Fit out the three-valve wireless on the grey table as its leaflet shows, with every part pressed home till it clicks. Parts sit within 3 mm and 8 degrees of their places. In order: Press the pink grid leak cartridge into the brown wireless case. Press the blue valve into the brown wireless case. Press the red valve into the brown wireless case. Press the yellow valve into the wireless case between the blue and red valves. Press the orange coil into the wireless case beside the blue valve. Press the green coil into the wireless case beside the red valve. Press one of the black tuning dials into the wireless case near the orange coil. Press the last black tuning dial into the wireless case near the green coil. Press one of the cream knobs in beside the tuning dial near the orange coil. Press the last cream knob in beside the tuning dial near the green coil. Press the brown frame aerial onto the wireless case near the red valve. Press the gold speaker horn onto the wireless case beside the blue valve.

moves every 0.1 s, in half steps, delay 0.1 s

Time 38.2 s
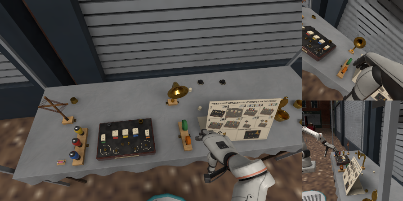C555 R561686304500600500485500599136t521485675i530648677m506649678r482650673l460647646e511602190

hold
B505501498
B518505494
B531508490
B538510489
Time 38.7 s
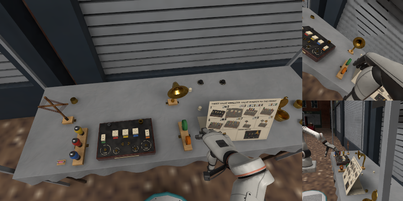C555 R560686310500600501486499599136t521485675i530648677m506649678r482650673l460647646e508602197

B532508490
B518505494
hold
hold
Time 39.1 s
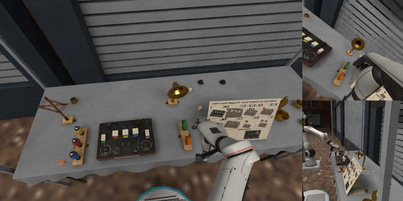C555 R558686319500600500488500599136t521485675i530649677m506649678r482650673l460647646e504602206

hold
hold
hold
Ri499500500m500496500
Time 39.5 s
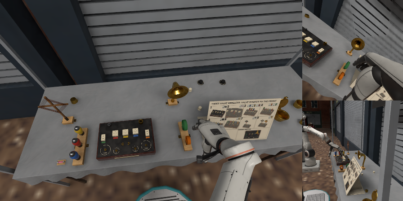C555 R558686318500600500488500599136t521485675i530648677m506649678r482650673l460647646e504602206

Ri497500500m500472496r500482502l500495503
Ri494500500m501433475r500445491l503462510
Ri493500499m503422441r502414454l509421491
Rm503447436r504429429l510416450
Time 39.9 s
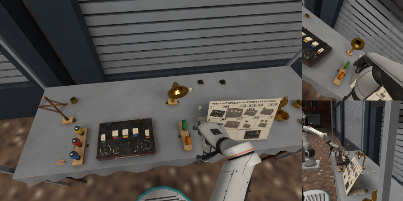C555 R558686318500600500488500599117t521484675i525648677m506597664r482609670l462622655e504602206

Rm502480456r503466438l506450434
Rr501495466l501489454
R500500500m500499495r500501489l501501484
Rt500501500i499501500r500501495l501502492
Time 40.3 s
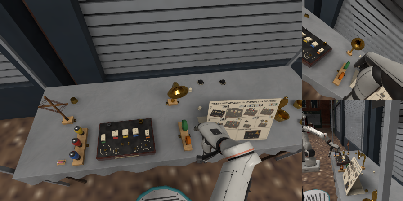C555 R558686318500600500488500599097t521484675i522643678m509562607r486557597l469555591e504602205

R483490513496500501500t500506501i500495500
R459478530489498504500t500511501i500490500r500500498l500501496
R439468546485496505500t500515501i500488500
R424464557482496506500t500513501i500489500
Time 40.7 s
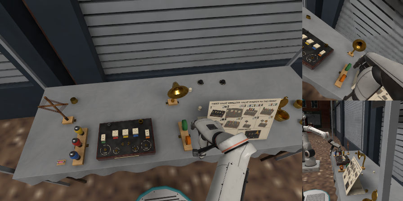C555 R550682323498600493487507599080t522496677i522633678m509562606r486557594l470556585e509601207

R415464559482498506500t500512500i500488500
R412468554483498504500t500512500i500488500
R409470551485498503500t500511500i500489500
R405472549487500501500t500511500i500488494
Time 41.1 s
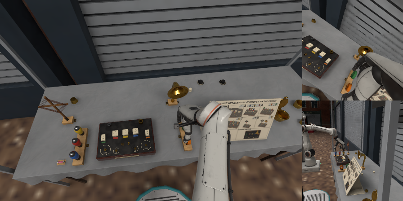C555 R534676333496598480485519597060t522509677i522620678m509562606r486557594l470556585e516599214

R400478545488500499500t500510499i500488488
R401486541490500500500t500509495i501488481
R398492537492500498500t500509489i502489484
R399496531493500496500t501509483i502490491
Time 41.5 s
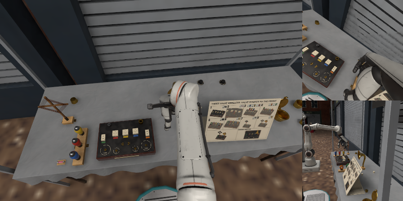C555 R510671343498595470486529595036t522524672i523601659m509562606r486557594l470556585e520598228

R393502528495502495500t500505488i502490497
R393506528497502495500t501505489i501489500
R395510522499500496500t501509494i500495500
R394512515501500496500t502511496i500496500
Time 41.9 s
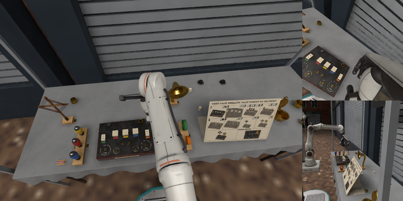C555 R489672349503594467489533594024t523531657i525590657m509561606r486557594l470556585e518599237

R393516509501502496500t501509499
R396520506503502497500t501506500
R398524500505500497500t500502500
R398526496505500497500t500502500
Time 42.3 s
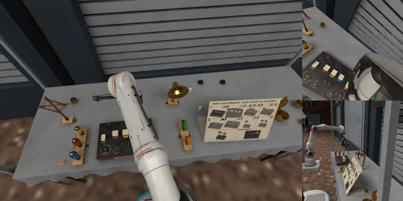C555 R463677351507594468491533594012t524542655i525589657m509561606r486557594l470556585e510602247

R395530491505500497500t500503500
R400530488506500499500t500501499i500498499
R402532482508500500500i500499500
R404532481508500500500t500501499i500498499
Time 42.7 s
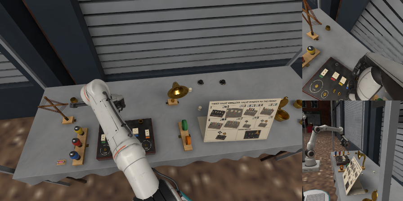C555 R441684349510595472492529595010t524544654i525588656m509561605r486557594l470556585e501604251

R403536476508500500500t501504499i501496499m500501497r500501498l501500498
R408538473508500502500t501507498i501493497m500499495r500500496l501500496
R409538467510500502500t500499500i500501500m500500501r500500501l500500501
R411540466510500502500t499499501i499503501r500500502l500500502
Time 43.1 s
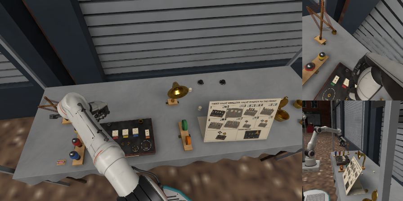C555 R422692345511597476493525597003t525548653i526584655m509561602r486557591l470556582e494607253

R410540462510500502500m500501503
R411540460509500504500t500500501m500501501
R411538458509498506500
R412542454509498506500
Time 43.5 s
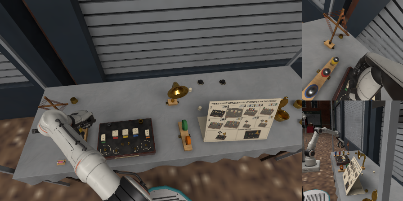C555 R402701337510598483492518598007t524546655i525588656m509562605r486557594l470556585e485611253

R417542451509498506500
R418542445509498506500
R420540443511498507500
R423540442510498508500
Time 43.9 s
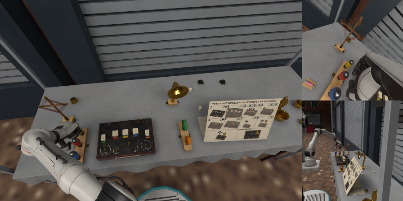C555 R381711325507599491490510599008t525546655i525588657m509562605r486557594l470556585e473616251

R421540439508498508500
R425540442508498508500
R429552443508498508500
R438562449509498506500
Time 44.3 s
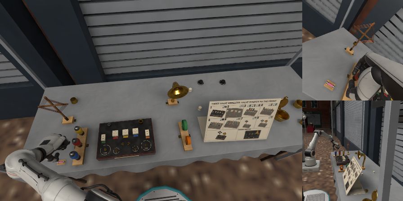C555 R366720315503600497489503599008t525546655i525588657m509562605r486557594l470556585e465621248

R455566463
R479556483
R497536497501500504500
R502514500
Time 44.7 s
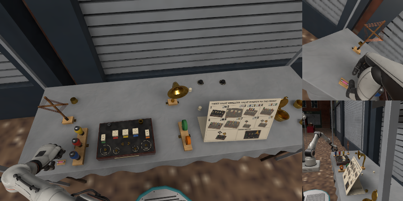C555 R357733308501600500488500599008t525546655i525588657m509562605r486557594l470556585e456628246

R504500501
hold
hold
hold
hold
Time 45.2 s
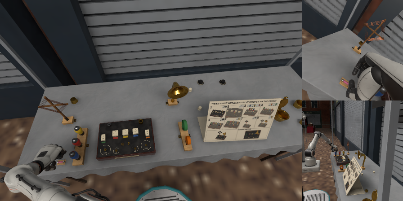C555 R357734308500600501488499599008t525546655i525588657m509562605r486557594l470556585e456628246

hold
R504496499
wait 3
R504520499500498500500
R504542499500496500500
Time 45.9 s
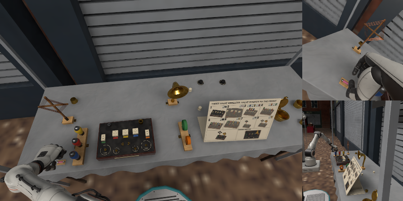C555 R357734308500600501488499599008t525546655i525588657m509562605r486557594l470556585e456628246

R506554499498496500500
R504550499500496500500
R504540499500496500500
R505530497
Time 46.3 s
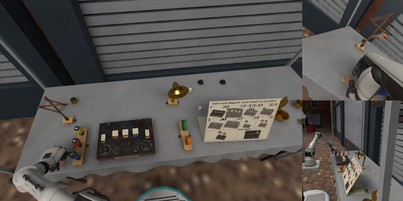C555 R358745308501600500485500599008t525546655i525588657m509562605r486557594l470556585e454632247

R504514499500498502500
R504504499t500503500i500497500
Rt500505500i501495500
R500498498i500499500
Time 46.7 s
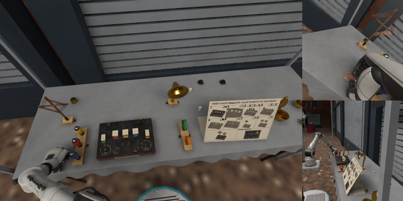C555 R358749308500600500483500599006t525547655i525588657m509562605r486557594l470556585e454632248

Rt500503500i500500499
Rt500502500i500501499
R500498498t500502500
Rt500503500
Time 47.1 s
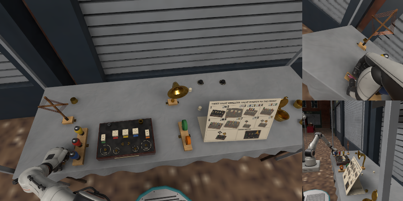C555 R358749308500600500484500599002t525552655i525588656m509562606r486557594l470556585e454632248

Rt500503500
Rt500503500
Rt500503500
Rt500499499i500499499
Rt500501498i500497499m500500498r500500498l501500498
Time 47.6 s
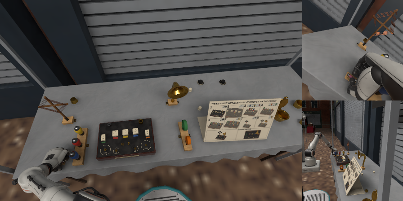C555 R358749308500600500483500599000t525555655i525588656m509562606r486557594l470556585e454632247

Ri500497499m500499495r500500496l501500496
Rt500502499i500497499r500500496
Rm500500495r500500496l500500496
Rt500503499i500498499m500500496r500500496l500501497
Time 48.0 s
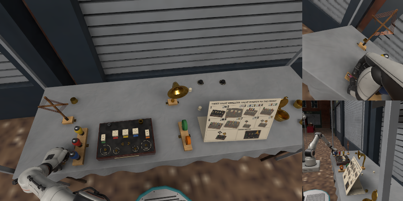C555 R358749308500600500483500599000t525555654i525585655m509561601r486557590l470556581e454632247

Ri500498500m500500496r500500496l501501497
Rt500504498i500497499m500500496r500501496l501501497
Rt501505498i501497499m500500496r500501497l500501497
Rt501506498i501497499m500501496r500501497l500501497
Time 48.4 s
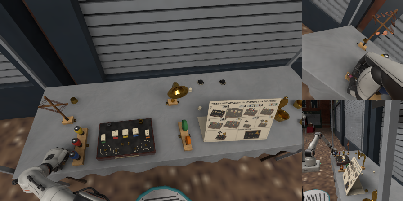C555 R358749308500600500483500599000t525555653i526582654m509561596r486557585l470557577e454632247

R502496500m500501497r499501497l500501497
R502480502t500506497i500497499m500501497r499501497
R502456502t500507497i500496499m500501497r500502498l500501498
R505426503m500501497r500502498
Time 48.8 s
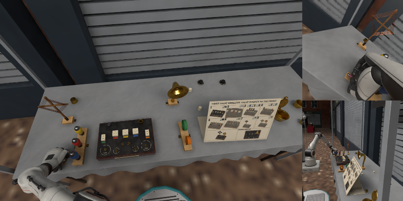C555 R358748308500600500483500599000t525556654i526582655m509562592r486558582l469558574e454632247

R512406503
R521400505i501494497m500501499r499502498
R535402508t502506497
R555416512
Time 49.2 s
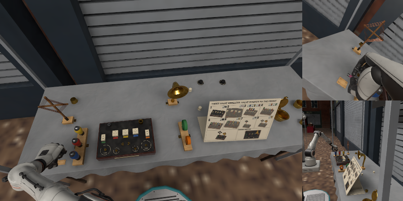C555 R361727309500600500484500599000t524557654i526582655m509564589r486561580l469559573e464621245

R570426516500502498500
R586446519
R596466521
R601488525
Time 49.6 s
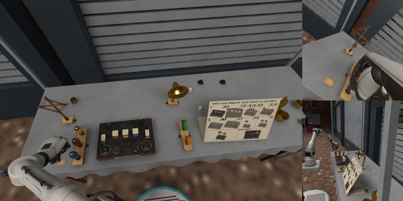C555 R377713313500600501484499599000t525557654i526582655m509564589r485561579l469559572e479610243

R602498523498502498500
R600506522
R603512523500502498500
R603516523
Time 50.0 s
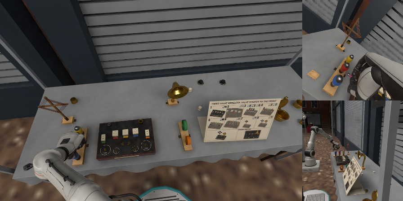C555 R396713318500600500485500599000t525557654i526582655m509564589r485561579l469559572e489605241

R602516521500502500500
R602516523
R601516525500502498500
R601516525
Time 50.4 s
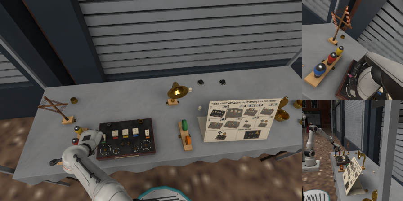C555 R417717323499600500486500599000t525557654i526582655m509564589r485561579l469559572e501601238

R598514522500502498500
R602514523
R603516523
R598522522500504498500
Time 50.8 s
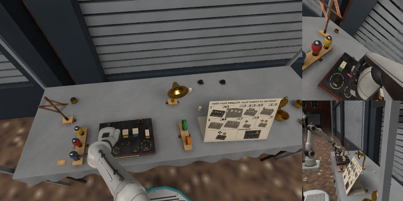C555 R439720328500600500486500599000t525557654i526582655m509564589r485561579l469559572e510599235

R592528520
R562532514
R529532507
R506522501502500498500
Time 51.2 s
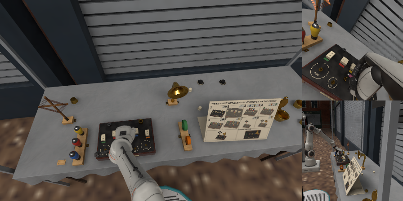C555 R458727332500600499488501599000t525557654i526582655m509564589r485561579l469559572e514599234

hold
hold
hold
hold
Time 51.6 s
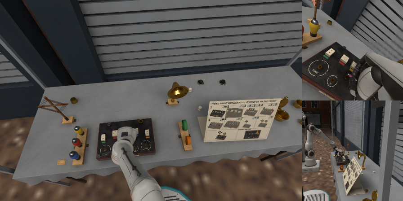C555 R458729333501600500488500599000t525557654i526582655m509564589r485561579l469559572e513599235

hold
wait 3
R505504497500496500500
R506510493500492500500
R505512495
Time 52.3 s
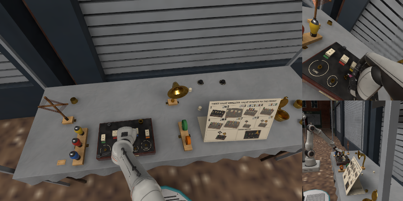C555 R458730332501600500486500599000t525557654i526582655m509564589r485561579l469559572e513599235

R502508498
R502506498
R502504498
Rt500506498
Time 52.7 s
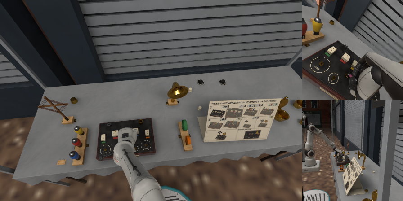C555 R459732332501600500484500599000t525557654i526582655m509564589r485561579l469559572e513599236

R502502500
hold
hold
hold
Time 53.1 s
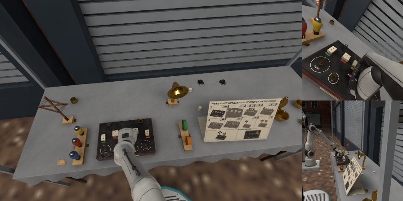C555 R459733332501600500484500599000t525557654i526582655m509564589r485561579l469559572e512599236

hold
hold
R500500498
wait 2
R502506498
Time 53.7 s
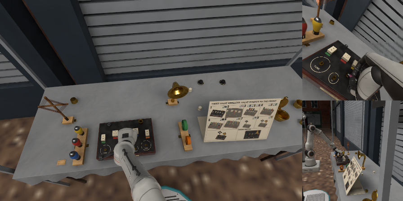C555 R459733332501600500484500599000t525557654i526582655m509564589r485561579l469559572e512599236

R502512498
R502514498
R502516498
hold
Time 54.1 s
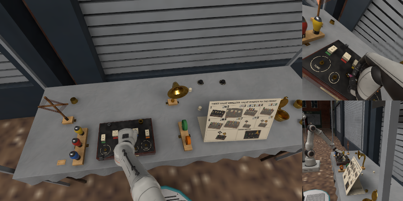C555 R458734332500600500484500599000t525557654i526582655m509564589r485561579l469559572e512599237

hold
R502504498
R502500498
R502498498
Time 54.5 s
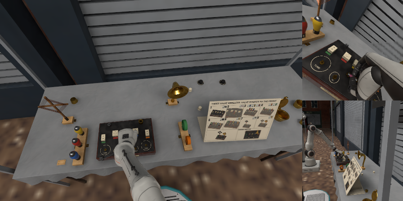C555 R458734332500600500484500599000t524558654i526582655m509564589r485561579l469559572e512600237

R502496498
hold
hold
hold
R502496500t500502499i501497499
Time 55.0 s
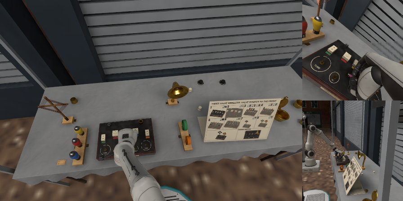C555 R458734332501600500484500599000t524558654i526582655m509564589r485561579l469559572e512600237

Rt500500499i500499500
Rt500499500i500501500
Rt500498500i500502500
Rt500498500i500503500
Rt500497500i499503500
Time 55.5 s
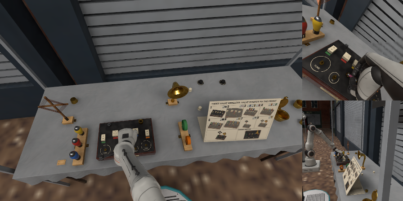C555 R459734332501600500484500599000t524556654i526583656m509564589r485561579l469559572e512599237

Rt500491500i499505500m500498506r500498505l501498503
Ri499503500m500497510l501496505
Ri500501501m500498512r500497510l501497508
R502490498t500497500m500500509r500500506l500499505
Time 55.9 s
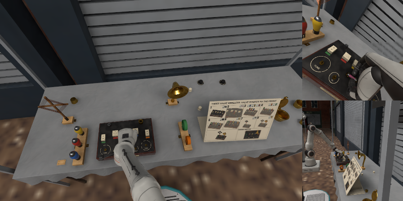C555 R459734332501600500484500599005t524549654i525588656m509562594r486559583l469557575e512599237

R502464500m500500503r500500505l501500503
R500440500m500500503r500500503l501500502
R500440498m500500503r500500503l501500502
R500458498r500500503l500500503
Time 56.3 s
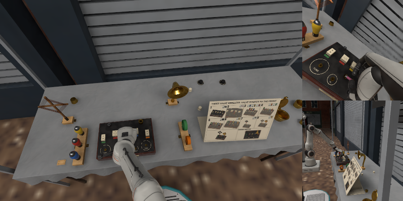C555 R459727332501600500484500599007t524546654i525587657m509561602r486558590l470555581e515599232

R500480500r500499502
hold
R502500498r500499501l501500501
R502498498
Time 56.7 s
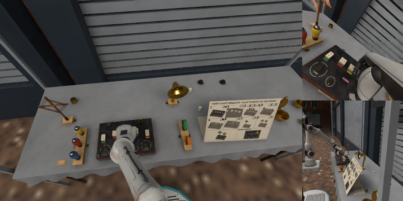C555 R458722332501600500484500599008t524545654i525587657m509561605r486557593l469555584e517599229

Ri500501501
Rt500495506i499507508m499501507
Rt500478519i497527520m498509535
Rt500456522i504547520m497542563
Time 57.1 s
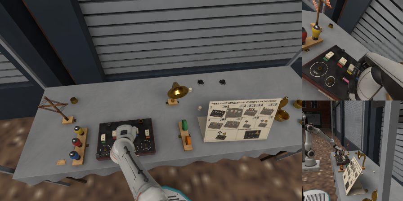C555 R458721332501600500484500599010t524544656i525590659m509561606r486557594l470555585e517599229

Rt498452514i507549510m498574562
Rt499464503i509530500m501569535
Rt498482498i506509499m502539509
Rt498491498i503503499m503521500
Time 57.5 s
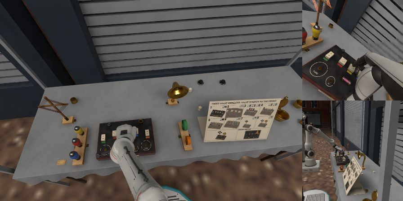C555 R458722332501600500484500599122t523493677i530646678m506628678r486557594l470555585e517599229

Rm501512500
hold
hold
R498496500t500504501i500501500
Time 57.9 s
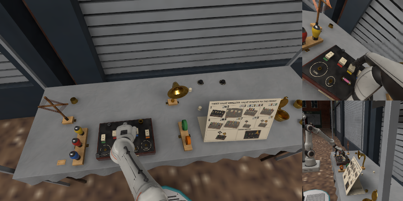C555 R458721332501600500484500599136t521484675i533646678m509649678r486557594l470555585e517599229

R475486494500508500500t500511502i500495500m500494500
R448474486500516500500t500515501i500489500m500489499
R426464482500524500500t500513500i501489500m500489500
R413460477500526500500t500510500i501489500m500488500
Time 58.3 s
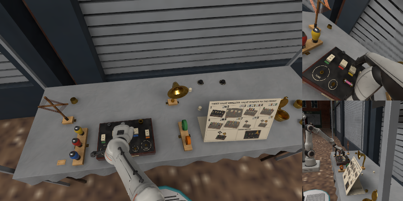C555 R451718330501600500492500600120t521498677i533637678m509641678r486557594l470555585e515599231

R405460477500528500500t500510500i500489500m500487500
R407468477498528500500t500513500i500489500m500488500
R405472477498528500500t500512500i500489500m500488500
R405478477498528500500t500510500i500489500m500488500
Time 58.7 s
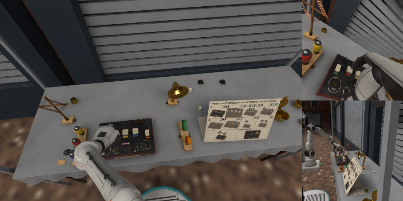C555 R433711326501600501512499599096t521509677i534625678m509627678r486557594l470555585e507600235

R403486474500530502500t500509500i500489500m500488500
R403494474500530502500t500509500i500488500m500488500
R401500474498530502500t500509500i500489500m500488500
R401506476498530502500t500507500i500494500m500495500
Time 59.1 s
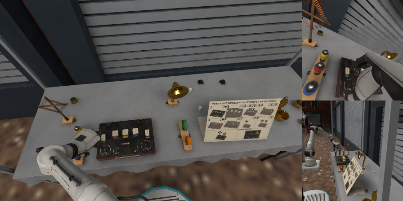C555 R410707320501600501537499593065t521523677i534609678m509610678r486557594l470555585e485607243

R405514477500528500500t500502500i500497500m500496500
R407516475500528500500t500498500m501500500
R423516479498524502500t500502499i500497499m500497499r500500499l500500499
R446512486498516502500t500502500i500499500m500499500r500500499l501500500
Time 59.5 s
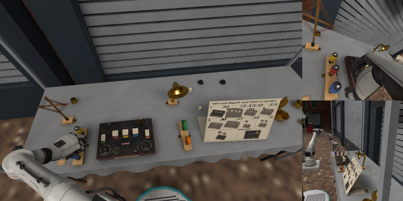C555 R391709315501600501554498584057t521527677i534604678m509605678r486557594l470555585e469617246

R475506494500508502500t500503500i500499500m500499500l501500500
R492500498t501506500i500498500m500498500r500500497l500501498
Rt500501500i500501500m500500501r500500501l500500501
Rt500499500m500501500r500500501l500500501
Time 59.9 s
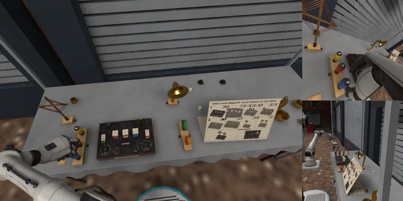C555 R383711313501600501561499579052t521530677i534603678m509604678r486557593l470556584e461624247

R502500498
hold
hold
hold
R502518498
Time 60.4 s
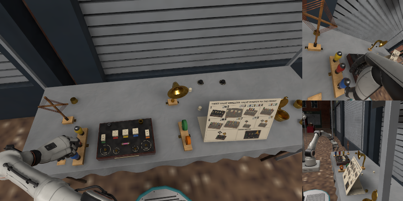C555 R383711313501600501561499579054t521529677i534604678m509604678r486557594l470555585e461624247

R504540499
R504550499
R504546499500500502500
R504536499
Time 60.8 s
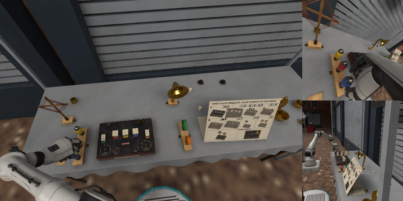C555 R384718313501600501561499579054t521529677i534604678m509605678r486557594l470555585e460626248

R504526499t500503500i500497500m500498500
R502512498t500508500i500492500m500492500
R502504498t500512500i500488500m500488500
R502500498t500511500i500488500m500488500
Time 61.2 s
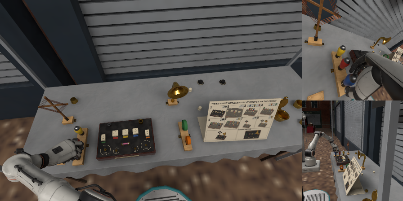C555 R384725313500600500561500579044t521534677i534599678m509600678r486557594l470555585e459627248

R502500500t500502500i500498500m500499500
R502502498t501513496i499495498m500497498r500500497l500500497
R502502498t502526492i498490496m499492495r500500496l501500496
Rt503530491i498487496m499488495r500500496l501501496
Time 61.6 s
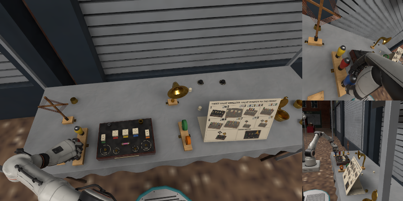C555 R384725313500600500561500580036t521538676i534595678m509596678r486557592l470556583e459627248

Rt503529491i498484496m499485495r500500496l501501496
R502496500r500500496l501501496
R504476501500498500500r500501496
R510454502500496500500t503529491r500501496l500501497
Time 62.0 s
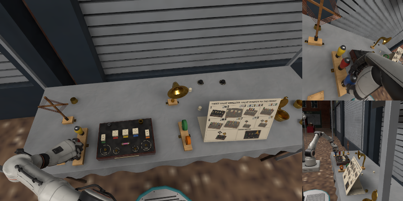C555 R384725313500600500561500579034t521539676i534595678m508595677r486557587l470557579e459627248

R532436513500484500500m500487495r500501496l500501497
R556430525500472500500
R573428533500466500500r499501497l500501497
R577434531500464500500
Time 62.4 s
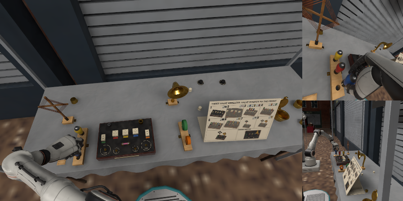C555 R390713316500600500551500586034t521539676i534594678m509595677r486558583l470558575e468618247

R575440531500464500500r499502498l500501498
R575440531502464500500
R575440531502464500500
R575446531500464500500t504529491r500502499
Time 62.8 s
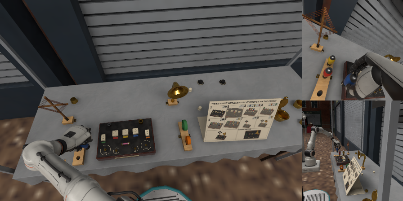C555 R406700324500600500525500597034t521539676i534594678m509595677r485559580l469559573e489605242

R577454533502464500500
R577462531502464500500
R575472531502464500500
R575482531502464500500
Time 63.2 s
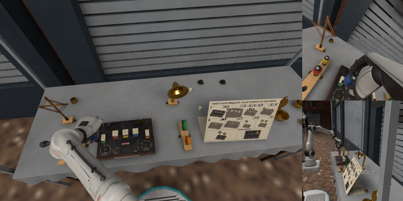C555 R422691331500600500496500600034t521539676i534594678m509595677r486561580l469559572e507600235

R575494529500464500500
R575502529500464500500
R569510530502468500500
R567514529502470500500
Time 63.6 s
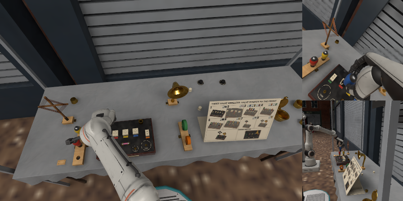C555 R437689338500600500469500595034t522539676i534594678m509595677r486561580l469559572e516599230

R564516526500470500500
R560518526502470500500
R560522526502472500500
R558524523500472500500
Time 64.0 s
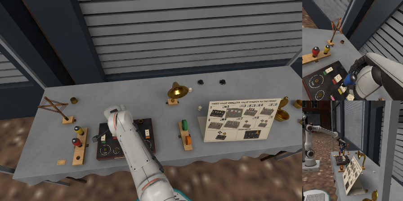C555 R451693344499600500448499585034t522539676i534594678m509595677r486561580l469559572e518599229

R560524524500472502500
R560526524500470502500
R566536527500468500500
R556542525500472500500
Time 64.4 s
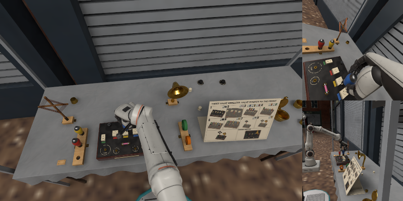C555 R465699350499600500428499570034t522539676i534594678m509595677r486561580l469559572e517599238

R534542514500484500500
R512532503
R503516497
Ri497484495
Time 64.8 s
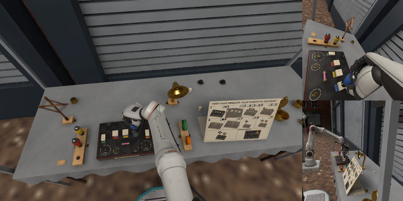C555 R471707353498600500421499562034t522539676i534594678m509595677r486561580l469559572e517600243

R500498498
hold
hold
hold
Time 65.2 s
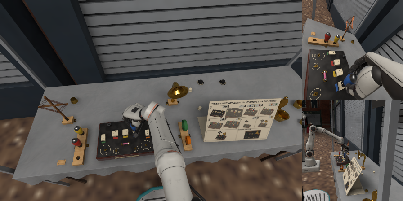C555 R471708353499600500422499562034t522539676i534594678m509595677r486561580l469559572e517600243

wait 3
R502500498502500500500
R505502497502498498500
R505506497
R502506498
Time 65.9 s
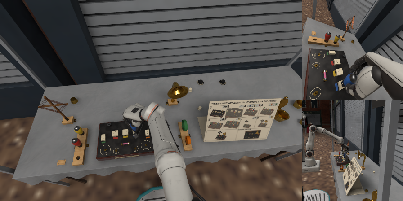C555 R471709353499600501421499561034t522539676i534594678m509595677r486561580l469559572e517600243

R500508498
R500508498
R500510498
R500512498
hold
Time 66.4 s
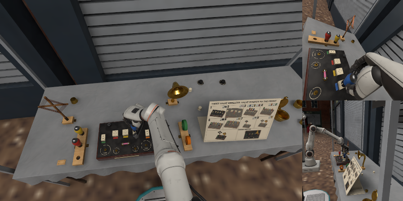C555 R471709353499600501421499561034t521539676i534594678m509594677r486561580l469559572e517600244

R500504498
hold
hold
R502506498
R502512498
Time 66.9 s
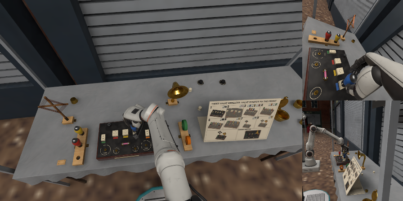C555 R471711353500600501421499561034t522539676i534594678m509595677r486561580l469559572e516600244

R502514498
R502518498
R500520498
R500520498
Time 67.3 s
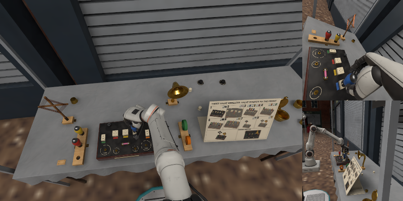C555 R471712353499600501421499561034t522539676i533594678m509594677r486561580l469559572e516601245

R502518498500500500500
R502516498
R502512498
R500506498
R500500498
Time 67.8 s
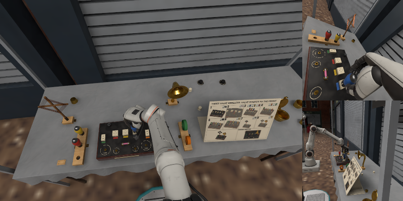C555 R471712353499600501421499561034t522539676i534594678m509594677r486561580l469559572e516601245

R502498498
R502498498
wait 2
R500496500t501515496i499492498m500493498
Rt499500500i500499500m500499500
Rt500499500i500501500m500501500
R502496498t500499500i500502500m500502500
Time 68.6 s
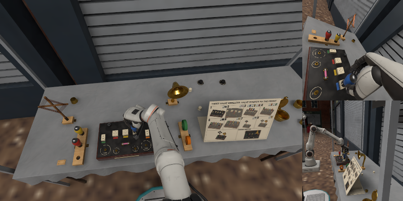C555 R471712353499600501421499561037t521537676i534595678m509595677r486561580l469559572e516601245

Rt500499500i500502500m500502500
Rt500498500i500503500m500503500
Rt500494500i500505500m500505500r500497504l500500503
Rt500495500r500496505l500498505
Ri500503500m500503500r500497509l501497509
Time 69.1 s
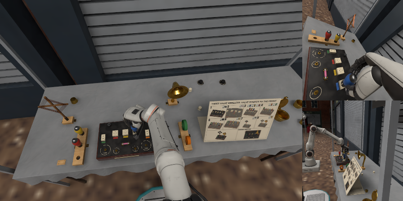C555 R471712353499600501421499561046t521532676i534600678m509600678r486559582l469559574e516601245

R500488498r500499507
R502460498i500501500m500501500r500499505l500500504
R495436497500498500500t500498500i500502500m500502500r500500503l500500503
R473426492500490500500r500500503
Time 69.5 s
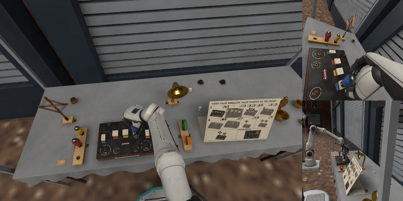C555 R471706353499600501421499561051t521530676i534602678m509602678r486557590l469556582e517600242

R446442486500480500500r500500503
R422472483500472500500r500500502l501499501
R408496480498466500500
R402506478498464500500l501500501
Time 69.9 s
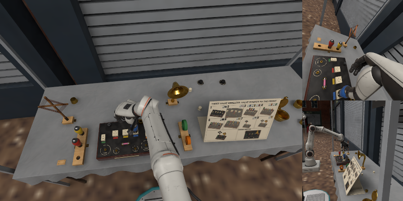C555 R460697350499600502414499550054t521529676i534604678m509604678r486557593l469556584e516600242

R402504478500466502500
R402504478499466504500
R402504478499466504500
R402504478500466502500
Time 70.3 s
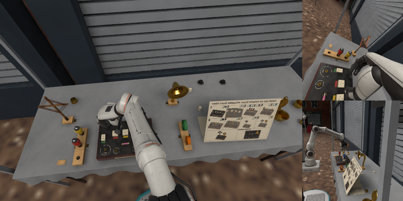C555 R436698345500600501403500523054t521529676i534604678m509604678r486557594l470556585e508603252

R403504476500464502500
R405504475500464502500
R403504476499466504500
R405504477499466504500
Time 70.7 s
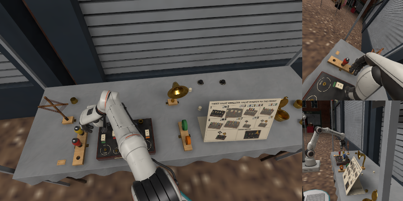C555 R415699341501600501400501497054t521529676i534604678m509604678r486557594l470556585e498609261

R402504478499466504500
R402504478500466502500
R405510477500466502500
R415526479500470502500
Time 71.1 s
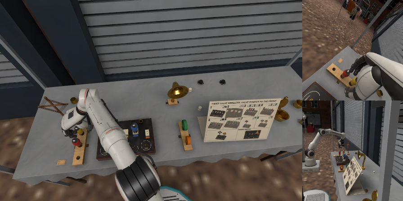C555 R396700337500600500404500474054t521529676i534604678m509604678r486557594l470556585e488616268

R432540483500476502500
R459546489500486502500
R487540495499494504500
R500520498
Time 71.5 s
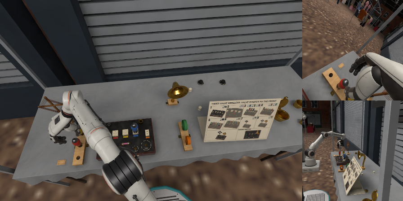C555 R381708333501600500410501456054t521529676i534604678m509604678r486557594l470556585e476628275

hold
hold
hold
hold
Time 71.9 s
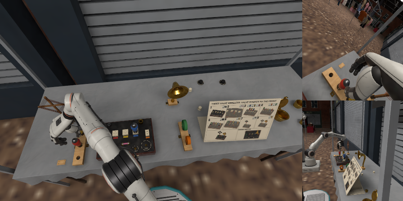C555 R380711333499600500410499456054t521529676i534604678m509604678r486557594l470556585e476628275

hold
R502498498
R502498498500504500500
R502498498500512500500
R502498498500520500500
R504498499502524500500
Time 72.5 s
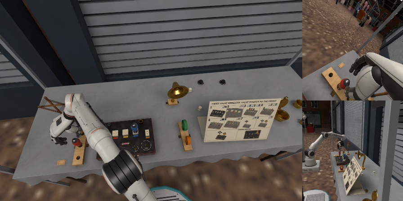C555 R380711333500600499408499462054t521529676i534604678m509604678r486557594l470556585e477626274

R504498499502528500500
R502496498502530500500
R502498500502526500500
R504498499502522500500
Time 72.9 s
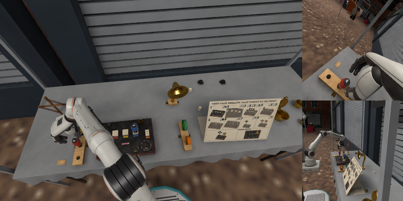C555 R381711333500600500402500482054t521529676i534604678m509604678r486557594l470556585e480621269

R504498499502514500500
hold
R500496498500502500500
hold
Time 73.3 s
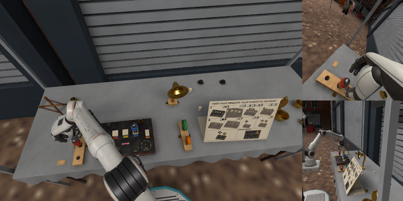C555 R381711334500600500400500490054t521529676i534604678m509604678r486557594l470556585e481619268

hold
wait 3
R503496497
hold
hold
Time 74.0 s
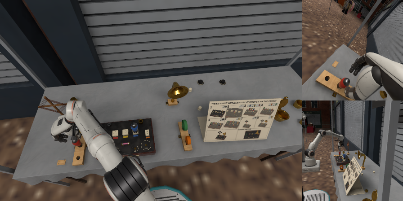C555 R381711333500600500400500491054t521529676i534604678m509604678r486557594l470556585e481619267

hold
R502520498
R502540498
R502552498
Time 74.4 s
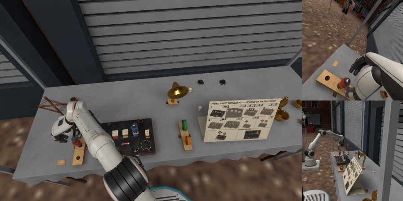C555 R381715333500600500400500491054t521529676i534604678m509604678r486557594l470556585e481620268

R502546498
R503538497
R503526497t500502500i500497500m500498500
R503512497t500508500i500492500m500492500
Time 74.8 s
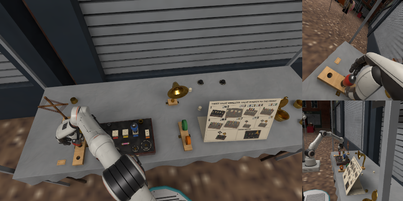C555 R381724333500600500400500491054t521529676i534604678m509604678r486557594l470556585e479622270

R502504498t500511500i500488500m500489500
Rt500511500i500488500m500488500
R500500498t500508500i500495500m500495500
Rt501504499i499498499m500499499
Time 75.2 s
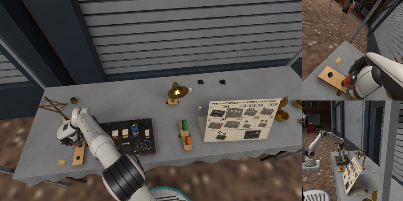C555 R381725333500600500400500491036t521536677i534593679m509594678r486557594l470556585e479622270

R502500498t502517495i498494497m500494496r500501496l500500497
Rt503527492i498488496m499488495r500500496l501500496
Rt503529491i498485496m499486495r500500496
R502494498t502529491i498484496m499485495r500500496l501501496
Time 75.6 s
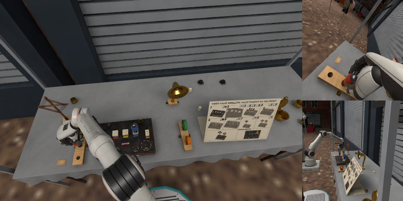C555 R381725333500600500400500491034t522539676i534594678m509594677r486557590l470556582e479622270

R504476499r500500496
R508456500502504502500r500501496l501501497
R523444505502518502500m500486495r500501496l500501497
R541446509500530500500
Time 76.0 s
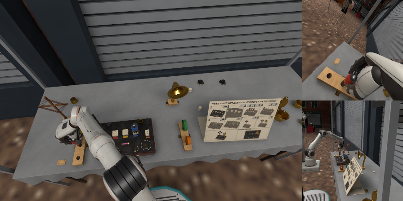C555 R382719334499600501400499494033t521539676i534593678m508594677r486557586l470557578e480620269

R549452511500534500500r500501496l500501497
R549458511500536500500
R549462511500538498500r499501497l500501497
R549464511500536498500
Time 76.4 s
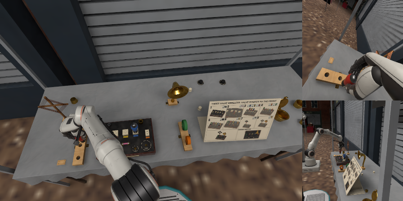C555 R393709337499600500403499524033t521539676i534593678m508594677r486558581l470558574e491610259

R549468511500536498500r499502498l500501498
R549470511500536498500
R549472511500536498500
R551474511502536498500
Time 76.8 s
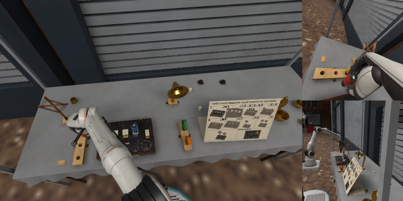C555 R402704339499600500411499546033t521539676i534593678m508594677r486560580l469559572e496606253

R549480511502536498500
R549484511500536498500
R549490511500536498500
R548492513500536498500
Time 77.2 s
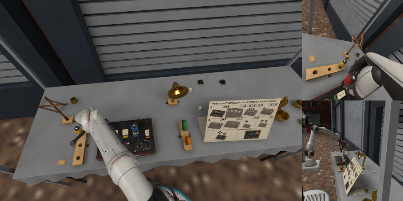C555 R413700342498600501427498569033t521539676i534593678m508594677r486560580l469559572e502603247

R549496511500536498500
R551498511501536496500
R549502511501536496500
R548506513501536496500
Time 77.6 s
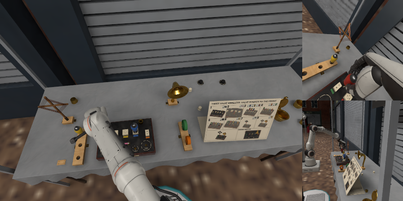C555 R424700345499600500452499588033t521539676i534593678m508594677r486560580l469559572e507601242

R550506513500536498500
R550508513500536498500
R548514513501536496500
R544520512503534497500
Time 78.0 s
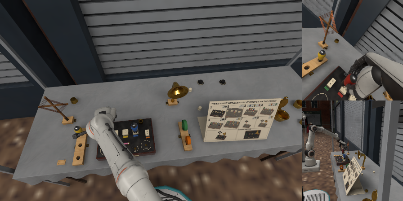C555 R434701348498600501474499597033t521539676i534593678m508594677r486560580l469559572e508600240

R531530507502524498500
R514534501500510498500
R504524499
hold
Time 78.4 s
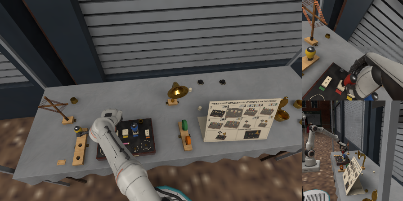C555 R439708349499600501488499599033t521539676i534593678m508594677r486560580l469559572e507601242

hold
hold
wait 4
R502500498
R502504498498502502500
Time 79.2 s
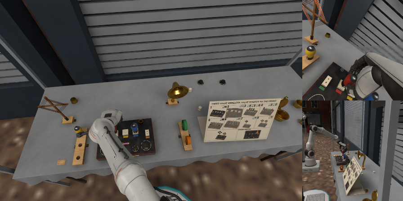C555 R439708349500600501488499599033t521539676i534593678m508594677r486560580l469559572e506601242

R502506498t501529491r500501499
R502506498
R502506498
R502506498
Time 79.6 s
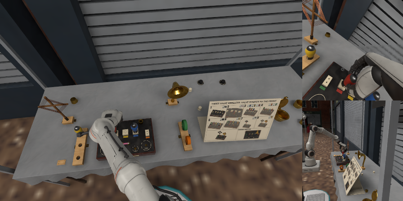C555 R439709349499600500489500599033t521539676i534593678m508594678r486561579l469559572e506601243

R502506498
R502506498
hold
hold
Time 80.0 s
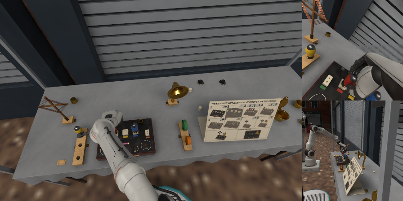C555 R439711349499600500489500599033t520539676i534593678m508594678r486561579l469559572e506601243

hold
R502506498
R502510498
R502514498
R502518498
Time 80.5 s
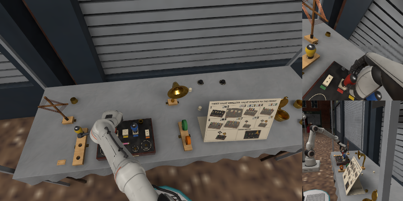C555 R438711349499600500489500599033t520539676i534593678m508594677r486561579l469559572e505601243

R502520498
R502520498
R504518499
Rt504529491
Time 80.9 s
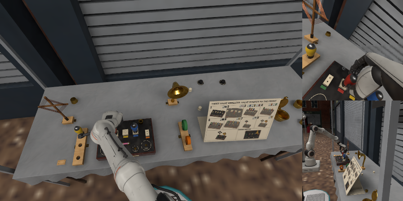C555 R438713349499600501489499599033t520539676i534592678m508594677r486561579l469559572e505602244

R504512499
R504506499
R502502498
R502498498
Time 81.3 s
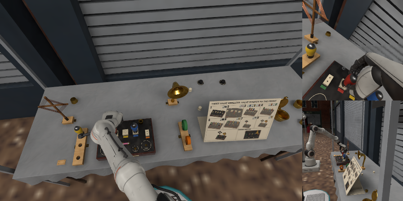C555 R439712349499600500489500599033t520539676i534592678m508594677r486561579l469559572e505602244

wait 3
R502496498t502515497i499492498m500493498
Rt500499500i500499500m500499500
Ri500501500m500501500
R502496498t500499500i500502500m500502500
Rt500499500i500502500m500502500
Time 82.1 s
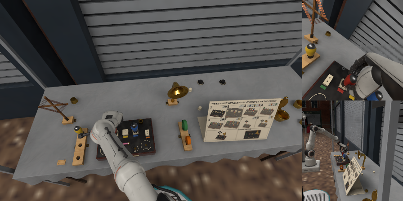C555 R439712349499600500489500599038t520536676i534595678m508596678r486561579l469559572e505602244

Rt500498500i500503500m500503500
Rt500493500i500508500m500506500r500498505l501498505
Rt501494500l500498504
Rt501497500r500497509l501497508
R502484498r500499506l500499504
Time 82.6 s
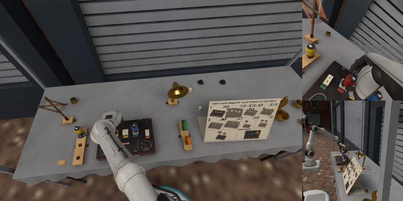C555 R439712349499600500489500599051t521530676i534602678m508602678r486559584l469557576e505601243

R504454499
R490432500500502500500t500498500i499501500m500502500r500500503l501500502
R461438502500506500500t500498500r500500503l501500502
R429462505500508498500r500500503l501500502
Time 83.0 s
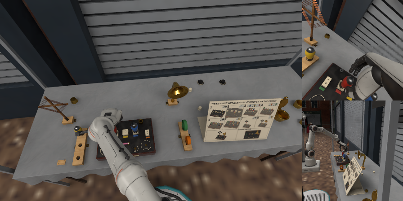C555 R438704349499600500490499599051t521530676i534603678m508602678r486558589l469556580e507601241

R408494506500512498500r500500503l500500503
R400520506498514500500
R394528505500514500500
R398526506500514500500l501499501
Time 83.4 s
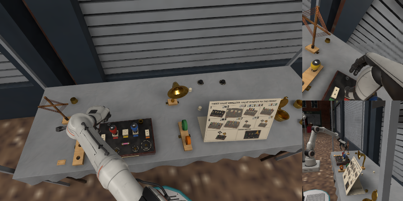C555 R419701350500600500498500600054t521529676i533604678m508604678r486558593l469556583e496605248

R396522506502514500500
R398522506502512500500
R394522505502512502500
R405522505502512502500
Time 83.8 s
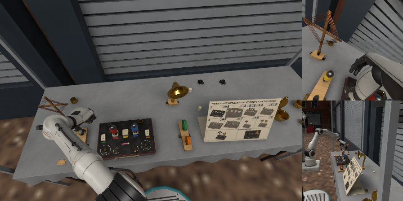C555 R397706352501600500509500600054t521529676i533604678m508604678r486557594l470555584e478616257

R428516502502510500500
R455510500502506502500
R482502500
R496498499500500502500
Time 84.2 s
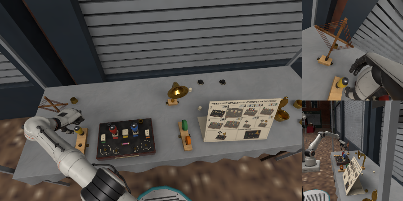C555 R380711353501600500517499599054t521529676i533604678m508604678r486557594l470555584e464629262

hold
hold
hold
hold
R502520500
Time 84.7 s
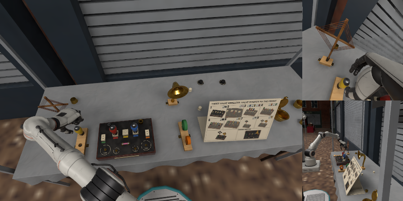C555 R379711353501600500517500599054t521529676i533604678m508604678r486557594l470555584e463629262

R502542500
R502552498
R500546500502498502500
R502538498
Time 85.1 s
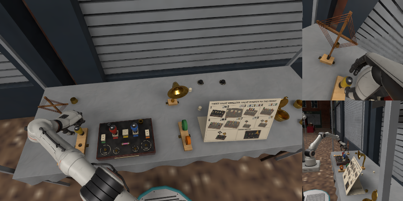C555 R379719353501600500517500599054t521529676i533604678m508604678r486557594l470555584e462631264

R502526498t500503500i500497500m500497500
R502512498t500508500i500491500m500492500
R502504498t500512500i500487500m500488500
Rt500511500i500489500m501488500
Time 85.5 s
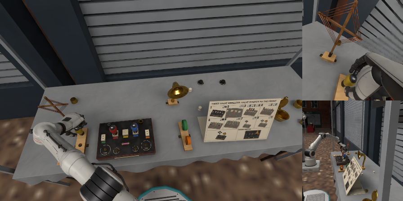C555 R379725353500600500516500599048t521532676i533600678m508601678r486557594l470555584e462632264

R502498498t500504500i500498500m501495500
Rt501510497i499495498m500496498r500500499l500501499
Rt502522493i499490496m499492495r500500496l500501497
Rt503530491i498485496m499487494l501501496
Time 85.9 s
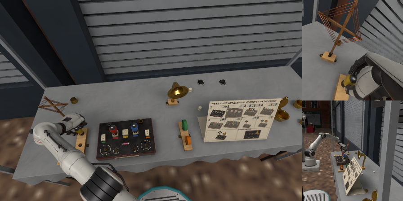C555 R379725353500600500516500599037t521536677i533594679m509594679r486557593l470555584e462632264

Rr500500496l501501496
R502494498t503530491i498484496m499485495r500500496l501501496
R505476497r500500496
R511454498r500501496l500501497
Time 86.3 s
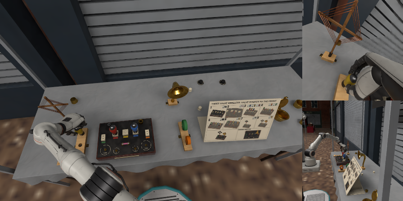C555 R379725353500600500516500599034t521538676i534593678m509594678r486557588l470557579e462631264

R531432497r500501496l500501497
R556424496
R572422498r499501496l500501497
R579424497
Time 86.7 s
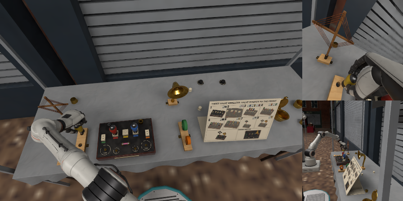C555 R387711353499600501516499599034t521538676i534592678m508594678r486558583l470558575e471621260

R579428495500498498500
R579428495t504530491r500502498l500501499
R579430495
R585430496
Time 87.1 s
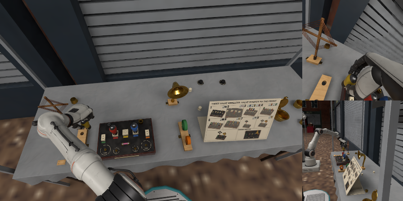C555 R401697353499600502515498599034t521538676i534592678m508594678r486559581l469559573e482613255

R589436497
R591444498
R595452497
R599456495
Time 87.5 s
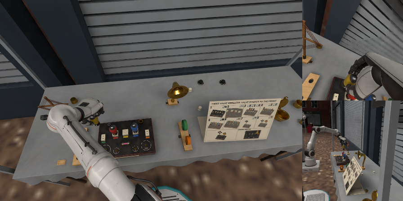C555 R422683352499600502515499599034t521538676i534592678m508594678r486560580l469560573e499603246

R602466494
R603480496500498498500
R601506496
R589534495
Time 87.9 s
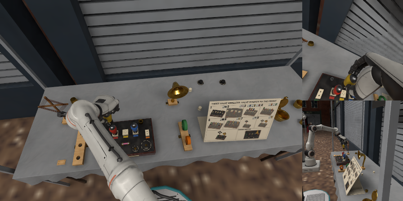C555 R441677352499600502514498599034t521538676i534592678m508594678r486560580l469560573e509600238

R562566495
R533586497
R515600499
R506600499
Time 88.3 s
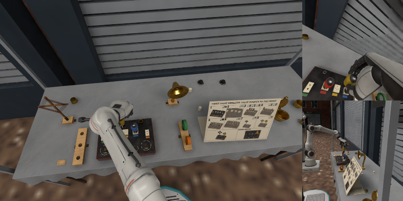C555 R455693351499600501514499599034t521538676i534592678m508594678r486560580l469560573e512599236

R502576498
R500544498
R500518498
hold
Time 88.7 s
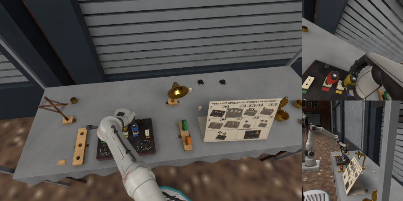C555 R456707351500600501514499599034t521538676i534592678m508594678r486560580l469560573e510600239

hold
hold
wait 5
R500502498500502502500
R498506500499502504500
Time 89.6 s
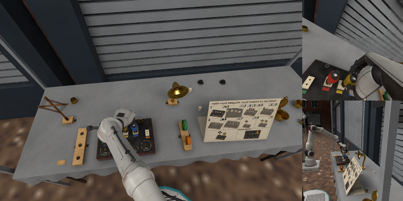C555 R456708351500600502514498599034t521538676i534592678m508594678r486560580l469560573e510600239

R498504500
hold
hold
hold
hold
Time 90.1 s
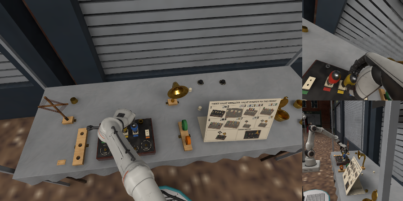C555 R455709351498600501515499599034t521538676i534592678m508594678r486560580l469560573e510600240

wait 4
R500500498
R500500498502502500500
R500502498
R500504498t505530491i497484495r499501499
R502508498
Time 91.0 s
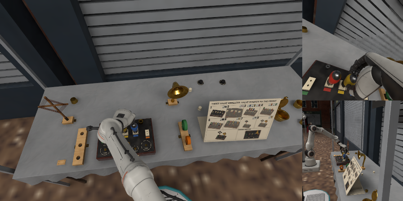C555 R455709351498600502516498599034t521538676i534592678m508594678r486560580l469560573e509600240

R502508498
R502506498
R502504498
R502504498
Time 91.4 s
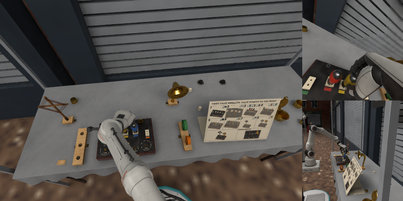C555 R455711351498600502516498599034t522537676i533592678m508593678r485561579l469560573e509600240

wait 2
R502508498
R500512498
R502516498
R502518498
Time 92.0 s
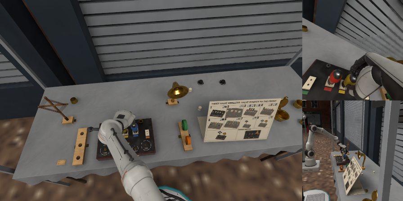C555 R454711351498600502516498599034t522537676i533592678m508593678r485561579l469560573e509600241

R504522499
R502522498
hold
Rt502530491
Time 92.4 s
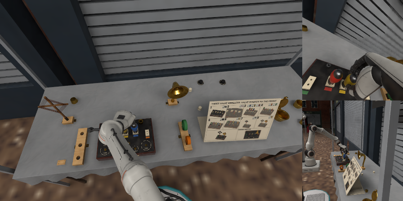C555 R455713351498600502516498599034t522537676i533592678m508593677r485561579l469560573e508601241

R502514498
R502508498
R502502498
R502498498
hold
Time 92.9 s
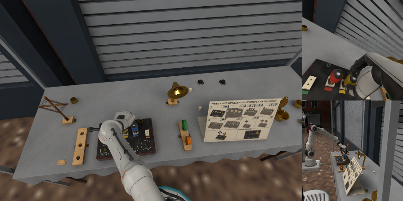C555 R455712351498600502516498599034t521537676i533592678m508593678r485561579l469560573e508601241

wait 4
R500500498
hold
hold
Rt502523494i499488497m500489496
Rt501508499i500496499m500496499
R502498500t500499500i500501500m500501500
Rt500499500m500501500
Rt500499500i499502500m500502500
Rt500499500i500502500m500502500
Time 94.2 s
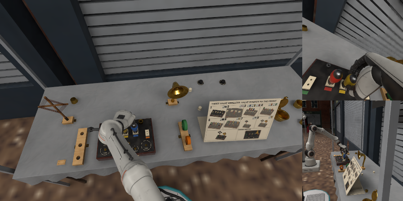C555 R455712351498600502516498599039t521535677i533594678m508595678r485561579l469560573e508601241

Rt500495500i500508500m500506500r500499502l500499502
Rt500493500i500508500m500507500l500500504
Rt500495500i500506500m501505500r500497508l500498505
R502494498t500499500r500498506l502497508
R503468497l502496505
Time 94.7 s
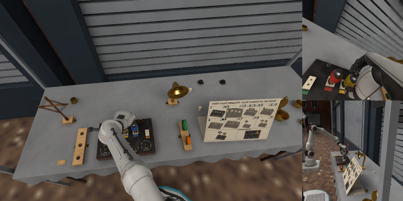C555 R455712351498600502516498599052t521529677i533603678m509602678r485558585l468558577e508601241

R507438497500502502500t500505500i500496500m500497500r500499508l501498506
R530424494500510502500t500506500i500494500m500495500l501499504
R557430492498520500500i500494500m500495500
R580454489498528500500t500504500i500496500m500495500
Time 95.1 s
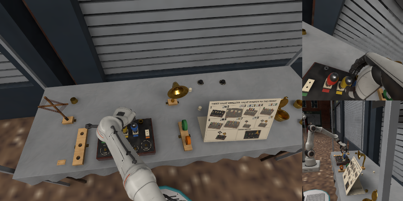C555 R459700350498600502521498598043t521534677i533598678m509599678r486557593l470555584e514599234

R595478486498534500500m500499500
R606490485498538498500t501508499i500495499m500496499r500501497l500501497
R604492484498538498500t500501500i500499500m500499500r501500500l500501500
R603496486498538498500
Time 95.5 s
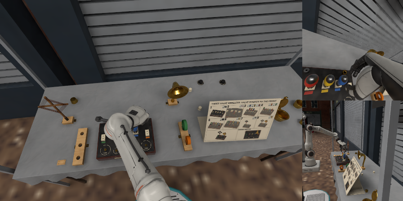C555 R476695348497600502542499591036t521538676i533595678m509596678r486557593l470555584e517599229

R602500486498538498500t499498500r500500502l501500501
R604508484499540496500t500499500
R606514485499540496500
R603520488498538498500
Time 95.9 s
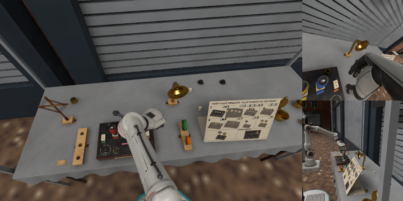C555 R498695345498600502566500576035t521538676i533594678m509595678r486557594l470556584e520598225

R603526488497538497500
R605532487497538495500
R605536487499538496500
R602540486499538496500
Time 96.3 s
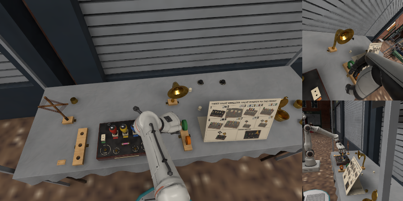C555 R520700342498600501584501554035t521538676i533595678m509595678r486557594l470556584e520598226

R602544486499538496500
R605546487499538496500
R600542485498538498500
R581534487498530498500
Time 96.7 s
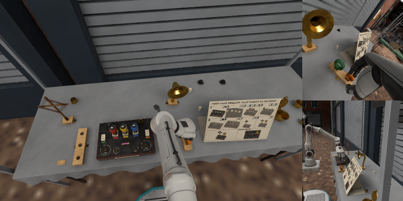C555 R542709339499600501596501529035t521538676i533595678m509595678r486557594l470556584e519599232

R559526491501522496500
R532512495501512496500
R511504496
hold
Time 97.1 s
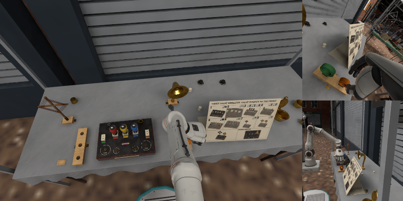C555 R554715337499600500599501513035t521538676i533595678m509595678r486557594l470556584e520599238

hold
hold
R504528501
R506556501
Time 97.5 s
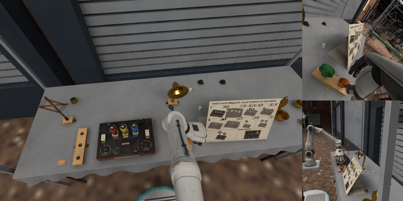C555 R555715337500600501599500513035t521538676i533595678m509595678r486557594l470556584e520599239

R504556501498502498500
R500532500t500502500i500496500m500497500
R500514500t500508500i500491500m500491500
R500508498t500511500i500487500m500488500
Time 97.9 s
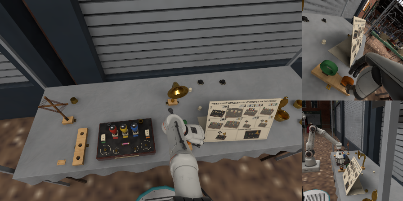C555 R555725337501600499599499512035t522538676i533594678m509594678r486557594l470556584e520601245

Rt500511500i500494500m500494500
R500502500t500503500i500495499m500494499
R500500500t500502499i500496499m500497499r500500499
Rt501512496i499490497m499492497r500500496l500500497
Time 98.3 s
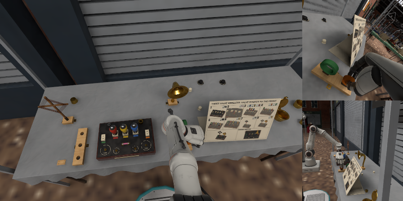C555 R555726337501600500599499512016t521548677i533584679m509585678r486557594l470556584e520601246

Rt502524492i498488496m499490495l500500496
Rt503524492i498488496m499490495r500500496l501500496
R500496498m500489495r500500496l501501496
R498478500m500490496r500500496
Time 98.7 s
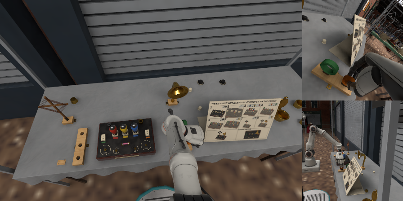C555 R555726337501600500599499512012t521548676i534581678m508582677r486557589l470556580e520601246

R490460500t502521493r500501496l501501497
R458452505t502520493m499491496r500501496l500501497
R426456512t502519494i498489496r500501496l500501497
R406464518i498490496m499491496r499501496l500501497
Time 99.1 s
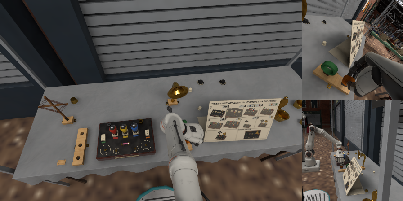C555 R549718338501600500599499512012t521548676i534581678m509582678r486558584l470558576e519600242

R400472517500500500500t502518494r499501497l500501497
R400476517i498490497r499501497
R402476517
R400476519500498502500t502519494r500502499
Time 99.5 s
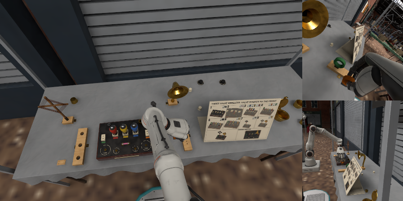C555 R531713342503600501599497511013t521548676i534581678m509582678r486558581l469559573e516600243

R400476519
R398476518500500502500t502518495m500492497r500502499
R398478518t502517495
R400484517500500500500i498491497
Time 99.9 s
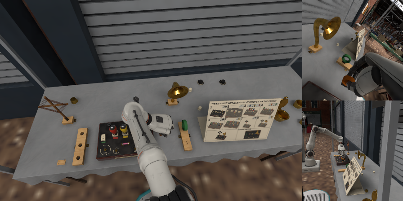C555 R506707346503600501599496511013t521548676i534581678m509582678r486560580l469559573e508603251

R408492516t502516495
R442510512m499493497
R479526503t502515496i498492497
R500522500
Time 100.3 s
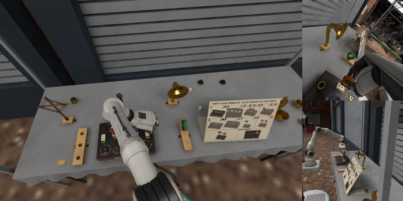C555 R491707349505600501599495511013t521548676i534581678m509582678r486560579l469559572e502606257

hold
hold
hold
hold
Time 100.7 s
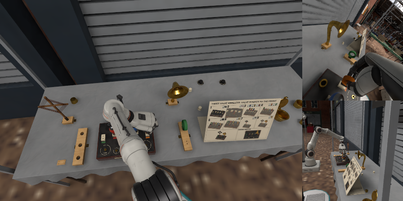C555 R491709349503600501599496511013t521548676i534581678m509582678r486560579l469559572e502606257

Rm500494497
hold
hold
hold
R503500497500504502500
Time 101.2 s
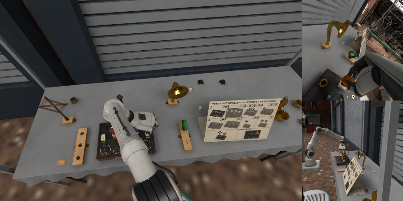C555 R491709349503600501599497512013t521548676i534581678m509582678r486560579l469559572e502606257

R505502495502508502500
R505506495
R503506497
R502506498
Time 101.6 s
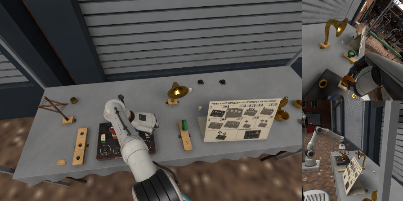C555 R491710349502600502600497508013t521548676i534581678m509582678r486560579l469559572e502606257

R502506498
R502506498
R502504498
hold
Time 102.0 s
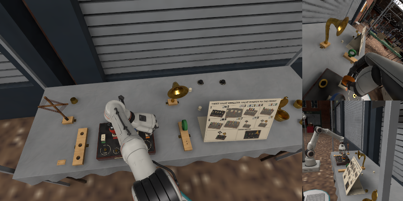C555 R491712349503600501600497508013t521548676i534581678m509582678r486560579l469559572e502606258

R502500498
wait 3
R500502498t503515495
R500506498
R502508498
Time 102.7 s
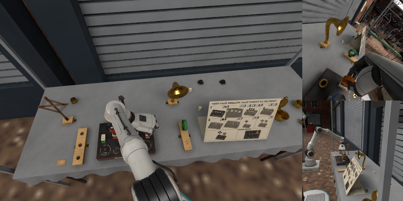C555 R491713349502600501600497508013t522548676i534581678m509582678r486560579l469559572e502606258

R502508498
R503512497t503518495i498490497m499493498
R503512497t503519494m499492497
R502512498t503520493i498490496
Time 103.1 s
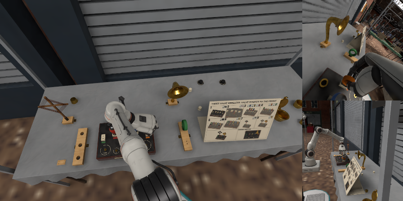C555 R491714349502600502600497508013t522548676i534581678m509582677r486560579l469559572e502607258

R502514498t503520494
Rt503519494
Rt503521493i498489496
Rt504523493m499492497
hold
R503512497i497488496
R503506497m500491497
R503500497
R503496497t503522493i498488496
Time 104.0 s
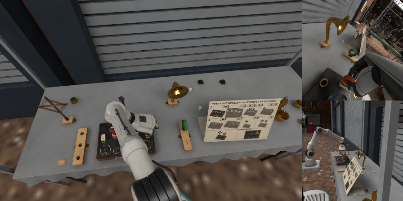C555 R491714349502600502600497508012t522548676i533581678m509582677r486560579l469559572e502607258

R503494497
Rt503520494i498489497m499492497
Rt503519494i498490497m499493497
Rt502518495i498491497
Rt502516495m499494497
Rt502515496i498492497
Rm500495498
Rt501511497i499494498m500496498
Rt501504499i500498499m500499499
R502498498t500499500i500501500m499500500
Rt500499500i500501500m500501500
Rt500498500i500502500m500502500
Rt500498500i500502500m500503500
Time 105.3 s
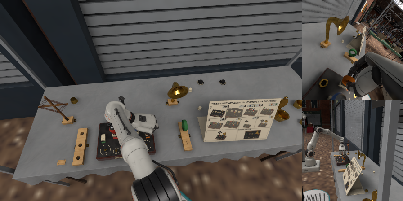C555 R491713349503600501600497508017t522545677i534583679m509583678r486560579l469559572e502607258

Rt500495500i500507500m500507500r500499502l500499502
Rt500495500i500508500m500507500r500496504l500498505
Rt500498500r500498508l500498504
Rr500499506l501498508
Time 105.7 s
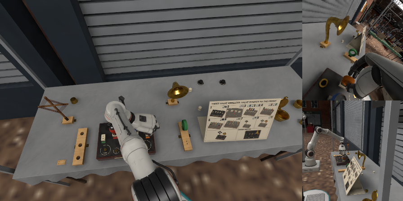C555 R491713349503600501600497508029t522540677i534590678m509590678r486558583l469557576e502607258

R504484499t500498500i500504500m500504500r500500504
R510456500r500500503l501499506
R534450505r500500503
R569470511500498502500r500500503
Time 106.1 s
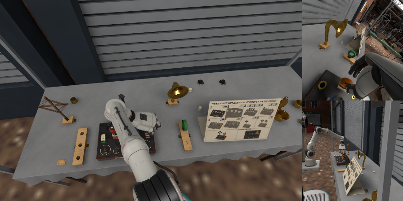C555 R494706350502600502600497508035t522539677i534595678m509595678r486557590l470556583e504605256

R592496518r500500503
R602506519t500499500r500500503
R600508520500498500500
R600508520500498500500
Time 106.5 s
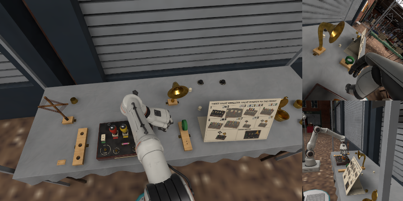C555 R512707353501600501600499509036t522538677i534595678m509595678r486557593l470556584e509604254

R600506518l500500501
R602508519500500498500
R598508518500498498500
R598508518500498500500l501500500
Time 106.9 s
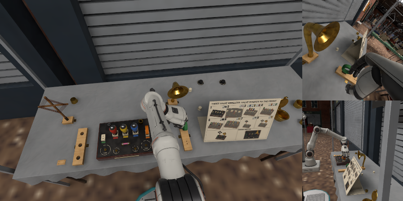C555 R533709358500600500599500511036t521538677i534595678m509595678r486557594l469556585e514604255

R591506516
R571504512
R545502508
R520502502
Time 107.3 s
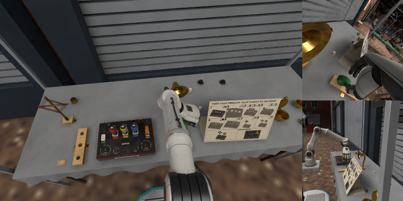C555 R551710361499600499599501511036t521538677i534595678m509595678r486557594l470556585e520605258

hold
hold
hold
hold
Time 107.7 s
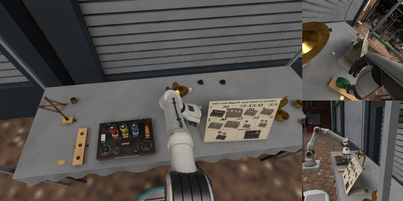C555 R552710362500600500599500511036t521538677i534595678m509595678r486557594l470556585e520605258

R500498498500498500500
R500504498
R502530500
R502556502500498500500
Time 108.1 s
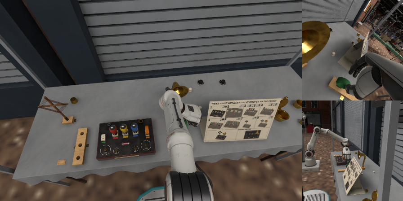C555 R552713362500600500599500512036t521538677i534595678m509595678r486557594l470556585e520605259

R502552502
R500532500t500503500i500496500m500497500
R500514500t500509500i500490500m500491500
Rt500512500i500487500m500488500
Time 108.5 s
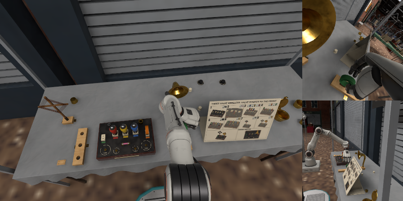C555 R552721362500600499599500513029t522541677i534591679m509592678r486557594l470556585e520607263

R500500498t500511500i500493500m500490500
Rt500504500i500495499
R500500498t500503499i499496499m500498499
Rt501511496i499492497m500495497r500500497l500500497
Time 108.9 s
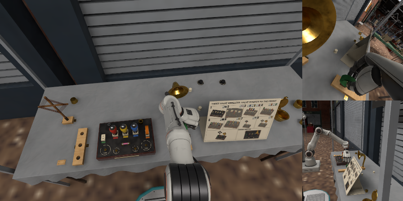C555 R552722363500600500599500513015t521547677i534583679m509584679r486557594l470556585e520607263

Rt502518494i498490497m500493496r500500496l501500496
Rt501516495r500500496
R500496498t502518494i498490497m499492497r500500496l501501496
R498476498r500500496
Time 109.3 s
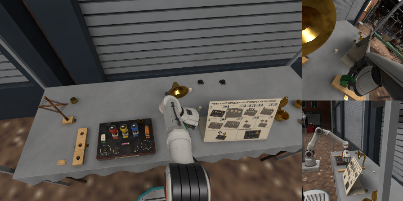C555 R552722363500600500599500513013t521549676i534582678m509583678r486557590l470556581e520607263

R497452497r500500496l501501497
R481426494t502517495r500501496l500501497
R459416491
R435422488t502516495r499501496l500501497
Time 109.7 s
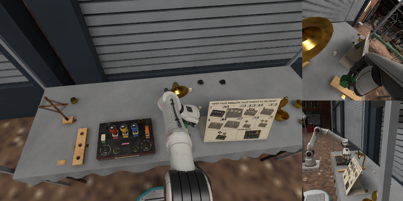C555 R547708362500600500599500513013t521549676i534583678m509583678r486558584l470557576e518604257

R419438486
R407448485498500500500m500493497r499501497l500501497
R405450485
R401450484500500500500t501515496i499491497r500502498l500501498
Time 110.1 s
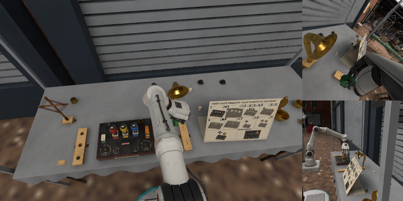C555 R529696359501600500599499513013t521549676i534582678m509583678r486559581l469559573e514603252

R402452482
R404454481r500502499
R400454482
R400460482
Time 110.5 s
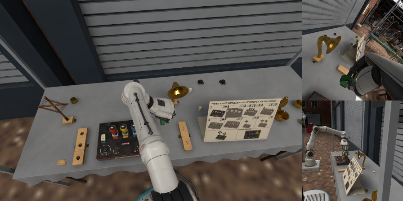C555 R508686355502600501599498513013t521548677i534582678m509583678r486561579l469559572e510603251

R401464484t502514496i498492498m499494498
R397466483t502513496
R398468481
R398472481t502512496i499493497m500494497
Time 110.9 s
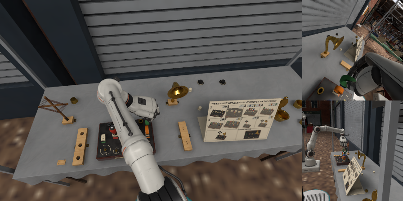C555 R488679352502600501599498513013t521548677i534582679m508583678r486561579l469559572e505604252

R399476484498500500500m500495497
R397480483t502511497
R396484481t502514496i498493498m500494498
R394486480t502517495i498491497m500493497
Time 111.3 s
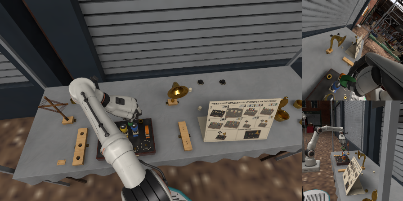C555 R466674349503600500599497512013t522548676i534582678m509583677r486561579l469559572e496608257

R394490480t502518495m500492497
R396498481i498490497
R394508480t502517495
R400526482
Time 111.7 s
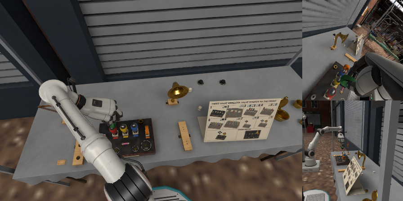C555 R443673345503600500599497512013t522549676i534582678m509583678r486561579l469559572e484615262

R409546484t502515496i498491497m499493497
R427568488t502514496i498492497m499494497
R443584491502500502500
R462596494t502513496
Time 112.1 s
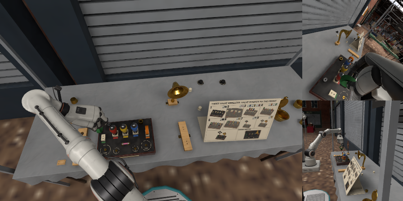C555 R424687341503600500599497512013t522548677i533582678m509583678r486561579l469559572e469627267

R480598496
R495574497t502514496
R498548498t502515496
R500520498i499492497
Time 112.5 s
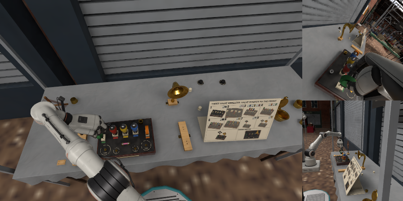C555 R421704341503600500599497512013t522548677i533582678m509583677r486561579l469559572e467630268

R502504498t502515495
hold
hold
Rt502516495i498491497m500493497
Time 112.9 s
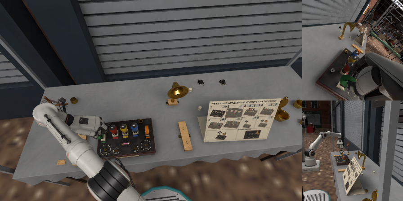C555 R421705341502600501599498512013t522548676i534582678m509583678r486561579l469559572e467629268

Rt502518495i498490497m500492497
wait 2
Rt502517495
hold
Rt502515495i499491497m499493497
R503500497t502514496i499492497
R505502497502504500500m499494497
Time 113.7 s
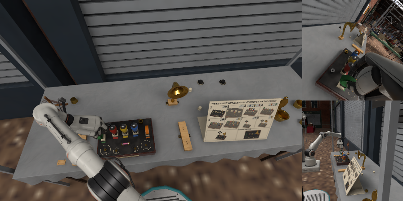C555 R421705341502600501599498512013t522548676i534582678m509583678r486561579l469559572e467629267

R507504497504506501500t502514496
R507504497
R502504498
R502506498
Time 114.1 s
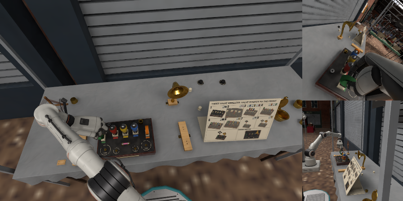C555 R421706341502600502600498510013t522548676i534582678m509583678r486561579l469559572e467629267

R502508498t502515495m500493497
R502504498
R502502498
Rt502516495i498491497m499493497
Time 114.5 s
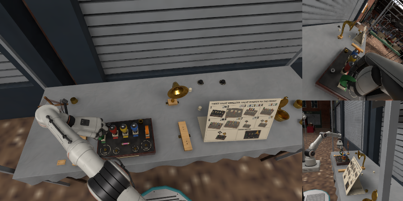C555 R421708341502600502600498510013t522548676i534582678m509583678r486561579l469559572e467629268

Rt502517495
Rm499492497
Ri498490497
hold
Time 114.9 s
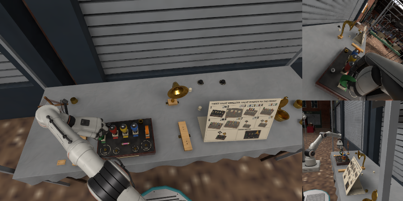C555 R421708341502600502600498510013t522548676i534582678m509583678r486561579l469559572e467629268

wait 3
R503496497
Rt502516495i498491497m500494497
hold
hold
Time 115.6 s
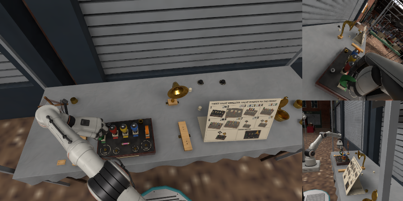C555 R421708341502600502600498510013t522548676i534582678m509583678r486561579l469559572e467629267

R502502498
R502506498m499493497
R502508498
R502508498
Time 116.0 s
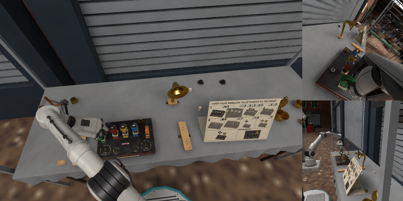C555 R421709341502600502600498510013t522548676i534582678m509583678r486561579l469559572e467629268

R503510497
R503512497
R503512497
Rt502517495
Rt502518495i498490497
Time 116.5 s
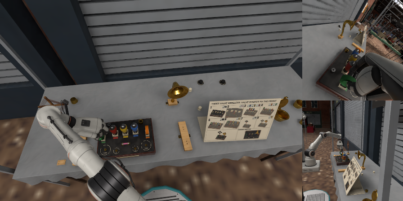C555 R421709341501600503600498510012t522548676i533582679m509582677r486561579l469559572e467629268

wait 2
R503506497
R503500497
R503496497
R503494497t502516495i499491497
hold
Rt502515496m500494498
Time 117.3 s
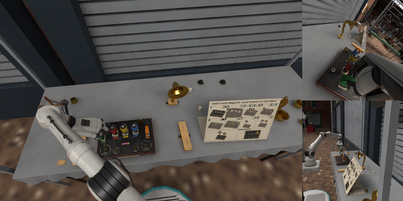C555 R421709341502600502600498510013t522548677i534582678m509583678r486561579l469559572e467629268

Rt502514496i498492497
hold
Rt501513496m500495498
Ri499493497
Rt501510497i499495498m500496498
R503496497t500503499i500498499m500499499
Rt500499500i499500500m500501500
R503498497t500499500i500501500
Rt500498500i500502500m500502500
Rt500498500i500503500m500503500
Rt500495500i500507500m500506500r500499502l500499502
Ri500508500m499506500r500496505
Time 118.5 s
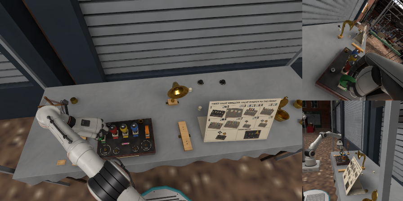C555 R421709341502600502600498510020t522545677i534585678m510586678r486561580l469559572e467629267

Rt499497500i500505500r500497508l501497507
Rr500499506l501498505
R502494498m500501500r500500504l502497505
R502484498r500500503l501499506e498490502
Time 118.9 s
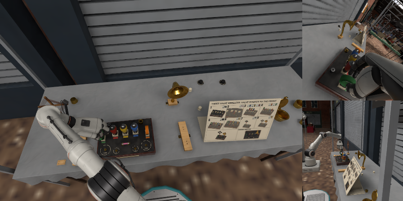C555 R421709341502600502600498510029t521541677i534592678m509591678r486557587l469556578e467629267

R502470498r500500503e498472502
R502454498r500500503e498460502
R502446498r500500503l500500502e498458500
R500448498r500500503l500500501e498460500
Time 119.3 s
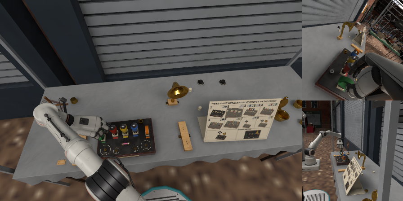C555 R421701341502600502600498510030t521541677i534592678m509592678r486557591l470555584e467621267

R502456498e498460500
R502458498e498462500
R502458498e498462500
R502458498e498462500
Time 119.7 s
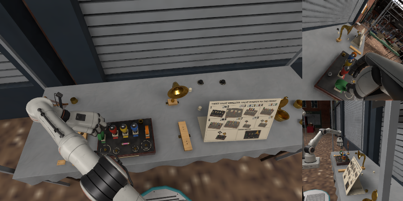C555 R421693341502600502600498510030t521541677i534592678m509592678r486557594l470555585e467615267

R503460497e498460500
R503462497e498462500
R502470498e498466502
Re498478502
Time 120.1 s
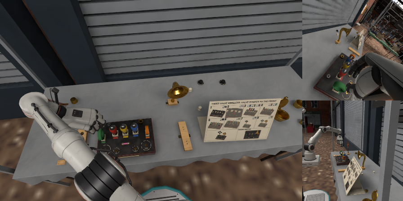C555 R421684341502600502600498510030t521541677i534592678m509592678r486557594l470555585e467604267

R502496498
hold
hold
hold
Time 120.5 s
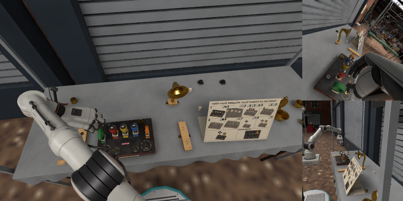C555 R421683341502600502600498510030t521541677i534592678m509592678r486557594l470555585e467603268

hold
B502495500
B506487500
B510476500
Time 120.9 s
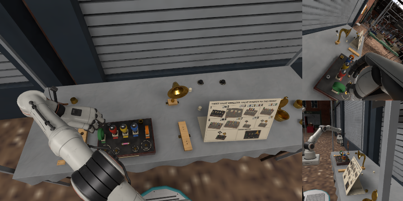C555 R421683341502600502600498510030t521541677i534592678m509592678r486557594l470555585e468603268

B515466500
B519457501
B522450501
B524445500
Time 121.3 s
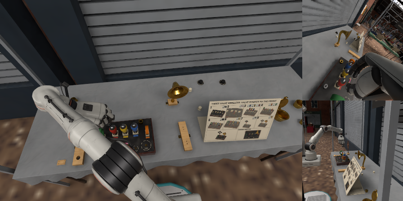C555 R435683349502600502600498510030t521541677i534592678m509592678r486557594l470555585e481603275

B526442500
B527440501
B526440501
B526441500
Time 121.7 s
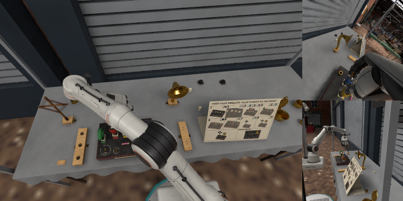C555 R461683364502600502599498510030t521541677i534592678m509592678r486557594l470555585e510603293

B524444500
B522450501
B519456501
B516464500
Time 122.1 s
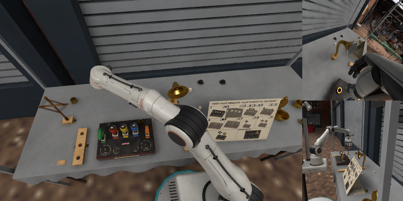C555 R480683375502600502599498510030t521541677i534592678m509592678r486557594l470555585e526603302

B511475500
B507485500
hold
hold
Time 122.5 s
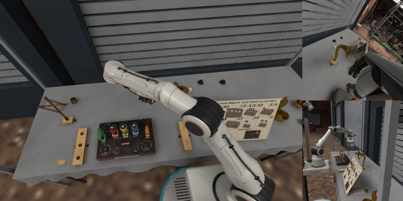C555 R492683382501600502599498510030t521541677i534592678m509592678r486557594l470555585e538603309

hold
hold
hold
R509468506t500497500i500504500m500503500
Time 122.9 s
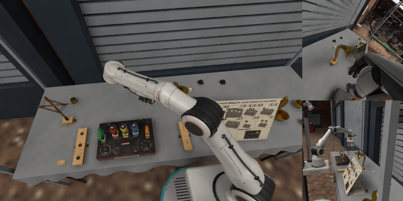C555 R491683382502600502599498510030t521541677i534592678m509592678r486557594l470555585e538603309

R519442516500498500500t500492500i500508500m500508500
R539446544500494500500
R561474567500492500500
R572492582500490500500
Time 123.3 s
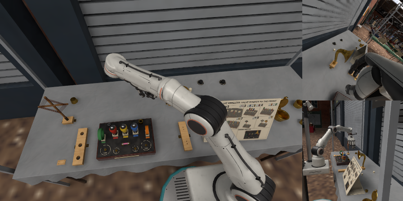C555 R495674387502600502599498512043t521534677i534598678m509598678r486557594l470555585e540602310

R574498580500490500500
R574500580500490500500
R576500582502488500500
R577502585502488500500
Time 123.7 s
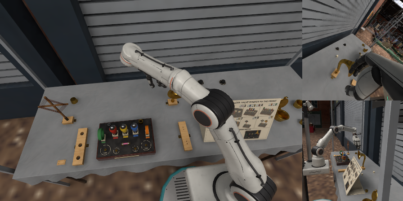C555 R510674404502600501598498519045t521533677i534600678m509600678r486557594l470555585e546601316

R576504582502490500500
R577510579502490500500
R581516577502488500500
R580520575502488500500
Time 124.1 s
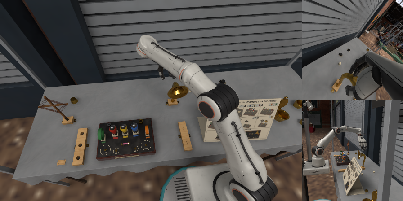C555 R526675422501600500596499527045t521533677i534600678m509600678r486557594l470555585e553603323

R578526571502490500500
R579534567504490501500
R582540565504488501500
R583544558502488500500
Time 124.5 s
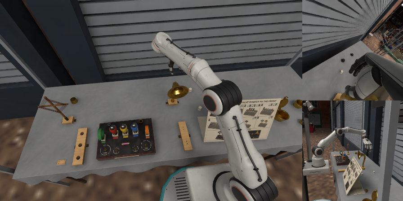C555 R543681438501600500594499535045t521533677i534600678m509600678r486557594l470555585e559607330

R582548553502490500500
R579552548504490501500
R578558546504490501500
R577564542502490500500
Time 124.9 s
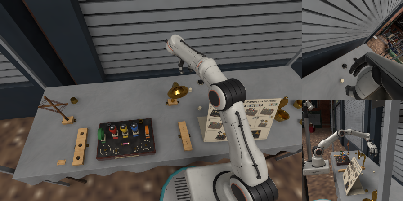C555 R560692450500600499590500543045t521533677i534600678m509600678r486557594l470555585e566610336

R576572537502490498500
R575576533504490499500
R573574531504490501500
R577572533502490500500
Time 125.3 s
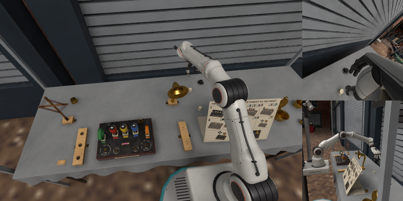C555 R578709460501600499586500551045t521533677i534600678m509600678r486557594l470555585e574617342

R577574533502490500500
R577574533502490500500
R574572529502492500500
R560560524504494501500
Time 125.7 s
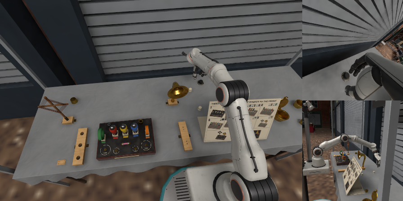C555 R592723466500600498582501557045t521533677i534600678m509600678r486557594l470555585e580625347

R543542518504494501500
R523520509
R510508502
hold
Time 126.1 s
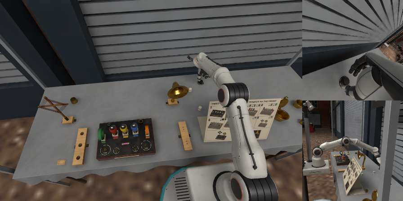C555 R602733471500600499580501560045t521533677i534600678m509600678r486557594l470555585e585632350

R500498498
hold
hold
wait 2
R498498498
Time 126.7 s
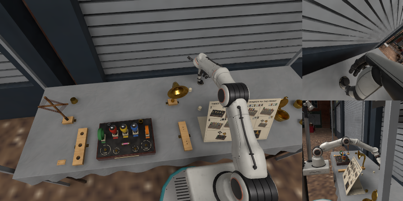C555 R602733471500600500580500560045t521533677i534600678m509600678r486557594l470555585e585631350

hold
hold
hold
R500524500
R498548500
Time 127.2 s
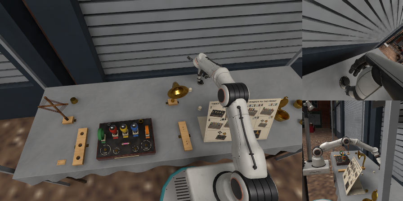C555 R602733471500600500580500560045t521533677i534600678m509600678r486557594l470555585e585633351

R498552500
R500534500t500505500i500496500m500497500
R500516498t500510500i500490500m500491500
R500506498t500509500i500492500
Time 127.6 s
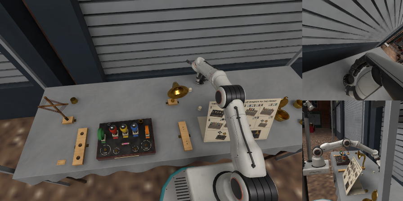C555 R602743471500600499580500560041t521535677i534598678m509598678r486557594l470555585e584638352

Rt501508499i499496499m500496499r500500499l501501499
Rt502518495i499492497m500492497r500500496l501501497
R500500498t503529491i498487496m500487495l501501496
R500500498t502528490i498486496m500487495r500500496
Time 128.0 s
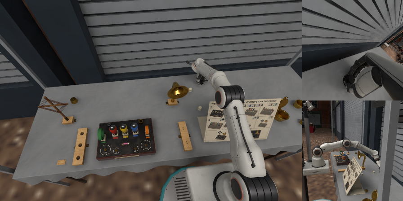C555 R601743471500600500580500560026t522544676i533590677m509592677r486557592l470556583e584638352

Rt502527491i498485496r500500496l501501496
Rr500500496
R500496498t502525492i498486496m499490497r500501496l500501497
R500474498t502523492i498487496m499491497r499501496l500501497
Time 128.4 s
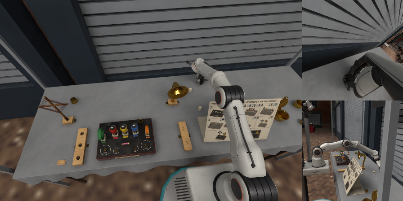C555 R601743471500600500580500560022t522546676i534589678m509589676r486557587l470557578e584638352

R500446498t502519494i498489497m499493498r499501496l500501497
R499412494t501514496i498491497m500495498r499501496l500501497
R495398487t501512497i498492498m500496499r500501496l500501497
R492390482l500501497
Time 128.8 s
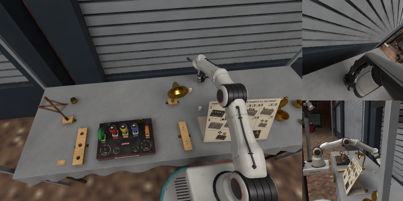C555 R601733471500600500580500560022t522546676i534590678m508589677r486558582l469558575e584631350

R490392473t501514496r500502498
R485398464t502516495i499490497m500494498
R481400457r499502499
R475408445498502500500t502517495i499489497m500493498
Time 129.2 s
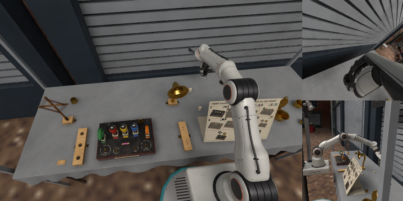C555 R598708465500600501580500560022t522546676i534590678m509589677r486560579l469559572e583612340

R472414434
R465426427
R463434420496502499500t501516496
R460446413t501515496i498490497m500494498
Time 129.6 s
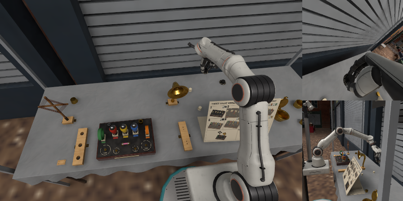C555 R593692453500600501581499559022t522546676i534589678m509589677r485561579l469559572e582599330

R458456411498502500500
R456466404498502500500t502514496i498491497m500495498
R454472402496502499500t502513496
R454478402496502499500i498492498
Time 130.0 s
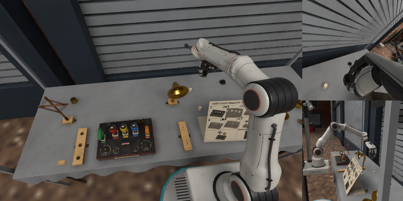C555 R582682432501600502582498558022t522545676i534589678m509589677r485561579l469559572e580584310

R453482399496504499500m500496499
R453484399
R454482402496502501500
R453484399496502501500
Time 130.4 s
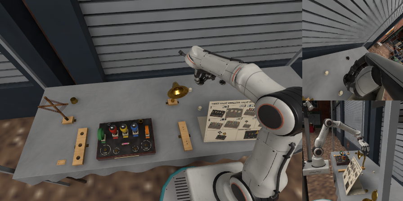C555 R574678414502600502583497556023t522546676i533590678m509589678r485561579l469559572e580579298

R452486401
R450490403496502499500
R449492405496504499500
R443498405
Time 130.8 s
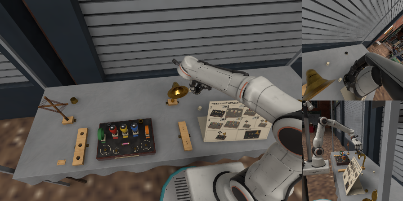C555 R562675390502600502584497555023t522546676i533590678m509589678r485561579l469559572e582574281

R439504406496502501500
R437510414496504501500
R430516417
R427522422496502501500
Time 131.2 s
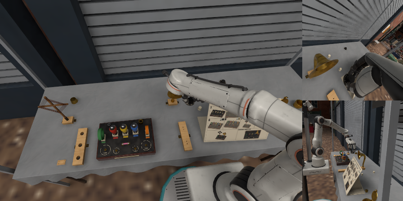C555 R548676371503600502585497552023t522546676i533590678m509589678r485561579l469559572e582573276

R426528426496502501500t501512497i499490497m500495498
R423534430496504501500
R420538435496504501500
R420544443496504501500
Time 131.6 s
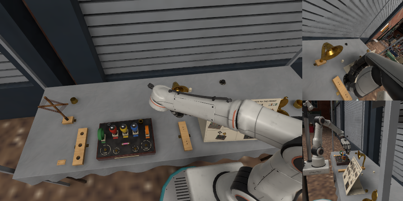C555 R534682357503600501586497551023t522545676i534589678m509589677r485561579l469559572e578574277

R421548448
R419552449498502502500
R418552453498502502500
R420552455498504502500
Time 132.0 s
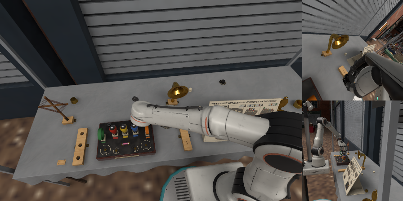C555 R514693344504600500587496549023t522545676i534589678m509589677r485561579l469559572e562578282

R418554453
R418554453497502503500
R424558454497502503500
R438574464500502502500
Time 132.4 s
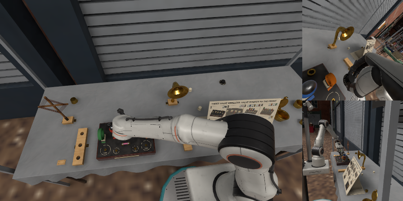C555 R497705335505600500589496546023t522545676i534589678m509589677r485561579l469559572e545586284

R457586474500502502500
R478572487
R493548494
R500522498
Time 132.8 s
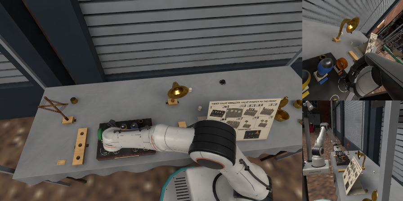C555 R489721330505600500589495545023t522545676i534589678m509589677r485561579l469559572e535594285

hold
hold
R502500500500500502500t501508498i498493498m500498499
R502500500
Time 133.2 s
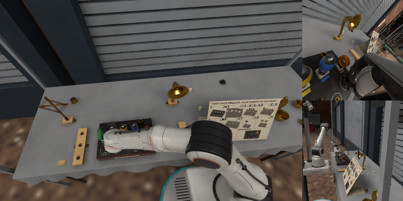C555 R489722330504600499589497545023t522545676i534589678m509589677r485561579l469559572e535594285

hold
Rt502509498
hold
R502498500t502510498
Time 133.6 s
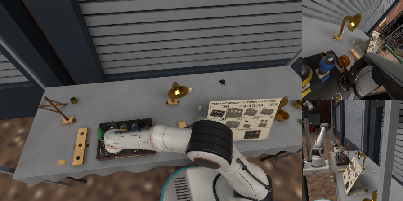C555 R489722330504600499589497545023t522545676i533589678m509589677r485561579l469559572e535594285

R504498501
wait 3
Rt501508498i499493498
Rm500499500
hold
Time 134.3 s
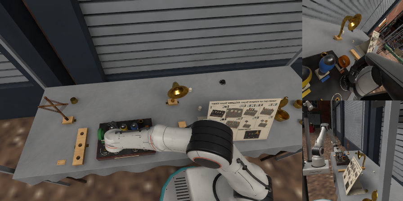C555 R489722330504600499589497545023t522545677i533589678m509589677r485561579l469559572e535594285

hold
hold
R500504500497500497500
R500508498495500497500
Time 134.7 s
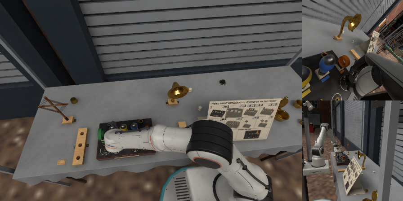C555 R489723330504600498589497545023t522545677i533589678m509589678r485561579l469559572e535594286

R500510498497500497500
R502508498t501507498i499494498
R502506500
R502506500
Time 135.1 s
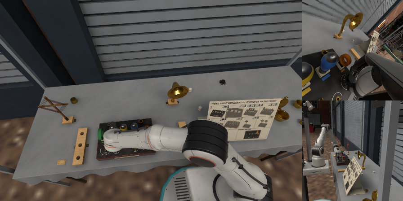C555 R489725330506600497589496545024t522544677i533589678m509589678r485561579l469559572e533596286

R502506500t501509498i499493498
R502506498m500498499
Rt501510497
hold
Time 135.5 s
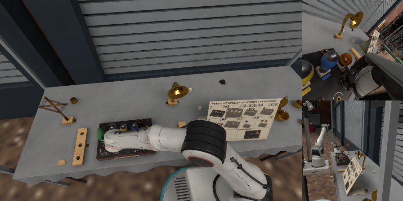C555 R489726330506600497589496545023t522545676i534589678m509589677r485561579l469559572e533597287

R502498500
Ri499492498m500497499
Rt502511498
hold
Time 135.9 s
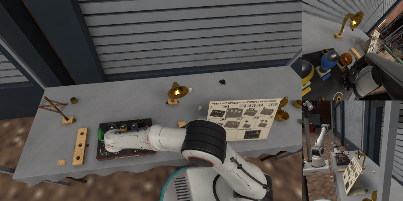C555 R489726330506600497589496545023t522545676i534589678m509589677r485561579l469559572e533597287

hold
R502504500
R502510500t502510497m500498499
R502512500t502509498i498493498
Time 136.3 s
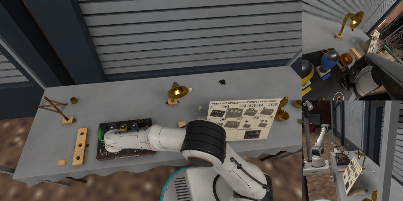C555 R489727330506600497589496545023t522545677i534589678m509589677r485561579l469559572e532597287

R502512498
Rt502510497
Rt503512497i499492498m500497500
R502506498t503514496m500496499
R502502500t503515496i499491497
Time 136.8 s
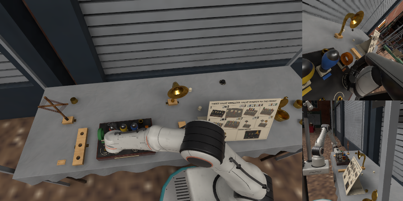C555 R489728330506600498589496545023t521544676i534589678m509589677r485561579l469559572e532597287

R502498500
R502496500t503514496
hold
R502496500t502509497i498493498m500498499
Rt502511497i498492498m500497499
Rt503513497
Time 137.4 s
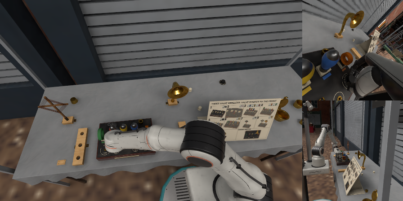C555 R489727330506600497589496545023t522545676i533589678m509589678r485561579l469559572e532597287

Rt503516496i498490497m500495498
hold
Rt502512497i499492498m500496499
Rt501504499i500497499m500499499
R502498500t500499500i500501500m500501500
Rt500498500m500502500
Rt500498500i500502500m500502500
Rt500498500i500502500m500503500
Rt500494500i500506500m500505500r500499502l500499502
Ri500505500
Rr500499507l501497507
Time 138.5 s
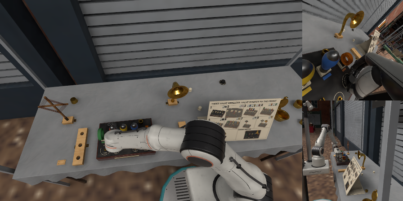C555 R489727330506600497589496545031t521541677i534593678m509593677r485560579l469559572e532597287

Rm500501500r501496507l501498504
R504482499r500498509l501498508
R504454501m500501500r500500505
R507424504r500501505l501499506
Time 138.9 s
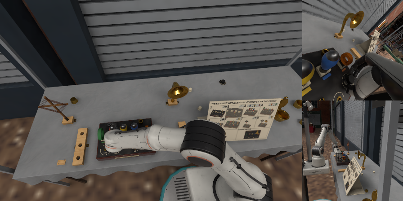C555 R489726330506600497589496545038t521537677i534596678m509596678r486557588l469556579e533596287

R512406509r500500503
R521400517498498500500t500496500i500504500m500504500
R531404525
R545412537500496498500r500500501
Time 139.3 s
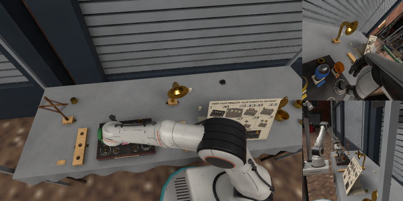C555 R492705333505600496589497546043t521535677i534598678m509599678r486557593l470555585e546586284

R556422545502494498500
R565436556500494500500
R572452561500494500500
R577466566502494498500
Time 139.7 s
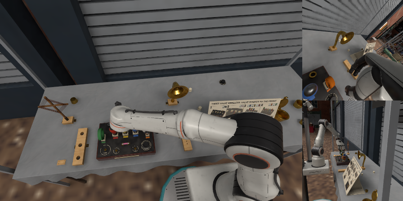C555 R502691341504600496587498550046t521533677i534600678m509601678r486557594l470555585e556581283

R581480567502494498500
R581486569502494498500
R581488569502494498500
R581488569502492498500
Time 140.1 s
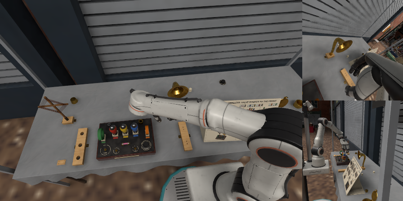C555 R520685358504600497584499554046t521533677i534600678m509601678r486557594l470555585e569576283

R583490570502492498500
R583492568502494498500
R581494567502494498500
R585496570502492498500
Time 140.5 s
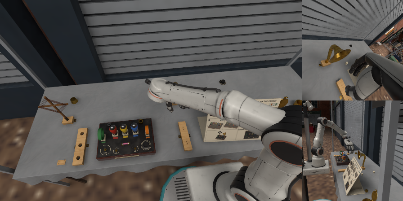C555 R537683373504600496581499559046t521533677i534600678m509601678r486557594l470555585e576575283

R585500570504492499500
R585504570504492501500
R581506567504494501500
R581508567504494499500
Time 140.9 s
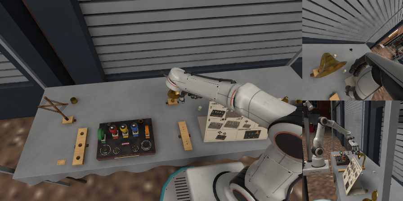C555 R555684388503600497577500564046t521533677i534600678m509601678r486557594l470555585e579575286

R581510569504492499500
R581514569502492498500
R583516568502494498500
R581520567504494501500
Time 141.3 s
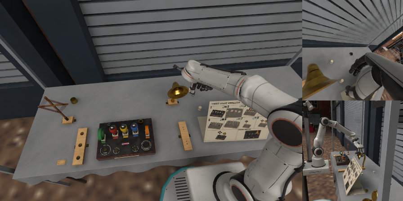C555 R572686403503600497573500568046t521533677i534600678m509601678r486557594l470555585e581577293

R579522567504494501500
R577524566504494499500
R579528567504494499500
R579532567504492499500
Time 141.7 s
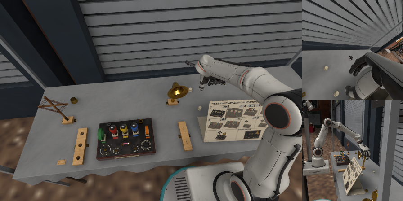C555 R586690416502600497570500571046t521533677i534600678m509601678r486557594l470555585e584579300

R577534566504492501500
R575538566504494501500
R576540564504494499500
R574538562504494499500
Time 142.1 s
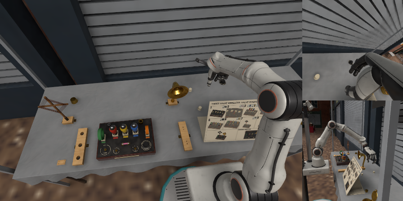C555 R605699433501600497566501575046t521533677i534600678m509601678r486557594l470555585e589587316

R576538562504494501500
R576538562504494501500
R576540562504494499500
R576540562504494499500
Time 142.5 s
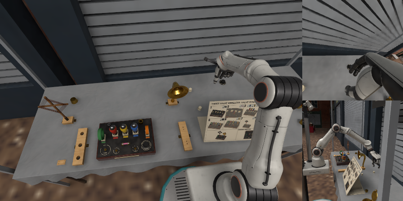C555 R619706445501600497562501578046t521533677i534600678m509601678r486557594l470555585e595594325

R576542564504494501500
R574542564504494501500
R574542566504492499500
R569548560506494499500
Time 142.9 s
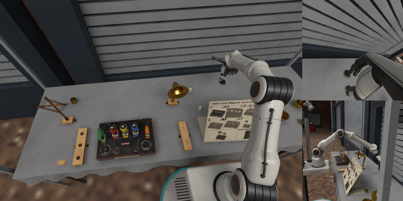C555 R635715459500600497558502581046t521533677i534600678m509601678r486557594l470555585e603608337

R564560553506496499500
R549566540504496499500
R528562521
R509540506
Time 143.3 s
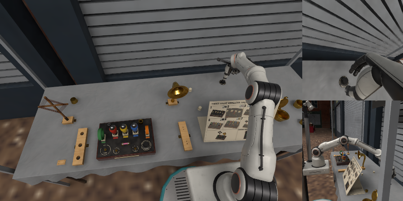C555 R648729471500600498554502584047t521533677i534600678m509601678r486557594l470555585e611629347

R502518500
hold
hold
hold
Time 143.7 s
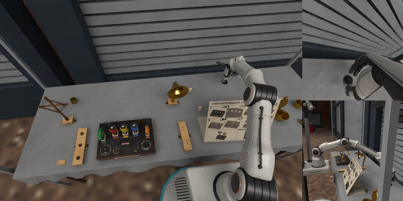C555 R649733471500600499554500584047t521533677i534600678m509601678r486557594l470555585e611630347

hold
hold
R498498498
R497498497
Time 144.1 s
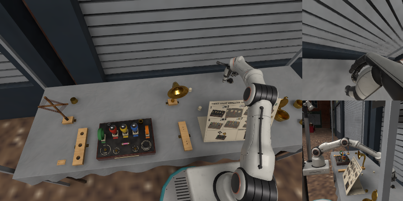C555 R649733471501600500554500584047t521533677i534600678m509601678r486557594l470555585e611630347

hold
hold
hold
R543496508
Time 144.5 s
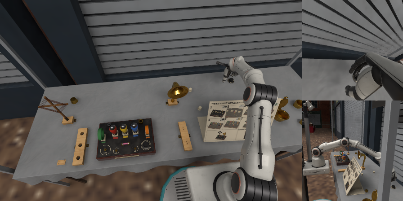C555 R649733471501600500554500584047t521533677i534600678m509601678r486557594l470555585e611630347

R586498517
R596520519
R574544517
R539550509502500500500
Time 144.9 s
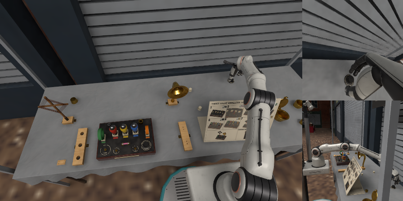C555 R664736475500600499554501584047t521533677i534600678m509601678r486557594l470555585e617641349

R514538503t500504500i500497500m500498500
R500518500t500509500i500492500m500492500
R498508498t500512500i500488500m500489500
Rt500506500i500493500m500493500
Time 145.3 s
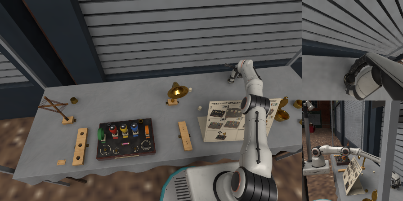C555 R668743476500600500554500584032t521540677i534593678m509594678r486557594l470555585e620653350

R498502498t501507498i500497499m500497499r500500499l500500499
Rt502517495i499493498m499493497r500500496l501501497
Rt503528491i498488496m499488495l501501496
Rt503528491i498487496m499487495r500500496l501501496
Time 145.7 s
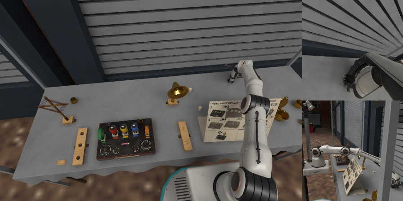C555 R668743476500600500554500584024t522545676i534590678m509590677r486557591l470556583e620653350

Rt502527491i498485496r500500496l501501496
R499496496m500489496r500500496
R499474496t502525492i498486496r500501496l500501497
R497446495t502524492m500490496r500501496l500501497
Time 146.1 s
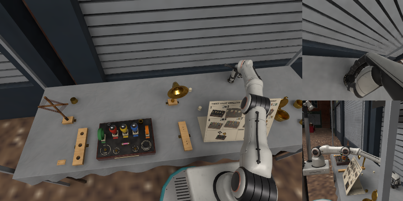C555 R668742476500600500554500584022t522546676i534589678m508589676r486558586l470557578e620652350

R492412492t501522493i497488496m500491497r500501496l500501497
R483398484t501520493m500492497r499501496l500501497
R474396472t501519494i498489496r499501497l500501497
R462404461t501518494m500493497r499501497
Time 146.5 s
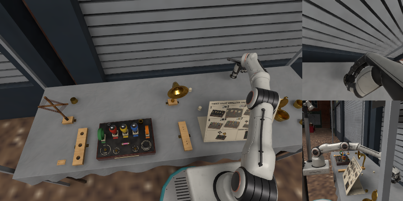C555 R666725474500600501555499584022t522546676i533589678m508589677r486559582l469558574e619639348

R448414449498502500500t501518495m500493498r500502498
R437426441498502500500
R432444436r500502499
R427456431t501519494
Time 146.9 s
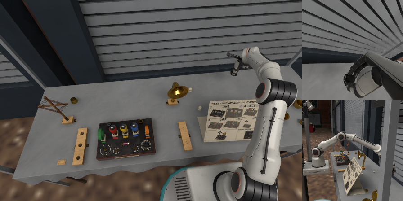C555 R653707462501600502555498583022t521546676i534589678m508590677r486560580l469559573e610609336

R424468426496502501500
R423474423t501517494i498490497
R423478423
R423478423498502502500
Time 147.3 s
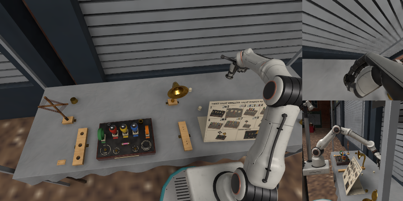C555 R638702448501600502556498583022t521546676i534589678m508590677r486561579l469559572e604596326

R424480426
R426480426t502520494i498489497m500492497
R424480426496502501500
R424480426
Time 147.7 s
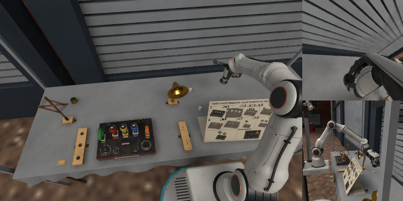C555 R620697430501600502558498582022t521546675i534589678m508590677r486561579l469559572e595583308

R423480423i498488496
R424478426
R424478426496502501500
R426480426
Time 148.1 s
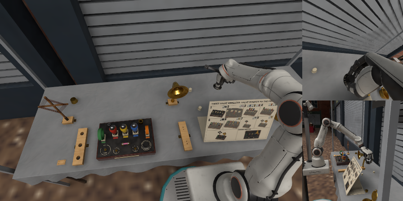C555 R606693416501600502558498581022t521546675i534589678m508589677r486561579l469559572e591578297

R424480426
R422480425
R420482427498502502500
R420484429t501519495
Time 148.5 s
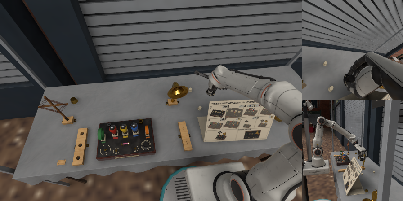C555 R590688400502600502559497581022t521546675i534589678m508589677r486561579l469559572e588574282

R419486431496502501500
R417488430
R415488432496500501500
R414490436496500501500t502517495i498490497m500493498
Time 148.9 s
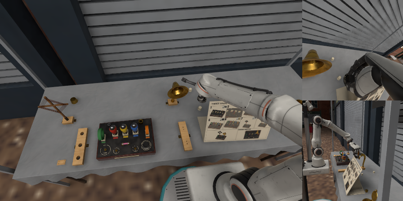C555 R572685385502600502561497580022t521546676i534589678m508589677r486561579l469559572e589572271

R412492437496502501500
R411496441t501516495m500494498
R408496443t501515495i498491497
R410498445
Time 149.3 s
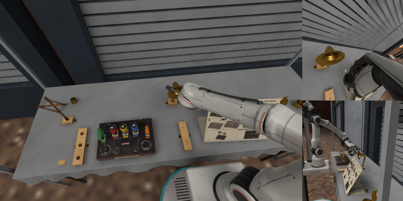C555 R553684372503600502562496579022t521546676i534589678m508589677r486561579l469559572e590572268

R407498447498502502500t501515496
R405500446
R403502450495502503500t502517495i498490497m500493497
R402504452
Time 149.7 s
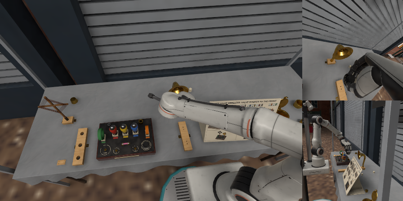C555 R533684360503600502563496578023t521545676i533589677m508589677r486561579l469559572e586572271

R402508454
R401510455498502502500
R399510457
R400510461
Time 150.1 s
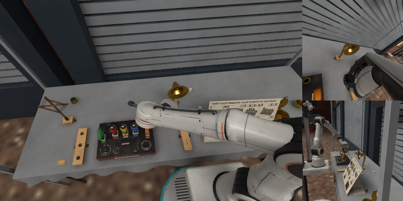C555 R512685351504600502564496577022t521545676i533589677m508589677r486561579l469559572e575574276

R400512463498502502500
R399514465
R399518467
R399518467497500503500
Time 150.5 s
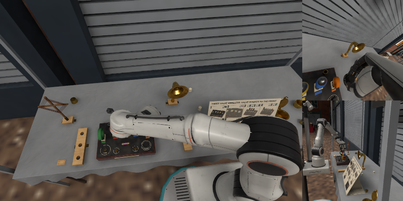C555 R488689342504600502565496576022t521545676i533589677m508589677r486561579l469559572e555581280

R397518467
R397516467500502502500
R397518467500502502500
R399518467
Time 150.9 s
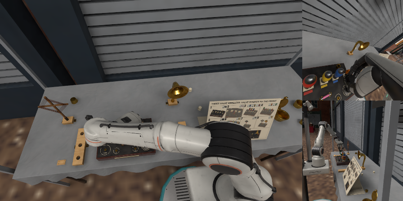C555 R468692336504600501566496575022t521545676i533589677m508589677r486561579l469559572e542588281

R399518467
R401520468499502504500
R403524468
R410530472500500502500
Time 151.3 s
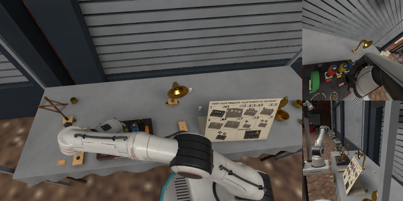C555 R447696329504600501567496574022t521545676i533589677m508589677r486561579l469559572e525603281

R418542473500500502500
R429558478
R445576482499500504500
R464592488
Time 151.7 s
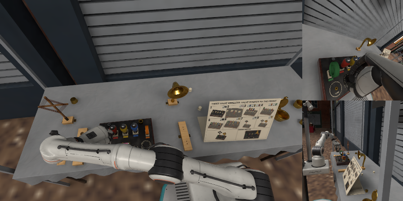C555 R430706324505600501568496573022t521545676i533589677m508589677r486561579l469559572e510625280

R480586496
R492560498
R498530498
R502512498500500502500
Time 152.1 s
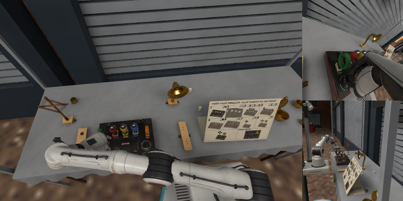C555 R426722322504600501568497573022t521545676i533589677m508589677r486561579l469559572e505639279

R502502500t500517495m500494498
hold
hold
hold
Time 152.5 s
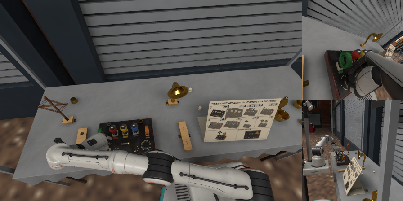C555 R426723322504600500568497573022t520545676i533589677m508589677r486561579l469559572e505639279

hold
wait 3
R504500499498500498500
R504504499499500496500
R504508501
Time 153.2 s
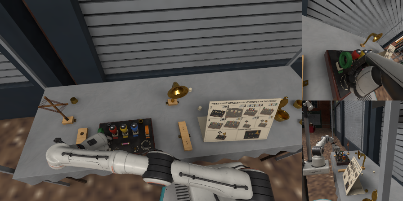C555 R426723322505600500568497573022t520545676i533589677m508589677r486561579l469559572e505640280

R504508501
R504506499
R502506498
R502506498
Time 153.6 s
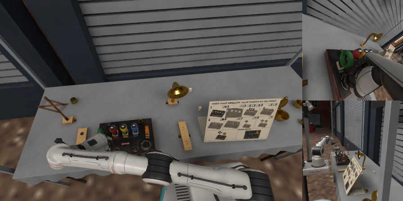C555 R426725322506600500568496573022t520546676i533589677m508589677r486561579l469559572e504643280

R502504500t502516495
hold
hold
hold
R502504498
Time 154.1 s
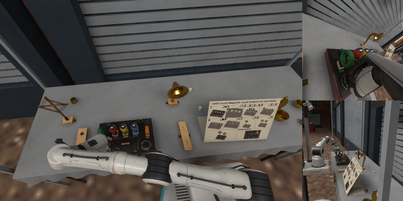C555 R426726322506600500568496573022t520546676i533589677m508589677r486561579l469559572e504644280

R504510499
R502514500
R502512500
Rt503517495i498489496
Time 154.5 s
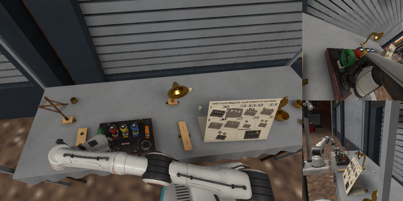C555 R426728322506600500568496573022t520546676i533589678m508590677r486561579l469559572e504645280

Rt503518495
R502506500i498488496m500492497
R504502501t503519494
R504500501i498487496
R504496501
Rt503520494
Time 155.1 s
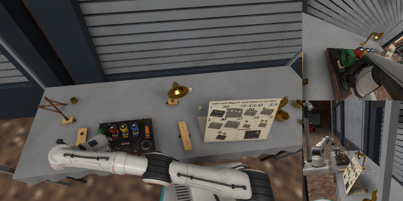C555 R426728322506600500568496573022t520546676i533590677m508590677r486561579l469559572e504644280

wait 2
Rt502510497i499494498m500496498
R502494498t500500499i500499500m500499500
Rt500499500i500501500m500501500
R502494498500500500500t500499500i500502500m500502500
Rt500498500m500502499
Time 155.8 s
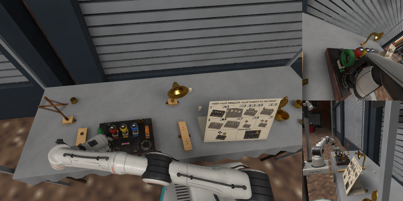C555 R426727322506600500568496573026t520544676i533591678m508591677r486561579l469559572e504644280

Rt500498500i500502500m500502500
Rt500496500i500504500m500504500
Ri500503500m500503500
R506500501t501496500r500499502l501498503
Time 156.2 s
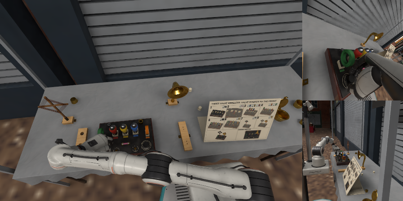C555 R426727322506600500568496573032t520541676i533595678m508595677r486561579l469559572e504644280

R508500502m501501500r500497509l501496504
R508500500t501497501m501501501r500499507l501498507
Ri500501501r500499504l500499505
R504498499r500500503l500500503
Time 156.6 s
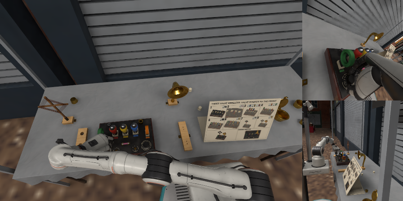C555 R427727323506600500568496573037t521538676i533595678m509596677r486558586l470556577e504643280

Ri500501500l500500502
R504490501r500500503l501500502
R504464501r500500503l501500502
R507434504r500500503l501500503
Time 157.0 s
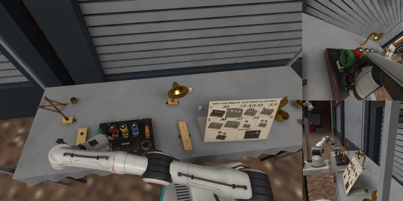C555 R427724323506600500568496573039t521536677i533597678m509597678r486558590l470556582e505641280

R514412511500496500500r500500503
R524406522500494500500t501501500r500499503l500500502
R537408537500490500500i500499500
R550420550498486500500
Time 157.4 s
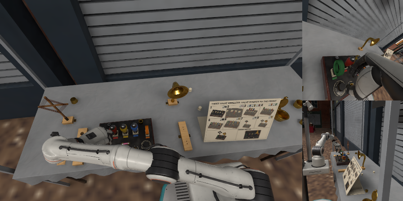C555 R430707326505600500566497575039t521537677i533597678m509597678r486558594l470556584e508630280

R560434561500484500500
R565450566500482500500
R568460571500480498500
R570462573500480498500
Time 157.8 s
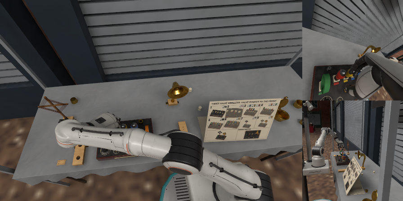C555 R444694342505600500553498585038t522537677i533596678m509597678r486557594l470556584e525604285

R570464573500480500500
R570466573502480500500
R570466573502480500500
R570466573502480500500
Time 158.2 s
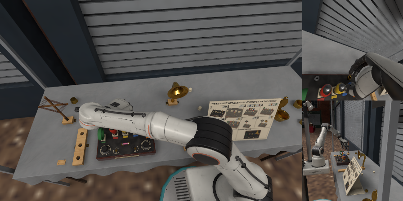C555 R457688356504600500541498591038t522537677i533596678m509597678r486557594l470556584e536594287

R569466575502480500500
R570466573500480500500
R572466573500480500500
R574470572502480500500
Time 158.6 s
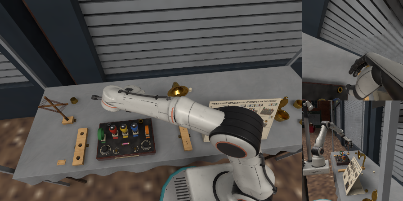C555 R474680374504600500524499597038t522537677i533596678m509597678r486557594l470556584e552584290

R576474572502480500500
R577478570502478500500
R578480571502478500500
R579482569502478502500
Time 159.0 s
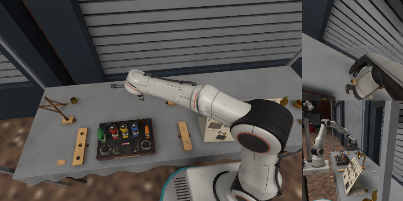C555 R488676388504600500509499600038t522537677i533596678m509597678r486557594l470556584e561581291

R583486570502478502500
R586492566502476500500
R584494564502476500500
R587498562502476502500
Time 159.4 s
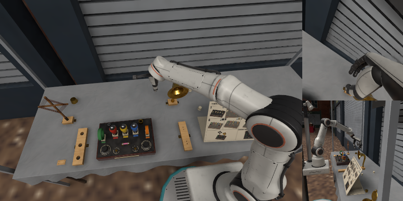C555 R505674403503600501491500600038t522537677i533596678m509597678r486557594l470556584e570578292

R589502561502476502500
R589508561500476502500
R588510556500478502500
R586512554502478502500
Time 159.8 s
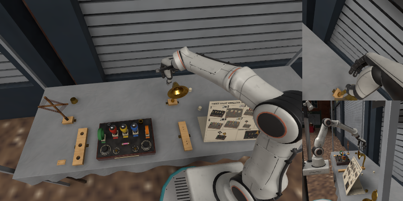C555 R526676419502600500471501596038t522537677i533596678m509597678r486557594l470556584e577579297

R585516550502476502500
R585520550502476500500
R589524551500476500500
R590526549500476502500
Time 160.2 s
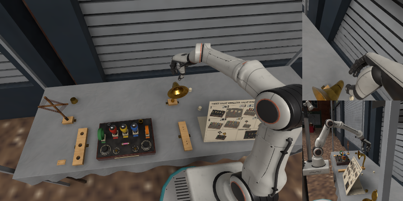C555 R541680429502600501456500590038t522537677i533596678m509597678r486557594l470556584e581581303

R586534548500476502500
R582542545502478502500
R578554544502478502500
R573564541500480502500
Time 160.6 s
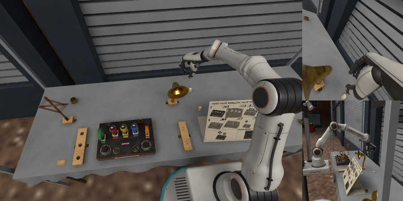C555 R561689440500600500439500579038t522537677i533596678m509597678r486557594l470556584e589590319

R566576535500482500500
R557584529502486500500
R546592525502488500500
R535596518502490500500
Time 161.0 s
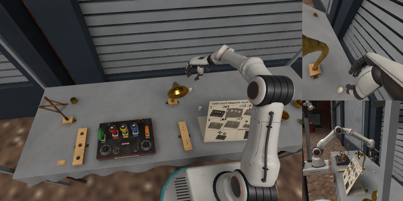C555 R574708448500600500429500571038t522537677i533596678m509597678r486557594l470556584e595602333

R522598511502494500500
R513598505502498500500
R506582501
R502560498
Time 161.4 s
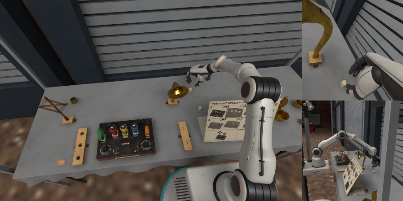C555 R577729450499600499427500568038t522537677i533596678m509597678r486557594l470556584e597613341

R500530498502500498500
hold
hold
hold
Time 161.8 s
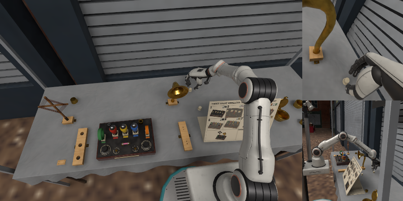C555 R577733450500600500427500568038t522537677i533596678m509597678r486557594l470556584e597615342

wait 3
R498498498
R497498497
hold
R498496498
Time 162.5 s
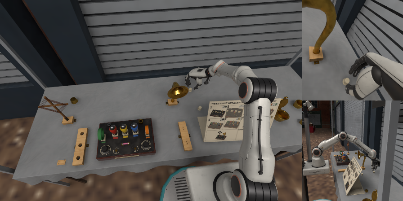C555 R577733450500600500427500568038t522537677i533596678m509597678r486557594l470556584e597614342

hold
hold
R498528502
R495552503
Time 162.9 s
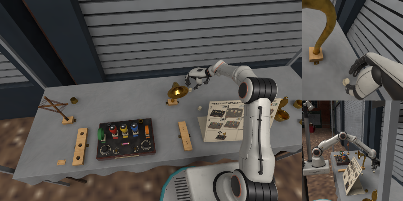C555 R577733450500600500427500568038t522537677i533596678m509597678r486557594l470556584e597615343

R496552501
R500532500t500503500i500498500m500497500
R500516498t500508500i500493500m500492500
R500504498t500512500i500489500m500488500
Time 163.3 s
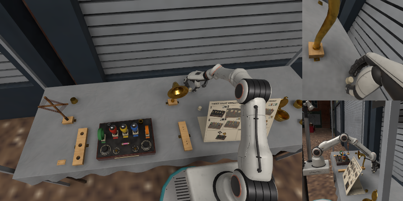C555 R576743450500600500427500568035t522539677i533595678m509595678r486557594l470556584e597620345

R500500498t500511500i500489500m500488500
R500500498t500503499i500499500m500498499r500500499
Rt501512496i499496498m499495497r500500497l501500498
Rt502523492i498491497m499491495r500500496l501501496
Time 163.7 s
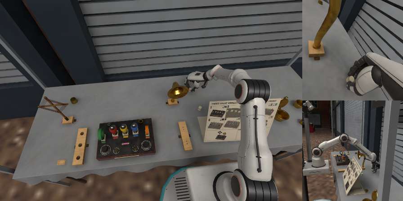C555 R576743450500600500427500568017t522547677i534585678m509585678r486557594l470556584e597620346

Rt502527490i498487495m499487494r500500496
Rm500487494r500500496l501501496
R500496498t502526490i498486495m500485494r500500496l501501497
R500472498r500500496l501501497
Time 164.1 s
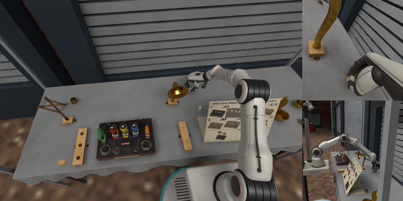C555 R576743450500600500427500568013t522551675i533585677m508586677r486557589l470557580e597620346

R500444498r500501496l500501497
R500412500r499501496l500500497
R500398498t502525491r499501496l500500497
R500388498r499501496l500501497
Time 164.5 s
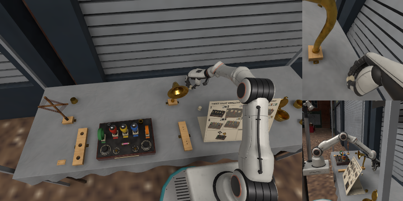C555 R576730451500600501427499568013t522551675i534584677m509586678r486558584l470558576e596612341

R498388498
R498392498
R497392497t501524491i498488496m499486494r500502499l500501499
R492394492
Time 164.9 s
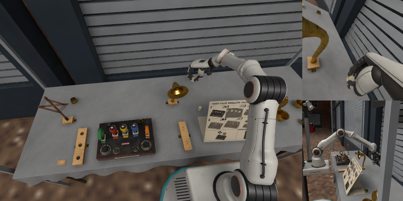C555 R576707450500600501427499569013t522551676i534584677m509586678r486559581l469559573e596603333

R483396486498502502500
R471400475498506502500
R460404467500508500500t502523492i497489497r500501499
R448414456500508500500
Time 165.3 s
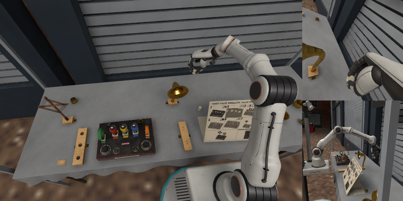C555 R572688448499600500429499570012t522551676i534584677m509586678r486560580l469560572e594596327

R442430448500510500500i497489496
R433446442500512500500t501522492m499487494
R425456434500514500500t501521492i498489496
R421468431500514500500
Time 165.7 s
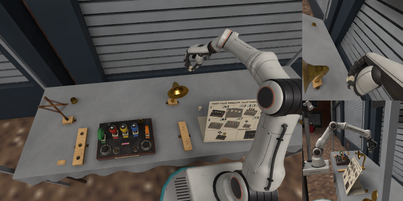C555 R560672437499600502435498576013t522551676i533584677m508585678r486561579l469560572e589585313

R420478429500514500500
R420486427498514500500
R422492425500514500500t502522492
R425498424500514502500
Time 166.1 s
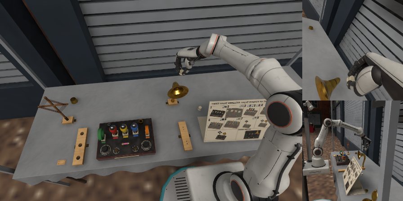C555 R542667422500600502444498583012t522551675i534584677m508585677r486561579l469560572e585578297

R426504420500512502500
R430508421500512500500
R434514420498512500500
R437520416498512502500
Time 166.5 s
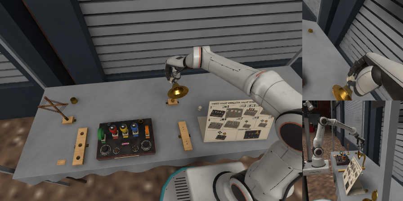C555 R526668406500600503452497588012t522551675i534584677m508585677r486561579l469560572e583574285

R439526417500512502500
R440532413500512502500
R441536415500512502500
R446540418500510500500
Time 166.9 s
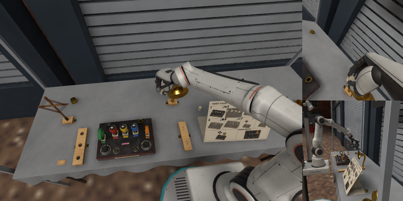C555 R511675386499600503462497592012t522551675i534584677m508585677r486561579l469560572e584573275

R447544416498510500500
R449544417498510502500
R451546415500510502500
R452548413500510502500
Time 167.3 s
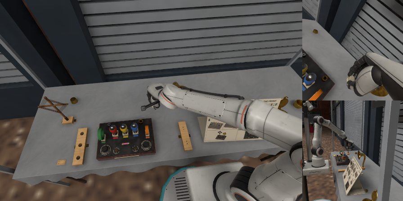C555 R499685368500600504469496595012t522551675i534584677m508585677r486561579l469560572e582573274

R451548415498510502500
R452548420498510502500
R450548419498510500500
R453546418498510500500t501522492i497489496
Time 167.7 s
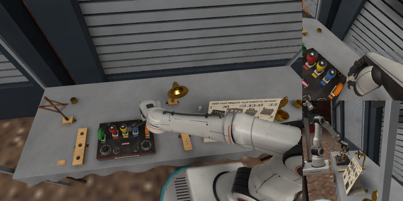C555 R488695350499600504477496597012t522551675i534584677m508585677r486561579l469560572e575574275

R453546418498510502500
R454550420498508502500
R453556424498508502500
R462570438498508500500
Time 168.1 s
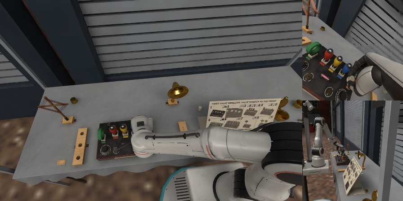C555 R477706332500600505484495599012t522551675i533584677m508585677r486561579l469560572e562577274

R475580456
R489570477498502502500
R498546491
R502520500
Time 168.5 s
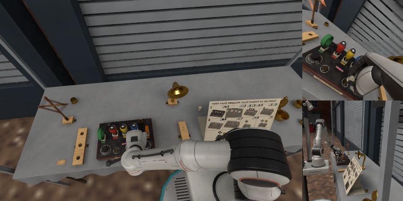C555 R472720324500600504488496599012t522551675i533584677m508585677r486561579l469560572e551582275

hold
hold
hold
hold
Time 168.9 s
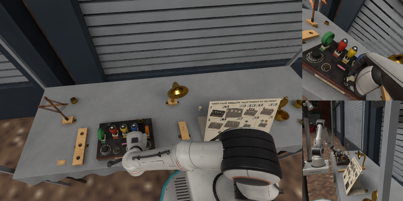C555 R472723324500600504488496599012t522551675i533584677m508585677r486561579l469560572e549583275

R502498500502500500500
R504498501
hold
Rt500522492i498488495m501487494
hold
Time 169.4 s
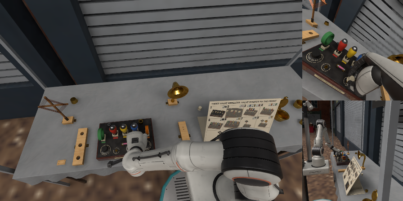C555 R473723324499600505488495599012t522551675i533584677m508585677r486561579l469560572e549583275

hold
hold
Rt501524491
hold
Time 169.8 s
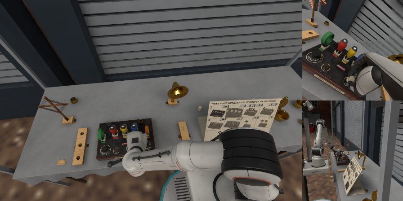C555 R473723324499600505488495599013t520550676i533583677m509585677r486561579l469560572e549583275

hold
Rt502525491m499485493
R502500502500500498500
R500500502502500492500
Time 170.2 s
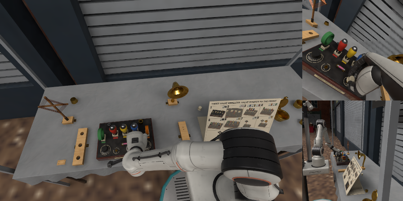C555 R473723324499600505488495599013t520550675i533583677m509585677r486561579l469560572e549583275

R498502502503500488500
R496504501503500488500
R498506502502500490500
R502506500
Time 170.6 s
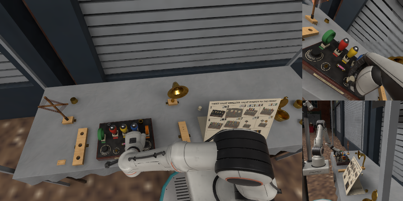C555 R472724325506600506488495599012t520551675i533583677m509585677r486561579l469560572e546585275

R502506500
R502506500
R502508500
R502508500t503525491
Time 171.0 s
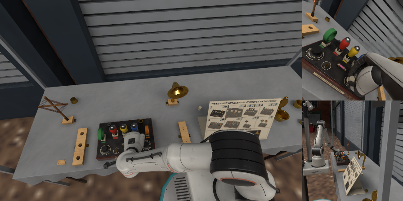C555 R472725325509599507487495599012t520550676i533583676m509585677r486561579l469560572e544586275

R502504500
hold
hold
hold
R502504500
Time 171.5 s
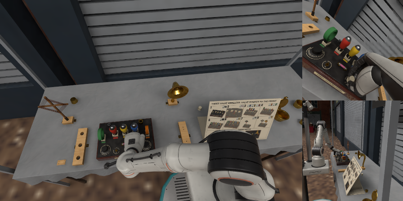C555 R472726325509599507487495599012t521550676i533583677m509585677r486561579l469560572e543586275

R502508500
R502510502
R502508502
R502508500
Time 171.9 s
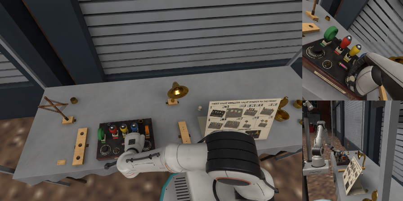C555 R472728325509599507487495599012t521550676i533583676m509585677r486561579l469560572e542587276

R502512500
Rt504526490
hold
R502506500t504528490m499487495
R502502500i498490497
R502500500
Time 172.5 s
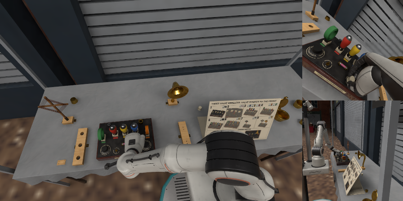C555 R472728325509599507487494599012t521550676i533583676m508585677r486561579l469560572e542587276

R503496503
hold
Rt503526490
hold
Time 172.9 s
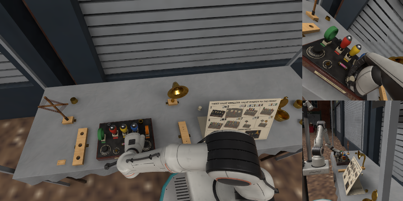C555 R472728324509599506487495599012t521550676i533583677m508585677r486561579l469560572e543587276

Rt503525491
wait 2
Rt501513496i499495498m500494497
R502496502t500501500i500500501m500500501
Rt500499500i500501500m500501500
Rt500499500i500502500m500502500
Rt500499499i500502499m500502499
Rt500499500i500503500m500503500
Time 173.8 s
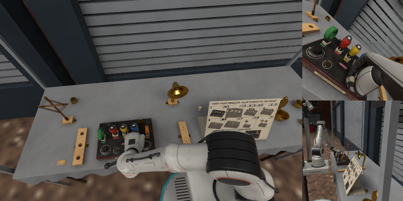C555 R472727325509599507487495599017t520547676i533585677m508587678r486561579l469560572e543587276

Rt501494500i500507501m500505500r500498505l501497503
Rt501492500i500506501m501505500l500498504
Rt501494500r500496506l501497508
Ri500502500r500499507l501499504
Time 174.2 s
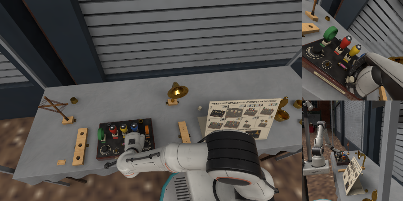C555 R472727325509599507487495599030t521541676i533592678m508592678r486559584l469557576e543587276

R502482498l502497505
R504452499r500500506l501499504
R504422501r500500503
R503404503r500500503
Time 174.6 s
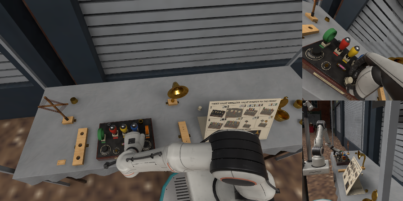C555 R472723325509599507487494599032t521539676i533593678m509593678r486557591l470555582e546585275

R507398506500498500500l500501502
R511394513498494500500
R520394519498492500500l500500501
R527396526498490500500
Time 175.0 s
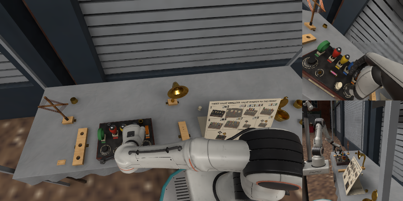C555 R474699327508599507484495599032t521539676i533593678m509593678r486557593l470556584e565576272

R536402533498486498500t500497500i500503500m500503500
R542410540500482498500
R547418547500480500500
R553424555498478500500
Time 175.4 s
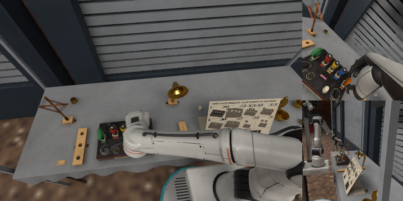C555 R481678334507599507473495596037t521537676i533595678m509596678r486557594l470555585e583573269

R558436560498476500500
R563444565500474500500
R565450566500472500500
R565456566500472500500
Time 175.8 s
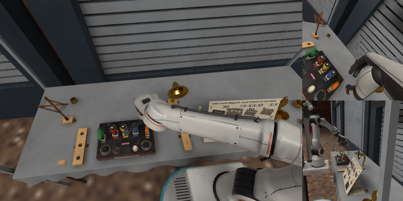C555 R494665348506600506455497589038t521536676i533596678m509596678r486557594l470555585e595572264

R562464561500474500500
R561470559498476500500
R561472557498476500500
R560476554500476500500
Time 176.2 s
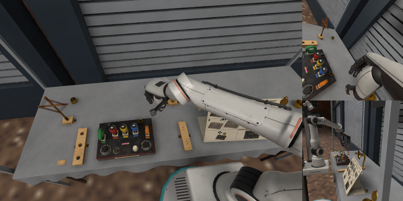C555 R506658361505600505438499578038t521536676i533596678m509596678r486557594l470555585e597573260

R562480553500476500500
R562484551500474500500
R565490549500472500500
R569492550500472500500
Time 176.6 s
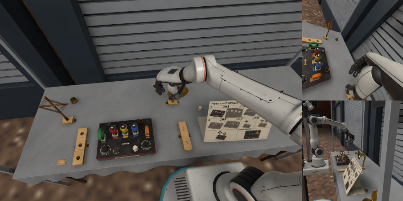C555 R518654371503600505426499567038t521536676i533596678m509596678r486557594l470555585e594573260

R577498552498470500500
R583504551496466499500
R589512553496464499500
R590518549498464500500
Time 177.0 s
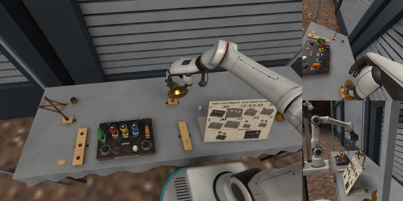C555 R533653382502600505412499548038t521536676i533596678m509596678r486557594l470555585e590572269

R590524545497464497500
R592530539497464497500
R590538536497464497500
R591544535497464497500
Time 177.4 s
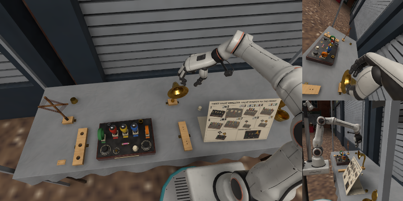C555 R552658392500600504402499522038t521536676i533596678m509596678r486557594l470555585e590574285

R589552532495464497500
R587562532495464497500
R578572528495468497500
R570580524497472497500
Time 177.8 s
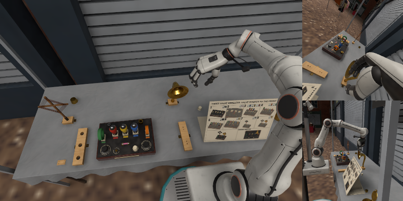C555 R573670400498600502400499492038t521536676i533596678m509596678r486557594l470555585e596583309

R559586519497476497500
R548594517498480498500
R536600512499484496500
R527604508499488496500
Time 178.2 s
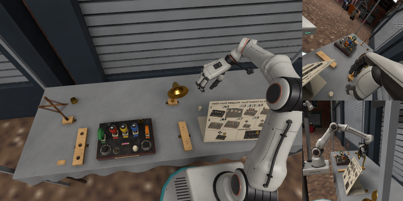C555 R585690405498600500403498476038t521536676i533596678m509596678r486557594l470555585e601593323

R518604504500492498500
R508606500
R502606498
R500604498
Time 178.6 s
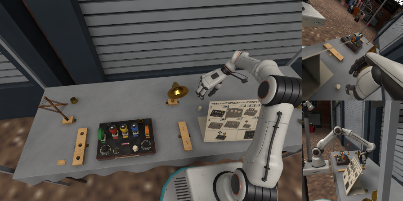C555 R588713406499600499404499471038t521536676i533596678m509596678r486557594l470555585e603602332

R499594496
R499572496
R499548496
R500518498
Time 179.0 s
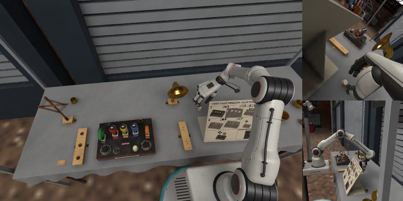C555 R588732406499600499404499471038t521536676i533596678m509596678r486557594l470555585e604609337

hold
R500498498
hold
hold
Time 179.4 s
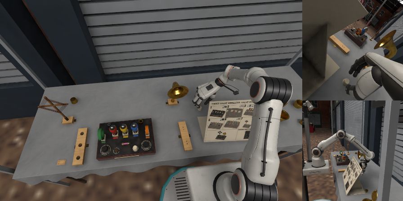C555 R588733406499600500404499471038t521536676i533596678m509596678r486557594l470555585e604609337

hold
hold
hold
R499498496
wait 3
R500524498
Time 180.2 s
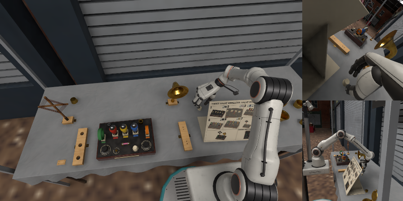C555 R588733406499600500404499471038t521536676i533596678m509596678r486557594l470555585e604609337

R501546496
R499550496
R498532498t500502500i500498500m500498500
R498516498t500508500i500493500m500492500
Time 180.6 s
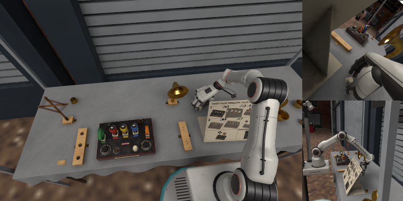C555 R588742405499600499404499471038t521536676i533596678m509596678r486557594l470555585e604613340

Rt500511500i500489500m500489500
R500500498t500510500i500489500m500488500
R500500498t500508500i500496500m500495500
Rt500497500i500496500m501500500
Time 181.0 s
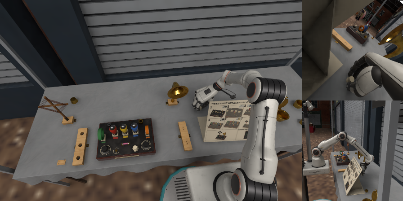C555 R588743405499600500404499471017t521546676i533585678m509585678r486557594l470555585e604614341

Rt501508497i499496498m500496497r500500499l501500499
Rt502519493i498491497m500490495r500500496l501501496
R500500498t502525492i498491496m499488495
R500494498t502519494i499493497m499491496r500500496l501501496
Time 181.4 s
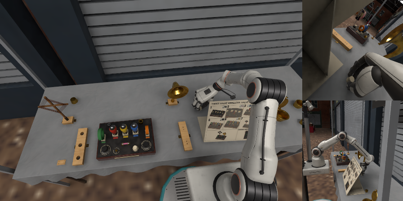C555 R588743405499600500404499471014t522548675i533583677m509584677r486557590l470556581e604614341

R498472498i499492497m499490496r499500496l501501496
R498444498t501517495r499500496
R495414495t501518494i498491497r500501496l500501497
R490396490500502500500m500489496r500501496l500501497
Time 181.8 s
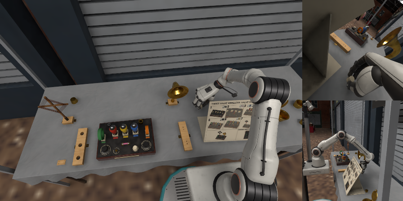C555 R587733405499600500404500471014t522549675i533583677m508584677r486557586l470557577e603608337

R483390484498506500500t502521493i498490497m500488495r500501496l500501497
R476392478498508500500t502524491i498488496m500486494r499501496l500501497
R468400470498508500500t503526491l500501497
R459404464498510500500r500502498
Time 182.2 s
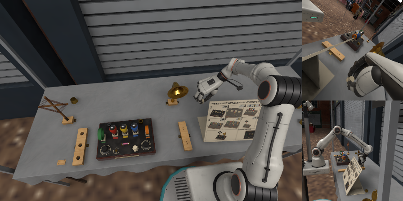C555 R583710401500600501403500476013t521549675i533582677m509584678r486559581l469559573e600594324

R448408456498514502500
R443416451498516502500
R438424447498518502500t502524491r499502499
R435434442500518502500
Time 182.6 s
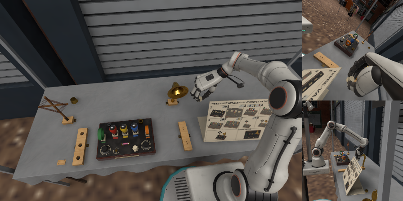C555 R571692391500600501401500488013t522549675i534583677m509584678r486560580l469559572e594582307

R430440437500520502500
R428448435500522502500
R426450436499522504500t502523492i498490497
R425452434499520504500
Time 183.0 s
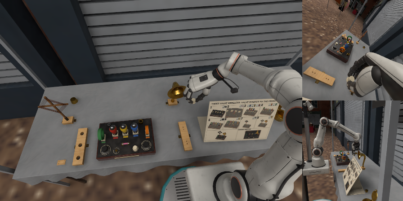C555 R555681378500600501400500504013t522549675i534583677m509585678r485561579l469559572e590574286

R423454434500520502500
R421454433500522502500
R422458436499522504500t502522492i498490496
R420462435501524504500
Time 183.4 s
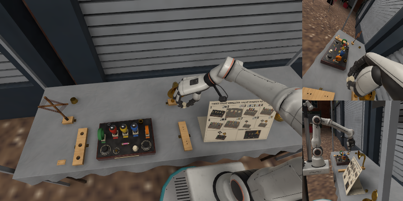C555 R540672365500600501402500518013t522549675i534583677m509585678r485561579l469559572e590572270

R417468439502524502500t502521493m499487494
R413470440502524502500
R410476443501524504500
R412482446501524504500
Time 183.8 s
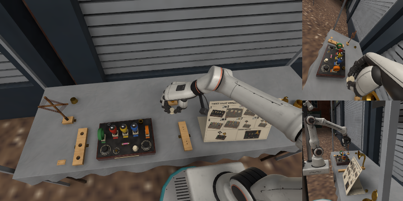C555 R519665351499600502408499538013t522549675i534582677m509584678r485561579l469559572e598574253

R416488453501522504500
R419492457501522504500
R420496462500522502500
R422498464502520502500
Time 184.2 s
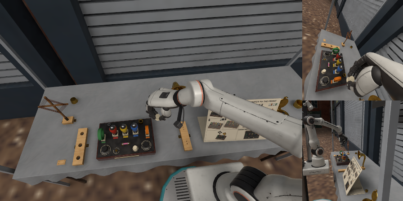C555 R501664341499600502416498554013t522549676i534582677m509584678r485561579l469559572e602574255

R421502468501520504500
R423506469501520504500
R423508470502520502500
R421512470502522502500
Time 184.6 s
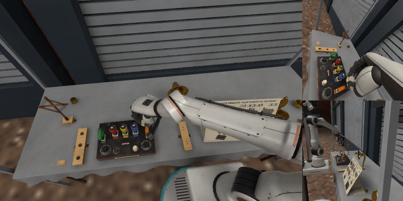C555 R484665335499600503425497566013t522549676i534582677m509584678r485561579l469559572e598573262

R412520470501524504500
R405530469501526504500
R405542469500526502500
R410552470500524502500
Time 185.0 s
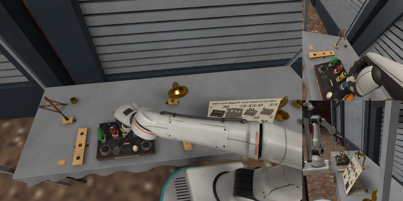C555 R466670329499600504437496578013t522549676i534582677m509584678r485561579l469559572e586572268

R422566472501520504500
R433580477501518504500
R449592482502516502500
R462598485502512502500
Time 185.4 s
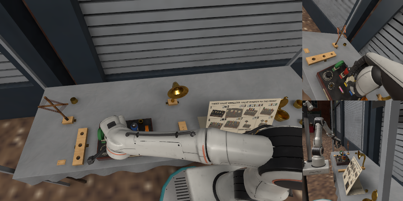C555 R450686323499600504450496586013t522549676i534582677m509584678r485561579l469559572e565576273

R474606488500508502500
R485606493500504502500
R494606499
R502600502t502522492i498491497m499486493
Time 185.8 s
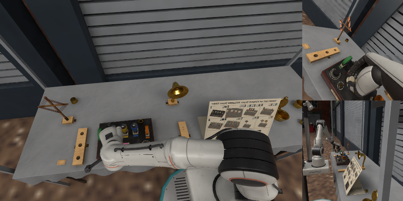C555 R443712321499600504454496589013t522549675i534582677m509584678r485561579l469559572e545585275

R505572503500502502500
R506544501
R506518501
Rt502518494i498493498m500488495
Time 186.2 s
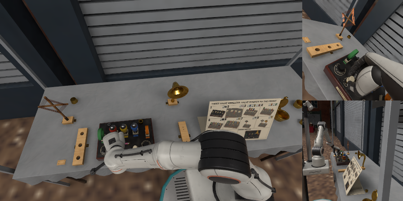C555 R443723321499600504455496589013t522549675i534582677m508584677r485561579l469559572e539589276

Rt501514495i499495498m500490495
Ri499494498
hold
Rt501517495m500490496
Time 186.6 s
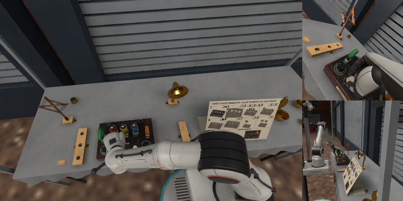C555 R444723321498600504455496589013t522548675i534582677m509584677r485561579l469559572e539589277

R503498503
hold
hold
hold
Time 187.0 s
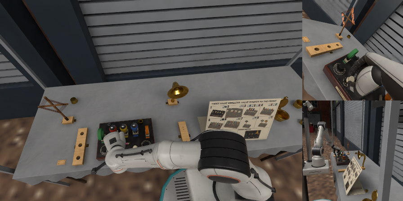C555 R444723321498600504455496589013t522549675i534582677m509584677r485561579l469559572e539589277

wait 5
R500502500504500499500
R498506500507500497500
R498508498i498493498m499488495
R500506498t501516495i498494498m499489495
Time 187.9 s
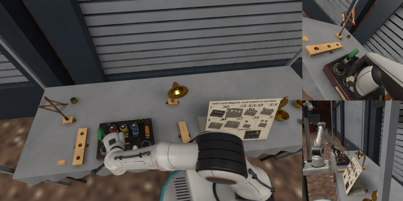C555 R443724321500600507455494589013t522549675i534582677m509584677r485561579l469559572e537590276

R502506500
R502508500
R502508500
R502504500
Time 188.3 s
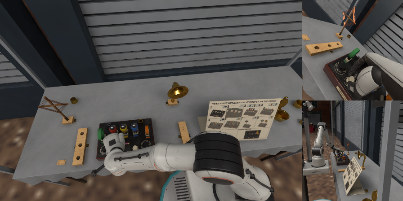C555 R443726321500600507455494589013t522549676i533582677m508584677r485561579l469559572e537591276

hold
hold
hold
R502506500
R502512500
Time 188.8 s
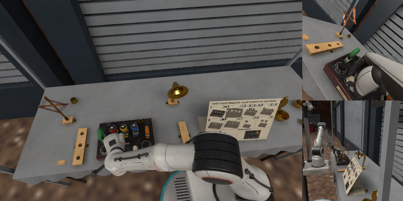C555 R443727321500600507455494589013t522549676i533582677m508584677r485561579l469559572e536592276

R502514500
R502510498
R504510499t500520494i499493498m500488495
Rt501523492i499491497m500487494
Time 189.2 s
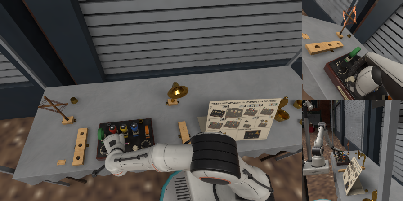C555 R443728321499600507455493589013t522549676i533582677m508584677r485561579l469559572e535592277

R504506501t501526490i498490496m500485493
R502500500
R502498500t501525491
R502496500m499485493
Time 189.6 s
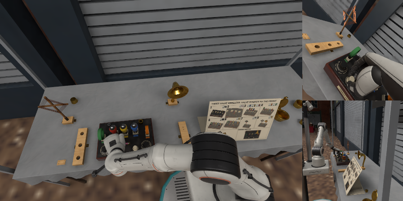C555 R443728321500600507455493589013t522549675i533582677m509584677r485561579l469559572e535592277

hold
Rt500519494i499493498m499488495
Rt499516495i499495499m499490496
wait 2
R502496500t500508498i499497499m500495498
Rt501500500i500500499m501500500
Rt500499500i500501500m500501500
Rt500499500i500502500m500502500
R502496498t500499499i500502500m500502499
Rt500498500i500503500m500503500
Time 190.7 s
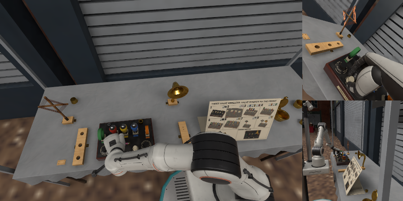C555 R443727322500600507455494589018t522546676i534584678m508586678r485561579l469559572e536592276

Rt500493500i500508500m500507500r500497504l501498504
Rt499494501r501496505l500498505
Rm500504500r500497510l501497508
R502488500r500499507l501498506
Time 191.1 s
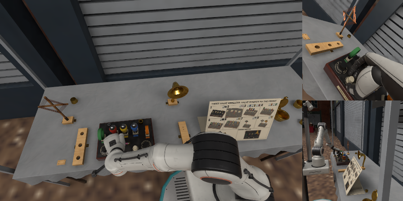C555 R443727321500600507455494589031t522540676i534592677m509593678r486558584l469557576e536592276

R502462500r500499505l500500504
R502436500r500500503l500500502
R502418502r500500503l501500503
R498410508500502500500r500500503l501500502
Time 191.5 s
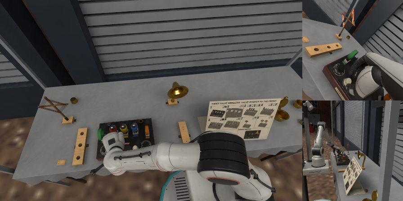C555 R444718322499600507455493589032t521540676i534593677m509593678r486557591l469556582e542587275

R496408520500508500500r500500502l501500502
R492416535500514498500
R486428552498522498500
R481444567498528500500
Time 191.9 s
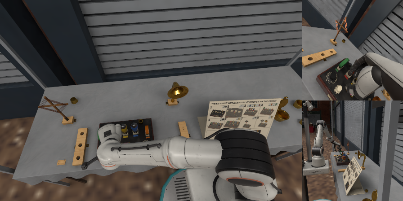C555 R442701326500600508460493591032t521540676i534593677m509593678r486557593l470556584e547584275

R481464576500530500500
R484478572502528498500
R487490557502522498500
R492496537502516500500
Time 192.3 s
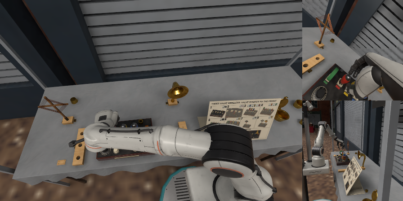C555 R438692341502600506480494598032t521540676i534593677m509593678r486557594l470556584e541589280

R498498518
R501498504502502500500
hold
hold
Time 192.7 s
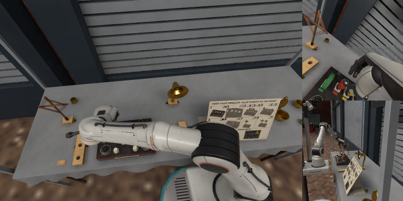C555 R437692346502600507487494599032t521540676i534593677m509593678r486557594l470556584e537591282

hold
hold
B500504500
B500513500
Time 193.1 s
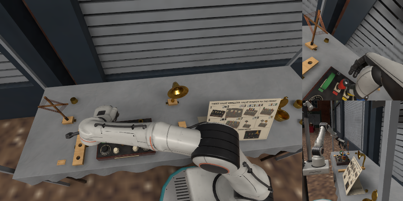C555 R437692346502600507487493599032t521540676i534593677m509593678r486557594l470556584e537592282

B500524500
B500535500
B500545500
B500553500
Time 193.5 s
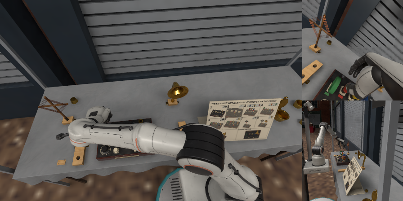C555 R422692344502600507487493599032t521540676i534593677m509593678r486557594l470556584e523592280

B501558499
B501563499
B500566500
B500568500
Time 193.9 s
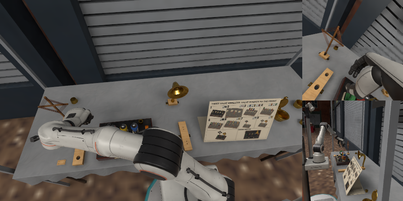C555 R400692342502600507488493599032t521540676i534593677m509593678r486557594l470556584e504592278

B500567500
B500564500
B500560500
B501553499
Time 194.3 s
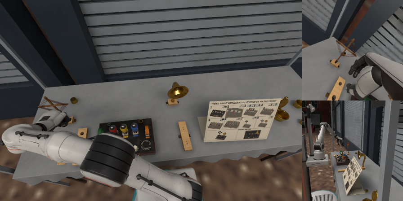C555 R371692339502600507488493599032t521540676i534593677m509593678r486557594l470556584e475591275

B501545499
B500538500
B500527500
B500515500
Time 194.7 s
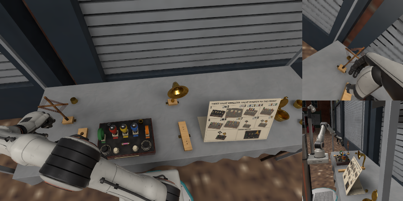C555 R352692337503600507488493599032t521540676i534593677m509593678r486557594l470556584e453591273

hold
hold
hold
hold
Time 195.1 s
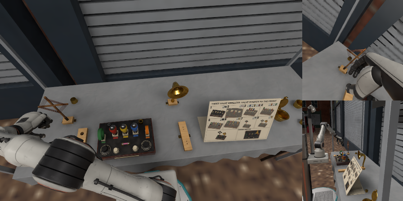C555 R351691337502600507488493599032t521540676i534593677m509593678r486557594l470556584e451591273

R497478524t500501500
R497456551498500502500t500502500i500501500
R495438570t501506499i500499500m500498499r500500498l500500498
R493434578496500501500t500501500i500501500m501500500r500500501l500500501
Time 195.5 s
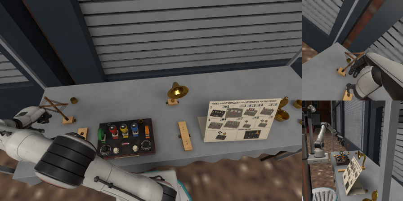C555 R350684346502600506488495599030t521542676i534593677m509593677r486557593l470556584e451592276

R492430580t500504499i500499500m500498500r500500499l500500499
R492430582498500502500t500497501m500500501r500500501l500500501
R493430578497500503500t500501500i499500500
R492432580497500503500t500497501i500500501
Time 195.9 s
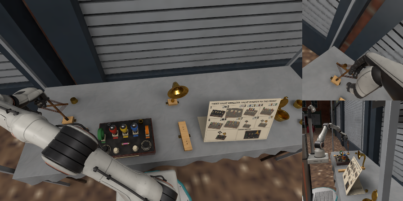C555 R347669363502600502488498599029t521542676i533592677m509592678r486557593l469556584e449597284

R493444576
R494458574500500502500
R496486556500500502500t500499500
R497522530500500502500
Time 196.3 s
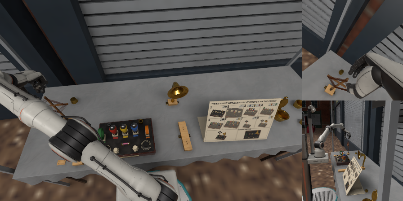C555 R346661379501600500488500599030t521541677i534593678m509592678r486557594l469556584e443608293

R500532508
R502516500
hold
R503498497
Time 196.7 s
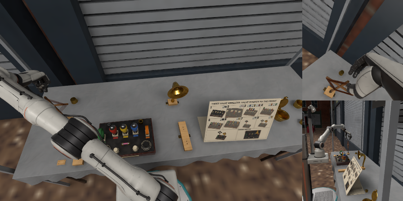C555 R345665380500600500488500599030t521541677i534593678m509592678r486557594l469556584e443608294

hold
hold
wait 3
R503496497
R503496495
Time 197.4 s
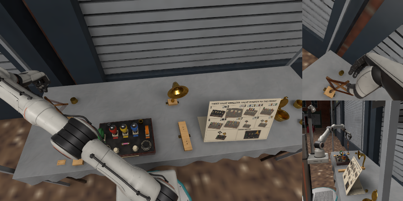C555 R345666380500600500488500599030t521541677i534593678m509592678r486557594l469556584e443608294

hold
hold
R504500499
R504514499
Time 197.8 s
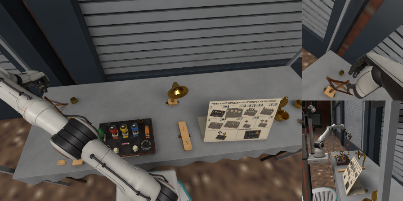C555 R345666380500600500488500599030t521541677i534593678m509592678r486557594l469556584e443608294

R504532499
R503550497
R502556498
R505556497
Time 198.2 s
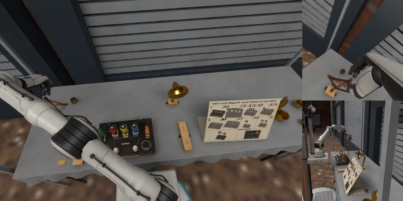C555 R345676380500600500488500599030t521541677i534592678m509592678r486557594l469556584e443608294

R505556497
R505556497
R502556498
R502546498
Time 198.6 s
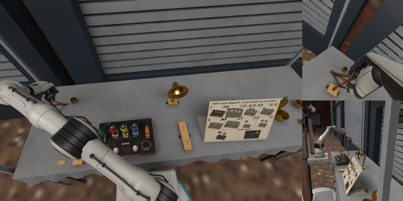C555 R346689380501600500488500599030t521541677i534592678m509592678r486557594l469556584e443609294

R503530497t500503500i500496500m500497500
R505514497t500505500i500493500m500495500
R503504497t500505500m500495500
R502500498t500505500i500493500m500495500
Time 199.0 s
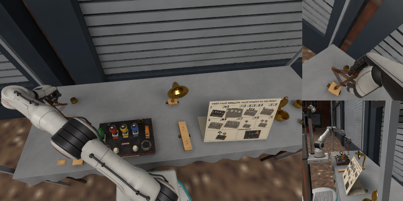C555 R346693379500600500488500599021t521545677i534587679m509588678r486557594l469556584e442609294

R502500498t500505500i500493500m500495500
Rt500505500i500493500m500495500
Rt500505500i500493499m500494500
Rt500505500i500493499m500495500
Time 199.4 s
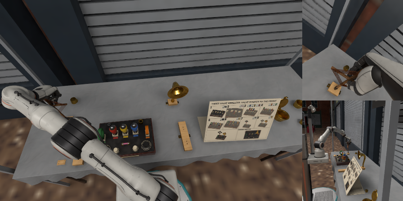C555 R346694380500600500488500599009t522550677i534579679m509582678r486557594l469556584e442609294

Rt500500499i500498500m500494500
R503494497t500500499i499499499m500494499
R503482497t500509497i499495498m500497498
R507464497t502522493i498490496m500495496r500501497l501500497
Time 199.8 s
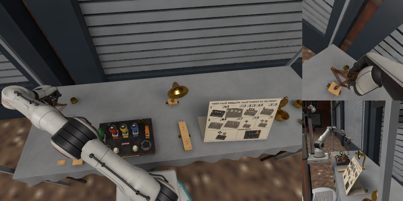C555 R346693379500600500488500599007t522548677i534577678m509576678r486557594l469556584e442609294

R530446494t503533488i497485494m499490494r500500496l501501496
R558440488t504533488i496484494m499487493r500500496
R582448483r500500496l501501496
R595466478500500502500t504531488m499486493r500500496
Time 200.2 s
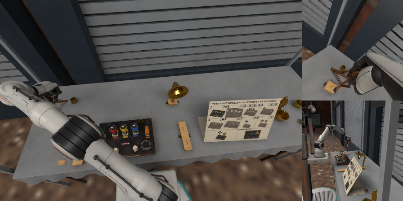C555 R356682378500600501488499599003t521553676i535577679m509578678r486557589l470557580e452597290

R599476477i495483493r500501496l501501497
R601474479t504530488r500501496l500501497
R601474479500500498500
R598476481r499501496l500501497
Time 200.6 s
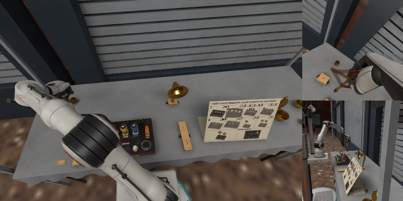C555 R378677373498600502488498599003t521553676i534577679m510578678r486558584l470558576e469583282

R599476479500502498500
R599476479r499501497l500501497
R599476479500500498500
R601476479r500502498
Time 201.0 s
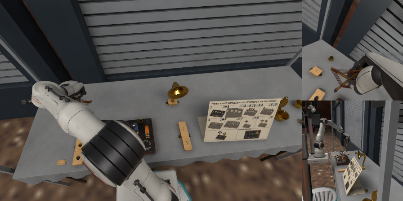C555 R399672369498600503488497599003t521553676i534577679m510578678r486559581l469559573e485576273

R603476480
R600478481498500500500
R596484482500500500500
R590492483
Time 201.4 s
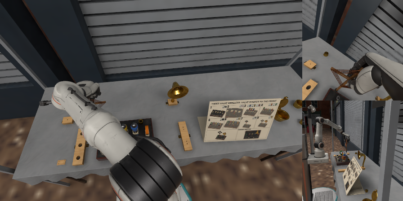C555 R420668365497600503488496599003t521553676i534577679m510578678r486560580l469559572e501572261

R556510490
R524524495
R504520501
hold
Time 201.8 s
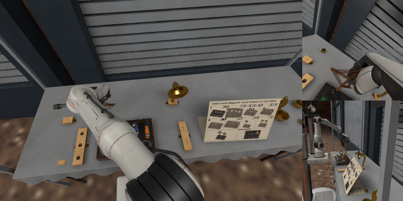C555 R427671363497600503488496599003t521553676i534577679m510578678r486560580l469559572e504572257

hold
R502498498
hold
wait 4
R504498499502502502500
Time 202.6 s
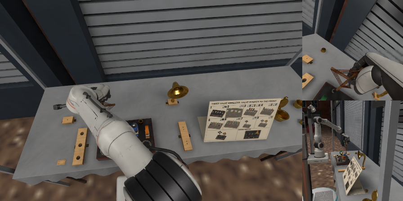C555 R427672364498600503488497599003t521553676i534577679m510578678r486560580l469559572e503572258

R506500499501504504500
R506500499501504504500
R506500501501502504500
R506500499502502502500
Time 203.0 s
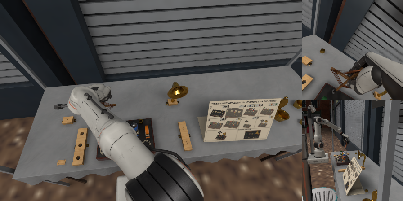C555 R428672364495600504490495599003t521553676i534577679m510578678r486560580l469559572e504572257

R504500499502502502500
hold
R502498498
hold
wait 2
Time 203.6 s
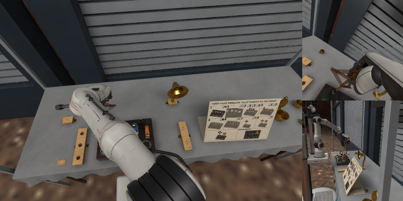C555 R428672364494600505491495599003t521553676i534577679m510578678r486560580l469559572e505572256

hold
R502498500
R502500502t505530489r499501499
hold
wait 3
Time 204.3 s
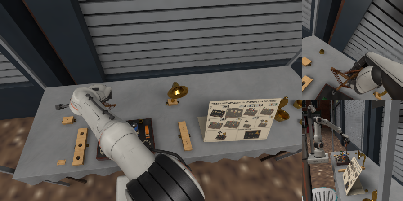C555 R428672364494600505491495599003t521553677i534577679m510578678r485561579l469559572e504572257

R502498498
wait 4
R504500499498500500500
hold
hold
R502500498
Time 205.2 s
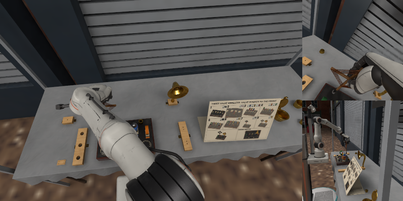C555 R428673364495600504491495599003t521553677i534577679m510578678r485561579l469559572e504572257

R502504498
R502506498
R502506498
R502506498
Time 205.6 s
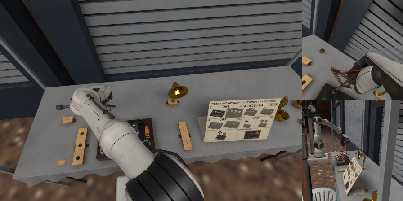C555 R428674364495600504491495599003t521553677i534577679m510578678r485561579l469559572e504572257

R502508498
R504510499
R504508499
R502504500
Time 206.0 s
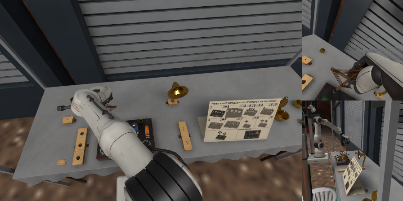C555 R429676364495600504491496599003t521553677i534577679m510578678r485561579l469559572e504572258

R502500500
hold
hold
R502502498
R502508498
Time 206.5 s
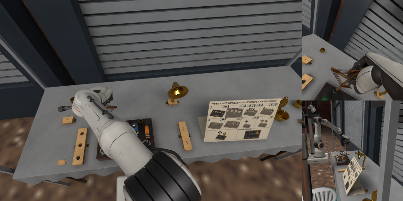C555 R429676364494600504491495599003t521553677i534577679m510578678r485561579l469559572e503572258

R502510498
R502508500
R502508500
R502510498
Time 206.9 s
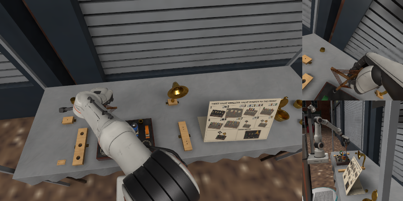C555 R429678364495600504491495599003t521553677i534577679m510578678r485561579l469559572e503572259

R502510498
R502512500
R504512501
R504512499498500500500
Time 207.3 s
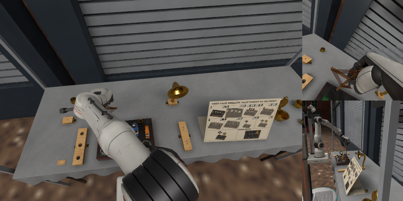C555 R428679364494600504491495599003t521553677i534577679m510578677r485561579l469559572e502572259

hold
hold
R504506501
R502502500
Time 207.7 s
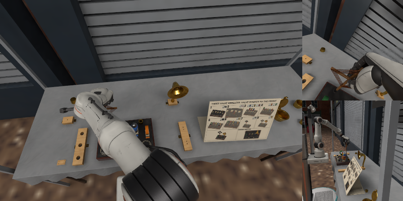C555 R428679364494600504491495599003t521553677i534577679m510578677r485561579l469559572e502572259

R502498498
R502494498
hold
hold
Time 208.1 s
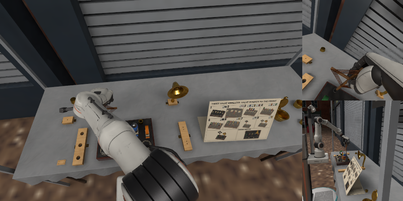C555 R428679364495600503491496600003t521553677i534577679m510578678r485561579l469559572e502572259

hold
Rt503515495i498491497m499493497
R504494499t500501500i500499500m500499500l500500501
Rt500499500i500501500m500501500l500500501
Rt500499500i500501500m500501500l501500500
R502496498t500499499i499502499m500502499l501500500
Rt500498499i499502499m500503499
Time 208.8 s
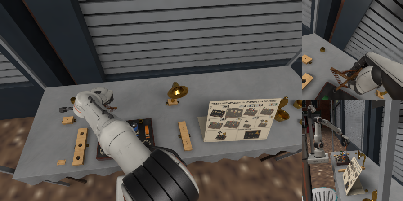C555 R429679364494600504491496599008t521551677i534579679m510580678r485561579l468559573e503572259

Rt500492499i500509499m500508499r500498505l501498503
Rt500489500i500513500m500511500l500498504
Rt500492500i500510500r501498510l501497508
Rr500499507l501499505
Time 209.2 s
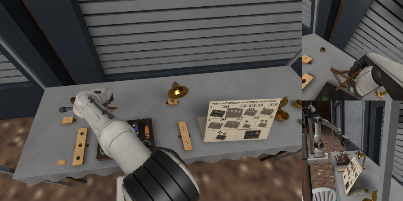C555 R428678364494600504491496599023t521544676i534588678m510588677r485559583l469558575e503572259

R502490500m499501500r500500505
R502462500r500500503l501500502
R502432498r500500503l500500502
R502410498t500501500l500500502
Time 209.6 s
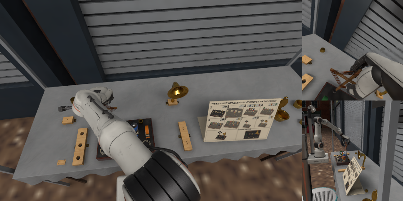C555 R428675364494600504491496600031t521540676i533592678m509592678r486558590l469556581e504572258

R506400501500498500500t500496500i500505500m500505500r500499502l500500502
R515400507500494500500t500490500i500510500m500511500
R532414513498486500500t500488500i500512500m500512500l501499502
R554450524498478500500
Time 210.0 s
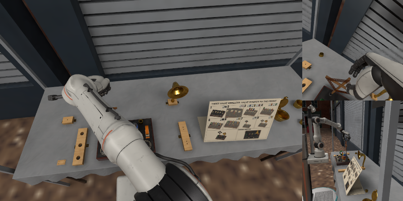C555 R430655365494600504489495599039t521536676i533597678m509597678r486557593l469556583e508573252

R570484534500472498500
R576500537500470498500
R576502537500470498500
R574502535502472500500
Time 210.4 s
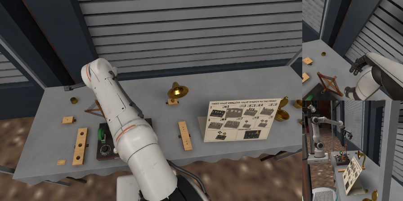C555 R442649371495600502470496595055t521528676i533605678m509605678r486557594l470555585e509573249

R571502532502472500500
R569502532500472498500
R574506537501470496500
R580510538500468498500
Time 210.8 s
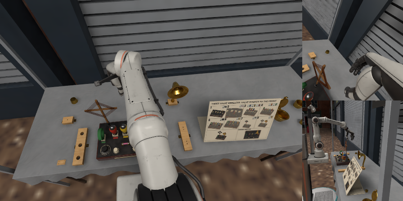C555 R459650379495600501448496585056t521528676i533605678m509605678r486557594l470555585e505572254

R585514541500466498500
R587516542500464498500
R587520542500466498500
R587524542500466498500
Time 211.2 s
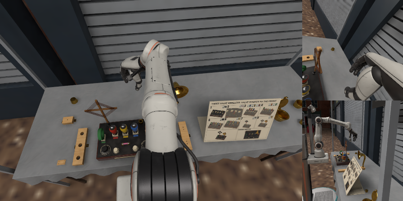C555 R475652387495600501430496571056t521528676i533605678m509605678r486557594l470555585e504573264

R587526544500464498500
R587528544501464496500
R587532542501464496500
R587538540499464496500
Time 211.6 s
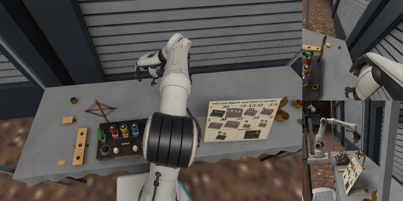C555 R493658397496600501413496550056t521528676i533605678m509605678r486557594l470555585e509576284

R587542542498464498500
R583542541498466498500
R585542540499466496500
R587542540501466496500
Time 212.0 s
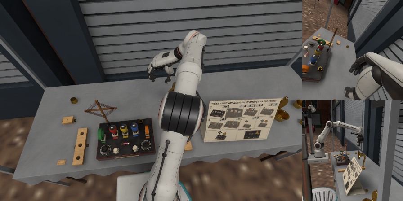C555 R512666406497600500403497525056t521528676i533605678m509605678r486557594l470555585e518587304

R580540538501468496500
R572538535499470496500
R563534530499472496500
R552528524499478496500
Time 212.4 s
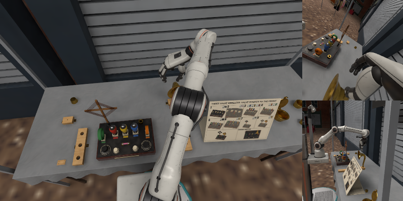C555 R529675414498600500400498500056t521528676i533605678m509605678r486557594l470555585e528606322

R535518516499484496500
R515508507
hold
R497498497500500498500
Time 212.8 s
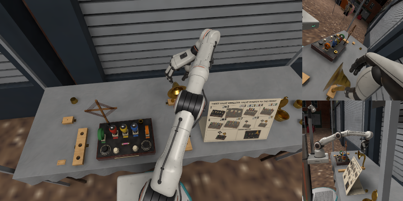C555 R538679419499600500401499488056t521528676i533605678m509605678r486557594l470555585e533622331

hold
hold
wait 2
R497498495
hold
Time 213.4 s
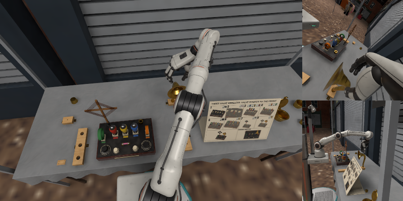C555 R538679419500600500401500488056t521528676i533605678m509605678r486557594l470555585e533621331

R497496495
hold
R498498498
R498502498
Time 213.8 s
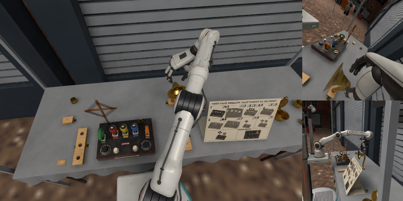C555 R537679418500600500401500488056t521528676i533605678m509605678r486557594l470555585e533620331

R498526500
R496552501
R496564501
R498558498
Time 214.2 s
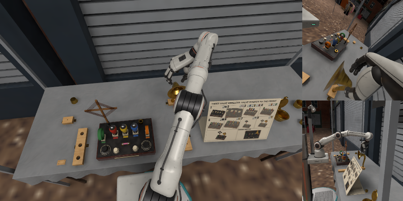C555 R537685419500600500401500488056t521528676i533605678m509605678r486557594l470555585e533621331

R499542496
R498530498t500502500i500498500m500498500
R498516500t500508500i500492500m500493500
R498506500t500512500i500488500m500489500
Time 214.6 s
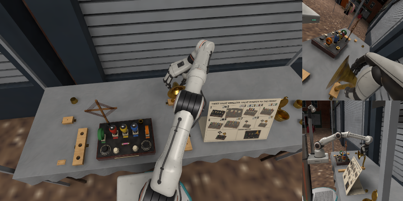C555 R537696419500600499401500488055t521528676i533605678m509605678r486557594l470555585e533622331

Rt500511500i500488500m500489500
R500500498t500509500i500487500m500488500
Rt500509500i500488500m500488500
Rt500509500i500494499m500498500
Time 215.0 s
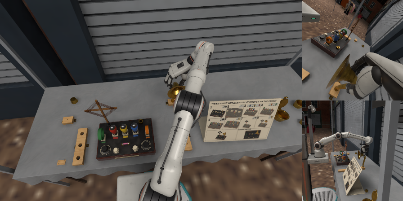C555 R537697419500600500401500488029t522541676i533590678m509591678r486557594l470555585e533622332

Rt500500499i500499499m500499499
Rt500505498i500499499m500497498r500500498l500501498
R498496498t501509497i499495499m500492497r500500496l501500496
R498482498t501512496i499495498r500500496l501501496
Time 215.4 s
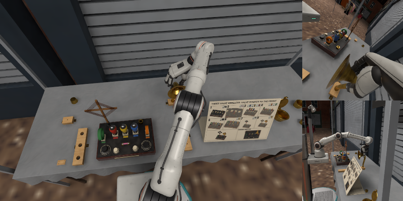C555 R537697419500600500401500488024t522542676i533585678m509590678r486557593l470555584e533622332

R495464495t501513497i499495499m499492498r500500496l501501496
R476446478r500500496l501501496
R452438459m499492497r500501496
R433444442r500501496l500501497
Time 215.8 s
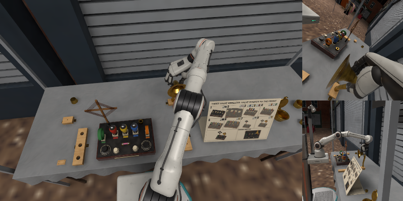C555 R534690416500600500401500488022t522543676i533583678m509589678r486557587l470557578e529612327

R426460434r500501496l500501497
R423470432500500502500
R421472431r499501496l500501497
R420472429
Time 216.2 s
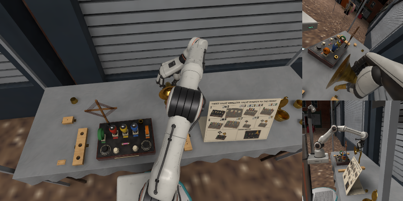C555 R518682403500600501401500488022t522543676i533583678m508588678r486558583l470558575e520593312

R420472429
R420470429500500502500t500513496r500502499l500501499
R422470429
R420470427
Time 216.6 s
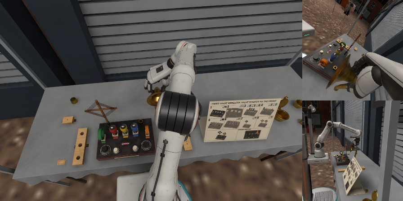C555 R500676388500600502401500488022t522543676i533583678m508588678r486559580l469559573e512582296

R422472427t500513497r499502499
R422478427
R425486432499500504500
R445504451
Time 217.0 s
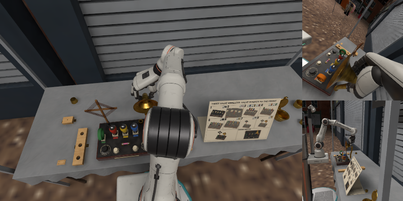C555 R483672373500600502401500488022t521543676i533583678m508588678r485561579l469560572e506575280

R478522479
R497522497
hold
hold
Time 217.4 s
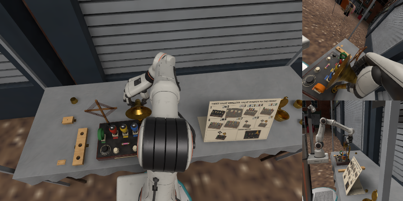C555 R478675368499600501401499488021t521543676i533583678m508589678r485561579l469560572e505575279

hold
hold
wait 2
R504498499
hold
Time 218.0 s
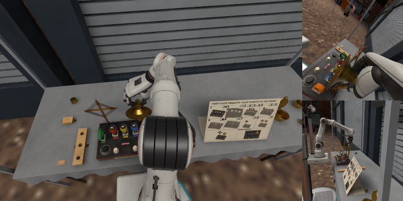C555 R478675368498600501401499488021t521543676i533583678m508589678r485561579l469560572e506575280

hold
hold
hold
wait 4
R500498500500500498500
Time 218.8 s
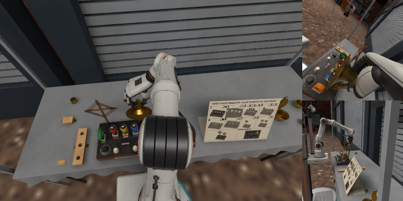C555 R478676368498600501401499488021t521543676i533583678m508589678r485561579l469560572e506575280

R500500502
R498500502500500498500
R500500502
R500502500
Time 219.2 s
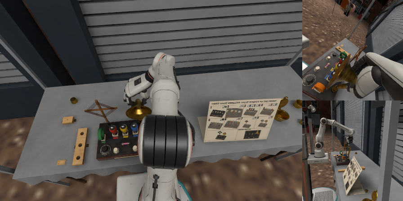C555 R478676369500600501401500488021t521543676i533583678m508589678r485561579l469560572e505575280

hold
R500502498
R502504498
R502508498
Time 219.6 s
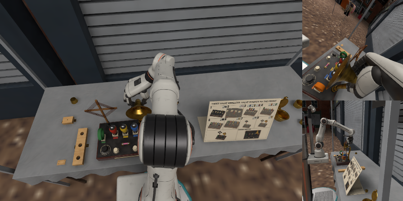C555 R478677369500600501401500488021t521543676i533583678m508589678r485561579l469560572e505575281

R500508498
R500508498
R500506498
hold
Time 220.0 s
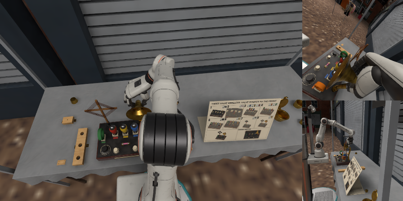C555 R478680369500600501401500488021t521543676i533583678m508589678r485561579l469560572e506576282

R500500498
hold
Rt499513496i500497499m500491496
hold
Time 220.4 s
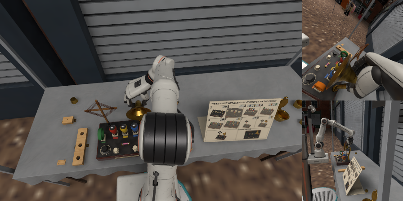C555 R478680369500600501401500488021t521543676i533583678m509589678r485561579l469560572e506576282

hold
R502502498t501521494i499494498m499488495r500500501l501499501
R502508498t502529490i498490496m499484493
R500512498t502530490m499483493l501500500
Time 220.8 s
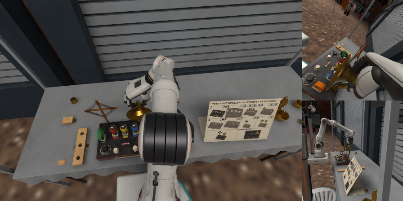C555 R478681369500600501401500488021t521544676i533582677m509588678r485561580l469559573e506576282

R501510496t502530490i499490497r500500499
R501510496
R502510498r500501499
R502510500
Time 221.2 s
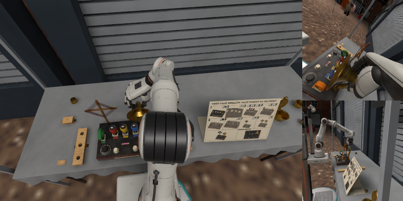C555 R478683369500600501401500488019t521544676i533581677m509588677r486561580l469559572e506576283

R502508500
R502508500
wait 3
R502502500i499494498
R502496500
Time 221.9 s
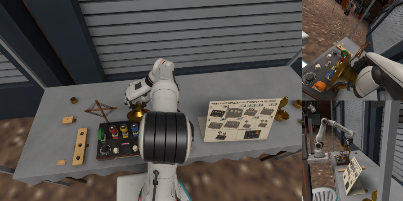C555 R478683369500600502401500488017t522545676i533579677m509588677r486561580l469560572e506576283

R502494500
R502492502
hold
hold
hold
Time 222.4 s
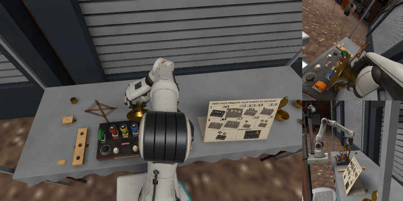C555 R478683369500600501401500488018t523545676i533580677m509588677r486561580l469560572e506576283

R502494500t499515496i499497499m500491497
Rt500499500i500499500m500499500
Ri500501500m500501500
R502496502t500499500i500501500m500502500
Rt499499500i500502500m500502500
Rt499498500i500502500m500502500
Rt498492500i500512500m500508500r500497504l501497503
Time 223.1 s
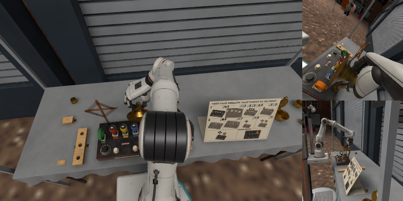C555 R478683369500600501401500488024t523542677i534583678m509591678r486561580l469560572e506576283

R500486498t498485500i500519500m500514500r500498504l501497505
R500458498t499486500i500519501m500513500r500497509l501497508
R503430495t499493500m500507500r500500506
R508414490r500499504l501499504
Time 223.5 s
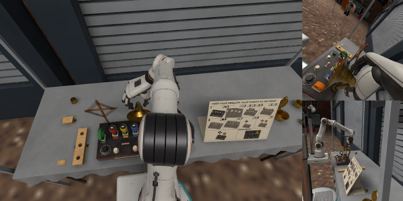C555 R478675369500600502401500488056t521527677i534604678m509605678r486558588l470556580e505575280

R516410481t500499500i500503500m500501500r500500503l500500502
R528416467t500493500i500508500m500507500r500500503l500500503
R540430451t500488500i500512500m500512500r500500503
R549442437t500490500r500500503l501500502
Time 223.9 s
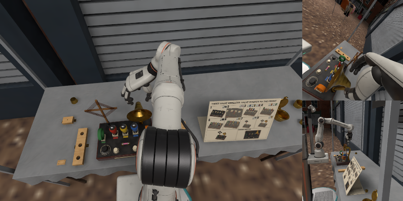C555 R482659364500600503401500488064t521524677i534609678m509610678r486558591l469556583e506574272

R554454430r500499502
R557458429
R554464434
R540474448
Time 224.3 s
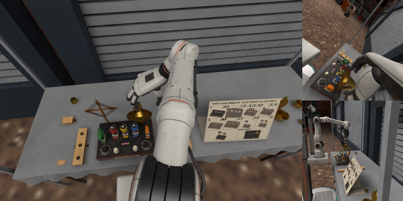C555 R495647348499600504401499488080t521516677i534617678m509617678r486557594l470555584e504572255

R526484467
R511494486
R505500497
hold
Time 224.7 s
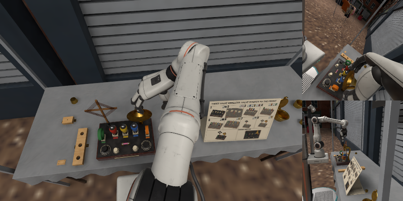C555 R498645344499600502401500488080t521516677i534617678m509617678r486557594l470555584e503572253

hold
hold
hold
hold
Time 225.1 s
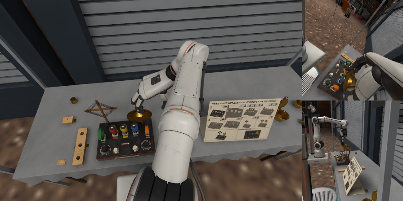C555 R499645344500600501401500488080t521516677i534617678m509617678r486557594l470555584e503572253

hold
hold
hold
hold
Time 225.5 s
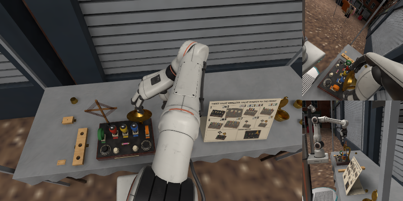C555 R499645344500600501401500488080t521516677i534617678m509617678r486557594l470555584e503572253

hold
hold
hold
hold
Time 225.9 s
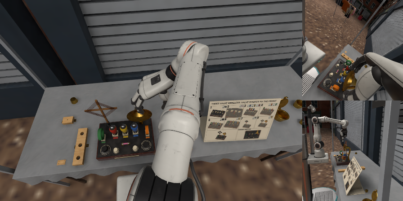C555 R499645344500600501401500488080t521516677i534617678m509617678r486557594l470555584e503572253

done
